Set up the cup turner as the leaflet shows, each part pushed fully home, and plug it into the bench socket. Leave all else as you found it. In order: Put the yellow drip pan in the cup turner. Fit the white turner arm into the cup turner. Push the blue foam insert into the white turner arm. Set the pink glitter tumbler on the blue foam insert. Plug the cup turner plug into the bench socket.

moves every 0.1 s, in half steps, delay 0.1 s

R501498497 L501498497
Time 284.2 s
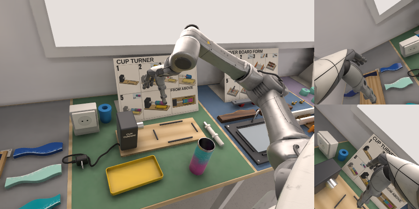C538 R509604400500600500442500582104t509490633i525612635m507613635r489613631e607580384 L403584324500600500558500419103t509510633i525388635m507387635r489387631e391575229

L501496497
R502500499e498500501 L502492499e500496504
R502500499e500496500 L502484499e500488504
Re500492500 L501476497e500480504
Re502488499 L503470496e499474503
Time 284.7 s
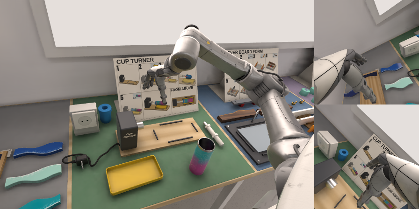C538 R509604400500600500442500582104t509490633i525612635m507613635r489613631e607578383 L402582325500600500558500419103t509510633i525388635m507387635r489387631e391573229

Re502486499 L503468496e500470504
R501500497e504484498 L502464499e500466504
Re504484498 L502460499e500464504
Re504482498 L502456499e500462504
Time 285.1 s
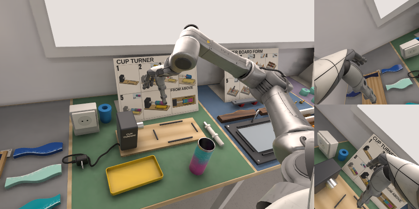C538 R509604400500600500442500582104t509490633i525612635m507613635r489613631e609575383 L403574325500600500558500419103t509510633i525388635m507387635r489387631e391565229

Re501484497 L501458497e501466506
Re501482497 L501458497e500464504
Re501480497 L501460497e501462502
R501498497e501484497 L501466497e501466502
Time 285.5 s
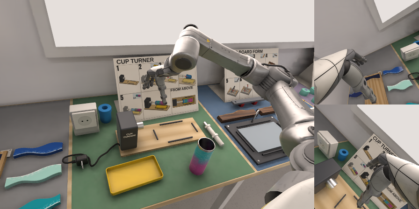C538 R509604400500600500442500582104t509490633i525612635m507613635r489613631e610570382 L403565325500600500558500419103t509510633i525388635m507387635r489387631e391556229

Re501486497 L501470497e500472504
Re499488498 L502474499e500478504
R502498499 L502482499e500486504
L501488497e501494506
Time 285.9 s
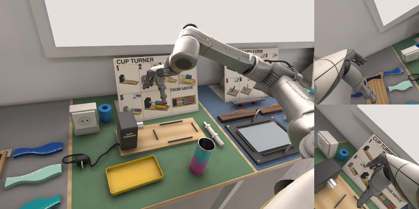C538 R509604400500600500442500582104t509490633i525612635m507613635r489613631e610567382 L403560325500600500558500419103t509510633i525388635m507387635r489387631e391551229

Le501500506
hold
hold
hold
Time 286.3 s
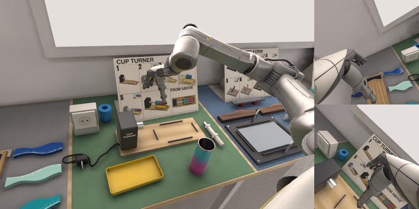C538 R509604400500600500442500582104t509490633i525612635m507613635r489613631e610567382 L403559324500600500558500419103t509510633i525388635m507387635r489387631e391551229

R498496496
R494498496 B499500498
R488498497500498500500 B498500495
R484498499500496500500 B498499493
R479496499500496500500 B497499492
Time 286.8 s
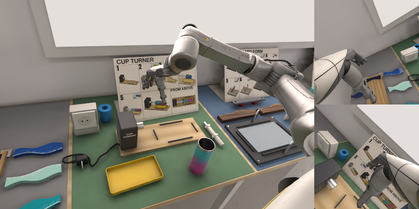C538 R509604399501600500442500582104t509490633i525612635m507613635r489613631e610567381 L404559326500600500557500418103t509510633i525388635m507387635r489387631e391551231

R473498499500496500500 B496499490
R467498496501496502500 B496499488
R463498495501494502500 B496499486
R459498497500494500500 B495499485
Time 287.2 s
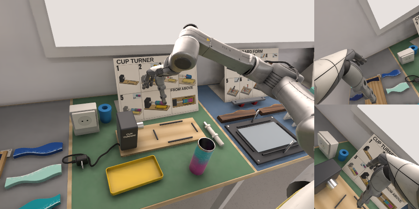C538 R509604400500600500442500582104t509490633i525612635m507613635r489613631e610568379 L409559329500600500554500416103t509510633i525388635m507387635r489387631e392551235

R454498497500494500500 L502498499 B494499483
R450496497501492502500 B493499482
R447498496503492501500 B493499481
R445498495503492501500e444514508 B493498480
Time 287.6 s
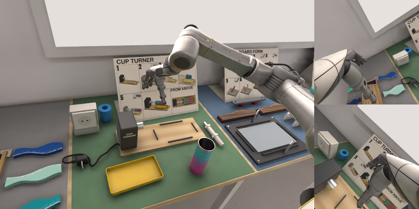C538 R508604400500600500442500581104t509490633i525612635m507613635r489613631e609569376 L416559335500600500550500413103t509510633i525388635m507387635r489387631e394551242

R441498497500492500500 B492498478
R439498497500490500500 B492499477
R438496494501490502500 B492499477
R435498493501490502500 B492498476
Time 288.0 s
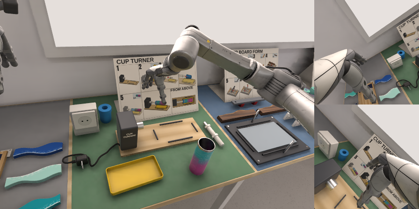C538 R508604400501600500442501581104t509490633i525612635m507613635r489613631e608570372 L425559341500600500544500410103t509510633i525388635m507387635r489387631e397551250

R434498495501490502500 B491498476
R435498497501490502500 B491498476
R436498495501490502500 B491498476
R433496494501490502500e436508501 B491498475
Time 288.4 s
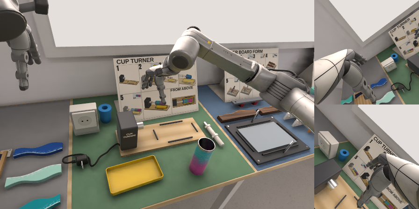C538 R508604400501600500442501581104t509490633i525612635m507613635r489613631e608570366 L435559347500600500537500407103t509510633i525388635m507387635r489387631e401551258

R436498495501492502500 B492499476
R436498495501492502500 B492499477
R438498496503490501500 B492498477
R440498495503490501500 B492498477
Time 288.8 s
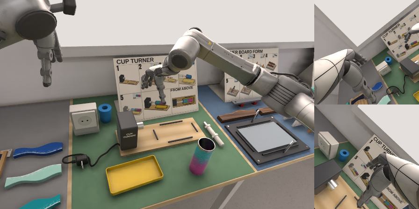C538 R508604399501600500442500581104t509490633i525612635m507613635r489613631e607570360 L446559352500600500530500405103t509510633i525388635m507387635r489387631e406551266

R445498495501492502500 B492499479
R447498496501492502500 B493499480
R449496495500492500500 B493498481
R454498497500494500500 B494499482
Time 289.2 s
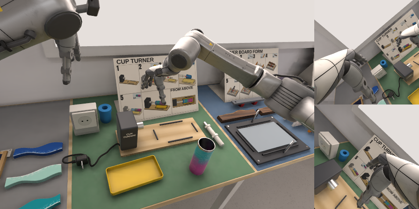C538 R508604399501600500442501581104t509490633i525612635m507613635r489613631e605568354 L455559356500600500524500403103t509510633i525388635m507387635r489387631e410551272

R459498497501494502500e456502496 B494499484
R463498497503494501500e458508495 B495499485
R467498496503496501500e461504496 B495499487
R471498496501496502500 B496499489
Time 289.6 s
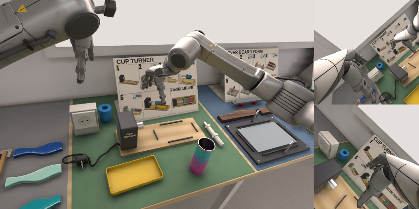C538 R508604399501600500442500581104t509490633i525612635m507613635r489613631e604568349 L462559358500600500520500402103t509510633i525388635m507387635r489387631e413551277

R477498498 B497499491
R484498499501498502500 B498499492
R488498497500498500500 B498500494
R492498497500498500500 B498500496
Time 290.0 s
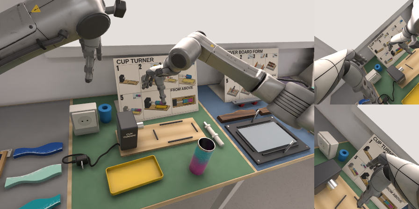C538 R508604399500600500442500582104t509490633i525612635m507613635r489613631e603568347 L466559360500600500517500402103t509510633i525388635m507387635r489387631e415551279

hold
hold
hold
hold
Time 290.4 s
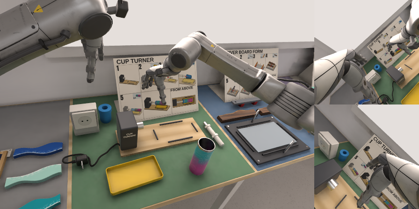C538 R508604399500600500442500582104t509490633i525612635m507613635r489613631e603567346 L467559360500600500517500401103t509510633i525388635m507387635r489387631e415551279

hold
hold
R501498484500502500500
R499500470500504500500
R496502453500506500500
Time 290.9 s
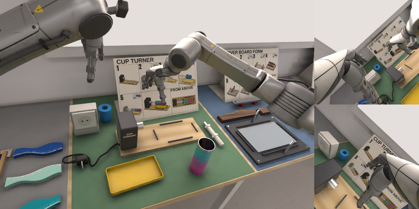C538 R508604397500600500443500582104t509490633i525612635m507613635r489613631e604568346 L467559360500600500517500401103t509510633i525388635m507387635r489387631e415551279

R494502441500506500500
R494502430500508500500
R493502424500508500500e496514497
R491502420500508500500
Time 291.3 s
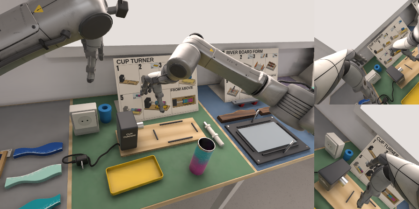C538 R507605385500600501448500585104t509490633i525612635m507613635r489613631e605569346 L467559360500600500517500401103t509510633i525388635m507387635r489387631e415551279

R491500420499510498500
R491502420499510498500
R491502418498508501500
R491504420498508501500e478512495
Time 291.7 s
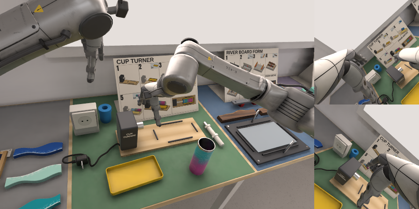C538 R504606368500600501454499589104t509490633i525612635m507613635r489613631e603570346 L467559360500600500517500401103t509510633i525388635m507387635r489387631e415551279

R492506422499508498500e471512494
R488518426499508498500e465516492
R483530431499506498500e466522489
R482544442
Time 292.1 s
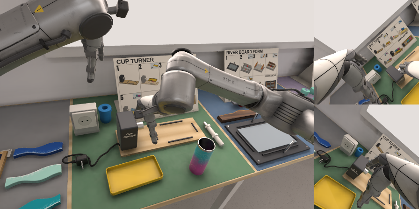C538 R502609352499600501459499591104t509490633i525612635m507613635r489613631e597574344 L467559360500600500517500401103t509510633i525388635m507387635r489387631e415551279

R484554452e473516490
R485564458e480508494
R486566465e481516491
R487568473e483514492
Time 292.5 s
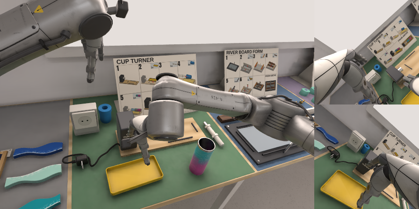C538 R498622342500600501460499592104t509490633i525612635m507613635r489613631e592577342 L467559360500600500517500401103t509510633i525388635m507387635r489387631e416551280

R492570482e488514492
R498562490e494522492
R502554495
R504540498
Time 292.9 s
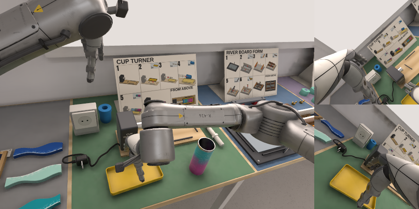C538 R496637339501600501460500592104t509490633i525612635m507613635r489613631e590581340 L467559360500600500517500401103t509510633i525388635m507387635r489387631e416551280

R504528498
hold
R502502499
hold
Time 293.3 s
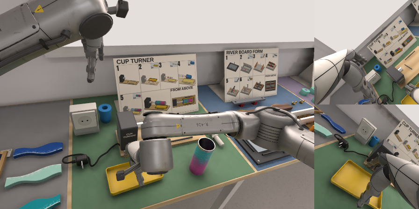C538 R496642339500600500460500591104t509490633i525612635m507613635r489613631e591583340 L467559360500600500517500401103t509510633i525388635m507387635r489387631e415551279

R502498499500502500500
hold
hold
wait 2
R505496496
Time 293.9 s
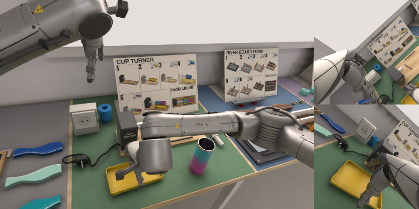C538 R496642339500600500460500592104t509490633i525612635m507613635r489613631e590583340 L467559360500600500517500401103t509510633i525388635m507387635r489387631e415551279

hold
hold
hold
R502500499
R502502499
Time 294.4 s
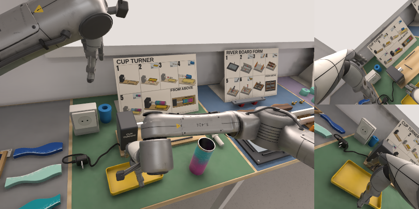C538 R496642339500600500460500592104t509490633i525612635m507613635r489613631e591583340 L467559360500600500517500401103t509510633i525388635m507387635r489387631e415551279

R502506499
R504508498
R504510498
R502510499
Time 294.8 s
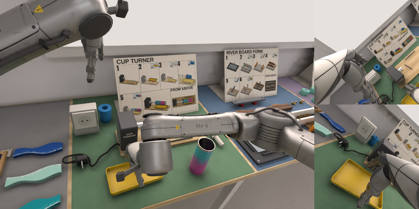C538 R497644339500600500460500592104t509490633i525612635m507613635r489613631e591584339 L467559360500600500517500401103t509510633i525388635m507387635r489387631e415551279

R502510499
R502510499
R502508499
R502508499
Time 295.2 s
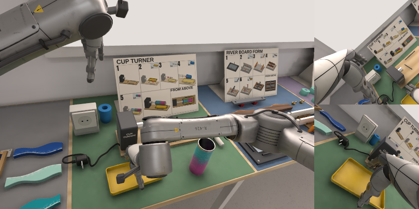C538 R496646339501600500460500592104t509490633i525612635m507613635r489613631e591585339 L467559360500600500517500401103t509510633i525388635m507387635r489387631e415551279

R504510498
R504508498
R502506499
hold
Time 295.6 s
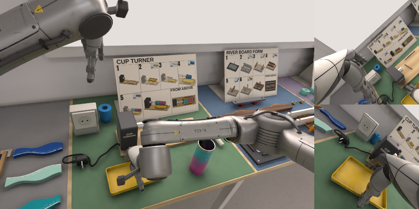C538 R497648339500600500460500592104t509490633i525612635m507613635r489613631e591586339 L467559360500600500517500401103t509510633i525388635m507387635r489387631e415551279

hold
hold
Rt501503501i500496501m500496500r500496500
Rt501507501i500493501m500493500r500493500
Rt502510501i500491500m500490500r500490500
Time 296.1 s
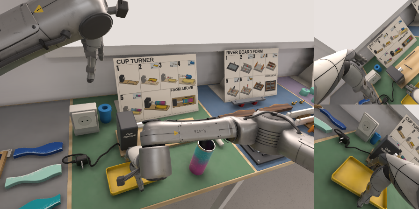C538 R497649339500600500460500592099t509494634i525608636m506609635r489609631e591586339 L467559360500600500517500401103t509510633i525388635m507387635r489387631e415551279

Rt501504500i500502500m500495500r500495500
Rt500503501i500501500m500499500r500499500
Rt500512502i500495501m500499500r500499500
Rt500521503i499488502m500496501r500498500
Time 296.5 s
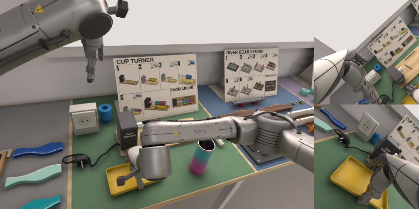C538 R497649339500600500460500592096t509494634i525606637m506606635r489605631e591586339 L467559360500600500517500401103t509510633i525388635m507387635r489387631e415551279

Rt500523502i499491501m500495500r500497500
Rt500523502i500491501
Rt500522502i500491501r500497501
Rt500522502i500491501
Rt500522502i499492501
Rt500522502i499492501r500498500
Rt500522502i499492501
Rt500522502i500492501
R501500497498500501500t500522502i500492501
Rt500522502i500492501r500497500
Rt500522502i500492501
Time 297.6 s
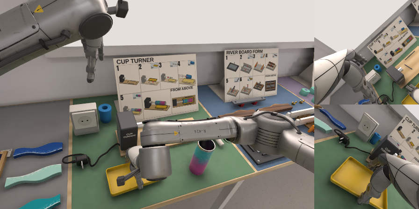C538 R496649339500600500461500592094t509495634i525606637m507605635r489605631e591587339 L467559360500600500517500401103t509510633i525388635m507387635r489387631e415551279

Rt500522502
R504492498t500522502
R504482498t500522502
R502466499t500522502e500488504
R504452498500498500500t500522502i499492500r500496501e499480507
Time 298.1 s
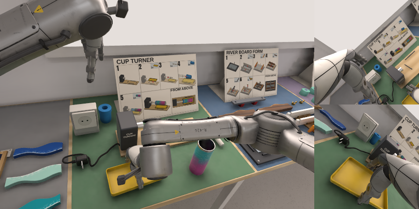C538 R497646339500600500461500592094t509495634i525605637m507605635r489605631e591585339 L467559360500600500517500401103t509510633i525388635m507387635r489387631e415551279

R506440499t500522502e502472510
R508434503t500522502r500496501e503466512
R511432504t500521502i500492501m500494500r500497500e503464512
R514434507t500521502e508464512
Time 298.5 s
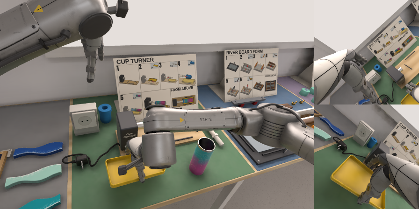C538 R498634340500600500460500592094t510496634i525606636m507606635r489605631e592578342 L467559360500600500517500401103t509510633i525388635m507387635r489387631e416551280

R517434508t500521502e510462511
R519434509t500520502r500496501e511464510
R519432509t500520502e513466509
R520432510t500520502
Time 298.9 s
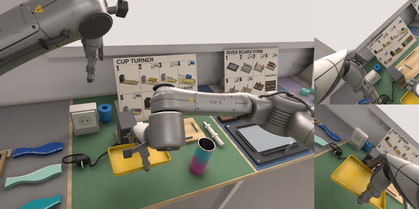C538 R501620342500600500460500592093t510497634i525606636m507606635r489606631e596570344 L467559360500600500517500401103t509510633i525388635m507387635r489387631e416551279

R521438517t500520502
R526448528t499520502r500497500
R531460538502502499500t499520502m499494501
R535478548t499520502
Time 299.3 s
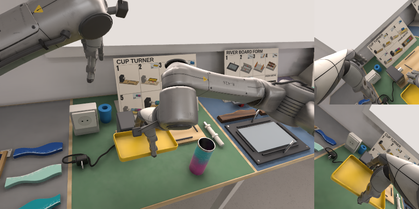C538 R505608347500600500460500592093t510497634i525606636m507606635r489606631e601563346 L467559360500600500517500401103t509510633i525388635m507387635r489387631e415551279

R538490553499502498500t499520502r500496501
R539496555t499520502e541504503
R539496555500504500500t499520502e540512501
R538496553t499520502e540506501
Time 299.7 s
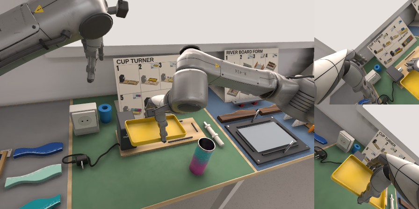C538 R513606358501600500461501592087t510502635i525604636m506605635r489604632e610563347 L467559360500600500517500401103t509510633i525388635m507387635r489387631e415551279

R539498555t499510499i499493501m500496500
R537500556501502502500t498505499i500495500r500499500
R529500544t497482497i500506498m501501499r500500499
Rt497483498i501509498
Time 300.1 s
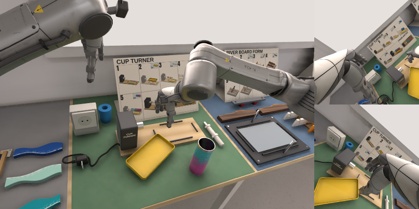C538 R520606370500600500463500593062t513518636i524594637m506599636r489602632e618562347 L467559360500600500517500401103t509510633i525388635m507387635r489387631e415551279

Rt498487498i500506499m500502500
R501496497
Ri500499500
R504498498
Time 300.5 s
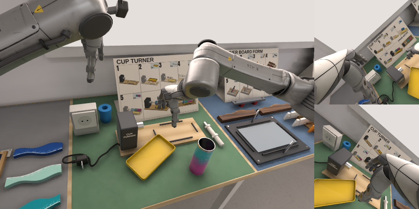C538 R521606372500600500463500593084t510501634i525602636m506601635r489602631e618562347 L467559360500600500517500401103t509510633i525388635m507387635r489387631e415551279

Rt500498500i500501500m500502500r500501500
R502500495500496500500t499495500i500505500m500505500r500505500
R498504492502492499500t499492500i500508500m500509500r500508500
R499508487503488501500t499491499m500509500r500508500
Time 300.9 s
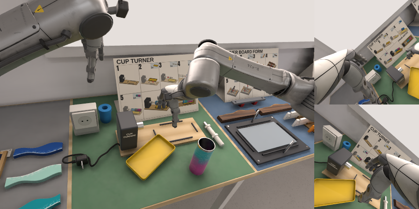C538 R521606371500600500461500592092t510497634i525605636m506605636r489606631e619563347 L467559360500600500517500401103t509510633i525388635m507387635r489387631e415551279

R497512484504482500500i500505499m500506500r500506500
R496514482504478500500i500503499
R495516480504476500500
R497518479505474502500
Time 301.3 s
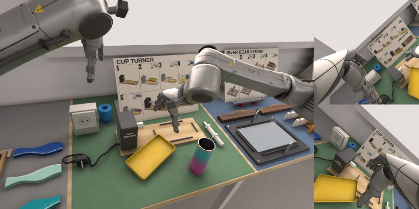C538 R520609368500600503449497586104t509490633i525612635m506612636r489613631e621565347 L467559360500600500517500401103t509510633i525388635m507387635r489387631e415551279

R496518478505474502500
R496518478504476500500
R494518478504476500500
R493524481504476500500
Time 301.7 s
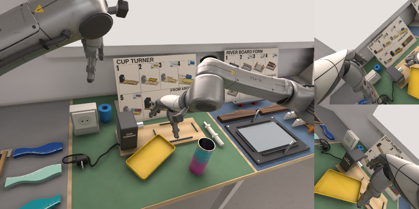C538 R518614364499600507434494574104t509490633i525612635m506612636r489613631e624567346 L467559360500600500517500401103t509510633i525388635m507387635r489387631e415551279

R493532481503478501500
R493542485503484501500
R495548494e498542492
R496550497e496544491
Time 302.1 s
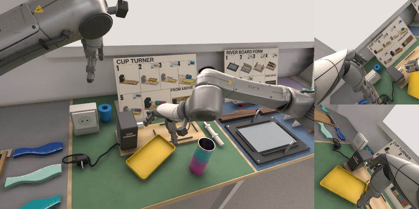C538 R516622361498599510424492564104t509490633i525612635m506612636r489613631e624573345 L467559360500600500517500401103t509510633i525388635m507387635r489387631e415551279

R496552497e497534493
R496552497e494534492
R497552499e496534491
R499546498
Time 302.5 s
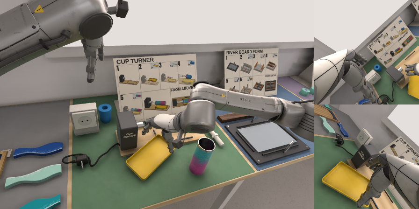C538 R515633361498600510424492564104t509490633i525612635m506612636r489613631e623580343 L467559360500600500517500401103t509510633i525388635m507387635r489387631e415551279

R499538498
R500528500
R502520499
R502510499
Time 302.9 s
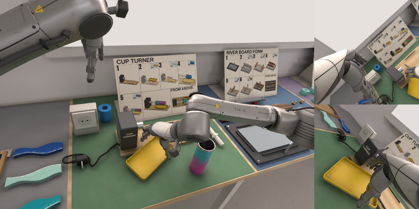C538 R514641361498600510424492564104t509490633i525612635m506612636r489613631e622584342 L467559360500600500517500401103t509510633i525388635m507387635r489387631e415551279

hold
hold
R503498496
R503500496
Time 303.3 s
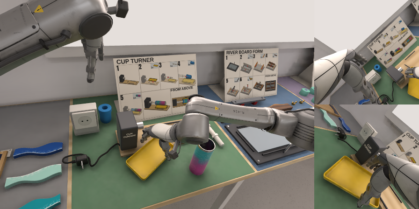C538 R514642361498600510424492564104t509490633i525612635m506612636r489613631e622584342 L467559360500600500517500401103t509510633i525388635m507387635r489387631e415551279

R504504498
R502506499
R502508499
R504510498
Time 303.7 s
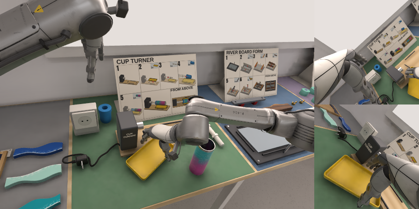C538 R515644362498600510424492564104t509490633i525612635m506612636r489613631e622585342 L467559360500600500517500401103t509510633i525388635m507387635r489387631e415551279

R504510498501498502500
R504508498
R504508498
R502510499
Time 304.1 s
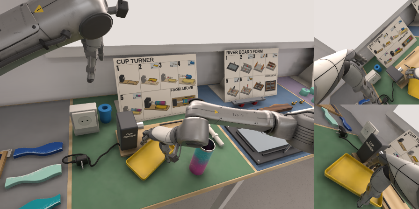C538 R515646362497599510423491564104t509490633i525612635m506612636r489613631e623587341 L467559360500600500517500401103t509510633i525388635m507387635r489387631e415551279

R501508497
R501504497
R502502499
R504500498
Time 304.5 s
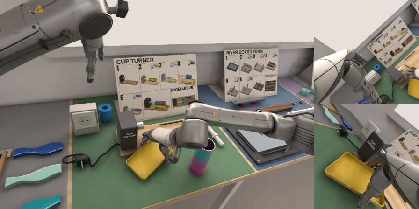C538 R515648362497599510423491564104t509490633i525612635m506612636r489613631e623587341 L467559360500600500517500401103t509510633i525388635m507387635r489387631e415551279

hold
hold
Rt501504501i500497501m500499500r500499500
Rt501507501i500493501m500496500r500495500
Rt501507501i500493501m500493500r500492500
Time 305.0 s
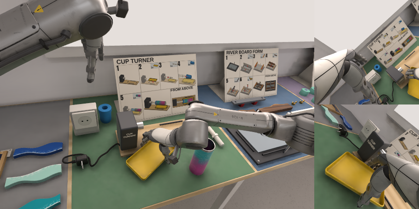C538 R515648362497599510423491564103t509492634i525611635m506612636r489612631e623587341 L467559360500600500517500401103t509510633i525388635m507387635r489387631e415551279

Rt500501500i500499500m500490500r500495500
Rt500508502i500497501m500501500r500497500
Rt500519502i499491502m500500501r500498500
Rt501530502i499485502m500497500r500496501
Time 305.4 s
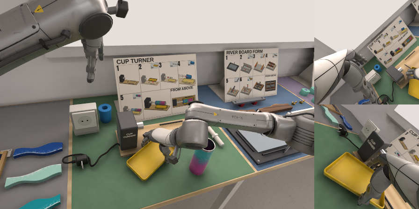C538 R515648362497599510423491564097t509495634i525608636m506607636r489606631e623587341 L467559360500600500517500401103t509510633i525388635m507387635r489387631e415551279

Rt500527501m500494500r500495501
Rt500526501i499483502m500492500r500494501
Rt500526501m500493500
Rt500526501
Rt500527501i499485502
Rt500527501
Rt500527501
Rt500527501
Rt500527501
Rt499527501
Rt499526501
Rt499526501
Rt499527501
R502492499t499527501
R502484499t499527501
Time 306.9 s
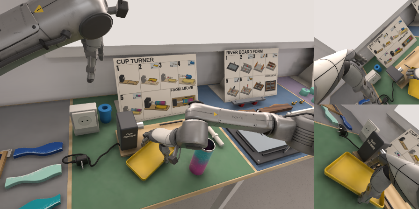C538 R515648362497599510423491564093t510497634i525607635m506607636r489606631e623587341 L467559360500600500517500401103t509510633i525388635m507387635r489387631e415551279

R506476504t499526501
R511474508t499526501
R519478518t499526501
R525484526t499527501
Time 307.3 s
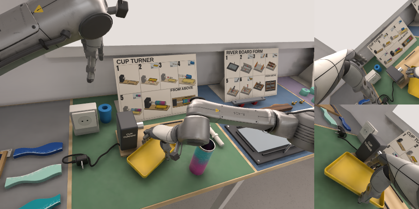C538 R516643363497599510423491564094t510497634i525607635m506607636r489606631e625584342 L467559360500600500517500401103t509510633i525388635m507387635r489387631e415551279

R529488529t499527501
R530492530t498526501
R530492530t498526501e521500497
R530492530500502500500t498526501e521498497
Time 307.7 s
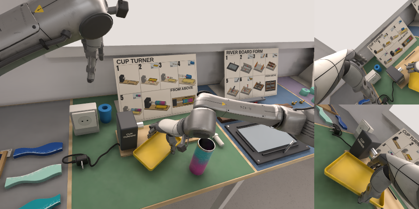C538 R522642370497599510423491564094t510497634i525607635m506607636r489606631e630582342 L467559360500600500517500401103t509510633i525388635m507387635r489387631e415551279

R530494530498504501500t498526501i500485502
R529496533496508500500t498526501
R529498533496512500500t498526501
R527496534495516498500t498526501i499485502
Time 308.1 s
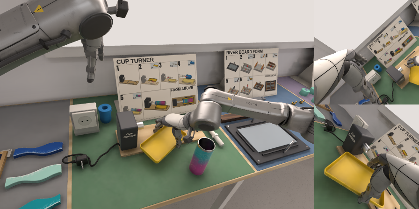C538 R528641377498600508426493567093t510497634i525607636m507607636r489606631e634580342 L467559360500600500517500401103t509510633i525388635m507387635r489387631e415551279

R525496535493518499500t498526501
R525496535493518499500t498526501
R526498532495518498500t498526501
R526498532496518500500t498526500
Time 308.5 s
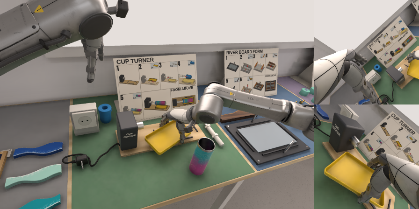C538 R533641385500600503436498576093t510497634i525607636m506607636r489606631e634579342 L467559360500600500517500401103t509510633i525388635m507387635r489387631e415551279

R523498531497520499500t498526500
R523500525497520499500t498526501
R518500520500520500500t498526501
R517500518500520500500t498526501
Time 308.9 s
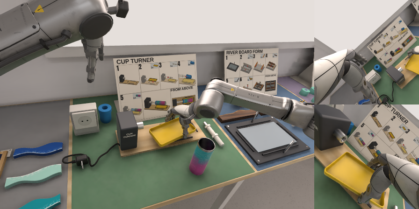C538 R538641391500600500447500585093t510497634i525606636m506606635r489606631e634579342 L467559360500600500517500401103t509510633i525388635m507387635r489387631e415551279

R518500520500520500500t498527501
R517500518500518500500t498527501
R517504517502516499500t498527501
R515506513502514499500t497527501
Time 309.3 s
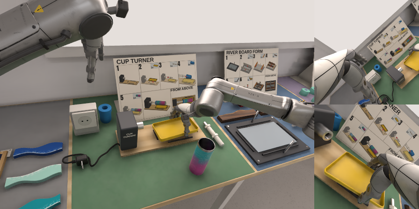C538 R541642396500600500460500592093t510497634i525606636m506606635r489606631e633578343 L467559360500600500517500401103t509510633i525388635m507387635r489387631e415551279

R511510508500510500500t497527501
R505512502500506500500t497527501
Rt497527501
R502500499t497527501
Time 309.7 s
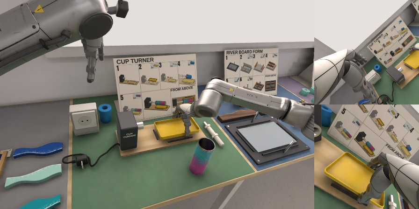C538 R543644397500600500466500594093t510497634i525606636m506606635r489606631e633580342 L467559360500600500517500401103t509510633i525388635m507387635r489387631e415551279

Rt497527501
Rt497527501
Rt497527501
Rt497527501
R501498497t497527501
Rt497527501
R500500496t497527501
R500502496t497527501
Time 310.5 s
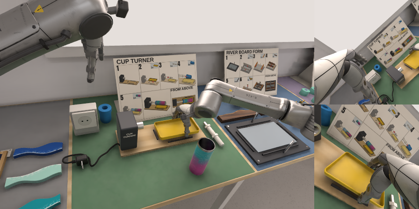C538 R542645397501600500466500594093t510497634i525606636m506606635r489606631e632580342 L467559360500600500517500401103t509510633i525388635m507387635r489387631e415551279

R501504497t497527501
R502504499t497527501
R502502499t497527501r501495501
R501502497t497527501
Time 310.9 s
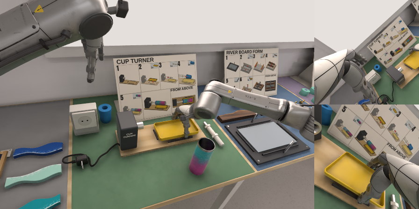C538 R542646397501600500466500594093t510497634i525606636m507606635r489606631e632580342 L467559360500600500517500401103t509510633i525388635m507387635r489387631e415551279

R501502497t497527501
R504504498t497526501r500496500
R504504498t497527501
R502498499t497527501
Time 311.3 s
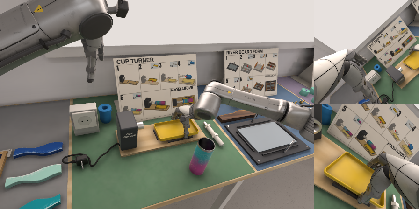C538 R542646397500600501466499594093t510497634i525606636m507606635r489606631e632581342 L467559359500600500517500401103t509510633i525388635m507387635r489387631e415551279

Rt497527501r500495501
Rt497527501r500494501
Rt497526501
R503496496t497527501r500495501
Rt497527501
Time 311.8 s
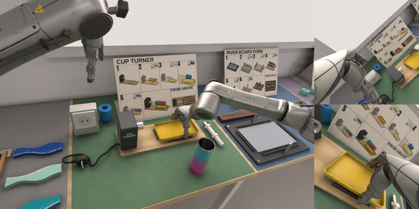C538 R542646397501600500466500594094t510497634i525606636m507607635r489606631e632581342 L467559360500600500517500401103t509510633i525388635m507387635r489387631e415551279

Rt497520502i499489502m500495501r500496501
Rt499506501i500496501m500498500r500499500
Rt500499500i500501500m500500499r500500499
Rm500501500r500501500
Rm500501500
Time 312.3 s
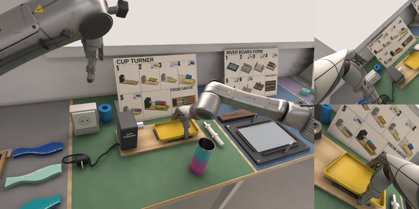C538 R542646397501600500466500594097t509494634i526608635m507608635r489607631e632580342 L467559360500600500517500401103t509510633i525388635m507387635r489387631e415551279

Rt500500501i500501500m500501500r500501500
Rt500498500i500503500m500503500r500503500
Rt499496499i500503500m500504500r500506500
Ri499502500
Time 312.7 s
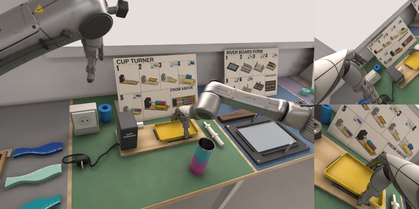C538 R542646397501600500466500594103t509492634i526612635m507611635r489611631e632580342 L467559360500600500517500401103t509510633i525388635m507387635r489387631e415551279

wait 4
Rr499500500
hold
hold
R501490497
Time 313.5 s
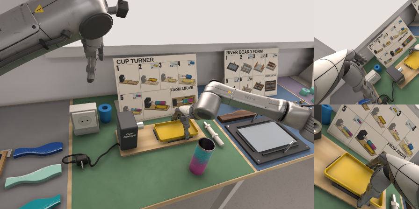C538 R542646397501600500466500594104t509490633i525612635m507612635r488614631e632580342 L467559360500600500517500401103t509510633i525388635m507387635r489387631e415551279

R501478497
R502466499
R504460498
R504460498
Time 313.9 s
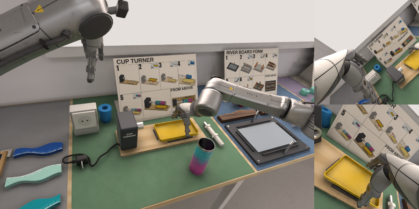C538 R542640397501600500466500594104t509490633i525612635m507612635r488614631e633577343 L467559360500600500517500401103t509510633i525388635m507387635r489387631e415551279

R502462499
R501470497
R501478497
R501488497
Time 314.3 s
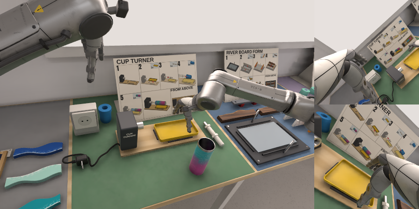C538 R542634397501600500466500594104t509490633i525612635m507612635r488614631e633574344 L467559360500600500517500401103t509510633i525388635m507387635r489387631e415551279

hold
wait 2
Rr500498500
Rr499479500
Ri501500500r499445485
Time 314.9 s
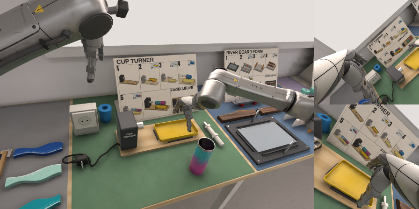C538 R542634397501600500466500594104t509490633i525612635m507612635r488606632e633573344 L467559360500600500517500401103t509510633i525388635m507387635r489387631e415551279

Rr501436453
Rr502459444
Rr502488461
hold
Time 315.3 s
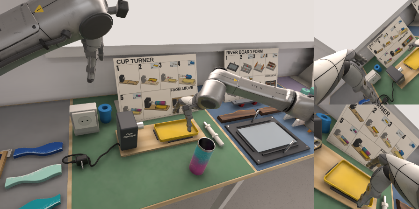C538 R542634397501600500466500594104t509490633i526612635m507612635r489543576e633573344 L467559360500600500517500401103t509510633i525388635m507387635r489387631e415551279

Rr500500496
R504498498t501504501i500497501m500498500
R506498499500504500500t501508501i500493501m500495500
R511496499501510502500t502510501i500490500m500492500
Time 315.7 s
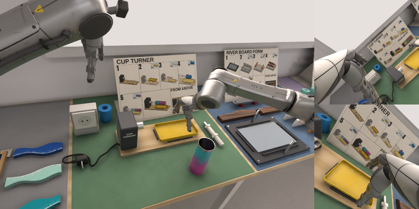C538 R543634397501600500467500594099t509494634i526608636m507610635r489543572e633573344 L467559360500600500517500401103t509510633i525388635m507387635r489387631e415551279

R517496499501518502500t502510500i500490499m500490500
R524498500500524500500t502510500i500491499m500489500
R527498501499526498500t502510500i500491500m500489500
R527496501500528500500t502510500i500490500m500490500
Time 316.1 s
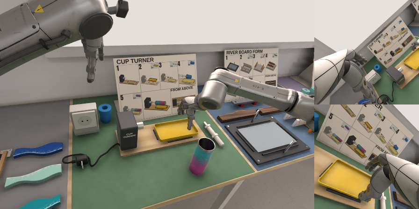C538 R547634398500600500483500599072t512508634i525595635m507596635r489543572e634573344 L467559360500600500517500401103t509510633i525388635m507387635r489387631e415551279

R529496500500530500500t502510500i500490500m500490500
R529496500500530500500t502510500i500490500m500490500
R529496500501530497500t502509500i500490500m500489500
R529496500501530497500t501508500i500495500m500490500e491510500
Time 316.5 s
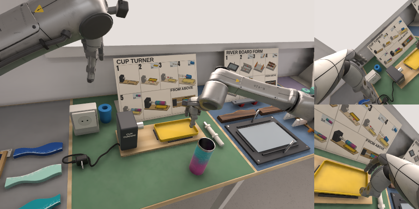C538 R553633398500600500505500600046t514520634i525581635m507583635r489543572e635572344 L467559360500600500517500401103t509510633i525388635m507387635r489387631e415551279

R528496498500530500500t500502500i500495500m500495500e491510500
R528498498500530500500t500502500m500497500
R527498501499532498500t500502500i500498500r500500499
R528498503499532498500t501511498i500495499m500494498r500500497
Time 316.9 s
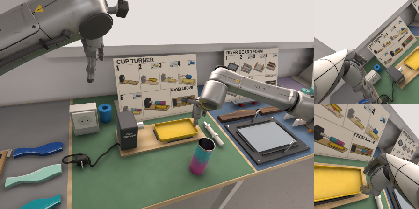C538 R558633398500600500528500596036t514524634i525577635m507577635r489543572e634573344 L467559360500600500517500401103t509510633i525388635m507387635r489387631e415551279

R527496501500530500500t500501500i500499500m500499500r500501500
R529496500500530500500m500501500r500500501
R529496500499530498500m500503501
R529496500499530498500e491490504
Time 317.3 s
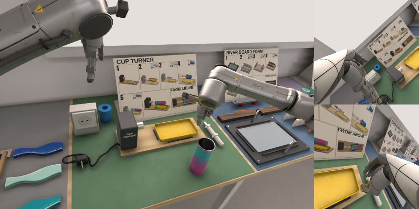C538 R564632399500600500549500587034t514526634i525575635m507576635r489543571e633573344 L467559360500600500517500401103t509510633i525388635m507387635r489387631e415551279

R529496500502530499500e490478507
R529496500502530499500e490474507
R529496500500530500500e487480506
R529496500497530499500e486490504
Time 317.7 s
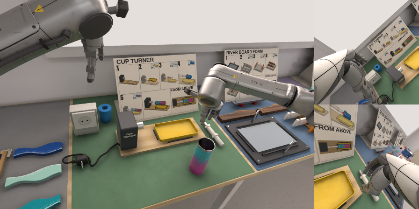C538 R570632399500600501568500574035t514525634i525576635m507576635r489543571e632568345 L467559360500600500517500401103t509510633i525388635m507387635r489387631e415551279

R529496500499530498500e485488505
R529498500500530500500e489480505
R529498502500530500500e489478505
R529500502500530500500e485484505
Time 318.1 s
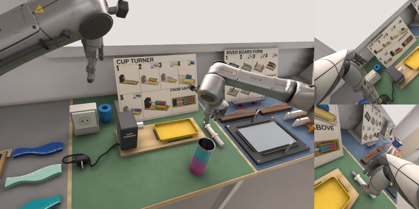C538 R576632400500600500583500556035t514525634i525576635m507576635r489543571e631565346 L467559360500600500517500401103t509510633i525388635m507387635r489387631e415551279

R529512502500530500500e484500503
R529526504500530500500
R521534503500522500500
R514534502500512500500
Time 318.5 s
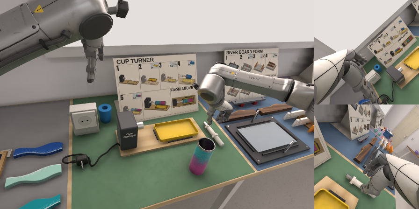C538 R581637401500600500592500538035t514525634i525576635m507576635r489543571e629566346 L467559360500600500517500401103t509510633i525388635m507387635r489387631e415551279

R509530500
R504522498
R501512497500500500500
hold
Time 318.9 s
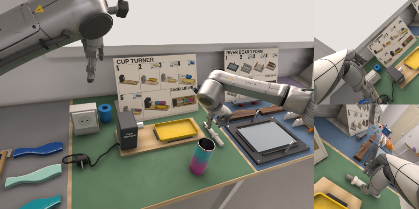C538 R582642401500600500593500536035t514525634i525576635m507576635r489543571e628569345 L467559360500600500517500401103t509510633i525388635m507387635r489387631e415551279

hold
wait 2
R501502497
R501504497
R501508497
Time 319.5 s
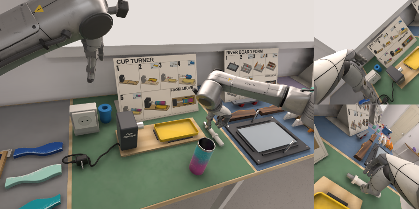C538 R582643401500600500593500536035t514525634i525576635m507576635r489543571e628570345 L467559360500600500517500401103t509510633i525388635m507387635r489387631e415551279

R498510496
R498510496
R499508498
R501510497
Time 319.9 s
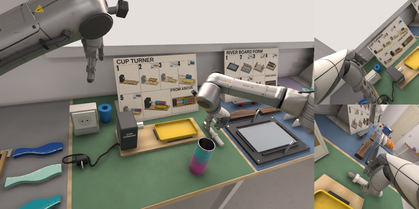C538 R581645401500600500593500536035t514525634i525576635m507576635r489543571e627571345 L467559360500600500517500401103t509510633i525388635m507387635r489387631e415551279

R501510497
R501510497
R501510497
R501510497
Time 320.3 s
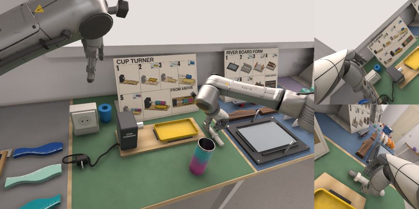C538 R581648401500600500593500536035t514525634i525576635m507576635r489543571e626572345 L467559360500600500517500401103t509510633i525388635m507387635r489387631e415551279

R504508498
R504508498
R501508497
R501506497
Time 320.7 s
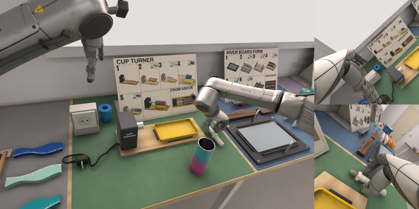C538 R581650401500600500593500536035t514525634i525576635m507576635r489543571e626573345 L467559360500600500517500401103t509510633i525388635m507387635r489387631e415551279

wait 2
Rt500501500
Rt501504500i500497500m500496500
Rt501508500i500493500m500493500
Rt502510500i500491500m500490500
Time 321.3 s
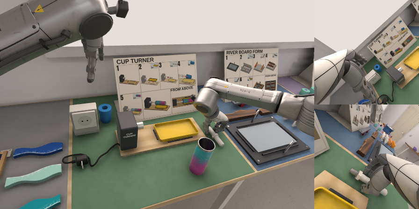C538 R581650401500600500593500536030t515528634i525574635m507574635r489543571e626574345 L467559360500600500517500401103t509510633i525388635m507387635r489387631e415551279

Rt501507500i500493500
Rt501510497i499495499m500495498r500500499
Rt502524491i498489496m499490495r500500497
Rt504537482i497482492m499483491r500500497
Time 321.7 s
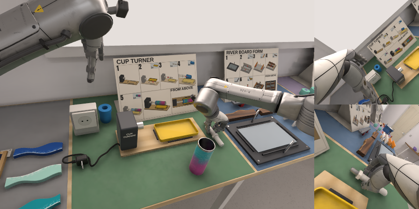C538 R581650401500600500593500536016t516535634i525567635m507567635r489543571e626574345 L467559360500600500517500401103t509510633i525388635m507387635r489387631e415551279

Rt504536482i497481492m499482491r500500497
Rt504536482i497480492m499481491r500500497
Rt504536483r500500497
Rt504535483i498479492r500500497
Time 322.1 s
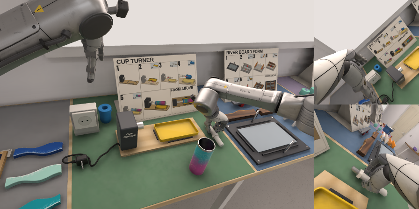C538 R581650401500600500593500536013t516537633i524567635m505566634r489543566e626574345 L467559360500600500517500401103t509510633i525388635m507387635r489387631e415551279

Rt504536482r500501497
Rt503536482r500501497
Rt503536482r500501497
Rt503536482r500501498
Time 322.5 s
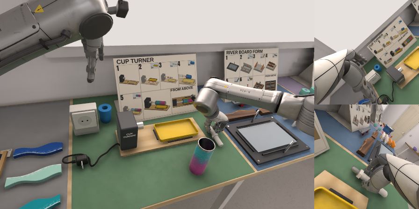C538 R581650401500600500593500536013t516537633i525567635m504566634r489544563e626574345 L467559360500600500517500401103t509510633i525388635m507387635r489387631e415551279

Rt503536482
Rt503536482r500502499
Rt503536482
Rt502536482
Rt502536482
Rt502536482
Rt502536482
Rt502536483
R501492497t501536483
R501484497t501536483
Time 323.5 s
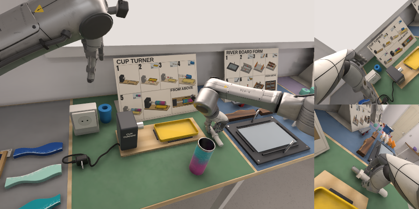C538 R581650401500600500593500536013t516537633i525567635m504566634r489547560e626573345 L467559360500600500517500401103t509510633i525388635m507387635r489387631e415551279

R501472497t501536482
R501460497500498500500t501536482
R496456495500490500500t501536483
R489458494500480500500t500536483
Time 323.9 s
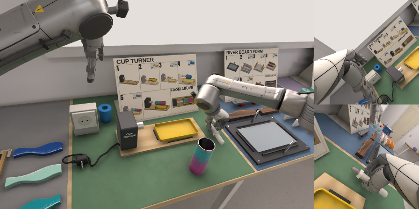C538 R581644401500600500593500538013t516537633i525567635m504566634r489547560e628569346 L467559360500600500517500401103t509510633i525388635m507387635r489387631e415551279

R485464492500474500500t500536483
R481470491500470500500t500536482
R479478492500470500500t500536482m501483492
R472488493498472501500t500536483
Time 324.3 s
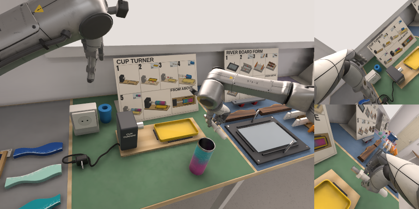C538 R577637399500600501583499556013t516537633i525567635m504566634r489547560e630564346 L467559360500600500517500401103t509510633i525388635m507387635r489387631e415551279

R470494492498472501500t500536483
R468496493500470500500t499536483
R469496495500470500500t499536483e494504501
R469494495500472500500t499536483
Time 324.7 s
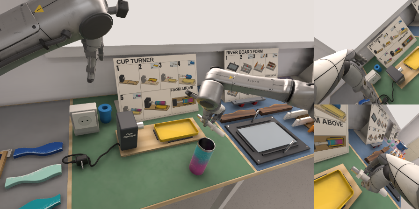C538 R570636398501600500569499572014t516537633i525567635m505566635r489547560e630563346 L467559360500600500517500401103t509510633i525388635m507387635r489387631e415551279

R469496495501472502500t499536483
R469496495501470502500t499536483
R471496494500470500500t499536483
R470494492500472500500t499536483
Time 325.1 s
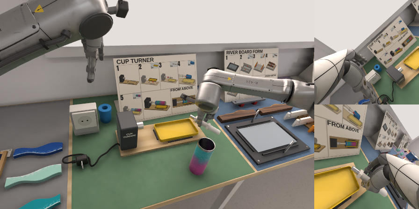C538 R563636398501600500552500586014t516537633i525567635m505566635r489547560e629562346 L467559360500600500517500401103t509510633i525388635m507387635r489387631e415551279

R468494493501472502500t498536483
R468494493501472502500t498536483
R471494494501470502500t498536483
R471494494500470500500t498536483
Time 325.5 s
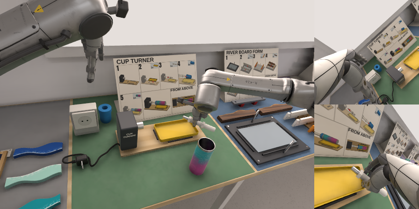C538 R556635396501600500532499595014t516537633i525567635m505566635r489547560e629561346 L467559360500600500517500401103t509510633i525388635m507387635r489387631e415551279

R471494494500472500500t498536483
R469496495499472503500t498536483
R469496495499470503500t498536483
R471496494500470500500t497536483
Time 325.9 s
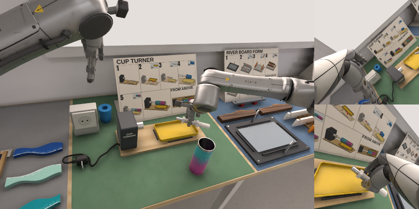C538 R549634396500600500511500599014t516537633i525567635m505566635r489547560e628561347 L467559360500600500517500401103t509510633i525388635m507387635r489387631e415551279

R471494494500472500500t497536483
R471494494501472502500t497536483
R468494493501470502500t497536483
R470494492501470502500t497536483
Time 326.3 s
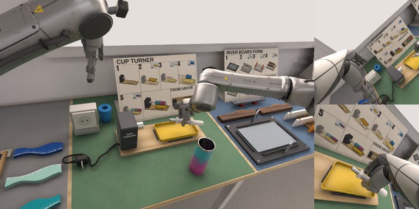C538 R542634395501600500489500599014t516537633i525567635m505566635r489547560e626560347 L467559360500600500517500401103t509510633i525388635m507387635r489387631e415551279

R471494494501472502500t497536483
R471496494500472500500t497536483
R465496492498474501500t496536483
R459494488499478503500t496536483
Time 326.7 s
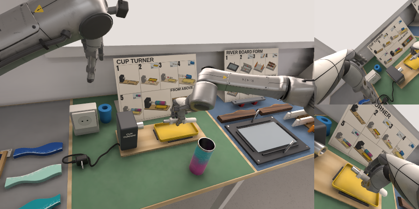C538 R534633394501600500468500595014t516537633i525567635m505566635r489547560e624560347 L467559360500600500517500401103t509510633i525388635m507387635r489387631e415551279

R455494484501486502500t496536483
R451494481t496536483
R454496482500498500500t496536483e461510501
R461496483t496536483e462512500
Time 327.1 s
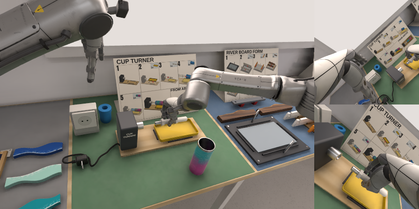C538 R524632390500600500459500591014t516537633i525567635m505566635r489547560e617561347 L467559360500600500517500401103t509510633i525388635m507387635r489387631e415551279

R472496487t496536483
R480494490t495536483
R489496492t495535482
Rt495535482
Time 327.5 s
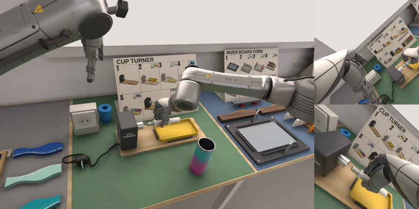C538 R518632388500600500459500591014t516537633i525567635m505566635r489547560e612562347 L467559360500600500517500401103t509510633i525388635m507387635r489387631e415551279

Rt495536483
Rt495536483
Rt495536483
Rt495536483
Rt495536483
R502498499t494536483
R500498500502500499500t494536483
R497498499t494536483
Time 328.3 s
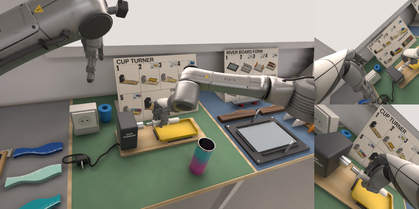C538 R517632388500600500459500591014t516536633i525566635m505566634r489547560e612562347 L467559360500600500517500401103t509510633i525388635m507387635r489387631e415551279

R496498497501500497500t494536483
R496500497501502497500t494536483
R495500498t494536483
R495498498502500499500t494536483
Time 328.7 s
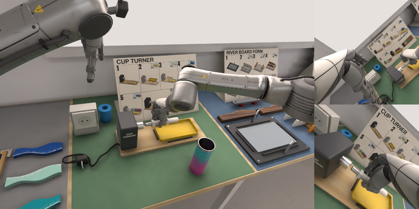C538 R516633388502600501460500592014t516536633i525566635m505566634r489547560e610562347 L467559360500600500517500401103t509510633i525388635m507387635r489387631e415551279

R496498495t493536483
Rt493536483
R501498497t493536483
R502496499t493536483
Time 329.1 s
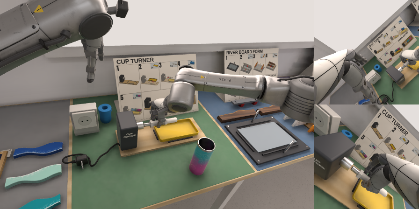C538 R515633388502600502460500591014t516536633i525566635m505566634r489547560e609562347 L467559360500600500517500401103t509510633i525388635m507387635r489387631e415551279

Rt493536483
Rt493536483
R501498497t493536483
Rt493536483
R501498497t493536483
R500498496t493536483
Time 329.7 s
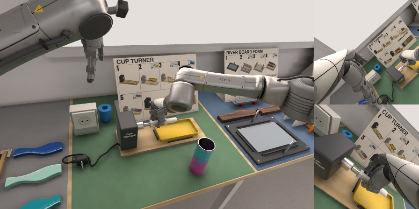C538 R515633388502600502460500591014t516536633i525566635m505566634r489547560e608562347 L467559360500600500517500401103t509510633i525388635m507387635r489387631e415551279

R497498495497502499500t493536483
R497498493t493536483
R496496495t493536482
R496496495t493536482
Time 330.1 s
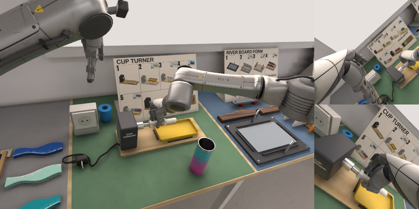C538 R514633387503600500460501592014t516536633i525566635m505566634r489547560e607562347 L467559360500600500517500401103t509510633i525388635m507387635r489387631e415551279

R496498495t493536483
R497498495t493535483
R496498495t493535483
R496498495t493536483
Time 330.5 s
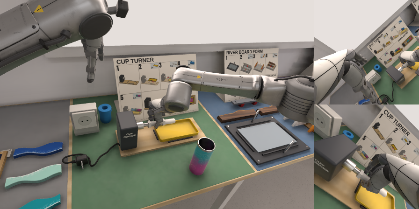C538 R513633387503600500460501592014t516536633i525566635m505566634r489547560e606562347 L467559360500600500517500401103t509510633i525388635m507387635r489387631e415551279

R496498495t493536483
R498496496t493536483
R498498496t493535483
R496498495t493535483
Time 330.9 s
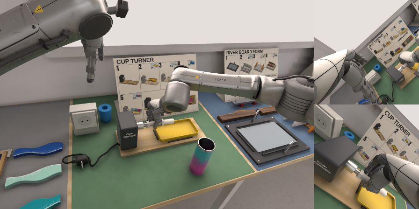C538 R512633386503600500460501592014t516536633i525566635m505566634r489547560e605562347 L467559360500600500517500401103t509510633i525388635m507387635r489387631e415551279

R496498495t493536483
R496498495t493536483
R496498495t493535483
R496498495t493535482
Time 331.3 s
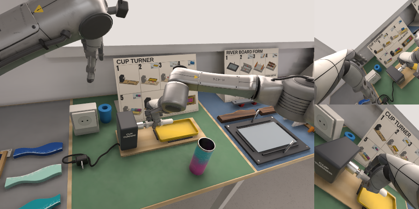C538 R510633386503600500460501592014t516536633i525566635m505566635r489547560e603562347 L467559360500600500517500401103t509510633i525388635m507387635r489387631e415551279

R496498495t493535483
R497498495t493536483
R497498495t493535483
R497498495t493535483
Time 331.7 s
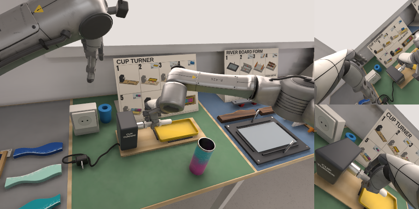C538 R509633385503600500460501592013t516536633i525566635m505566634r489547560e602562347 L467559360500600500517500401103t509510633i525388635m507387635r489387631e415551279

R496498495t493535483
R496498495t493535483
Rt493535483
Rt493536483m501484492
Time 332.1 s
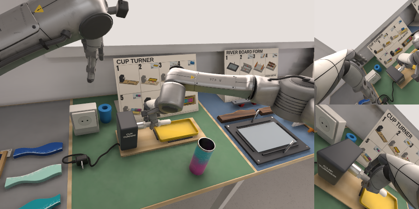C538 R508633385503600500461501592013t516536633i525566635m505566634r489547560e601562347 L467559360500600500517500401103t509510633i525388635m507387635r489387631e415551279

Rt493535483
Rt493535483m500484493
Rt493535483m498486494
R497500495t493535483
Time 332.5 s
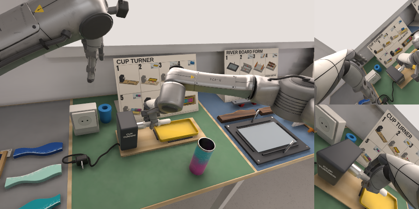C538 R508632385503600500461501592014t516537633i525566635m507566635r489547560e601561347 L467559360500600500517500401103t509510633i525388635m507387635r489387631e415551279

Rt493535483m498485493
R497498495t493535483
Rt493535483m499484493
R495498494t493535483
Rt493535483
R495500494t493535483
Rt493535483
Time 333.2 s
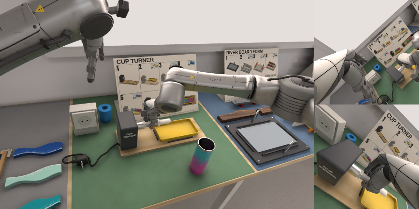C538 R508632385503600500461501592013t516536633i525566635m507565635r489547560e601561346 L467559360500600500517500401103t509510633i525388635m507387635r489387631e415551279

Rt493536483
Rt493536483
Rt493536483
Rt493536483
Rt493536483
Rt493536483
Rt493536483
Rt493536483
R497500495t493536483
Rt493536483
R500500496t493535483
Rt493536483
R500500496t493535483
R503500496t493535483
Rt493535483
R505500497t493535483
Rt493535483
Rt493535483m499484492
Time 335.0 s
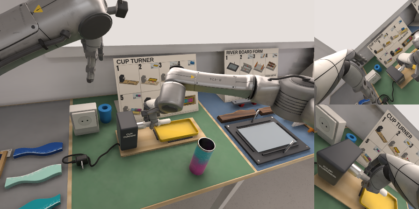C538 R508632385503600500460501592013t516537633i525566635m506566635r489547560e601561347 L467559360500600500517500401103t509510633i525388635m507387635r489387631e415551279

Rt493535483
Rt493535483
Rt493535483
Rt493535483
Rt493535483
Rt493535483
Rt493535484
Rt496533485i498481492
R504498498t496517494i499491497m500492497
Rt500500499i499500500m500499500
R502496499t500499500i499500500m500501500
Ri500501500
Rm500501500
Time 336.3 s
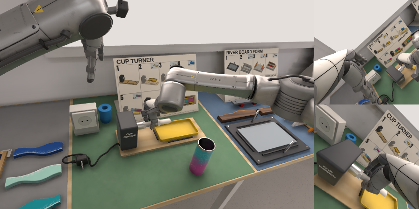C538 R508632385503600500460501592018t516534633i525568635m506567635r489547560e601561347 L467559360500600500517500401103t509510633i525388635m507387635r489387631e415551279

Rt500500499i500501500m500501500
Rt499495500i500505500m500505500r500499501
Rt498490500i500509500m500509500r500498505
Rt498488501i500511500m500511500r500499506
Rt498489501i500512500m500511500r500499506
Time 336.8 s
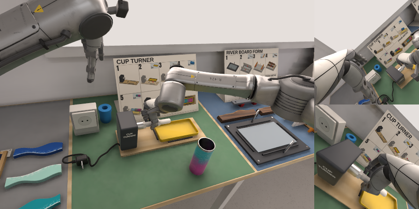C538 R508632385503600500460501592033t515527633i525576635m506575635r489545564e601561347 L467559360500600500517500401103t509510633i525388635m507387635r489387631e415551279

Rt498490500i500511500m500511500r500499505
Rt498490500i501511500m500511500r500499504
Rt498490500i501511500m500511500r500499503
Rt498489500i500510500m500510500 Lr499511501
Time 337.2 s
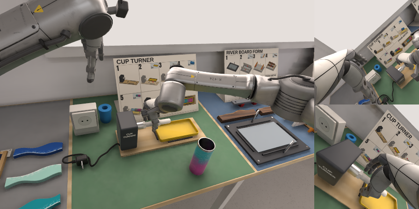C538 R508632385503600500460501592061t512513634i526590635m506589635r489544570e601561347 L467559360500600500517500401103t509510633i525388635m507387635r489387631e415551279

Rt499493500i500506500 Lr499545493
Ri500502500 Li501500500r500563468
Lr501551444
Lr502522452
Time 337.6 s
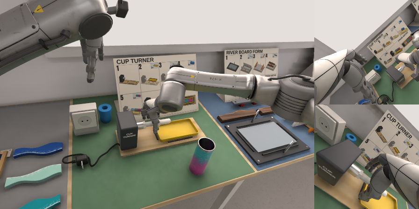C538 R508632385503600500460501592077t511504634i526598635m506597635r489543571e601561347 L467559360500600500517500401103t509510633i525388635m507387635r488446610e415551279

hold
Lr500499492
Lt500498501i500501500
R504496498 L502502504t501494501i500504501m500504500r500500499
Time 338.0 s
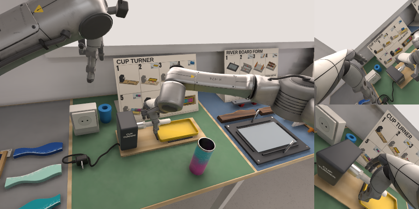C538 R508632385503600500460501592077t511504634i526598635m506597635r489543571e601561347 L467559360500600500517500401103t509510633i526388635m507387635r489456572e415551279

R504492498 L501510511500498500500t501491501i500507501m500507500
R502486499 L499522522500496500500t502490500i500510500m500510500
R502480499 L496532533500496500500i500510500m500510500
R504474498 L494540540500496500500i500502499m500505500
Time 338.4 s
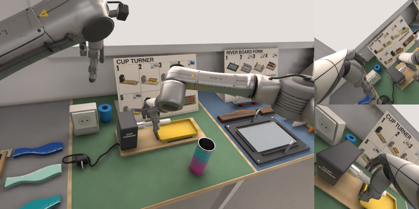C538 R508630385503600500460501592077t511504634i526598635m506597635r489543571e602560347 L466562363500600500519500402084t510499636i526398636m506397635r489457571e417554282

R504472498 L492546545503494501500t500501499i500502500m500505500
R504470498 L492548548503492501500t500498500i500503500
R501470497 L492548550501494502500t500495500i500502500m500502500
R501472497499500503500 L492548550501494502500t501481500i499508501m500507500r500499497
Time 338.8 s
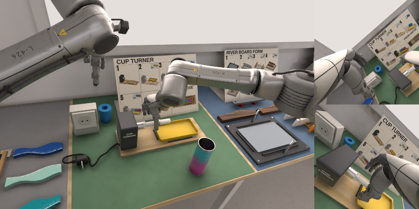C538 R508625385503600500460501592077t511504634i526598635m506597635r489543571e602556347 L464573374500600500523500403078t511497634i526402636m506403635r489457571e420560286

R504472498 L492548550503494501500t500499500i500501500m500501500r501500500
R504470500500500504500 L492548550503492501500m500499500r500500501
R505470502498502505500 L491548551503492501500
R508472503497502508500 L491548551503494501500
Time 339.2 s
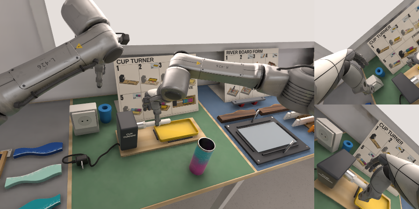C538 R508619385500600500460500592077t511504634i526598635m506597635r489543571e604554347 L461583385500600499528500404072t511493634i526404636m506404635r489457571e424565291

R508472503495502509500 L490548549503494501500
R508474503495502509500 L492548548502494499500
R509474505496502511500 L492550548503494501500
R509472505496502511500 L493554543503494501500
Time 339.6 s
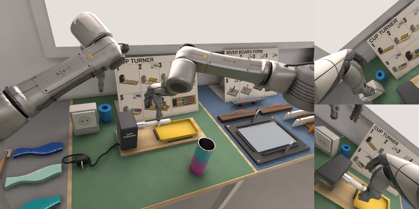C538 R509613387494600497462501592077t511504634i526598635m506597635r489543571e609553348 L459595396500600499532499405074t511495634i526404636m506404635r489456572e430570296

R509472505496502511500e518510500 L495558537
R508472503496502511500 L495562531
R508474503496502511500 L495564527
R509474505496502511500 L496566520e518526509
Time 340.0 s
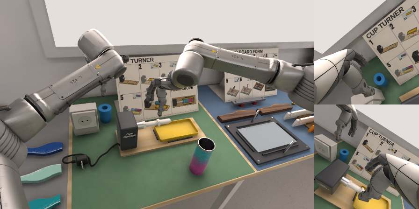C538 R510608388486599494463500593077t511504634i526598635m506597635r489543571e613553348 L457608405500600500534500406074t511495634i526404636m506404635r489456572e434577299

R509474505496504511500 L499568512
R508474503498502510500 L503562505
R508476503498502510500 L502554499
R507482501 L501542497
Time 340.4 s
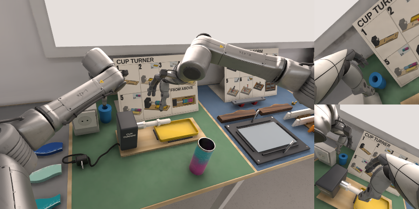C538 R511603389479597492465500594077t511504634i526598635m506597635r489543571e617553348 L457622407500600500534500406074t511495634i526404636m506404635r489456572e436583299

R504488500497500504500 L503530496
R502492499499500503500 L503518496
hold
hold
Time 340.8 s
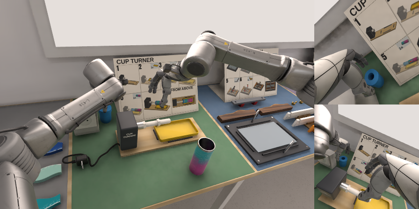C538 R511601390476597491466500594077t511504634i526598635m506597635r489543571e617553348 L456628407500600500534500406074t511495634i526404636m506404635r489456572e437585298

hold
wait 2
L503494496
hold
hold
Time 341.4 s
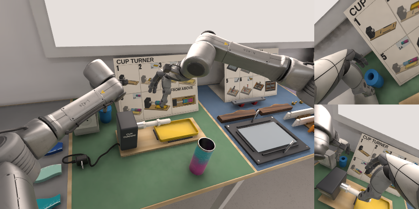C538 R511601390476597491466500594077t511504634i526598635m506597635r489543571e617553348 L457628407500600500534500406074t511495634i526404636m506404635r489456572e436585298

hold
L504498498
L504502498
L502506499
L501508497
L501508497
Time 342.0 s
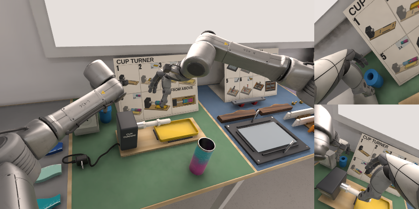C538 R511601390476597491466500594077t511504634i526598635m506597635r489543571e617553348 L457629407500600500534500406074t511495634i526404636m506404635r489456572e437586298

L501508497
L501510497
L501510497
L502510499
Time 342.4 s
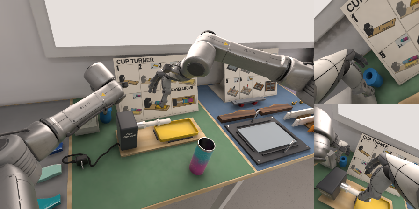C538 R511601389476597491466500594077t511504634i526598635m506597635r489543571e617553348 L457632407500600500534500406074t511495634i526404636m506404635r489456572e437587298

L502508499500498500500
L502508499
L504508498
L504508498
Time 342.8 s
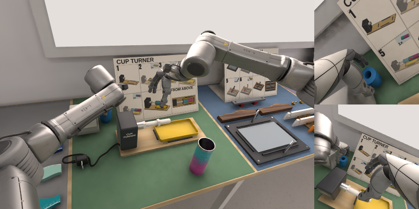C538 R511601390476597491466500594077t511504634i526598635m506597635r489543571e617553348 L456634407500600500535500406074t511495634i526404636m506404635r489456572e438588298

L504506498
L501504497
L501500497
hold
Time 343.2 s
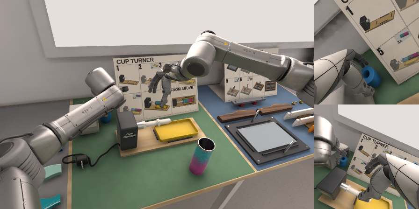C538 R511601390476597491466500594077t511504634i526598635m506597635r489543571e617553348 L456636407500600500535500406074t511495634i526404636m506404635r489456572e438589298

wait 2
Lt501497500i500503500m500504500
Lt501493500i500507500m500507500
Lt502490500i500510500m500510500
Lt502490500i500510500m500510500
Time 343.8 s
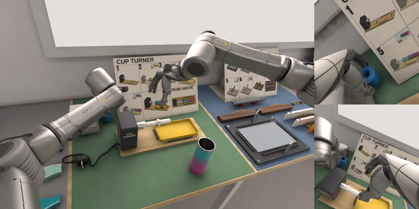C538 R511601390476597491466500594077t511504634i526598635m506597635r489543571e617553348 L456636407500600500535500406064t512490634i526409636m506409635r489456572e438589298

Lt500498500i500501500m500501500
Lt500492499i500503499m500504499r500500498
Lt501483498i499507499m500508498r500500497
Lt501477496i499511499m500512497r500500497
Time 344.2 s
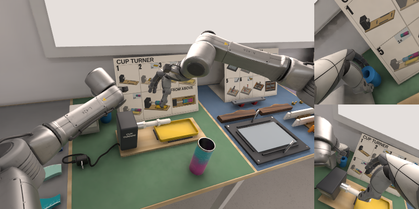C538 R511601390476597491466500594077t511504634i526598635m506597635r489543571e617553348 L456636407500600500535500406052t513483634i526415635m506414635r489456570e438589298

Lt501479496r500500497
Lt501477495i499512498m500514497r500500497
Lt501478496r500500497
Lt501478496r500499497
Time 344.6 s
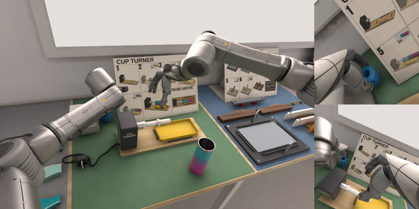C538 R511601390476597491466500594077t511504634i526598635m506597635r489543571e617553348 L456636407500600500535500406050t513482634i526416635m507415635r489456566e438589298

Lt501477496r500499497
Lt501477496i499511499r500499497
Lt501477496r500499497
Lt501477495m500512497
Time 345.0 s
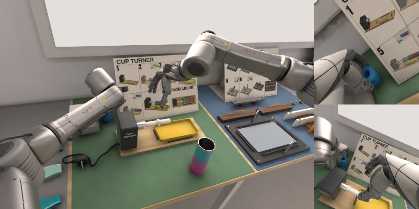C538 R511601390476597491466500594077t511504634i526598635m506597635r489543571e617553348 L456636407500600500535500406050t513483634i526417635m507415635r489455562e438589298

Lt501476495r500499498
Lt501476495r500499499
Lt501477495
Lt501477495
Lt501477495
Lt501477495
Lt501477495
L502490499t501477495
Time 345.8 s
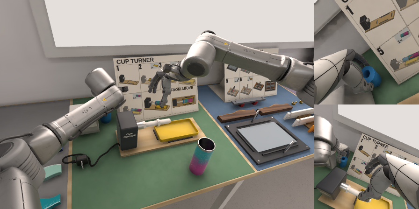C538 R511601390476597491466500594077t511504634i526598635m506597635r489543571e617553348 L456636407500600500535500406050t513482634i526417635m507415635r489454560e438589298

L504480498t501477495
L504466498t501477495
L504454498t501477495
L504444498t501477495e497468512
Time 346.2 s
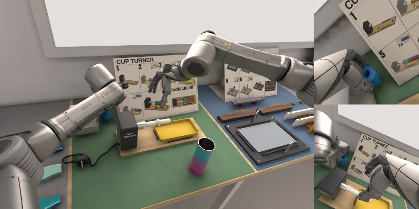C538 R511601390476597491466500594077t511504634i526598635m506597635r489543571e617553348 L457630407500600501535500406050t513482634i526417635m507415635r489454560e437586298

L503436496499500503500t501477495
L502432499t501477495
L502432499t501477496
L503432496t501477496
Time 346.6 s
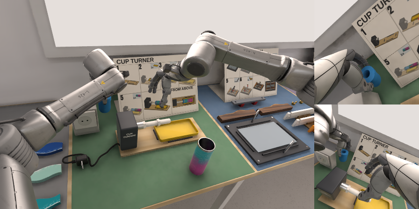C538 R511601389476597491466500594077t511504634i526598635m506597635r489543571e617553348 L457616408499600500535500406050t513482634i526417635m507415635r489454560e436579300

L505432496t501477495
L507434492t501476495
L509436487499500498500t501476495
L510442480503500492500t501477496
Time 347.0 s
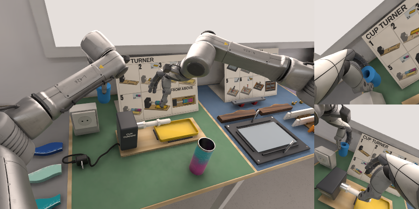C538 R511601390476597491466500594077t511504634i526598635m506597635r489543571e617553348 L458602406500600500535500406050t513482634i526417635m507415635r489454560e435573301

L510454473506500484500t501477495
L511470471507500477500t501477495e475500474
L511484471508500474500t501477495
L511490471509500472500t501477496
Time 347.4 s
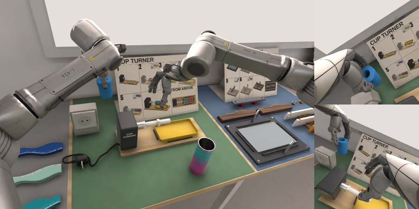C538 R511601389476597491466500594077t511504634i526598635m506597635r489543571e617553348 L460596401514599506535501406050t513482634i526417635m507415635r489454560e429573295

L510492469509500472500t501477496
L511492471509500472500t501477496
L509492472510500473500t501477495
L511492471510502473500t502476495
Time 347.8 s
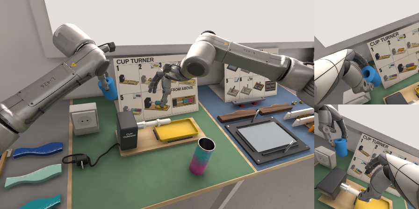C538 R511601389476597491466500594077t511504634i526598635m506597635r489543571e618553348 L463594395534593513535500406050t513483634i526417635m507415635r489454560e423578286

L511492471511500471500t502476495
L511494471511500471500t501477496
L511494473509500472500t501477496
L511492473509502472500t502477496
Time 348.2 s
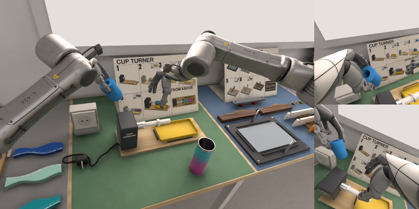C538 R511601389476597491466500594077t511504634i526598635m506597635r489543571e618553348 L466593390553583520535500406050t513483634i526417635m507415635r489454560e420585277

L511494473510500473500t502477495
L511494471510500473500t502476495
L511494471509500472500t502477495
L511494473509502472500t502477496
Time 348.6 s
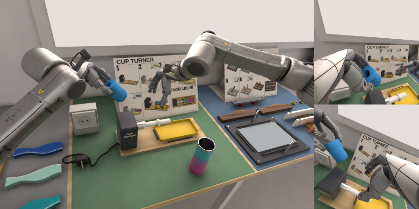C538 R511601389476597491466500594077t511504634i526598635m506597635r489543571e618553348 L468591384568569525535500406050t513482634i526417635m507415635r489454560e418592268

L513494472511502473500t502477496
L517496475511500473500t502477496
L519500478509500472500t502477496
L526504484509500472500t502476496
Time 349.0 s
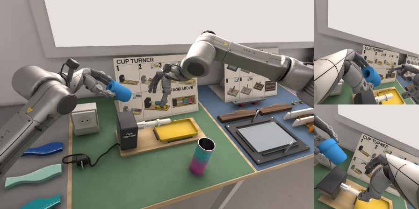C538 R511601389476597491466500594077t511504634i526598635m506597635r489543571e618553348 L471590379580551530535500406050t513483634i526417635m507415635r489454560e419600261

L531508490510500473500t502476495
L537512494510500473500t502477495
L543512498510500473500t502477495
L547512502508500479500t502477496m499512498
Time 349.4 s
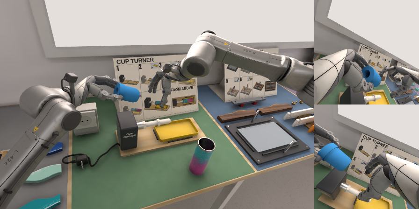C538 R511601390476597491466500594077t511504634i526598635m506597635r489543571e618553348 L479592378589532533535500406050t513482634i526417635m507415635r489454560e426612258

L547512507506500489500t502477496
L539510508502500495500t502477495
L528506507t502477495m500512497
L517502503t502477496
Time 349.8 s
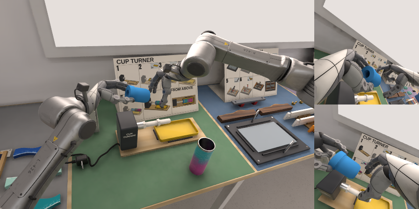C538 R511601390476597491466500594077t511504634i526598635m506597635r489543571e617553348 L487594380591526533535500406050t513482634i526417636m506415636r489454560e432618260

Lt502477496
Lt502477496
Lt502477495
L504498498t502477495
L506500499t502477495
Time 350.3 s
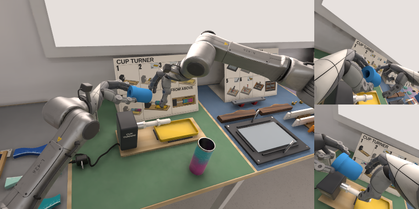C538 R511601389476597491466500594077t511504634i526598635m506597635r489543571e617553348 L488594381590526533535500406050t513482634i526417636m506415635r489454560e432619261

L509500500t501477496
L512502501t501477496
L512502501502500499500t501477496
L512502501t501477496
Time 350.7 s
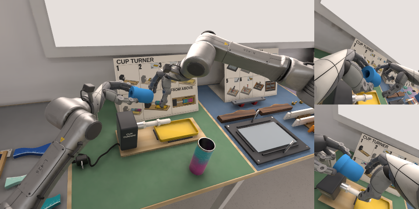C538 R511601389476597491466500594077t511504634i526598635m506597635r489543571e617553348 L489595381591526534535500406050t513483634i526417636m506415635r489454560e434620261

L513502500t501477495
L513500500t501477495
L512500501t501477495
L512500503t501477496
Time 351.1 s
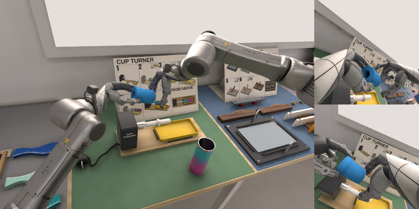C538 R511601389476597491466500594077t511504634i526598635m506597635r489543571e617553348 L491596382591526534535500406050t513482634i526417636m506415635r489454560e435621262

L514502502t501477496
L514502502t501477496
L512500501t501477496
L512500501t501477495
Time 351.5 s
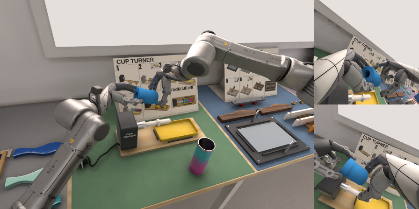C538 R511601390476597491466500594077t511504634i526598635m506597635r489543571e617553348 L494596383591526534535500406050t513483634i526417636m506415635r489454560e437622263

L514500502t501477495
L514500502t501477495
L512500503t501477496
L512500503t501477496
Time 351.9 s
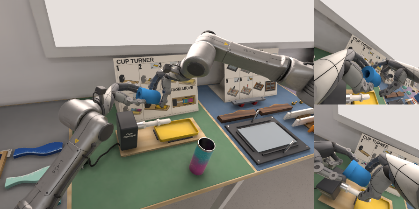C538 R511601390476597491466500594077t511504634i526598635m506597635r489543571e617553348 L496597384591526534535500406050t513482634i526417636m506415635r489454560e439623265

L512500501t501477496
L513500500t501477496
L514500502t501477495
L512502503t501477495
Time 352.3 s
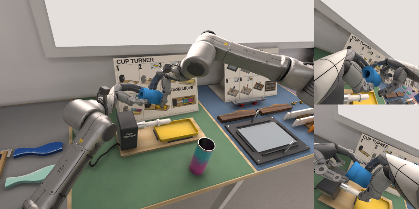C538 R511601389476597491466500594077t511504634i526598635m506597635r489543571e617553348 L498597385591526534535500406050t513483634i526417636m506415635r489454560e441624266

L512502501t501477495
L512500501t501477496
L512500501t501477496
L512500501t501477496
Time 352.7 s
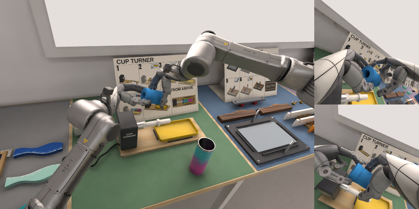C538 R511601389476597491466500594077t511504634i526598635m506597635r489543571e617553348 L500598385591526534535500406050t513483634i526417636m506415635r489454560e443625267

Lt501477496
Lt501477495
Lt501477495
Lt501477496
Rt500502500i500498500m500498500 Lt501477496
Rt501505500i500494500m500494500 Lt501477496
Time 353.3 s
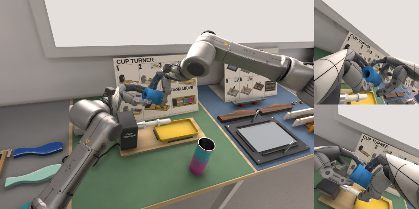C538 R511601389476597491466500594076t511505634i526597635m506597635r489543571e617553348 L501598386591526534535500406050t513482634i526417636m506415635r489454560e443625267

Rt501509500i500491500m500491500 Lt501477496
Rt502510500i500490500m500490500 Lt501477495
Rt502511500i500490500m500490500 Lt501477495
Rt502510500i500490500m500490500 Lt501477495
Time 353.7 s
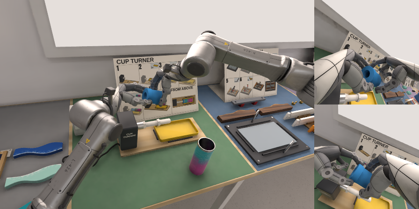C538 R511601390476597491466500594053t513516634i526585635m506585635r489543571e617553348 L501598386591526534535500406050t513482634i526417636m506415635r489454560e443625267

Rt501508500i500495500m500495500 Lt501477496
Rt500499500i500499500m500499500 Lt501477496
Rt501514498i499493499m500493498r500500498 Lt501477496
Rt502528493i498486497m500486495r500500497 Lt501476495
Rt503536489i498482496m500482494r500500497 Lt501476495
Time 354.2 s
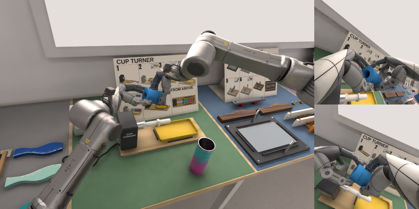C538 R511601390476597491466500594046t514520634i526582635m507582635r489543569e617553348 L501598386591526533535500406050t513483634i526417636m507416635r489454560e443625267

Rt503534490i498482496r500500497 Lt501476495
Rt503536489i498480496m499480494r500500497 Lt501476496
Rt503535489r500500497 Lt501476496
Rt503535489r500501497 Lt501476496
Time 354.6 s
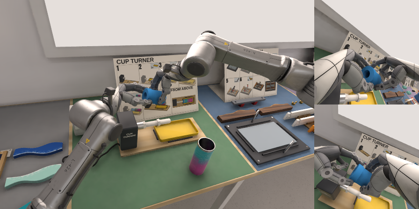C538 R511601390476597491466500594045t514521634i526582635m506582635r489543565e617553348 L501598386591526533535500406050t513483634i526417636m507416635r489454560e443625267

Rt503534489m500481494r500501497 Lt501476495
Rt503533490i498482496m500482494r500501497 Lt501476495
Rt502531491m500483495 Lt501476495
Rt502530492i499483497r500501498 Lt501476495
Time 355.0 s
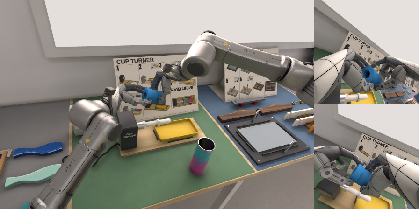C538 R511601390476597491466500594045t514521634i526582636m507582635r489545561e617553348 L501598386591526533535500406050t513483634i526417636m507416635r489454560e443625267

Rt502529492 Lt501476495
Rt502529493i499484497r500502499 Lt501476495
Rt502528493m499484496 Lt501476495
Rt502527493 Lt501476495
Rt502527493i498485497m499485496 Lt501476495
Rt502526493 Lt501476495
Rt502527493 Lt501476495
Rt502527493 Lt501476495
Rt502529492i498483497m500483495 Lt501483497i499508498m500508498
Rt502530492 Lt500495500i500502500m500503500
Rt502530492 Lt500501500i500499500m500499500
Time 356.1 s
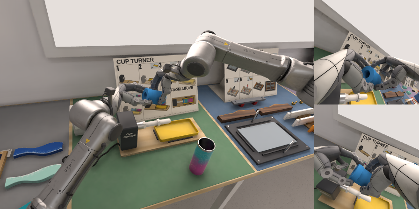C538 R511601390476597491466500594045t514520634i526581636m507582636r489547560e617553348 L501598386591526533535500406052t513484634i526417635m507415636r489454560e443625267

Rt502529492m499484495
Rt502528493i499485497 Li500499500m500499500
Rt502527493m499485495 Lt500499500i500499500m500499500
Rt502527494 Lt500502500i500496500m500497500
Rt502527494 Lt499506500i500493500m500493500r500501504
Rt502527493i498486497m500486496 Lt498510500i500491500m500491500r500503507
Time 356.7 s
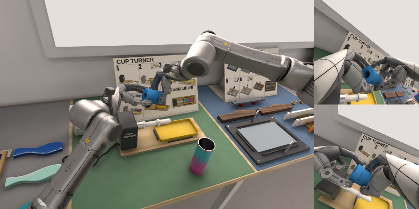C538 R511601389476597491466500594045t513519634i526581636m507581635r489547560e617553348 L501598386591526534535500406060t512488634i526412635m507411636r489454561e443625267

Rt502529493 Lt499506500m500494500r500503507
Rt502530492i498486497m499486496 Lt500502500m500498500r500501506
Rt502532491i498484496m499484495 Li499499500r500500504
Rt503533491 Lt500499500
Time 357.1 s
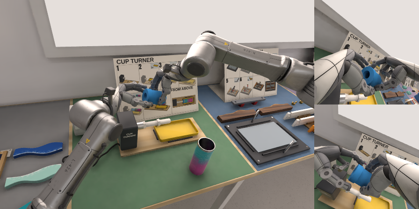C538 R511601389476597491466500594045t513520634i526581635m506581635r489547560e617553348 L501598386591526534535500406072t511493634i526405635m507405636r489457570e443625267

Rt503534490
Rt503534490 Lr500500501
Rt503534490
Rt502533491
Rt502532491i499484497
Rt502532492
Rt502531492i499485497m500485496
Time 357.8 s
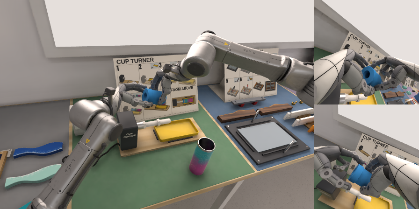C538 R511601389476597491466500594045t514520634i526581635m507581635r489547560e617553348 L501598386591526534535500406071t511493634i525405635m507405636r489457571e443625267

Rt502529492
Rt502528493i498486497m499486496
Rt502527493
R504498498t502533491i498484497m499484495 L501498497
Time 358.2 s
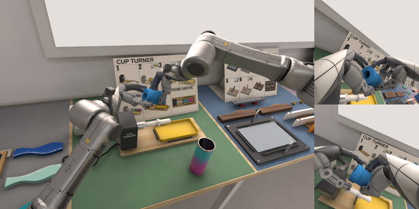C538 R511601389476597491466500594045t514520634i526581635m506581635r489547560e617553348 L501598386591526534535500406071t511493634i525405635m507405636r489457571e443625267

R509500500t503536489i498482496m500482494 L493496494
R514502502t503537488 L482492491
R521502503t503537488 L472488487
R527504505t503537489i498481496 L464486484
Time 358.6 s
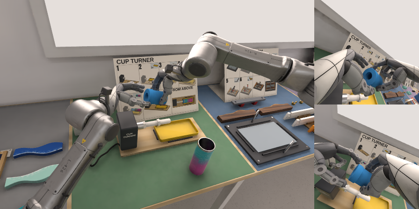C538 R514601390476597491466500594045t514520634i526581635m507581635r489547560e620553348 L497597384591526534535500406071t511493634i525405635m507405636r489457571e440624265

R530506508t503537489m499481494 L458484480500502504500
R533508509t503537489 L458482480500502509500
R535508508501500497500t503537488 L469484481500506518500
R535510508t503537488 L479486483498508525500
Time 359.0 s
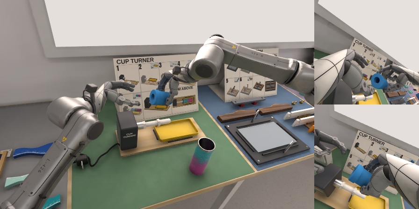C538 R520603393477597492466500594045t514520634i526581635m507581635r489547560e625554347 L488595380589532532533502406071t511493634i525405635m507405636r489457571e431617261

R534512506502500495500t503537488 L484488485497510528500e454440506
R533512504501500493500t503537488 L486490484497510526500e459440506
R530514504503500492500t503537488 L486488484497508526500
R531514505503502492500t503537488 L486488484497508528500
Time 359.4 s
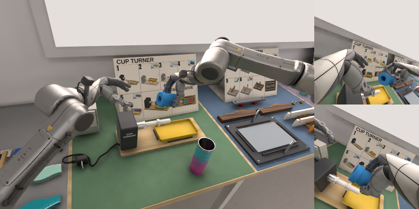C538 R527606394481598493465500594045t514520634i526581635m507581635r489547560e629554347 L484593377583549525526506404071t511493634i525405635m507405636r489457571e422605261

R533514504503502492500t503537488 L486488484497510528500
R533514504503500492500t503537488 L488488484497510528500
R531516505503500492500t503537488 L488488484497510528500
R531514505503500492500t503537488 L489490485497508526500
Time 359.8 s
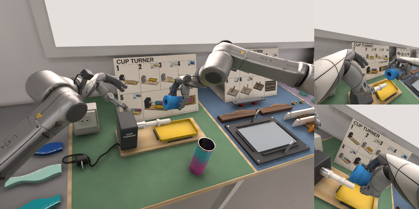C538 R533610396487599496466500594045t514520634i526581635m507581635r489547560e632554346 L481592374573566519517509402071t511493634i525405635m507405636r489457571e417595262

R533514504503500492500t503537488 L487488486497508526500
R533512504503500492500t503537488 L486490484497510528500
R531512505501500493500t503537489 L488490484497510528500
R531514505501500493500t503537489 L488490484497508526500
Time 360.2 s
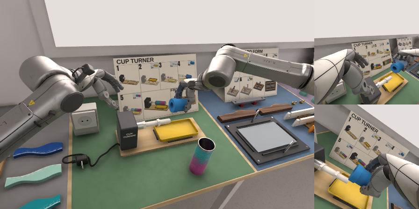C538 R540613398493600497466500594045t514520634i526581635m507581635r489547560e635554346 L477591371560579513509509401071t511493634i525405635m507405636r489457571e413585263

R531514505503500492500t503537488 L489488485498508525500
R530514504504500494500t503537488 L491488485499510527500
R526518503504500494500t503537488 L488490484497510528500
R523524502502500495500t503537489 L489490485497508526500
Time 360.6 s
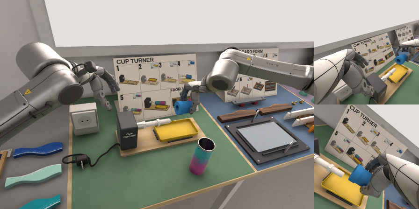C538 R546617399498600499466500594045t514520634i526581635m507581635r489547560e638555345 L473590367544590508501509400071t511493634i525405635m507405636r489457571e411578264

R515528500t502537489 L489490485497508526500
R506532499501500497500t502537488 L488490484497510528500
R501532497t502537488 L488490484497510528500
R498532496t502537489 L488492484497508526500
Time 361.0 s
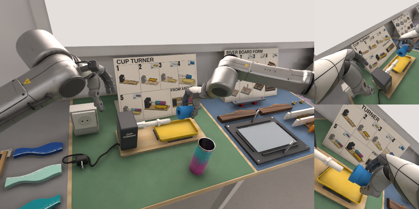C538 R548624399500600500466500594045t514520634i526581635m507581635r489547560e638558345 L469588364526597504493506400071t511493634i525405635m507405636r489457571e410571265

R496532495t502537489 L490492483497508526500
R492530493t502537489 L491492485498510525500
R487520491t502537488 L491492486498508523500
R485510492t502537488 L492492488498506519500
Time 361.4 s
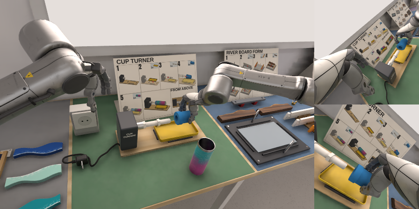C538 R546631398500600500466500594045t514520634i526581635m507581635r489547560e636561345 L466587361508600501486502401071t511493634i525405635m507405636r489457571e410566266

R486504493t502537489 L496494491500504513500
R490500493t502537489 L499496494501504511500
Rt502537489 L500496496
Rt502537489
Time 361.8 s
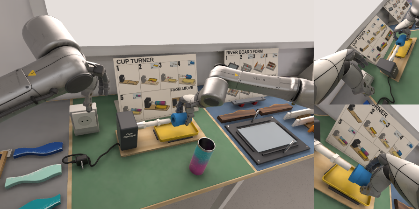C538 R543632397500600500466500594045t514520634i526581635m507581635r489547560e634562346 L464587360500600501483501401071t511493634i525405635m507405636r489457571e410564267

R502498499t502537489
Rt502537489
Rt502537489
R501498497t502537489
R499498498t502537489
R496498497t502537489i499482496
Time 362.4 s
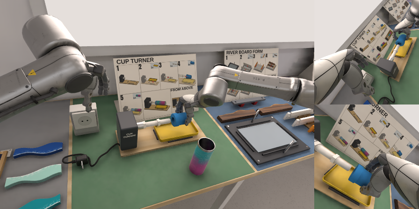C538 R543632398500600500466500594045t514520634i526581635m507581635r489547560e633562346 L464587360500600501483501401071t511493634i525405635m507405636r489457571e410564267

R495498498500502500500t502537489
R495498498t502537489
R494498496t502537488
R496498495t502537488
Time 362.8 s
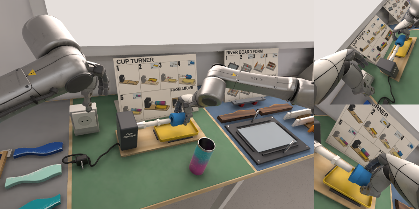C538 R541632397500600500467500594045t514520634i527581635m507581635r489547560e632562346 L464587360500600501483501401071t511493634i525405635m507405636r489457571e410564267

R498498496t502537489
R498498496t502537489
Rt502537489
Rt502537489m499482495
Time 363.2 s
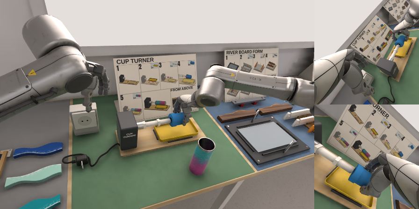C538 R541632397500600500467500594045t514520634i527581635m507581635r489547560e631562346 L464587360500600501483501401071t511493634i525405635m507405636r489457571e410564267

Rt502537488
Rt503537488
Rt503537488
Rt503537488
R498498496t503537488
R495498494t503537488
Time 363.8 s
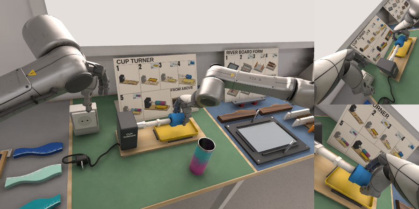C538 R541632397500600500467500594045t514520634i527581635m507581636r489547560e631562346 L464587360500600501483501401071t511493634i525405635m507405636r489457571e410564267

R495496494t503537488m499481494
R495496494t503537488
R495498494t503537488
R493498494t503537488
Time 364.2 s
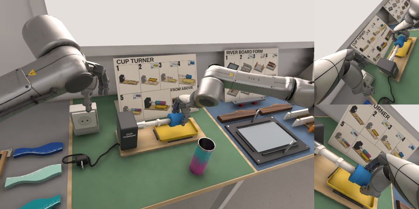C538 R539631396500600500467500594045t514520634i527581635m507581635r489547560e629562346 L464587360500600501483501401071t511493634i525405635m507405636r489457571e410564267

R493498494t503537488
R493498494t503537488
R493496494t503537488
R493496494t503537488 L503498496
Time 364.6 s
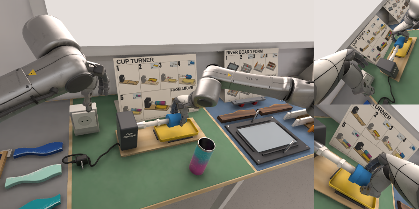C538 R537632396500600500467500594045t514520634i527581635m507581635r489547560e628562346 L464587360500600501483501401071t511493634i525405635m507405636r489457571e410564267

R493498494t503537488
R495498494t503537488
R495496494t503537488
R493496494t503537488
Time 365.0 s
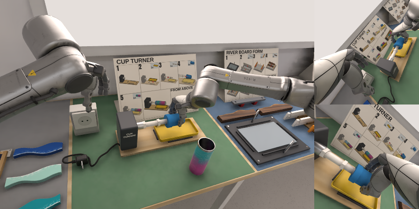C538 R536632395500600500467500594045t514520634i527581635m507581635r489547560e626562347 L464587360500600501483501401071t511493634i525405635m507405636r489457571e410564267

R493498494t503537488
R493498494t503537488
R493496494t503537488
R493496494t503537488
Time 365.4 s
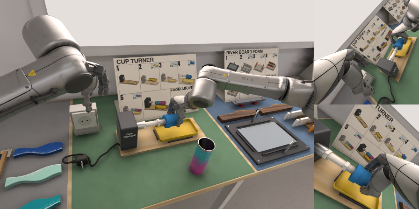C538 R533632394500600500467500594045t514520634i527581635m507581635r489547560e625562347 L464587360500600501483501401071t511493634i525405635m507405636r489457571e410564267

R495496494t503537488
R496496495t503537488
R493496494t503537488
R493496494t503537488
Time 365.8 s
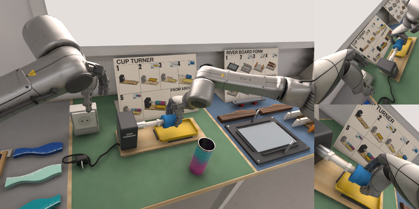C538 R532632394500600500467500594045t514520634i527581635m507581635r489547560e623562347 L465587360500600501483501401071t511493634i525405635m507405636r489457571e410564267

R493498494t503537488i497481495
R493498494t503537488
R493496494t503537488
R495496494t503537488
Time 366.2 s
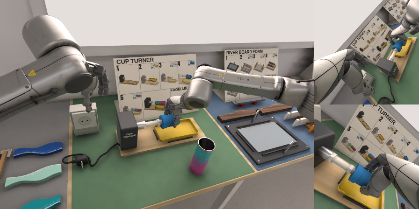C538 R530632393500600500467500594045t514520634i526581635m507581635r489547560e621562347 L464587360500600501483501401071t511493634i525405635m507405636r489457571e410564267

R493498494t503537488
R493498494t503537488
Rt503537488
Rt503537488i498481496
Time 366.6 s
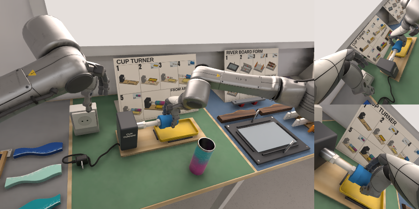C538 R528632392501600500467500594045t514520634i526581635m506581635r489547560e620562347 L465587360500600501483501401071t511493634i525405635m507405636r489457571e410564267

Rt503537488
Rt503537488
Rt503537488
R500496496t503537488
R498496496t503537488
Rt503537488
R497496495t503537488
R496496495t503537488
R495496494t503537488
R495496494t503537488
Rt503537488
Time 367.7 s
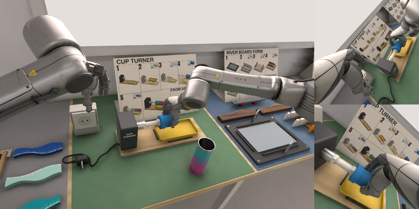C538 R528632392501600500467500594045t514520634i525581635m506581635r489547560e620562347 L465587360500600501483501401071t511493634i525405635m507405636r489457571e410564267

R495496494t503537488
Rt503537488
Rt503537488
Rt503537488
Rt502537488
Rt502537488
Rt502537488
Rt502537488
Rt502537488
Rt502537488
R497496495t502537488
Rt502537488
R498496496t502537488
R500496496t502537488
R501498497t502537488
R503498496t502537488
R504496498t502537488
Rt502537488
R506496499500500500500t502537488
Rt502537488
Rt502537488
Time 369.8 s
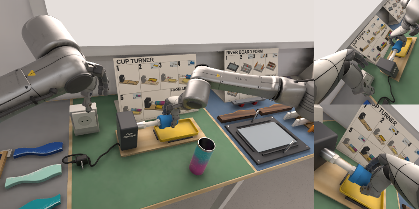C538 R528632392500600500466500594045t514520634i526581635m507581635r489547560e621562347 L464587360500600501483501401071t511493634i525405635m507405636r489457571e410564266

Rt501537488
Rt501537488
Rt501537488
Rt501537488
Rt501537488
Rt501537488
Rt500526493i499487497m500487496
R504498498t500508499i500496499m500496499
Rt500499500i500501500m499500500
R503496496m500501500
Ri500501500
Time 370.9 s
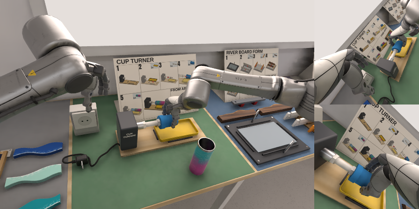C538 R528632392500600500467500594049t513518634i526583636m507583636r489547560e621562347 L465587360500600501483501401071t511493634i525405635m507405636r489457571e410564267

Rt500499500m500501500
Rt500497500i499503500m500502500
Rt499493500i499506500m500506500r500498504
Rt499492500i499509500m500509500r500499505
Rt499492500i500510500m500510500r500499506
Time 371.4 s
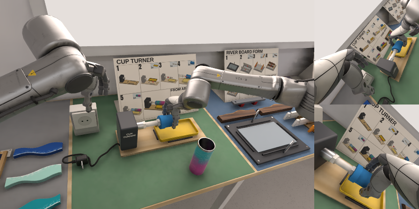C538 R529631392500600500467500594062t512512634i525590636m507590636r489545564e621562347 L465587360500600501483501401071t511493634i525405635m507405636r489457571e410564267

Rt499492500i500510500m500510500r500499506
Rt499491500i500510500m500510500
Rt498490500i500510500m500510500r500499504
Rt498490499i500508500m500510499r500499502
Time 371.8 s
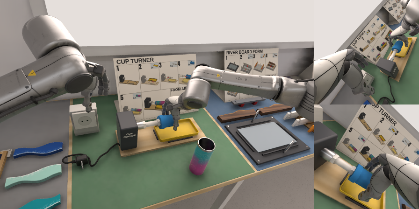C538 R529632392500600500467500594087t510501634i525604636m507603636r489544570e621562347 L464587360500600501483501401071t511493634i525405635m507405636r489457571e410564267

R504492498t498490499i500508499m500510499
R504482498t499492499
R502472499m500503500
R502466499t500499500i500501500e498494501
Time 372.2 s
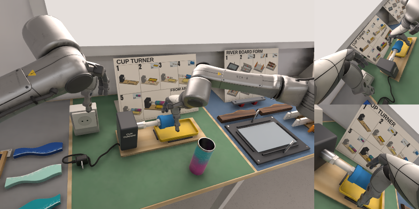C538 R529629392500600500467500594104t509490633i525612635m507613635r489543571e621560347 L465587360500600501483501401071t511493634i525405635m507405636r489457571e410564267

R502460499
R504456498
R501458497
R501468497
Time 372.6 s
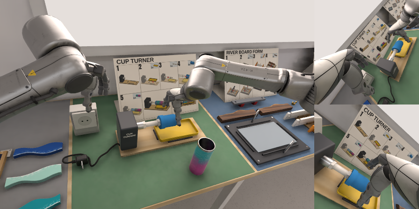C538 R529620392500600500467500594104t509490633i525612635m507613635r489543571e622557348 L465587360500600501483501401071t511493634i525405635m507405636r489457571e410564267

R501476497
R502482499
R504490498
hold
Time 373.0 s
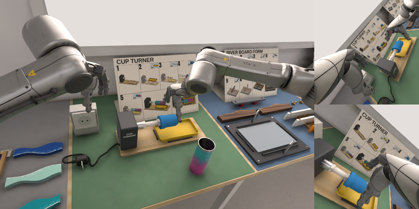C538 R528617393500600500467500594104t509490633i525612635m507613635r489543571e622554348 L464587360500600501483501401071t511493634i525405635m507405636r489457571e410564267

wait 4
Rr500500501
Rr500498514
Rr499508540
Rr497548556
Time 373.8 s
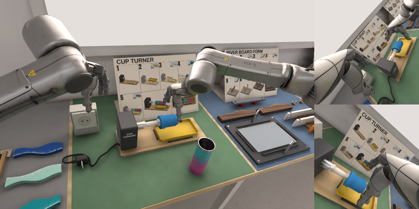C538 R529617392500600500467500594104t509490633i525612635m507613635r489541581e622555348 L464587360500600501483501401071t511493634i525405635m507405636r489457571e410564267

Rr499567542
Rr501555515
hold
Rr501509498
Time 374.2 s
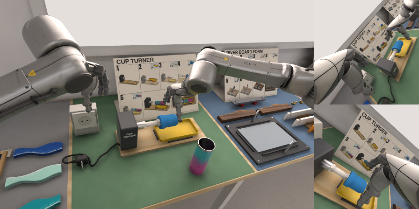C538 R529617392500600500467500594104t509490633i525612635m507613635r488607632e622555348 L464587360500600501483501401071t511493634i525405635m507405636r489457571e410564267

hold
R506492495500500504500
R514486491498502510500
R523480487499504516500
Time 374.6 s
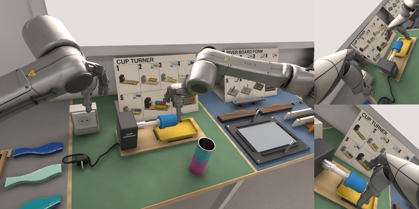C538 R529616392498600500467500594104t509490633i525612635m507613635r489613631e625555347 L464587360500600501483501401071t511493634i525405635m507405636r489457571e410564267

R527476483499506521500
R531472481498506525500
R532472479497506528500
R534470478496506529500
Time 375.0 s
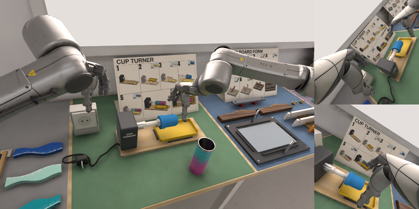C538 R534611389482598499471496596104t509490633i525612635m507613635r489613631e638556345 L465587360500600501483501401071t511493634i525405635m507405636r489457571e410564267

R536472477496506529500
R534474478496506529500
R531476477496506529500
R529482473496508529500
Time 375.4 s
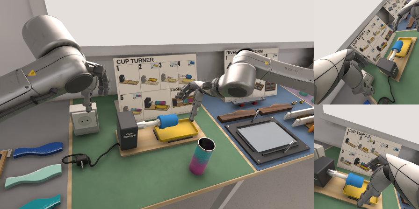C538 R540605384462592498477493597104t509490633i525612635m507613635r489613631e652558340 L465587360500600501483501401071t511493634i525405635m507405636r489457571e410564266

R528488469497508528500
R527494468497506528500
R525496468496506529500
R525498468496506529500
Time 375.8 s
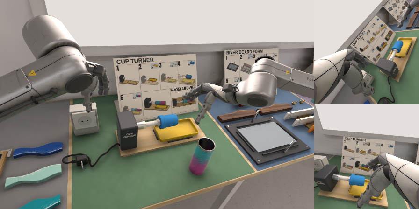C538 R545602378444583499484491598104t509490633i525612635m507613635r489613631e664564333 L465587360500600501483501401071t511493634i525405635m507405636r489457571e410564267

R524498467496506529500
R522498468497506528500
R522498468497508528500
R522498468497508528500
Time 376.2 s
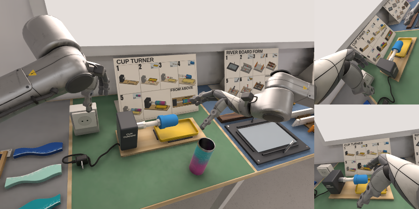C538 R549601372428569500491490599104t509490633i525612635m507613635r489613631e674571325 L465587360500600501483501401071t511493634i525405635m507405636r489457571e410564267

R522498466496506529500
R522500466496506529500
R520500467498506529500
R520500467498506529500
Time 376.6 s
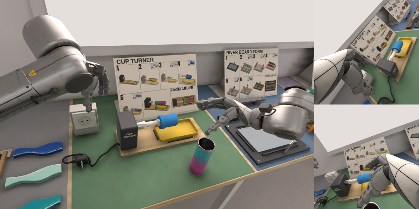C538 R553600365415553503498492600104t509490633i525612635m507613635r489613631e682581315 L465587360500600501483501401071t511493634i525405635m507405636r489457571e410564267

R520500467496506529500
R520500467496508529500e516574440
R520500467497508528500e507590430
R520502467498508529500e501596422
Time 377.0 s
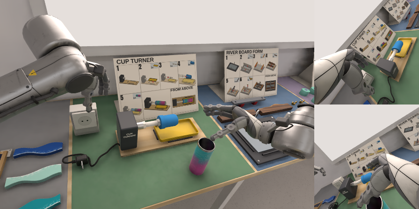C538 R557600358406534506505495600104t509490633i525612635m507613635r489613631e686596302 L465587360500600501483501401071t511493634i525405635m507405636r489457571e410564267

R518500467498506529500e493594419
R516500473498506525500e486586423
R513500476499506521500e482574433
R509500481499504516500e483556449
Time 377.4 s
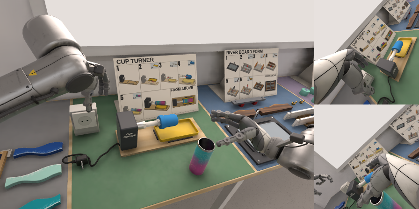C538 R561599352402516510510498599104t509490633i525612635m507613635r489613631e684613286 L465587360500600501483501401071t511493634i525405635m507405636r489457571e410564267

R507500486499504512500e485538463
R504498494499502507500e491520480
hold
hold
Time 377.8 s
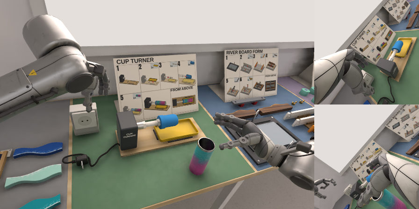C538 R562599350401509512512500599104t509490633i525612635m507613635r489613631e683618280 L465587360500600501483501401071t511493634i525405635m507405636r489457571e410564267

hold
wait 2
R498500496
hold
hold
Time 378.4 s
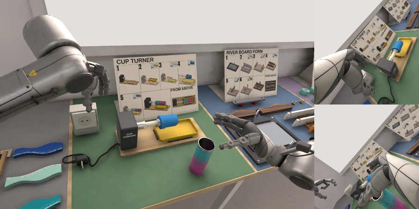C538 R562599350401509512512500599104t509490633i525612635m507613635r489613631e682619280 L465587360500600501483501401071t511493634i525405635m507405636r489457571e410564267

hold
R501506497t501505500i499496500m499496500r500496500
R499516498t501507500i499492500m499493500r500492500e493514490
R498530501t501506500i500494500m500490500r500494500e484526481
R497538499t501506500i500495500m500495500r500494500e482530475
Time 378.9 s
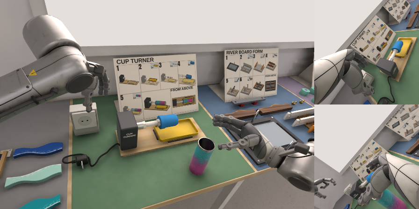C538 R562602350401509512512500599094t510496633i525605635m506607635r489607631e681621278 L465587360500600501483501401071t511493634i525405635m507405636r489457571e410564267

R497544499t500502500i500499500m500499500r500495500e483528473
R496548497t500511501i500493501m500498500e481526474
R496552497t500502500i500498500m500498500e484524474
R496552497t500505500i500497500e483522477
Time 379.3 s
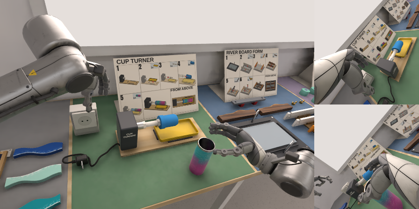C538 R561612350401509512512500599081t511504634i525600636m506603635r489601631e677627272 L465587360500600501483501401071t511493634i525405635m507405636r489457571e410564267

R496552497t499497500i500501500m500499500e485518483
R495552498i500501500m500499500e490512489
R493550499e489510496
R491548500e488510497
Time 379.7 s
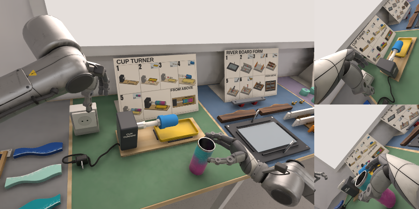C538 R559623350401509512512500599083t511502634i525600636m506601635r489601631e675630268 L465587360500600501483501401071t511493634i525405635m507405636r489457571e410564267

R491544500e486512498
R493536499e487510501
R495528498500500500500e493506503
R496516500e494502505
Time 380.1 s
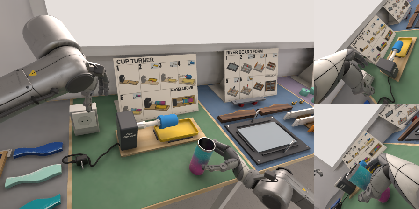C538 R557632350401509512512500599083t511502634i525601636m506601635r489601631e673632268 L465587360500600501483501401071t511493634i525405635m507405636r489457571e410565267

R498508501e495500504
Re497500504
hold
R501498497
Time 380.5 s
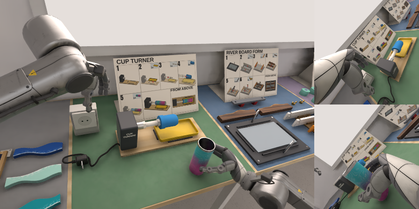C538 R557634351401509512512500599083t511502634i525601636m506601635r489601631e672632268 L465587360500600501483501401071t511493634i525405635m507405636r489457571e410564267

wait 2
Ri500499500m500498500r500498500
Rt501504500i500495500m500495500r500494500
Rt501507500i500492500m500492500r500491500
Rt502510500i500490500m500490500r500490500
Rt502510500i500490500m500489500r500490500
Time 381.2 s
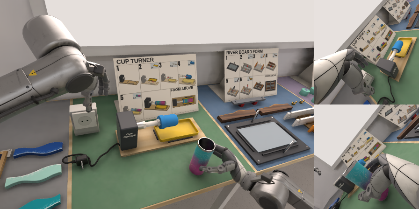C538 R557634351401509512512500599071t511507634i525594636m506594635r489594631e672632268 L465587360500600501483501401071t511493634i525405635m507405636r489457571e410564267

Rt502510500i500490500m500489500r500490500
Rt502510500i500495500m500495500r500495500
Rt500499500i500499500m501500500r499500500
Rt501514498i500493499m500497499r500499500
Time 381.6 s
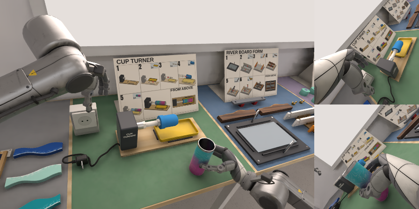C538 R557634351401509512512500599056t512513634i525585636m507586635r489586631e672632268 L465587360500600501483501401071t511493634i525405635m507405636r489457571e410564267

Rt502530494i499484497m500492498r500496500
Rt504540489i498478495m499488497r500494499
Rt503538490
Rt504540489i498476495m500486497r500494499
Rt504540489
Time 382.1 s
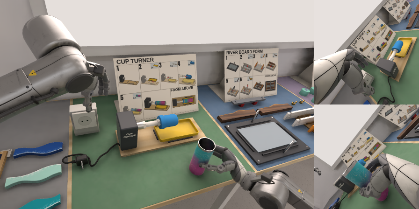C538 R557634351401509512512500599053t513516634i524584635m506585635r489585631e672632268 L465587360500600501483501401071t511493634i525405635m507405636r489457571e410564267

Rt504540488
Rt504541488
Rt503540488
Rt503540489
Rt503539489i499477495
Rt503538489i499478495m499487497
Rt503537490m499488497
Rt503536491i498480496r500495500
Rt502535491
Rt502535491
Rt502535491
Rt502535491
Rt502536491
Rt502536491
R502490499t502536491
R502480499t502535491
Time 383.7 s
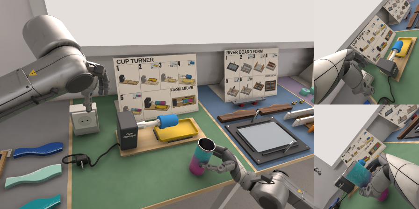C538 R557634351401509512512500599053t513516634i525584635m506584635r489585631e672632268 L465587360500600501483501401071t511493634i525405635m507405636r489457571e410564267

R502466499t502535491
R501458502501498497500t502535491
R503462512501496488500t502536491
R503470521503496479500t502536491
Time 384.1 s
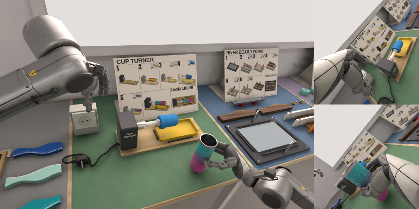C538 R557627351401511511511499599053t513515634i525584635m506584635r489585631e673631271 L465587360500600501483501401071t511493634i525405635m507405636r489457571e410564267

R506480528504496476500t502536491r501494499
R506484528504494476500t502536491
R506490528502494475500t502536491
R506490528503494474500t502536491r500495499
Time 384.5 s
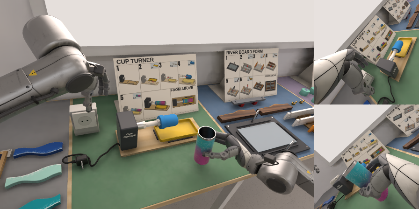C538 R558625357404528508507495600053t513516634i525584635m506584635r489585631e676623282 L465587360500600501483501401071t511493634i525405635m507405636r489457571e410564267

R506490528503494474500t502536491
R506488526503494474500t501536491
R506488526503494474500t501536491
R504490527503494474500t501536491
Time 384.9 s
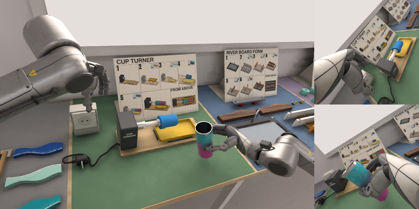C538 R559624364411546505501492600053t513516634i525584635m506584635r489585631e679613294 L465587360500600501483501401071t511493634i525405635m507405636r489457571e410564267

R504490527503494474500t501536491
R506488526503494472500t501536491
R504488527502494475500t501536491
R504490527503494474500t501536491
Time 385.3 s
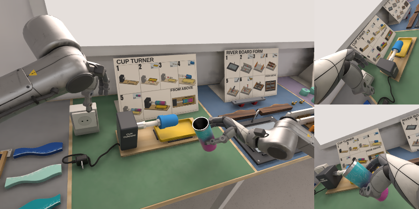C538 R561623370422562502495491599053t513516634i525584635m506584635r489585631e679603305 L465587360500600501483501401071t511493634i525405635m507405636r489457571e410564267

R503490525503494474500t501536491
R503488525503494474500t501536491
R503490525503494474500t501536491
R502494528503494474500t501536491
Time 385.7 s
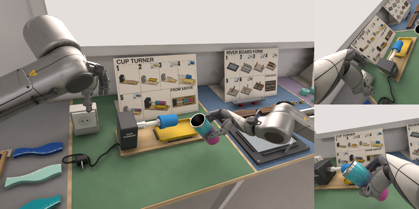C538 R561622376435576500489490599053t513516634i525584635m506584635r489585631e676594314 L465587360500600501483501401071t511493634i525405635m507405636r489457571e410564267

R498498529503494474500t501536491
R496502530503494474500t501536491
R496504529503494474500t501536491
R496506529503494474500t501536491
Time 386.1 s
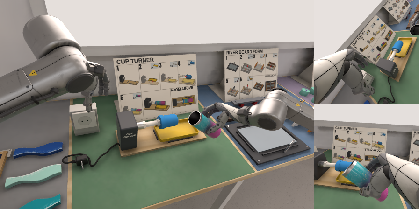C538 R562623383450587499482491598053t513516634i525584635m506584635r489585631e670588322 L465587360500600501483501401071t511493634i525405635m507405636r489457571e410564267

R496508529503494474500t501536491
R496508529503494474500t501536491
R496506530503494474500t500536491
R496506530503496474500t500536491
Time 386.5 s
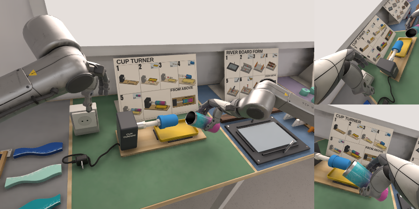C538 R561626389468595499476493597053t513516634i525584635m506584635r489585631e663583329 L465587360500600501483501401071t511493634i525405635m507405636r489457571e410564267

R496508529503496474500t500536491
R496508529503494474500t500536491
R496508529503494474500t500536491
R494508529503494474500t500536491
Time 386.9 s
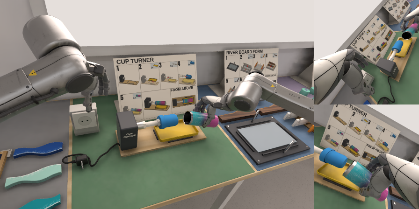C538 R561628396487599500471496596053t513516634i525584635m506584635r489585631e654579336 L465587360500600501483501401071t511493634i525405635m507405636r489457571e410564267

R493508528503494474500t500536491e449492524
R489508525504494476500t500536491
R483510515504496480500t500536491
R475508503503498488500t500536491
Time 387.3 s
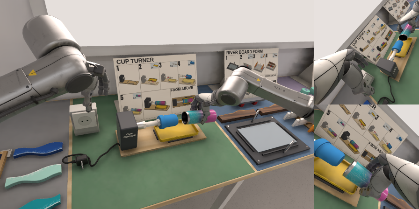C538 R559631402505600502466500594053t513516634i525584635m506584635r489585631e644577340 L465587360500600501483501401071t511493634i525405635m507405636r489457571e410564267

R475506494t500536491
R481502493t500536491
R493500494t500536491
Rt500536491
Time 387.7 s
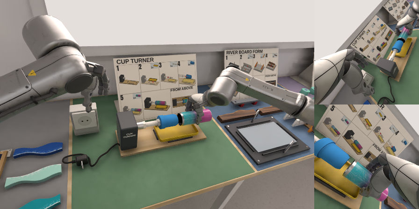C538 R555632402509600503466500594053t513516634i525584635m506584635r489585631e640577341 L464587360500600501483501401071t511493634i525405635m507405636r489457571e410564267

Rt500536491
Rt500536491
Rt499536491
Rt499536491m500489498
Rt499536491
Rt499536491
Rt499535491
Rt499535491
Rt499535491
Rt499535491
Rt499535491
Rt499535491
Rt499535491
R501496497t499535491i499481496
R499494498t499535491
R496494497501498497500t499535491
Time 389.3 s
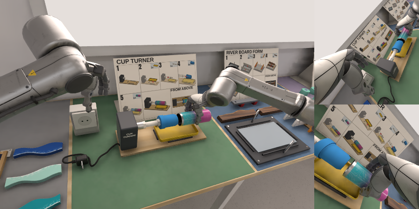C538 R555632402508600503466500594053t513516634i525584635m506584635r489585631e640577341 L465587360500600501483501401071t511493634i525405635m507405636r489457571e410564267

R496494497t499535491
R494492496t499534491
R494494496t498534491
R496496495t499535491
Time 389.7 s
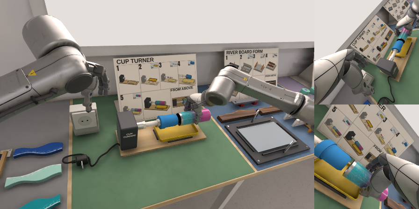C538 R553631402510599503465500594053t513515634i525584635m506584635r489585631e638577342 L465587360500600501483501401071t511493634i525405635m507405636r489457571e410564267

R498496496t499536491
R498496496t499536490i499480496m500488497
Rt499536490
Rt499536490
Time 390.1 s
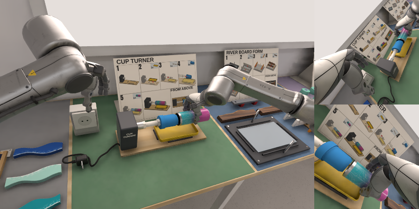C538 R552631401510599503465500594053t513515634i525583635m507584635r489585631e638577342 L465587360500600501483501401071t511493634i525405635m507405636r489457571e410564267

Rt499536490
Rt499536491
Rt499536491
Rt499536491
Rt499536491i498481496m499489497
Rt499536491
Rt499536491
R499498498t499536491
R496498495502498499500t499537490i498480496
R493496494t499537490m500488497
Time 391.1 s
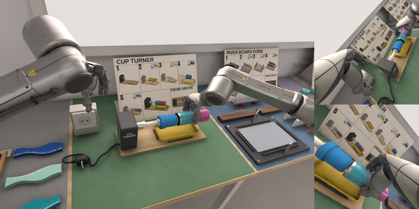C538 R552632401510599504465500593053t513515634i525584635m506584635r489585631e638577342 L465587360500600501483501401071t511493634i525405635m507405636r489457571e410564266

R494496496t499537490
R494496496t499537490
R493498494t499537490
R493498494t499537490
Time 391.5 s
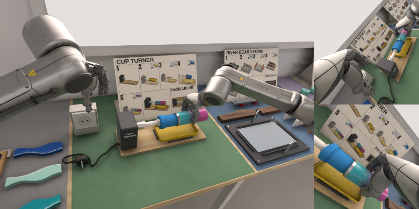C538 R550631401510599504464500593053t513515634i525584635m507584635r489585631e636576342 L465587360500600501483501401071t511493634i525405635m507405636r489457571e410564266

R493498494t499537490
R493498494t499537490
R493498494t499537490
R495496494t499537490r501495499
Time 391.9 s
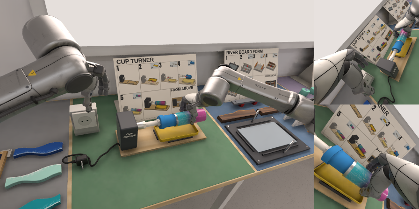C538 R548632400510599504464500593053t513515634i525584635m507584635r489585631e635577343 L465587360500600501483501401071t511493634i525405635m507405636r489457571e410564267

R496496495t499537490
R494496496t499537490
R493496494t499537490
R493496494t499537490
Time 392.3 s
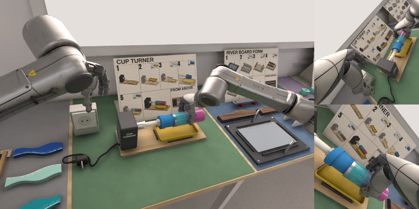C538 R546631399510599504464500593053t513515634i525584635m507584635r490585631e633576343 L465587360500600501483501401071t511493634i525405635m507405636r489457571e410564266

R493498494t499537491
R493498494t499536491
R493496494t499536490
R493496494t499536491
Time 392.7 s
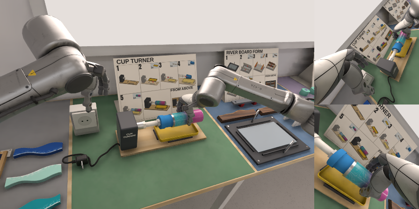C538 R545632399510599504464500593053t513515634i525584635m507584635r490585631e632577343 L464587360500600501483501401071t511493634i525405635m507405636r489457571e410564266

R494496496t499536491
R494496496t499537490
R495496494t499537490
R495498494t499537490
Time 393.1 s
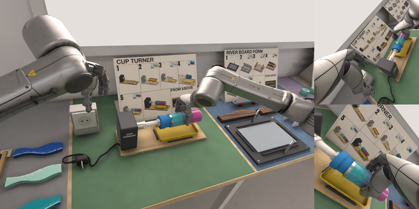C538 R543631398510599504464500593053t513515634i525584635m507584635r490585631e630576344 L464587360500600501483501401071t511493634i525405635m507405636r489457571e410564266

R493498494t499537490
R493496494t499537490
R493496494t499537491
R495498494t499537491
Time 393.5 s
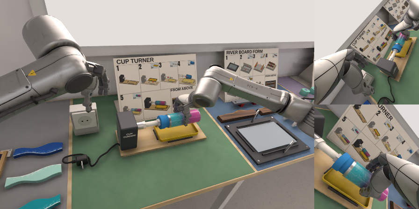C538 R541631397510599504464500593053t513515634i525584635m507584635r490585631e629576344 L464587360500600501483501401071t511493634i525405635m507405636r489457571e410564266

R495498494t499537491
R494498496t499536491
R494496496t499536491
R495496494t499536491
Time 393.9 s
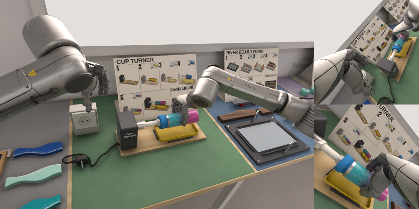C538 R539632397510599504464500593053t513515634i525583635m507584635r490585631e627577344 L464587360500600501483501401071t511493634i525405635m507405636r489457571e410564267

R495496494t499537491
R494498496t499536491
R493498494t499536491
Rt499536491r500495499
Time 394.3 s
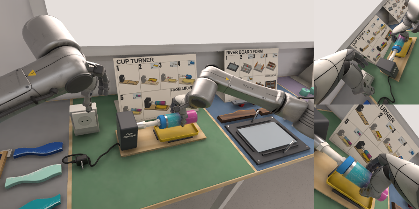C538 R537632396510599504464500593053t513515634i525583635m507584635r490585631e626577344 L464587360500600501483501401071t511493634i525405635m507405636r489457571e410564267

Rt499537491
Rt499537490
Rt499537490
Rt499537490
R498496496t499538490
Rt499538490
Rt499538490
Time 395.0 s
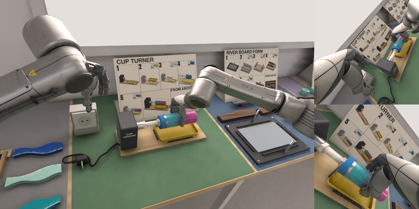C538 R537632396510599504465500594053t513515634i524584635m506584635r489584631e625576344 L465587360500600501483501401071t511493634i525405635m507405636r489457571e410564267

R496496495t499538490
Rt499538490
R495496494t499538490
Rt499538490
R493496494t499538490r500495500
Rt499538490e493508499
Rt499538490
Rt499538490
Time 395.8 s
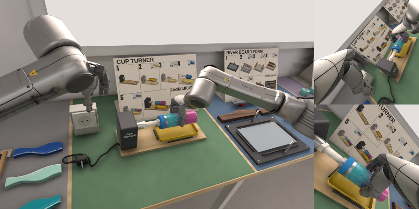C538 R537632396510599504465500594053t513515634i524584635m506584635r489584631e625577344 L465587360500600501483501401071t511493634i525405635m507405636r489457571e410564267

Rt499538490
Rt499538490
R501496497500500500500t499538490
Rt499538490
Rt499538490
Rt499538490
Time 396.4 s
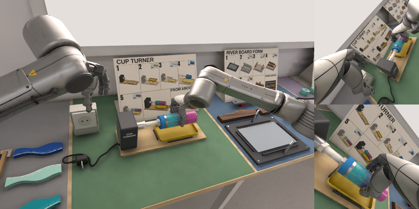C538 R537632396511599504465500594053t513515634i524584635m506584635r489584631e625577344 L464587360500600501483501401071t511493634i525405635m507405636r489457571e410564266

Rt499538490
Rt499538490
Rt499538490
Rt499538490
Rt499538490
R501498497t499538490
Rt499538490
R504496498t499538490i499480496
Rt499538490
R504498500t499537490
Rt499537491
Rt499537491
Rt499537491
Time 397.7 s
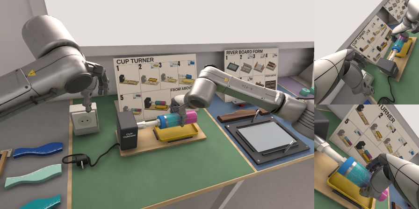C538 R537632396511599504465500594053t513515634i525583635m507584635r490584631e625577344 L464587360500600501483501401071t511493634i525405635m507405636r489457571e410564266

Rt499537491
Rt499537491
Rt499537491
Rt499537491
Rt499537491
Rt499538491
Rt499536491i499481497
R504498498t499518498i500491499m500494499r500498500
Rt500499500i499500500m500499500r500501500
Ri500501500m500501500
Ri500501500r500501500
R503498496t500501500i500501500m500501500r500501500
Rt500499500i500501500m500502500r500502500
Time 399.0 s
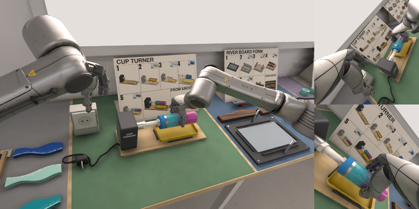C538 R538632396511599504465500594058t512513634i525586635m507586636r490586631e626577344 L465587360500600501483501401071t511493634i525405635m507405636r489457571e410564267

Rt499495500i500505500m500505500r500505500
Rt499493500i500509500m500508500r500508500
Rt499493500i500510500m500510500r499510500
Rt499493500i500510500m500510500r499511500
Rt499496500i500505500m500506500r499506500
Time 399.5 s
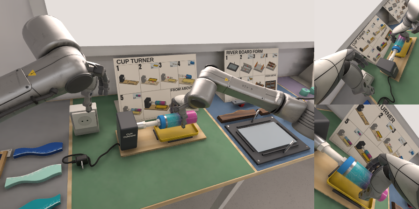C538 R538632396511599504465500594075t511505634i525596636m507596636r489596631e626577344 L465587360500600501483501401071t511493634i525405635m507405636r489457571e410564267

Rm500502500r500502500
hold
hold
R499498498
hold
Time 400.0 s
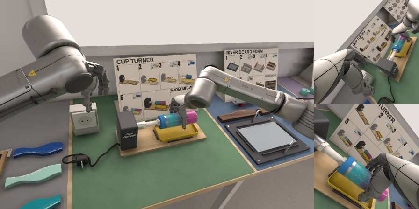C538 R537632396511599504465500594082t511502634i525600636m507600636r489600631e625577344 L464587360500600501483501401071t511493634i525405635m507405636r489457571e410564267

hold
R504498498
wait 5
R502488499t500497500i500503500m500503500r500503500
R504476498t499494500i500506500m500506500r500507500
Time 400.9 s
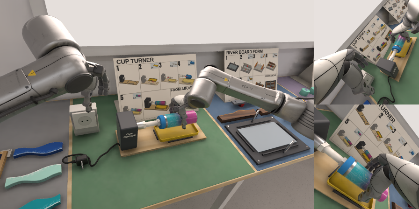C538 R537631396511599504465500594083t510501634i525600636m507601636r489601631e625577344 L464587360500600501483501401071t511493634i525405635m507405636r489457571e410564267

R503464496r500506500
R503454496
R506446493
R510444489
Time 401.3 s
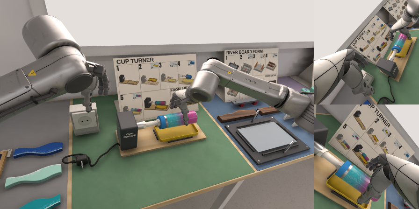C538 R538622396510599504465499594094t510496634i525606636m507606636r489607631e626572345 L464587360500600501483501401071t511493634i525405635m507405636r489457571e410564267

R518446481499500503500
R525454473e530488497
R532464465497500504500e535494495
R535474457497502504500e540498492
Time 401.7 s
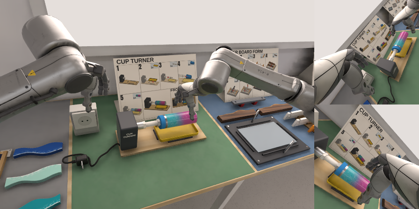C538 R542612390508600504465499594094t510496634i525606636m507606636r489607631e633568345 L465587360500600501483501401071t511493634i525405635m507405636r489457571e410564267

R539478455497502504500
R539478455497500504500
R539480455498500505500
R541482455496500506500
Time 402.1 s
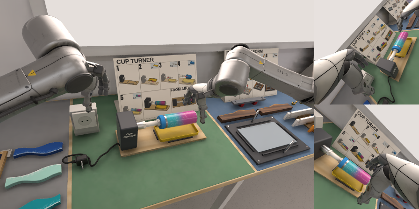C538 R550608381505600503465498594094t510496634i525606636m507606636r489607631e643566343 L464587360500600501483501401071t511493634i525405635m507405636r489457571e410564267

R541482455495500504500
R537482456497500504500
R533484462497500504500
R530486469
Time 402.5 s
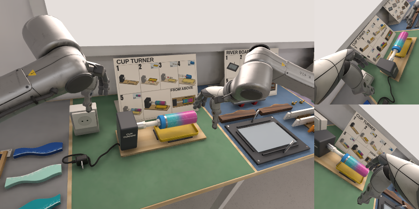C538 R557604372501600502465499594094t510496634i525606636m507606636r489607631e652565339 L465587360500600501483501401071t511493634i525405635m507405636r489457571e410564267

R522490476496502502500
R516494482
hold
hold
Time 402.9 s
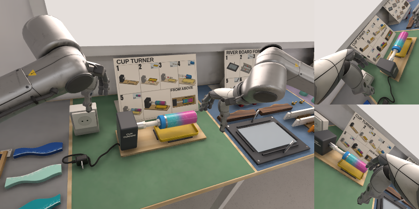C538 R561603369500600501466500594094t510496634i525606636m507606636r489607631e656564338 L465587360500600501483501401071t511493634i525405635m507405636r489457571e410564267

R501498497
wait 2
Lt500502500i499497500m500506498
Lt499507501i497492501m499524489
Lt498513500i493486500m499539470
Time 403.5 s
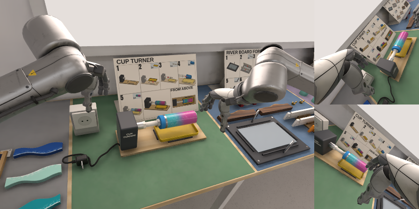C538 R561603369501600500466500594094t510496634i525606636m507606636r489607631e656564338 L465587360500600501483501401071t511496634i524401636m506416632r489457571e410564267

Lt498514499i493487499m500537457
Li495493498m502520460
hold
Lm500501491
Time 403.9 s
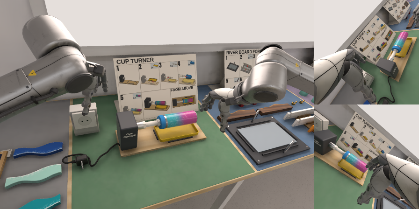C538 R561603369501600500466500594094t510496634i525606636m507606636r489607631e656564338 L465587360500600501483501401072t509509633i517388634m507452583r489457571e410564267

Lt500501500
hold
hold
L501500497501496502500t500498501i499506501
L500504496499490503500t501495501i500509501
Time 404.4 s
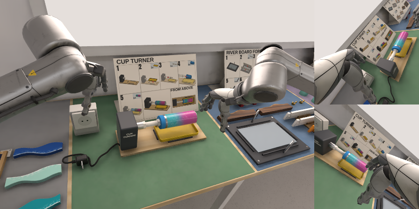C538 R561603369501600500466500594094t510496634i525606636m507606636r489607631e656564338 L464587360500600501484501401072t509510633i516390635m506453581r489457571e410564267

L499508494497482504500t501492501i500510501
L497510495498478505500t501491500i500510500
L496512495498474505500t502490500i500510500
L495514494496472506500t502491500i500510500
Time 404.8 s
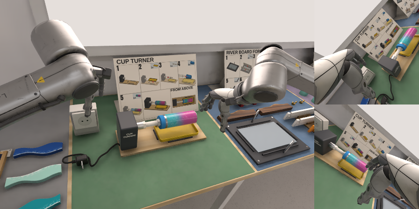C538 R561603369501600500466500594094t510496634i525606636m507606636r489607631e656564338 L463589359497600499500499400053t511498634i516404636m506453581r489457571e411565268

L497516493497472508500t502490500i500504500
L497514493497470508500t502490500i500504500
L495514494495470509500t499500500
L495514494495470509500t500494500i501511500m500500498r500500499
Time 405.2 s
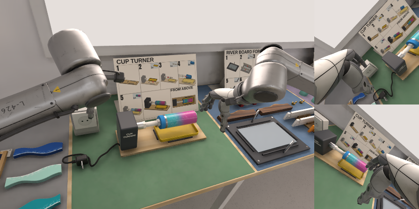C538 R561603369501600500466500594094t510496634i525606636m507606636r489607631e656564338 L462593358492600495522497403040t512488634i516411636m506453581r489457571e413567272

L495514494497470508500t500499500i500502500m500500499r501500500
L495514494496472506500
L495514494496472506500i500499500m500500501r500500501e511492524
L495516494497470508500t500499500i499499500e508476523
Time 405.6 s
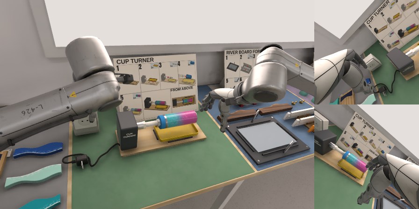C538 R561603369501600500466500594094t510496634i525606636m507606636r489607631e656564338 L460597357490599490543496410037t512487634i517414636m506453580r490457571e415567277

L495516494495470509500t500498500e513478527
L495514494495472509500i500499500e512476525
L495514494496472506500e511476524
L495514494496470506500e514480526
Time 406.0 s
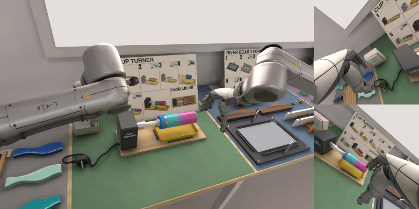C538 R561603369501600500466500594094t510496634i525606636m507606636r489607631e656564338 L459600355487598485562496422036t513485634i516413636m506453580r489457572e417562281

L495516494496470506500e518480529
Re497508499 L495514494497470508500e516478530
L495516494497470508500e517480527
L493516494496472506500e515480524
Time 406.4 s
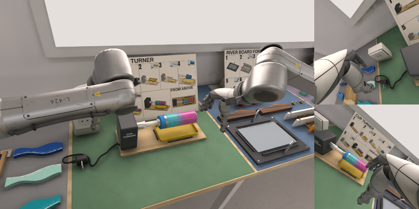C538 R561603369501600500466500594094t510496634i525606636m507606636r489607631e656565338 L457604354486597479579498438036t513485634i516413636m506453580r489457572e420557286

Re498500501 L493514494496472506500e518482525
L495514494496470506500e520478528
Re498498501 L495514494496470506500e522468527
L493514494497472508500e521462526
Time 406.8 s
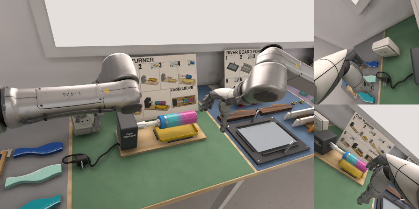C538 R561603369501600500466500594094t510496634i525606636m507606636r489607631e656564338 L456608353487596474590501457036t513485634i516413636m506453580r489457572e423552291

L493514494497472508500e523468527
L493514494496470506500e527476529
L493514494496470506500e526478528
L493514494497472508500e525480526
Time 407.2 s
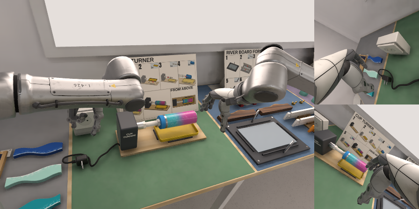C538 R561603369501600500466500594094t510496634i525606636m507606636r489607631e656564338 L454612352488594468597505478036t513485634i516413636m506453580r489457572e428545296

R501498497 L492514493497472508500e524486524
L494514492496470506500e524488522
L493514494496470506500e527490525
L494514496496472506500e527494525
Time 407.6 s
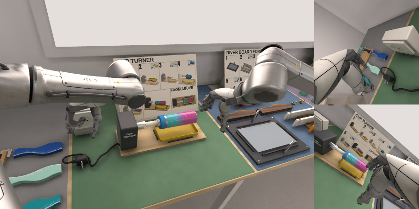C538 R561603369501600500466500594094t510496634i525606636m507606636r489607631e656564338 L452615351491593464600509500036t513485634i516413636m506453580r489457572e432542301

L493514494496472506500e524500522
L492514493497470508500e523502520
L489518492497470508500e525498521
L492522493496472506500e529500524
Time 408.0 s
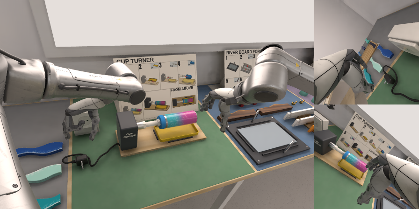C538 R561603369501600500466500594094t510496634i525606636m507606636r489607631e656564338 L450619350495591460597515521036t513485634i516413636m506453580r489457572e437541305

L495532494498476505500e532500527
L496546495498480505500e532510525
L496554497499488503500e535512528
L499556498500494500500e538510529
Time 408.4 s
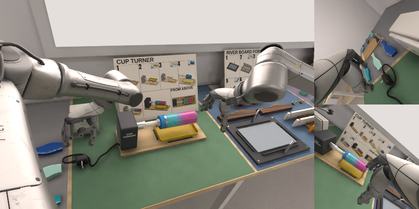C538 R561603369501600500466500594094t510496634i525606636m507606636r489607631e656564338 L449629349498590457592518535036t513485634i516413636m506453580r489457572e443542309

L499548498e537506527
L501540497501500502500
L501530497
L501522497
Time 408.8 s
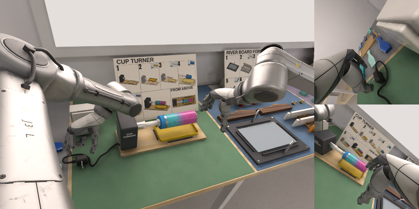C538 R561603369501600500466500594094t510496634i525606636m507606636r489607631e656564338 L449638349498590457591519536036t513485634i516413636m506453580r489457572e448544313

L501510497
L501502497
hold
hold
L499488498
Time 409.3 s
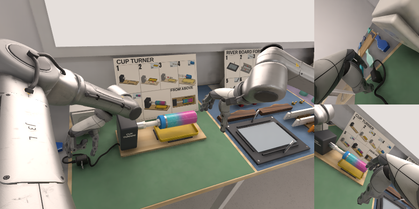C538 R561603369500600500466500594094t510496634i525606636m507606636r489607631e656564338 L449640349498590457591519536036t513485634i516413636m506453580r489457572e448545313

L499476498e511478504
L501460497501502497500e516458506
L501452497501506497500
L501454497499514494500
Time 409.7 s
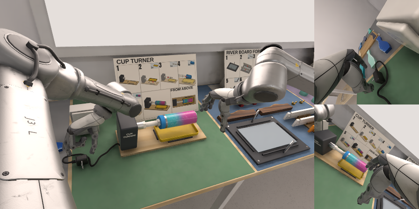C538 R561603369501600500466500594094t510496634i525606636m507606636r489607631e656564338 L449634349499591458592518535036t513485634i516413636m506453580r489457572e449537312

L499462498498522490500
L499474498499526487500
L499486498499526487500
L501490497500528487500
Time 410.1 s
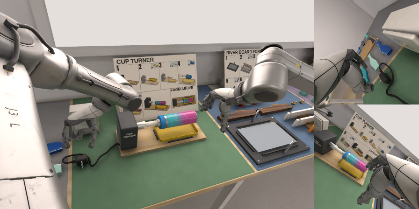C538 R561603369500600500466500594094t510496634i525606636m507606636r489607631e656564338 L449627349498590457598511519036t513485634i516413636m506453580r489457572e445531309

L501492497500528487500
L501492497500528487500
L501492497500528487500
L501492497500528487500
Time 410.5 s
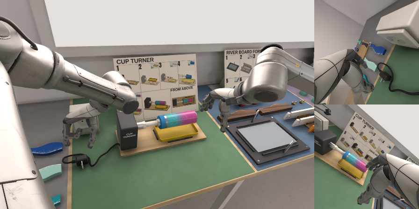C538 R561603369500600500466500594094t510496634i525606636m507606636r489607631e656564338 L449626349498591457600501498036t513485634i516413636m506453580r489457572e440529304

L499490498499526487500
L501490497499526487500
L501490497500528487500
L501490497500528487500
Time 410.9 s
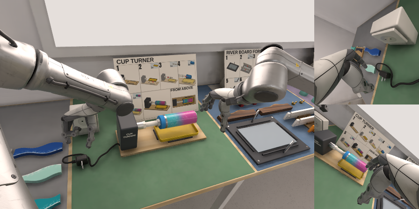C538 R561603369500600500466500594094t510496634i525606636m507606636r489607631e656564338 L449624349498590457597492478036t513485634i516413636m506453580r489457572e435527299

L501492497500528487500
L499492498500528487500
L499492498500528487500
L501492497500528487500
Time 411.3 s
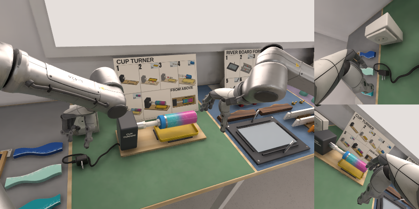C538 R561603369500600500466500594094t510496634i525606636m507606636r489607631e656564338 L449623349498590457589482457036t513485634i516413636m506453580r489457572e430525293

L501492497500526487500
L501490497500526485500
L500490500500528485500
L499492498500528487500
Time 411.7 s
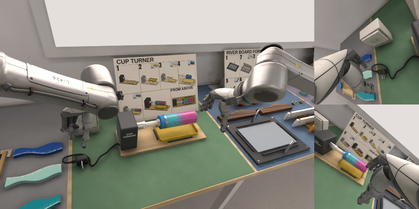C538 R561603369500600500466500594094t510496634i525606636m507606636r489607631e656564338 L449621349498590457576473440036t513485634i516413636m506453580r489457572e425525287

L501492497500528487500
L501492497500528487500
L501492497500526487500
L501492497500526487500
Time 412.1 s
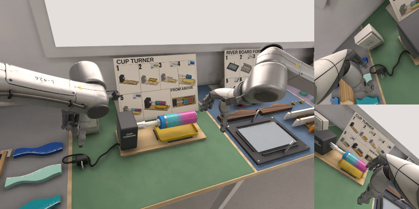C538 R561603369500600500466500594094t510496634i525606636m507606636r489607631e656564338 L449620349498591458558467426036t513485634i516413636m506453580r489457572e422525282

L501492497500528487500
L501494497500528487500
L501498497500528487500
L501502497500528487500
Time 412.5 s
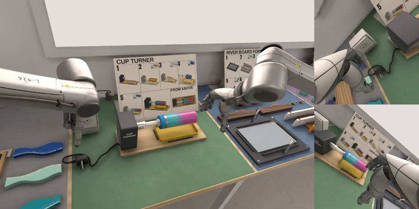C538 R561603369501600500466500594094t510496634i525606636m507606636r489607631e656564338 L449619349498591458538462416036t513485634i516413636m506453580r489457572e418525277

L501504497499528487500e494502492
L499504498499526487500
L500502500500526487500
L501504497500528487500
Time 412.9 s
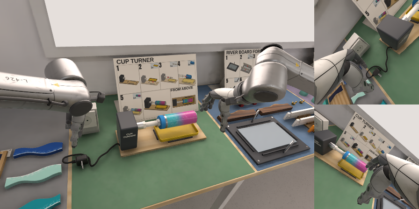C538 R561603369501600500466500594094t510496634i525606636m507606636r489607631e656564338 L449620349498590458516458411036t513485634i516413636m506453580r489457572e417526274

L501504497500528487500
L501504497500528485500
L502504499500528485500
L502506499500528487500
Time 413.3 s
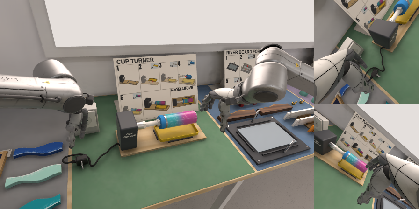C538 R561603369501600500466500594094t510496634i525606636m507606636r489607631e656564338 L449622349498591458492458410036t513485634i516413636m506453580r489457572e415528273

L501506497500526487500
L501504497500526487500
L501502497500528487500e503510512
L501504497499528487500
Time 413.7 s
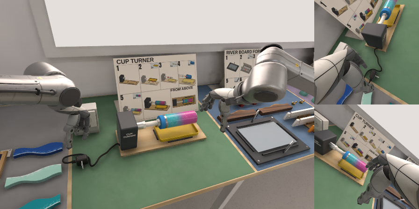C538 R561603369501600500466500594094t510496634i525606636m507606636r489607631e656564338 L448623349499591458470460414036t513485634i516413636m506453580r489457572e415530273

L504504498499528487500
L504506498500528487500
L501506497500528487500
L499504498500528487500
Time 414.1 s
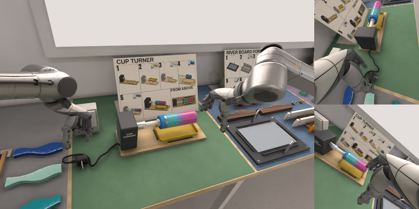C538 R561603369501600500466500594094t510496634i525606636m507606636r489607631e656564338 L449625349499591459448464422036t513485634i516413636m506453580r489457572e415534274

L500504500499528487500
L502506499499528487500
L502504499500528487500
L501504497500528487500
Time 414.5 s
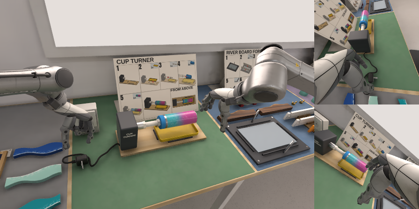C538 R561603369501600500466500594094t510496634i525606636m507606636r489607631e656564338 L448626349499591458430470436036t513485634i516413636m506453580r489457572e415539277

L501506497499528487500e514522529
L501506497499528487500
L504508498499526489500
L504522498499524489500
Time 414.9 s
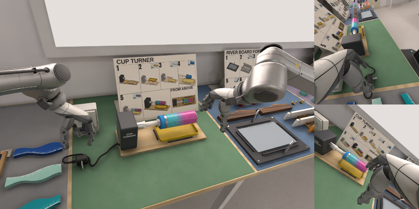C538 R561603369501600500466500594094t510496634i525606636m507606636r489607631e656564338 L448628349499591459415478452036t513485634i516413636m506453580r489457572e417543281

L501536497500522491500
L501544497499514494500
L501540497
L502530499
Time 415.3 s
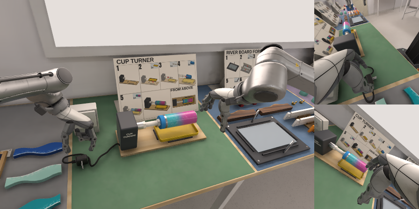C538 R561603369501600500466500594094t510496634i525606636m507606636r489607631e656564338 L448636349499591459408483464036t513485634i516413636m506453580r489457572e419551285

L503522496
L501510497
hold
hold
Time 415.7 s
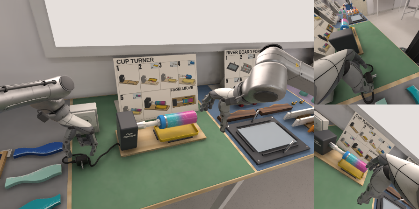C538 R561603369501600500466500594094t510496634i525606636m507606636r489607631e656564338 L448640349499591459408482464036t513485634i516413636m506453580r489457572e419553286

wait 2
L502502499
L502504499
L501506497
L501508497e507506510
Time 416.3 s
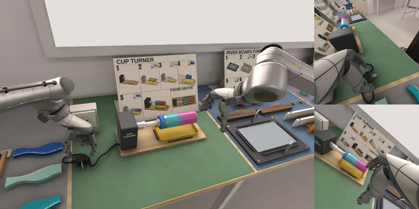C538 R561603369501600500466500594094t510496634i525606636m507606636r489607631e656564338 L448642349499591459409482464036t513485634i516413636m506453580r489457572e420554286

L501510497e508504512
L502510499
L499510498
L499508498
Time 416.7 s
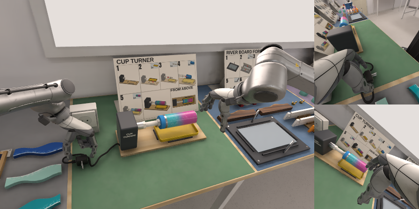C538 R561603369501600500466500594094t510496634i525606636m507606636r489607631e656564338 L448644349499591459408482464036t513485634i516413636m506453580r489457572e420554287

L499508498
L499508498
hold
L502502499
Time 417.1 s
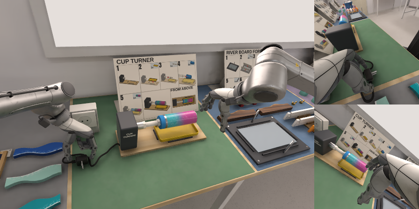C538 R561603369501600500466500594094t510496634i525606636m507606636r489607631e656564338 L447646349499591459408482464036t513485634i516413636m506453580r489457572e420556287

hold
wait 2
L501498497i500502500
Lt501496500i500506500
Lt501493500i500509500
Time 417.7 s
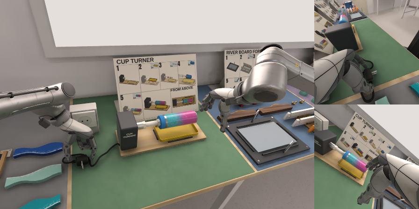C538 R561603369501600500466500594094t510496634i525606636m507606636r489607631e656564338 L447647349499591459408482464033t513484634i516416636m506453580r489457572e421556287

Lt502490500i500510500
Lt502491500i500511500
Lt501495500i500500499
Lt500493498i501510497m500500499r500500499
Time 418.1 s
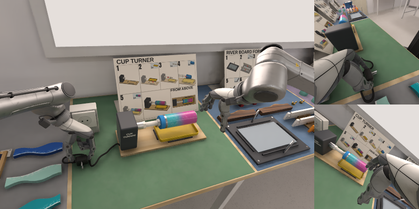C538 R561603369501600500466500594094t510496634i525606636m507606636r489607631e656564338 L447647350499591459409482464025t514478635i516422636m507453580r489457572e421556287

Lt501481495i502522494m500500496r500500497
Lt502470491i504532490
Lt503468490m500500497r500500497
Lt504465489i505530490m500500497r500500497
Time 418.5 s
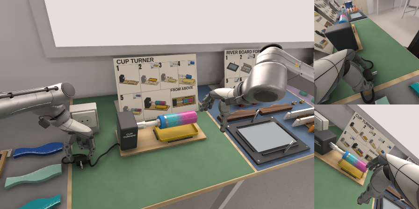C538 R561603369501600500466500594094t510496634i525606636m507606636r489607631e656564338 L447647349499591459408482464024t513480634i516425635m507453576r489457568e421556287

Lt504464489m500500497r500500497
Lt504465489i504529490m500500497r500500497
Lt504465489m500500497r500499497
Lt504465489m500500497r500499497
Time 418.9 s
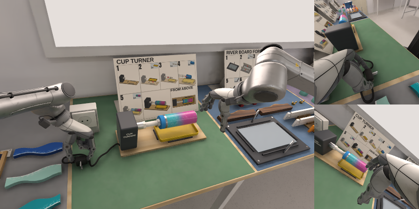C538 R561603369501600500466500594094t510496634i525606636m507606636r489607631e656564338 L447647349499591459408482464024t514479634i519425635m507453572r489456564e421556287

Lt504465489m500500497r500499497
Lt504465489m500500497
Lt505465489m500499498r500499498
Lt505465489m500499498
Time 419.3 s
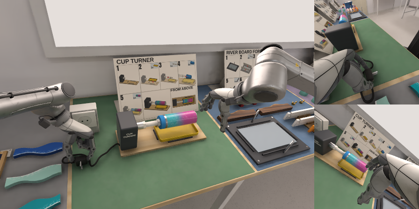C538 R561603369501600500466500594094t510496634i525606636m507606636r489607631e656564338 L447647349499591459409482464024t514479634i519425635m507452568r489455561e421556287

Lt505465489r500498499
Lt505465489
Lt505465489
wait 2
L502492499
L502486499
L503480496
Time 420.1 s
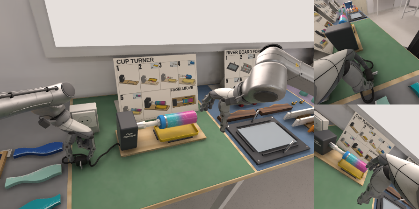C538 R561603369501600500466500594094t510496634i525606636m507606636r489607631e656564338 L447646350499591459409482464024t514479634i519425635m507452567r489453560e420555287

L503474496
L502470499
L502468499
L504468498
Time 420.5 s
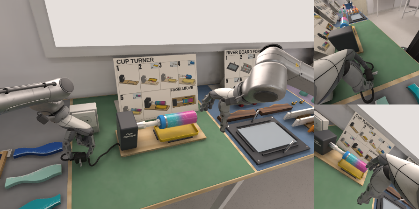C538 R561603369501600500466500594094t510496634i525606636m507606636r489607631e656564338 L447641350499591459409482464024t514479634i519425635m507452567r489453560e419553286

L502468499
L501470497
L501474497
L501482497t508465489
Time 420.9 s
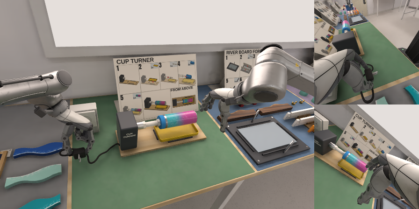C538 R561603369501600500466500594094t510496634i525606636m507606636r489607631e656564338 L447635350499591459409482464024t514479634i519425635m507452567r489453560e419550284

L502486499t508465489e506494508
Lt508465489e506498508
Lt509465489
L503498496t509465489
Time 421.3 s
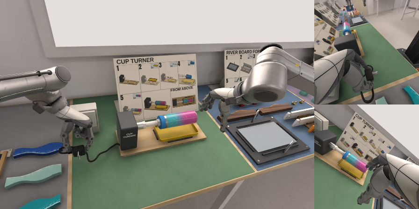C538 R561603369501600500466500594094t510496634i525606636m507606636r489607631e656564338 L447633350499591459409482464024t514479634i519425635m507452567r489453560e419549285

Lt509465489
Lt509465489
L501494497497498499500t509465489i501529490
L499492498492494497500t510465489
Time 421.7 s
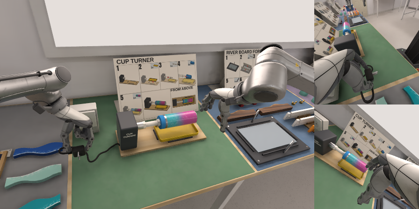C538 R561603369501600500466500594094t510496634i525606636m507606636r489607631e656564338 L447633349500591458409482463024t514479634i517425635m507452567r489453560e419549285

L500492500489488496500t510466490i503528491
L500492500487486495500t510465489
L499490498482484495500t510465489
L499488498481480493500t510465489
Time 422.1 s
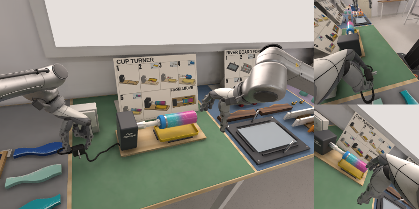C538 R561603369501600500466500594094t510496634i525606636m507606636r489607631e656564338 L447631349507586449412482456025t514479634i516425635m507452567r489453560e420550287

L496488497481480493500t510465489
Re498504501 L498490496480480494500t510465489e513508518
L498490496480480494500t510465489e516506519
L499488498481480493500t510465489
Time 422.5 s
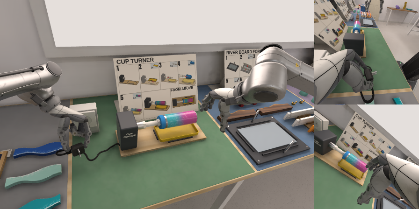C538 R561603369501600500466500594094t510496634i525606636m507606636r489607631e656564338 L447629349520577439419479446024t514479634i516425635m507452567r489453560e421551289

L498488496481480493500t510465489
L498490496480480494500t510465489e506524508
L496490497480480494500t509465489e505528506
L498490496480480494500t509465489e502528499
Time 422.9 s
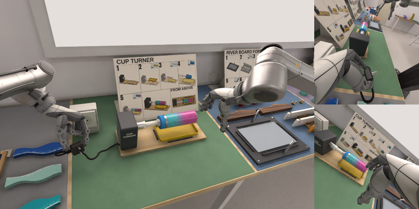C538 R561603369501600500466500594094t510496634i525606636m507606636r489607631e656564338 L447627348534566433426474438024t514479634i516425635m507452567r489453560e422554289

L497490495481480493500t509465489e500532500
L497490495481480493500t509465489e500532500
L499490494480480494500t509465489e500526496
L499488494480480494500t509465489e501520497
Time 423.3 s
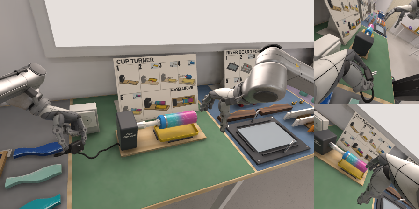C538 R561603369501600500466500594094t510496634i525606636m507606636r489607631e656564338 L446625348547554430435468431024t514479634i516425635m507452567r489453560e420560287

L497490495481480493500t509465489e501520497
L497492495481480493500t509465489e500524500
L499494498481480493500t509465489e502522499
L499496498480480494500t509465489
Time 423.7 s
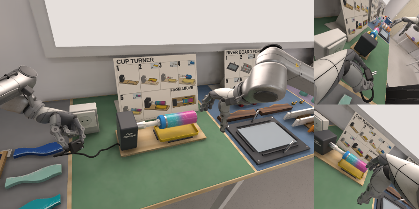C538 R561603369501600500466500594094t510496634i525606636m507606636r489607631e656564338 L446623347560541431444461427024t514479634i516425635m507452567r489453560e419563284

L500496500480480494500t509465489e504526503
L501500502481480493500t509465489e503534496
L499502503481480493500t509465489
L499502503480480494500t509465489e505524502
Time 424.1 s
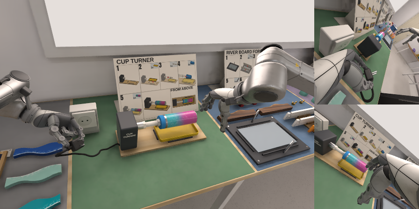C538 R561603369501600500466500594094t510496634i525606636m507606636r489607631e656564338 L446623348572528436452453426024t514479634i516424635m507452567r489453560e419568283

L499500503480480494500t509465489
L499502503481480493500t509465489e503528496
L499502503481480493500t509465489e502532490
L501502502481480493500t508465489
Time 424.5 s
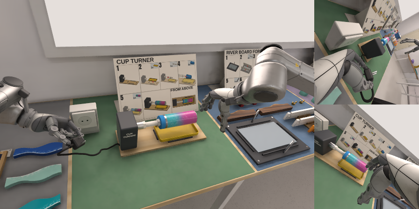C538 R561603369501600500466500594094t510496634i525606636m507606636r489607631e656564338 L446623350582515444461444427024t514479634i516424635m507452567r489453560e418573280

L501500502481480493500t508465489e499526489
L501500502480480494500t508465489
L501500502480478494500t508465489i505529490e496522486
L499500503481478493500t508465489
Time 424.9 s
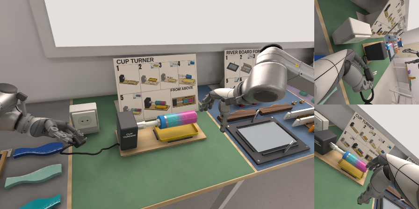C538 R561603369501600500466500594094t510496634i525606636m507606636r489607631e656564338 L446623351590504456469435431024t514479634i516425635m507452567r489453560e417577276

L500502500481480493500t508465489e497524484
L501500502481480493500t508465489
L502500504481480493500t508465489e498524481
L502500504481480493500t508465489
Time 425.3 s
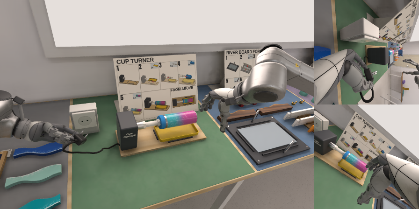C538 R561603369501600500466500594094t510496634i525606636m507606636r489607631e656564338 L445624353595494470475427436024t514479634i516425635m507452567r489453560e415580271

L503502501480480494500t508465489e496516482
L501502502480480494500t508465489
L501504502481480493500t508465489e498516481
L502504504481480493500t508465489
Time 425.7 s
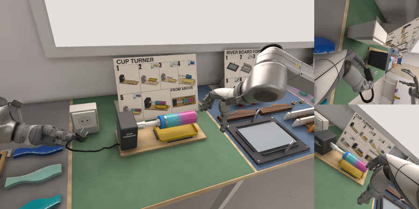C538 R561603369501600500466500594094t510496634i525606636m507606636r489607631e656564338 L445625354598485486480419444024t514479634i516425635m507452567r489453560e413583265

L502504504484482494500t508465489e499518483
L500504504485482496500t508465489
L502506504484484494500t508465489
L503502505484484494500t508465489
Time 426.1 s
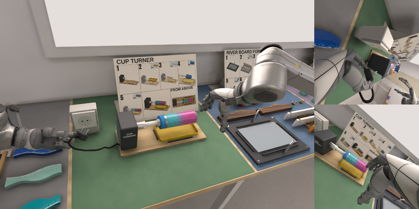C538 R561603369501600500466500594094t510496634i525606636m507606636r489607631e656564338 L445626356598480501483414452024t514479634i516425635m507452567r489453560e412585261

L503504505485484496500t508465489e499510489
L502504504487484495500
L502504504487484495500e501514488
L502504504485484496500
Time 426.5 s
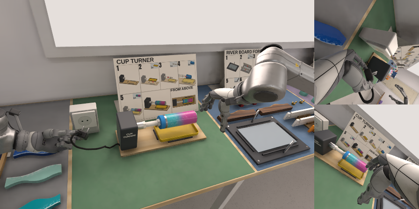C538 R561603369501600500466500594094t510496634i525606636m507606636r489607631e656564338 L445627358596477514485410460024t514479634i516425635m507452567r489453560e412586257

L502504504484484494500
L504504505484484494500
L503504505485484496500
L502504504487484495500
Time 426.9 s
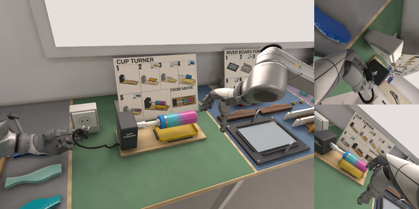C538 R561603369501600500466500594094t510496634i525606636m507606636r489607631e656564338 L445629360593476528485406469024t514479634i516425635m507452567r489453560e411586255

L502504504487484495500e498504492
L504504503485484496500e498508492
L503502505485484496500
L503502505485484496500
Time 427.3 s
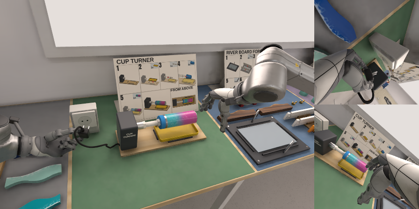C538 R561603369501600500466500594094t510496634i525606636m507606636r489607631e656564338 L445630362588476541485404478024t514479634i516425635m507452567r489453560e410586252

L504504505484484494500
L504504505484484494500
L504502503485484496500
L502502504485484496500
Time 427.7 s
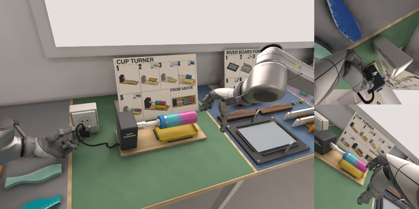C538 R561603369501600500466500594094t510496634i525606636m507606636r489607631e656564338 L445631364581479554483402487024t514479634i516425635m507452567r489453560e409583250

L503502505487486495500
L504504505487486495500
L503502505488486497500
L502500504490490498500
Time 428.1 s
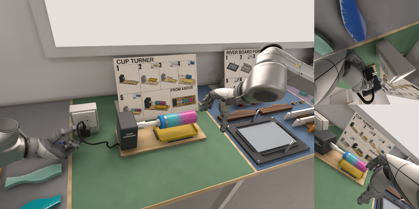C538 R561603369501600500466500594094t510496634i525606636m507606636r489607631e656564338 L445633366574482564480402495024t514479634i516425635m507452567r489453560e408580250

L503498501493492499500
hold
L502498499
L502498499500500500500
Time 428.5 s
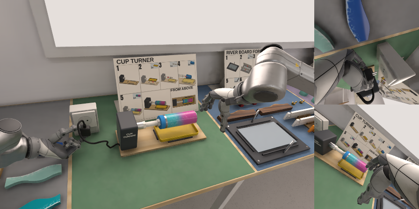C538 R561603369501600500466500594094t510496634i525606636m507606636r489607631e656564338 L445633367572483567480402498024t514479634i516425635m507452567r489453560e407579250

hold
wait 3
L503496501500498500500
L503496501501494502500
L503498501503492501500
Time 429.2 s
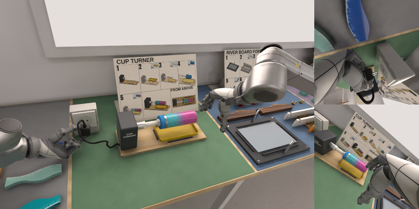C538 R561603369501600500466500594094t510496634i525606636m507606636r489607631e656564338 L445633367571483569480402497024t514479634i516425635m507452567r489453560e407579250

L501498502503490501500
L502498504503490501500
L502496504503490501500
L502498504503488501500
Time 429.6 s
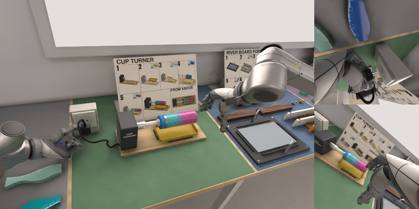C538 R561603369501600500466500594094t510496634i525606636m507606636r489607631e656564338 L444633368566482573480402494024t514479634i516425635m507452567r489453560e407579248

L500498504503490501500
L501498506503492501500
L501498506
L501496506
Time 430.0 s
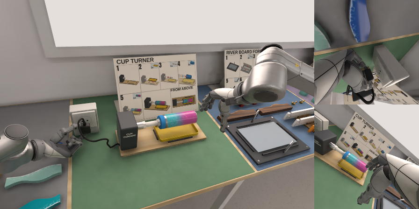C538 R561603369501600500466500594094t510496634i525606636m507606636r489607631e656564338 L444633370562481577481402491024t514479634i516425635m507452567r489453560e407578248

L500496504
L500496504
hold
hold
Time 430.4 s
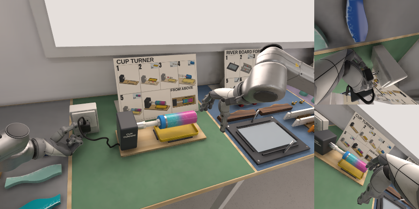C538 R561603369501600500466500594094t510496634i525606636m507606636r489607631e656564338 L443633371562481576481402491024t514479634i516425635m507452567r489453560e407579249

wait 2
L500498500
L498496501
L499496503
L502496504
L502498504
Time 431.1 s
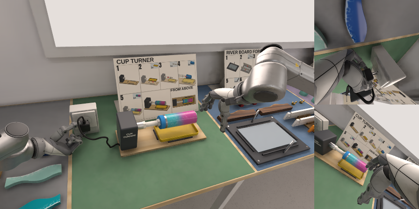C538 R561603369501600500466500594094t510496634i525606636m507606636r489607631e656564338 L443633372562481576481402491024t514479634i516425635m507452567r489453560e407579250

L502498504
L502496504
L501496502
L499496503
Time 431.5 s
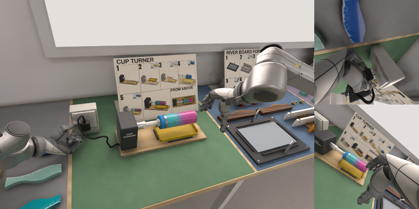C538 R561603369501600500466500594094t510496634i525606636m507606636r489607631e656564338 L443633373562481576481402491024t514479634i516425635m507452567r489453560e408579250

L500496504
hold
L502498504
L500498504
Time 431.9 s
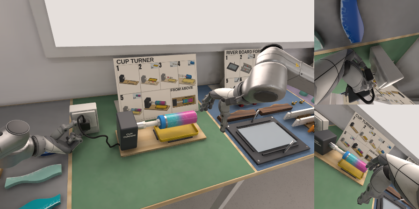C538 R561603369501600500466500594094t510496634i525606636m507606636r489607631e656564338 L442633373562481576481402491024t514479634i516425635m507452567r489453560e408580251

L499498507
hold
L502498499t507466490
hold
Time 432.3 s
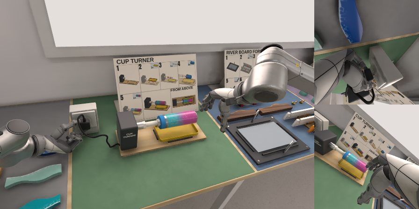C538 R561603368501600500466500594094t510496634i525606636m507606636r489607631e656564338 L442633374562481576481402491025t514479634i516425635m507452567r489453560e408580251

Lt507465489
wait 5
L501496502
hold
L500498504
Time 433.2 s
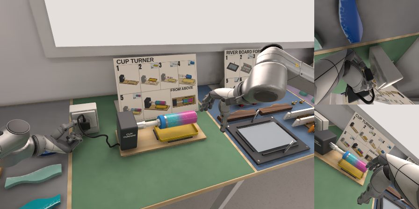C538 R561603369501600500466500594094t510496634i525606636m507606636r489607631e656564338 L442633374562481576481402491024t514479634i516425635m507452567r489453560e408580251

L501498506
hold
L500498504
L498498505
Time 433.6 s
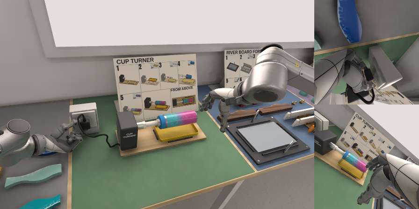C538 R561603369501600500466500594094t510496634i525606636m507606636r489607631e656564338 L442633375562481576481402491025t514479634i516425635m507452567r489453560e408580252

L499498507t507466490
hold
L500498504t503467490i505531489
L501498506t503467490
L501496506t503466490
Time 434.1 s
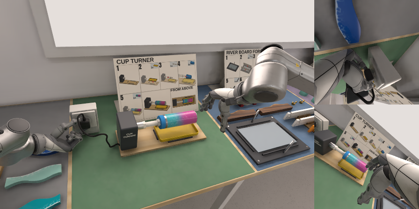C538 R561603368501600500466500594094t510496634i525606636m507606636r489607631e656564338 L442633375562481576481402491025t513480634i516426635m507452567r489453560e409581253

L499496507t503466490
L500496509t503466490
L498496510t503466490
L498496510t503466490
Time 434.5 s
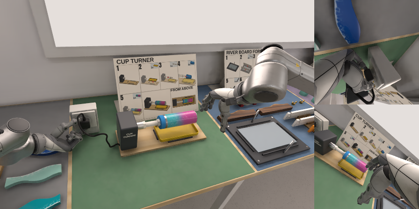C538 R561603368501600500466500594094t510496634i525606636m507606636r489607631e656564338 L441633375562481576481402491025t513480634i516426635m507452567r489453560e409581253

L499496512t503466490
L498496514t503466490
Lt503465490
L502498499500500500500t503466490
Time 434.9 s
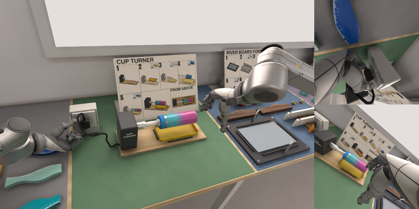C538 R561603368501600500466500594094t510496634i525606636m507606636r489607631e656564338 L441633376562481576481402491025t513480634i516426635m507452567r489453560e409582254

L502498499500498500500t503466490
L503496501t503466490
Lt503465490
Lt503465490
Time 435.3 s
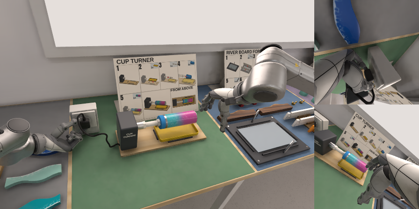C538 R561603369501600500466500594094t510496634i525606636m507606636r489607631e656564338 L441633376562481576481402491025t513481634i516426635m507452567r489453560e409581253

Lt503466490
Lt504463489i506532488
L502494504t505459486i507536485
L500494504501498502500t504458486
L499494507t504458486i505537484
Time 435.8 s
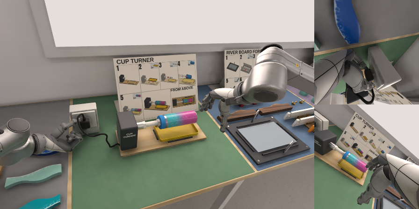C538 R561603369501600500466500594094t510496634i525606636m507606636r489607631e656564338 L441633376562481576481402491025t513481634i516426635m507452567r489453560e409581253

Lt505458486
L499496507t505458485
L498496510t505458485
L498494510t505458485
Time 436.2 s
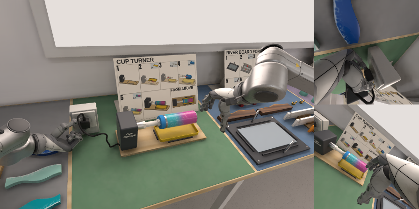C538 R561603368501600500466500594094t510496634i525606636m507606636r489607631e656564338 L441633376562481576481402491025t513481634i516427635m507452567r489453560e409582253

L497494512t505458485
Lt505458485
L497494512t504458485
L496496515t504458485
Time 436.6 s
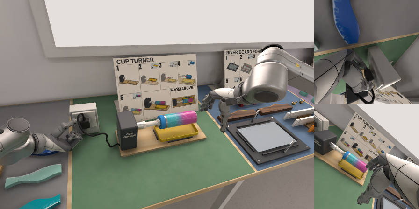C538 R561603368501600500466500594094t510496634i525606636m507606636r489607631e656564338 L441633376562481576481402490025t513481634i516426635m507452567r489453560e409582253

Lt505458485
L496494515t505457486
L498494514t505458486
L498494514t505458485
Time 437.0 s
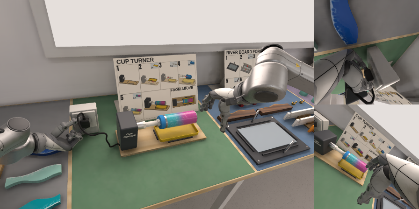C538 R561603368501600500466500594094t510496634i525606636m507606636r489607631e656564338 L441633377562480576481402490025t513481634i516427635m507452567r489453560e409582254

L498494514498496501500t505457485
L496494515t505457485
Lt505457486
L495494518t505457485
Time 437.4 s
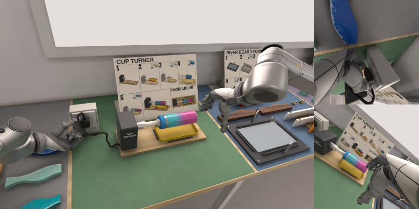C538 R561603368501600500466500594094t510496634i525606636m507606636r489607631e656564338 L441634377562481576481402491025t513481634i516427635m507452567r489453560e409582255

L495494518t505458486
Lt505458486
L493494519t505458486
L494494520t505458486
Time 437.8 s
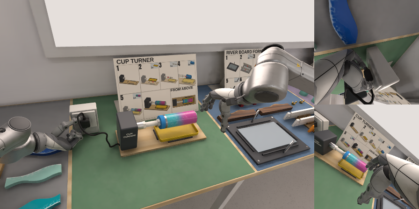C538 R561603368500600501466500594094t510496634i525606636m507606636r489607631e656564338 L441634377562481576481402491025t513481634i516427635m507452567r489453560e410583255

L494494520t505457485
L492494521t505457485
L493494523t505457485
L501500502500500500500t505457485
Lt505457485
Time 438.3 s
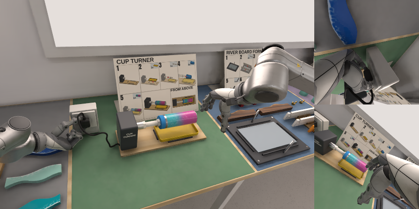C538 R561603368500600500466500594094t510496634i525606636m507606636r489607631e656565338 L441634377562481576481402491025t513481634i516427635m507452567r489453560e410583255

L501500502t505457485
Lt505456485i506534485
Lt505456485
Lt505456485
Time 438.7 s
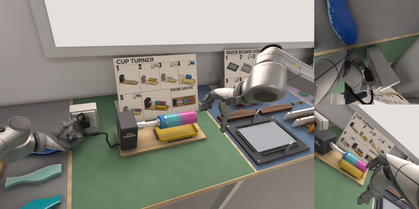C538 R561603369501600500466500594094t510496634i525606636m507606636r489607631e656564338 L441634377563481576480402492025t513482634i516429634m507452567r489453560e410583255

Lt505456485
L501498502t505456485
L502498499t505456485
L501498497t505456485
L503498496t505456485
L502498495t505456485
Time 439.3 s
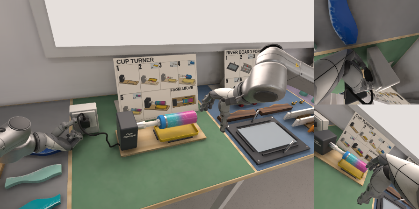C538 R561603369501600500466500594094t510496634i525606636m507606636r489607631e656564338 L441634377562481576480402492025t513482634i516429634m507452567r489453560e409582254

L504498494t505456485
Lt505456485
Lt505456485
Lt505456485
Lt505456485
Lt505457485
Lt505457485
Lt505456486
Lt505456486
Lt505456485
Lt505457485
Lt502475495i503520494
L503498496t500498500i500502500
L501498497t500501500i500499500
L502498499
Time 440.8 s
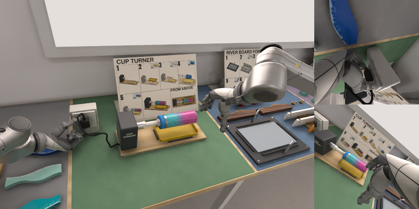C538 R561603369501600500466500594094t510496634i525606636m507606636r489607631e656564338 L441634377562481576480402492027t513483635i516427635m507452567r489453560e409582254

Lt500501500
Lt500501500i500499500
L502496499t499505499i500496500
L502494499i500491500m500501506r500502505
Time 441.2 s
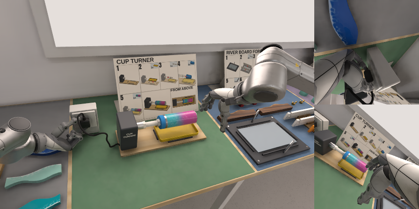C538 R561603369501600500466500594094t510496634i525606636m507606636r489607631e656564338 L441634377562481576481402491030t513485634i516425635m507452567r489453560e409583254

Li500490500r500503507
L504494498t500498500i500494500m500500507r500503507
L502494499t501496500m500500506r500501505
L501494497m500500506r500500504
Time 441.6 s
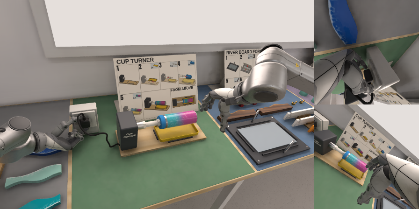C538 R561603369501600500466500594094t510496634i525606636m507606636r489607631e656564338 L441633377562481576481402491035t513486634i516416635m507453576r489457568e409582254

L501494497t501497500
Li500500501m500500502
L504496498
hold
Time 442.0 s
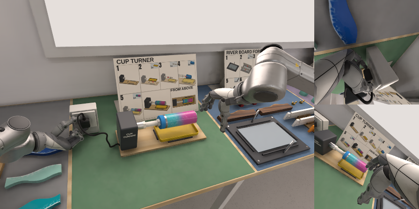C538 R561603369501600500466500594094t510496634i525606636m507606636r489607631e656564338 L441633377562481576481402491033t513483634i516416636m507453580r489456571e409582254

hold
L498498496
L494496492
L490496487
L485496483
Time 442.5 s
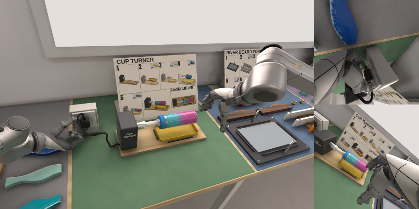C538 R561603369501600500466500594094t510496634i525606636m507606636r489607631e656564338 L440633376562481576481402491032t513483634i516416636m507453580r489456571e409581253

L482496480
L480494481
L481492478
L483490477
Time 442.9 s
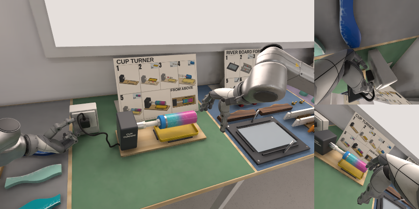C538 R561603369501600500466500594094t510496634i525606636m507606636r489607631e656564338 L436632372562481576481402491032t513483634i516416636m507453580r489456571e408581249

L488484479
L493480479
L496476478
L499474478
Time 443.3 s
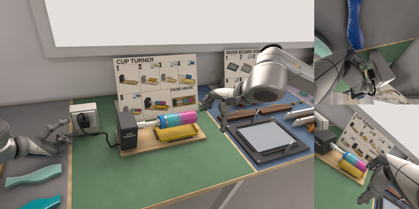C538 R561603369501600500466500594094t510496634i525606636m507606636r489607631e656564338 L433629368562481576481402491032t513483634i516416636m507453580r489456571e406577245

L499474478
L500474480e496494482
L501476484e498500486
L502482486
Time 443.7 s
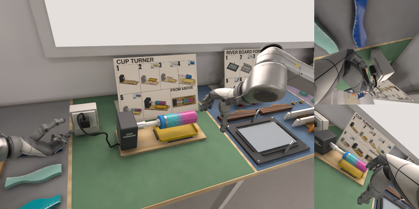C538 R561603369501600500466500594094t510496634i525606636m507606636r489607631e656564338 L432624364562481576481402491032t513483634i516416636m507453580r489456571e405574240

L501486488
L500488491
hold
hold
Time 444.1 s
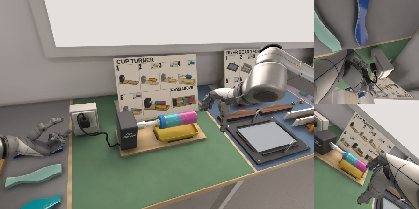C538 R561603369501600500466500594094t510496634i525606636m507606636r489607631e656564338 L432622362562481576481402491032t513483634i516416636m507453580r489456571e404573238

hold
L505492491t499504500i500496499
L507486481t499507500i500492499
L508480474t499510500i500490500
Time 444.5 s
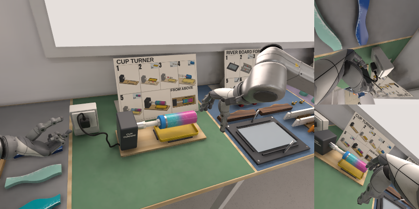C538 R561603369501600500466500594094t510496634i525606636m507606636r489607631e656564338 L432621360562481576481402491038t512487634i516412635m507453580r489456571e404571237

L509476467t498510500i500489500
L513472461t498511500i500489500e496484469
L514468458t498511500i500489500e497482460
L513468457e497478461
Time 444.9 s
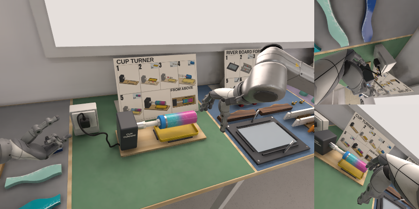C538 R561603369501600500466500594094t510496634i525606636m507606636r489607631e656564338 L435615353562481576481402491060t510501634i516396635m507453580r489456571e403566229

L513468457e499482461
L513466457e501480464
L514468458e501484460
L514468458e502484462
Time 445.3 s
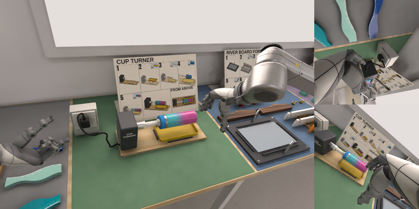C538 R561603369501600500466500594094t510496634i525606636m507606636r489607631e656564338 L437609344562481576481402491065t510504634i516393635m507453580r489456571e403560220

L513470457e504486461
L513472461e504488465
L512476468e502496471
L509482476e502506477
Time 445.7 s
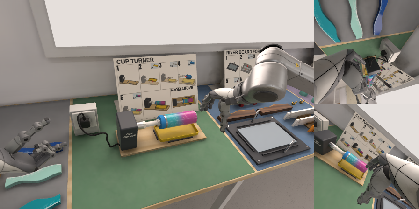C538 R561603369501600500466500594094t510496634i525606636m507606636r489607631e656564338 L439604336562482576481402492065t510504634i516393635m507453580r489456571e404555212

L506486484e500510485
L502492490e499508494
hold
hold
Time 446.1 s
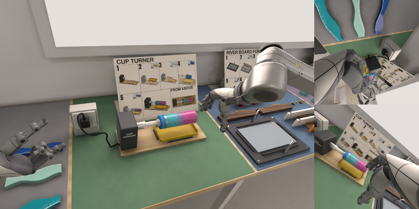C538 R561603369501600500466500594094t510496634i525606636m507606636r489607631e656564338 L440602334562481576481402491065t510504634i516393635m507453580r489456571e404556209

L504496498
hold
hold
hold
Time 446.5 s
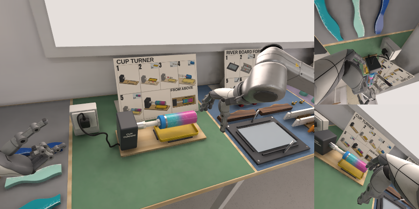C538 R561603369501600500466500594094t510496634i525606636m507606636r489607631e656564338 L440602334562481576481402491065t510504634i516393635m507453580r489456571e404556209

hold
hold
hold
hold
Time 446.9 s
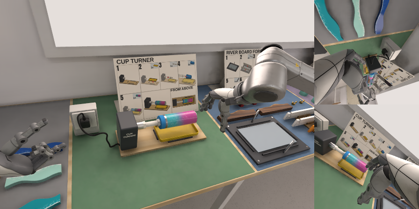C538 R561603369501600500466500594094t510496634i525606636m507606636r489607631e656564338 L440602334562481576481402491065t510504634i516393635m507453580r489456571e404556209

done
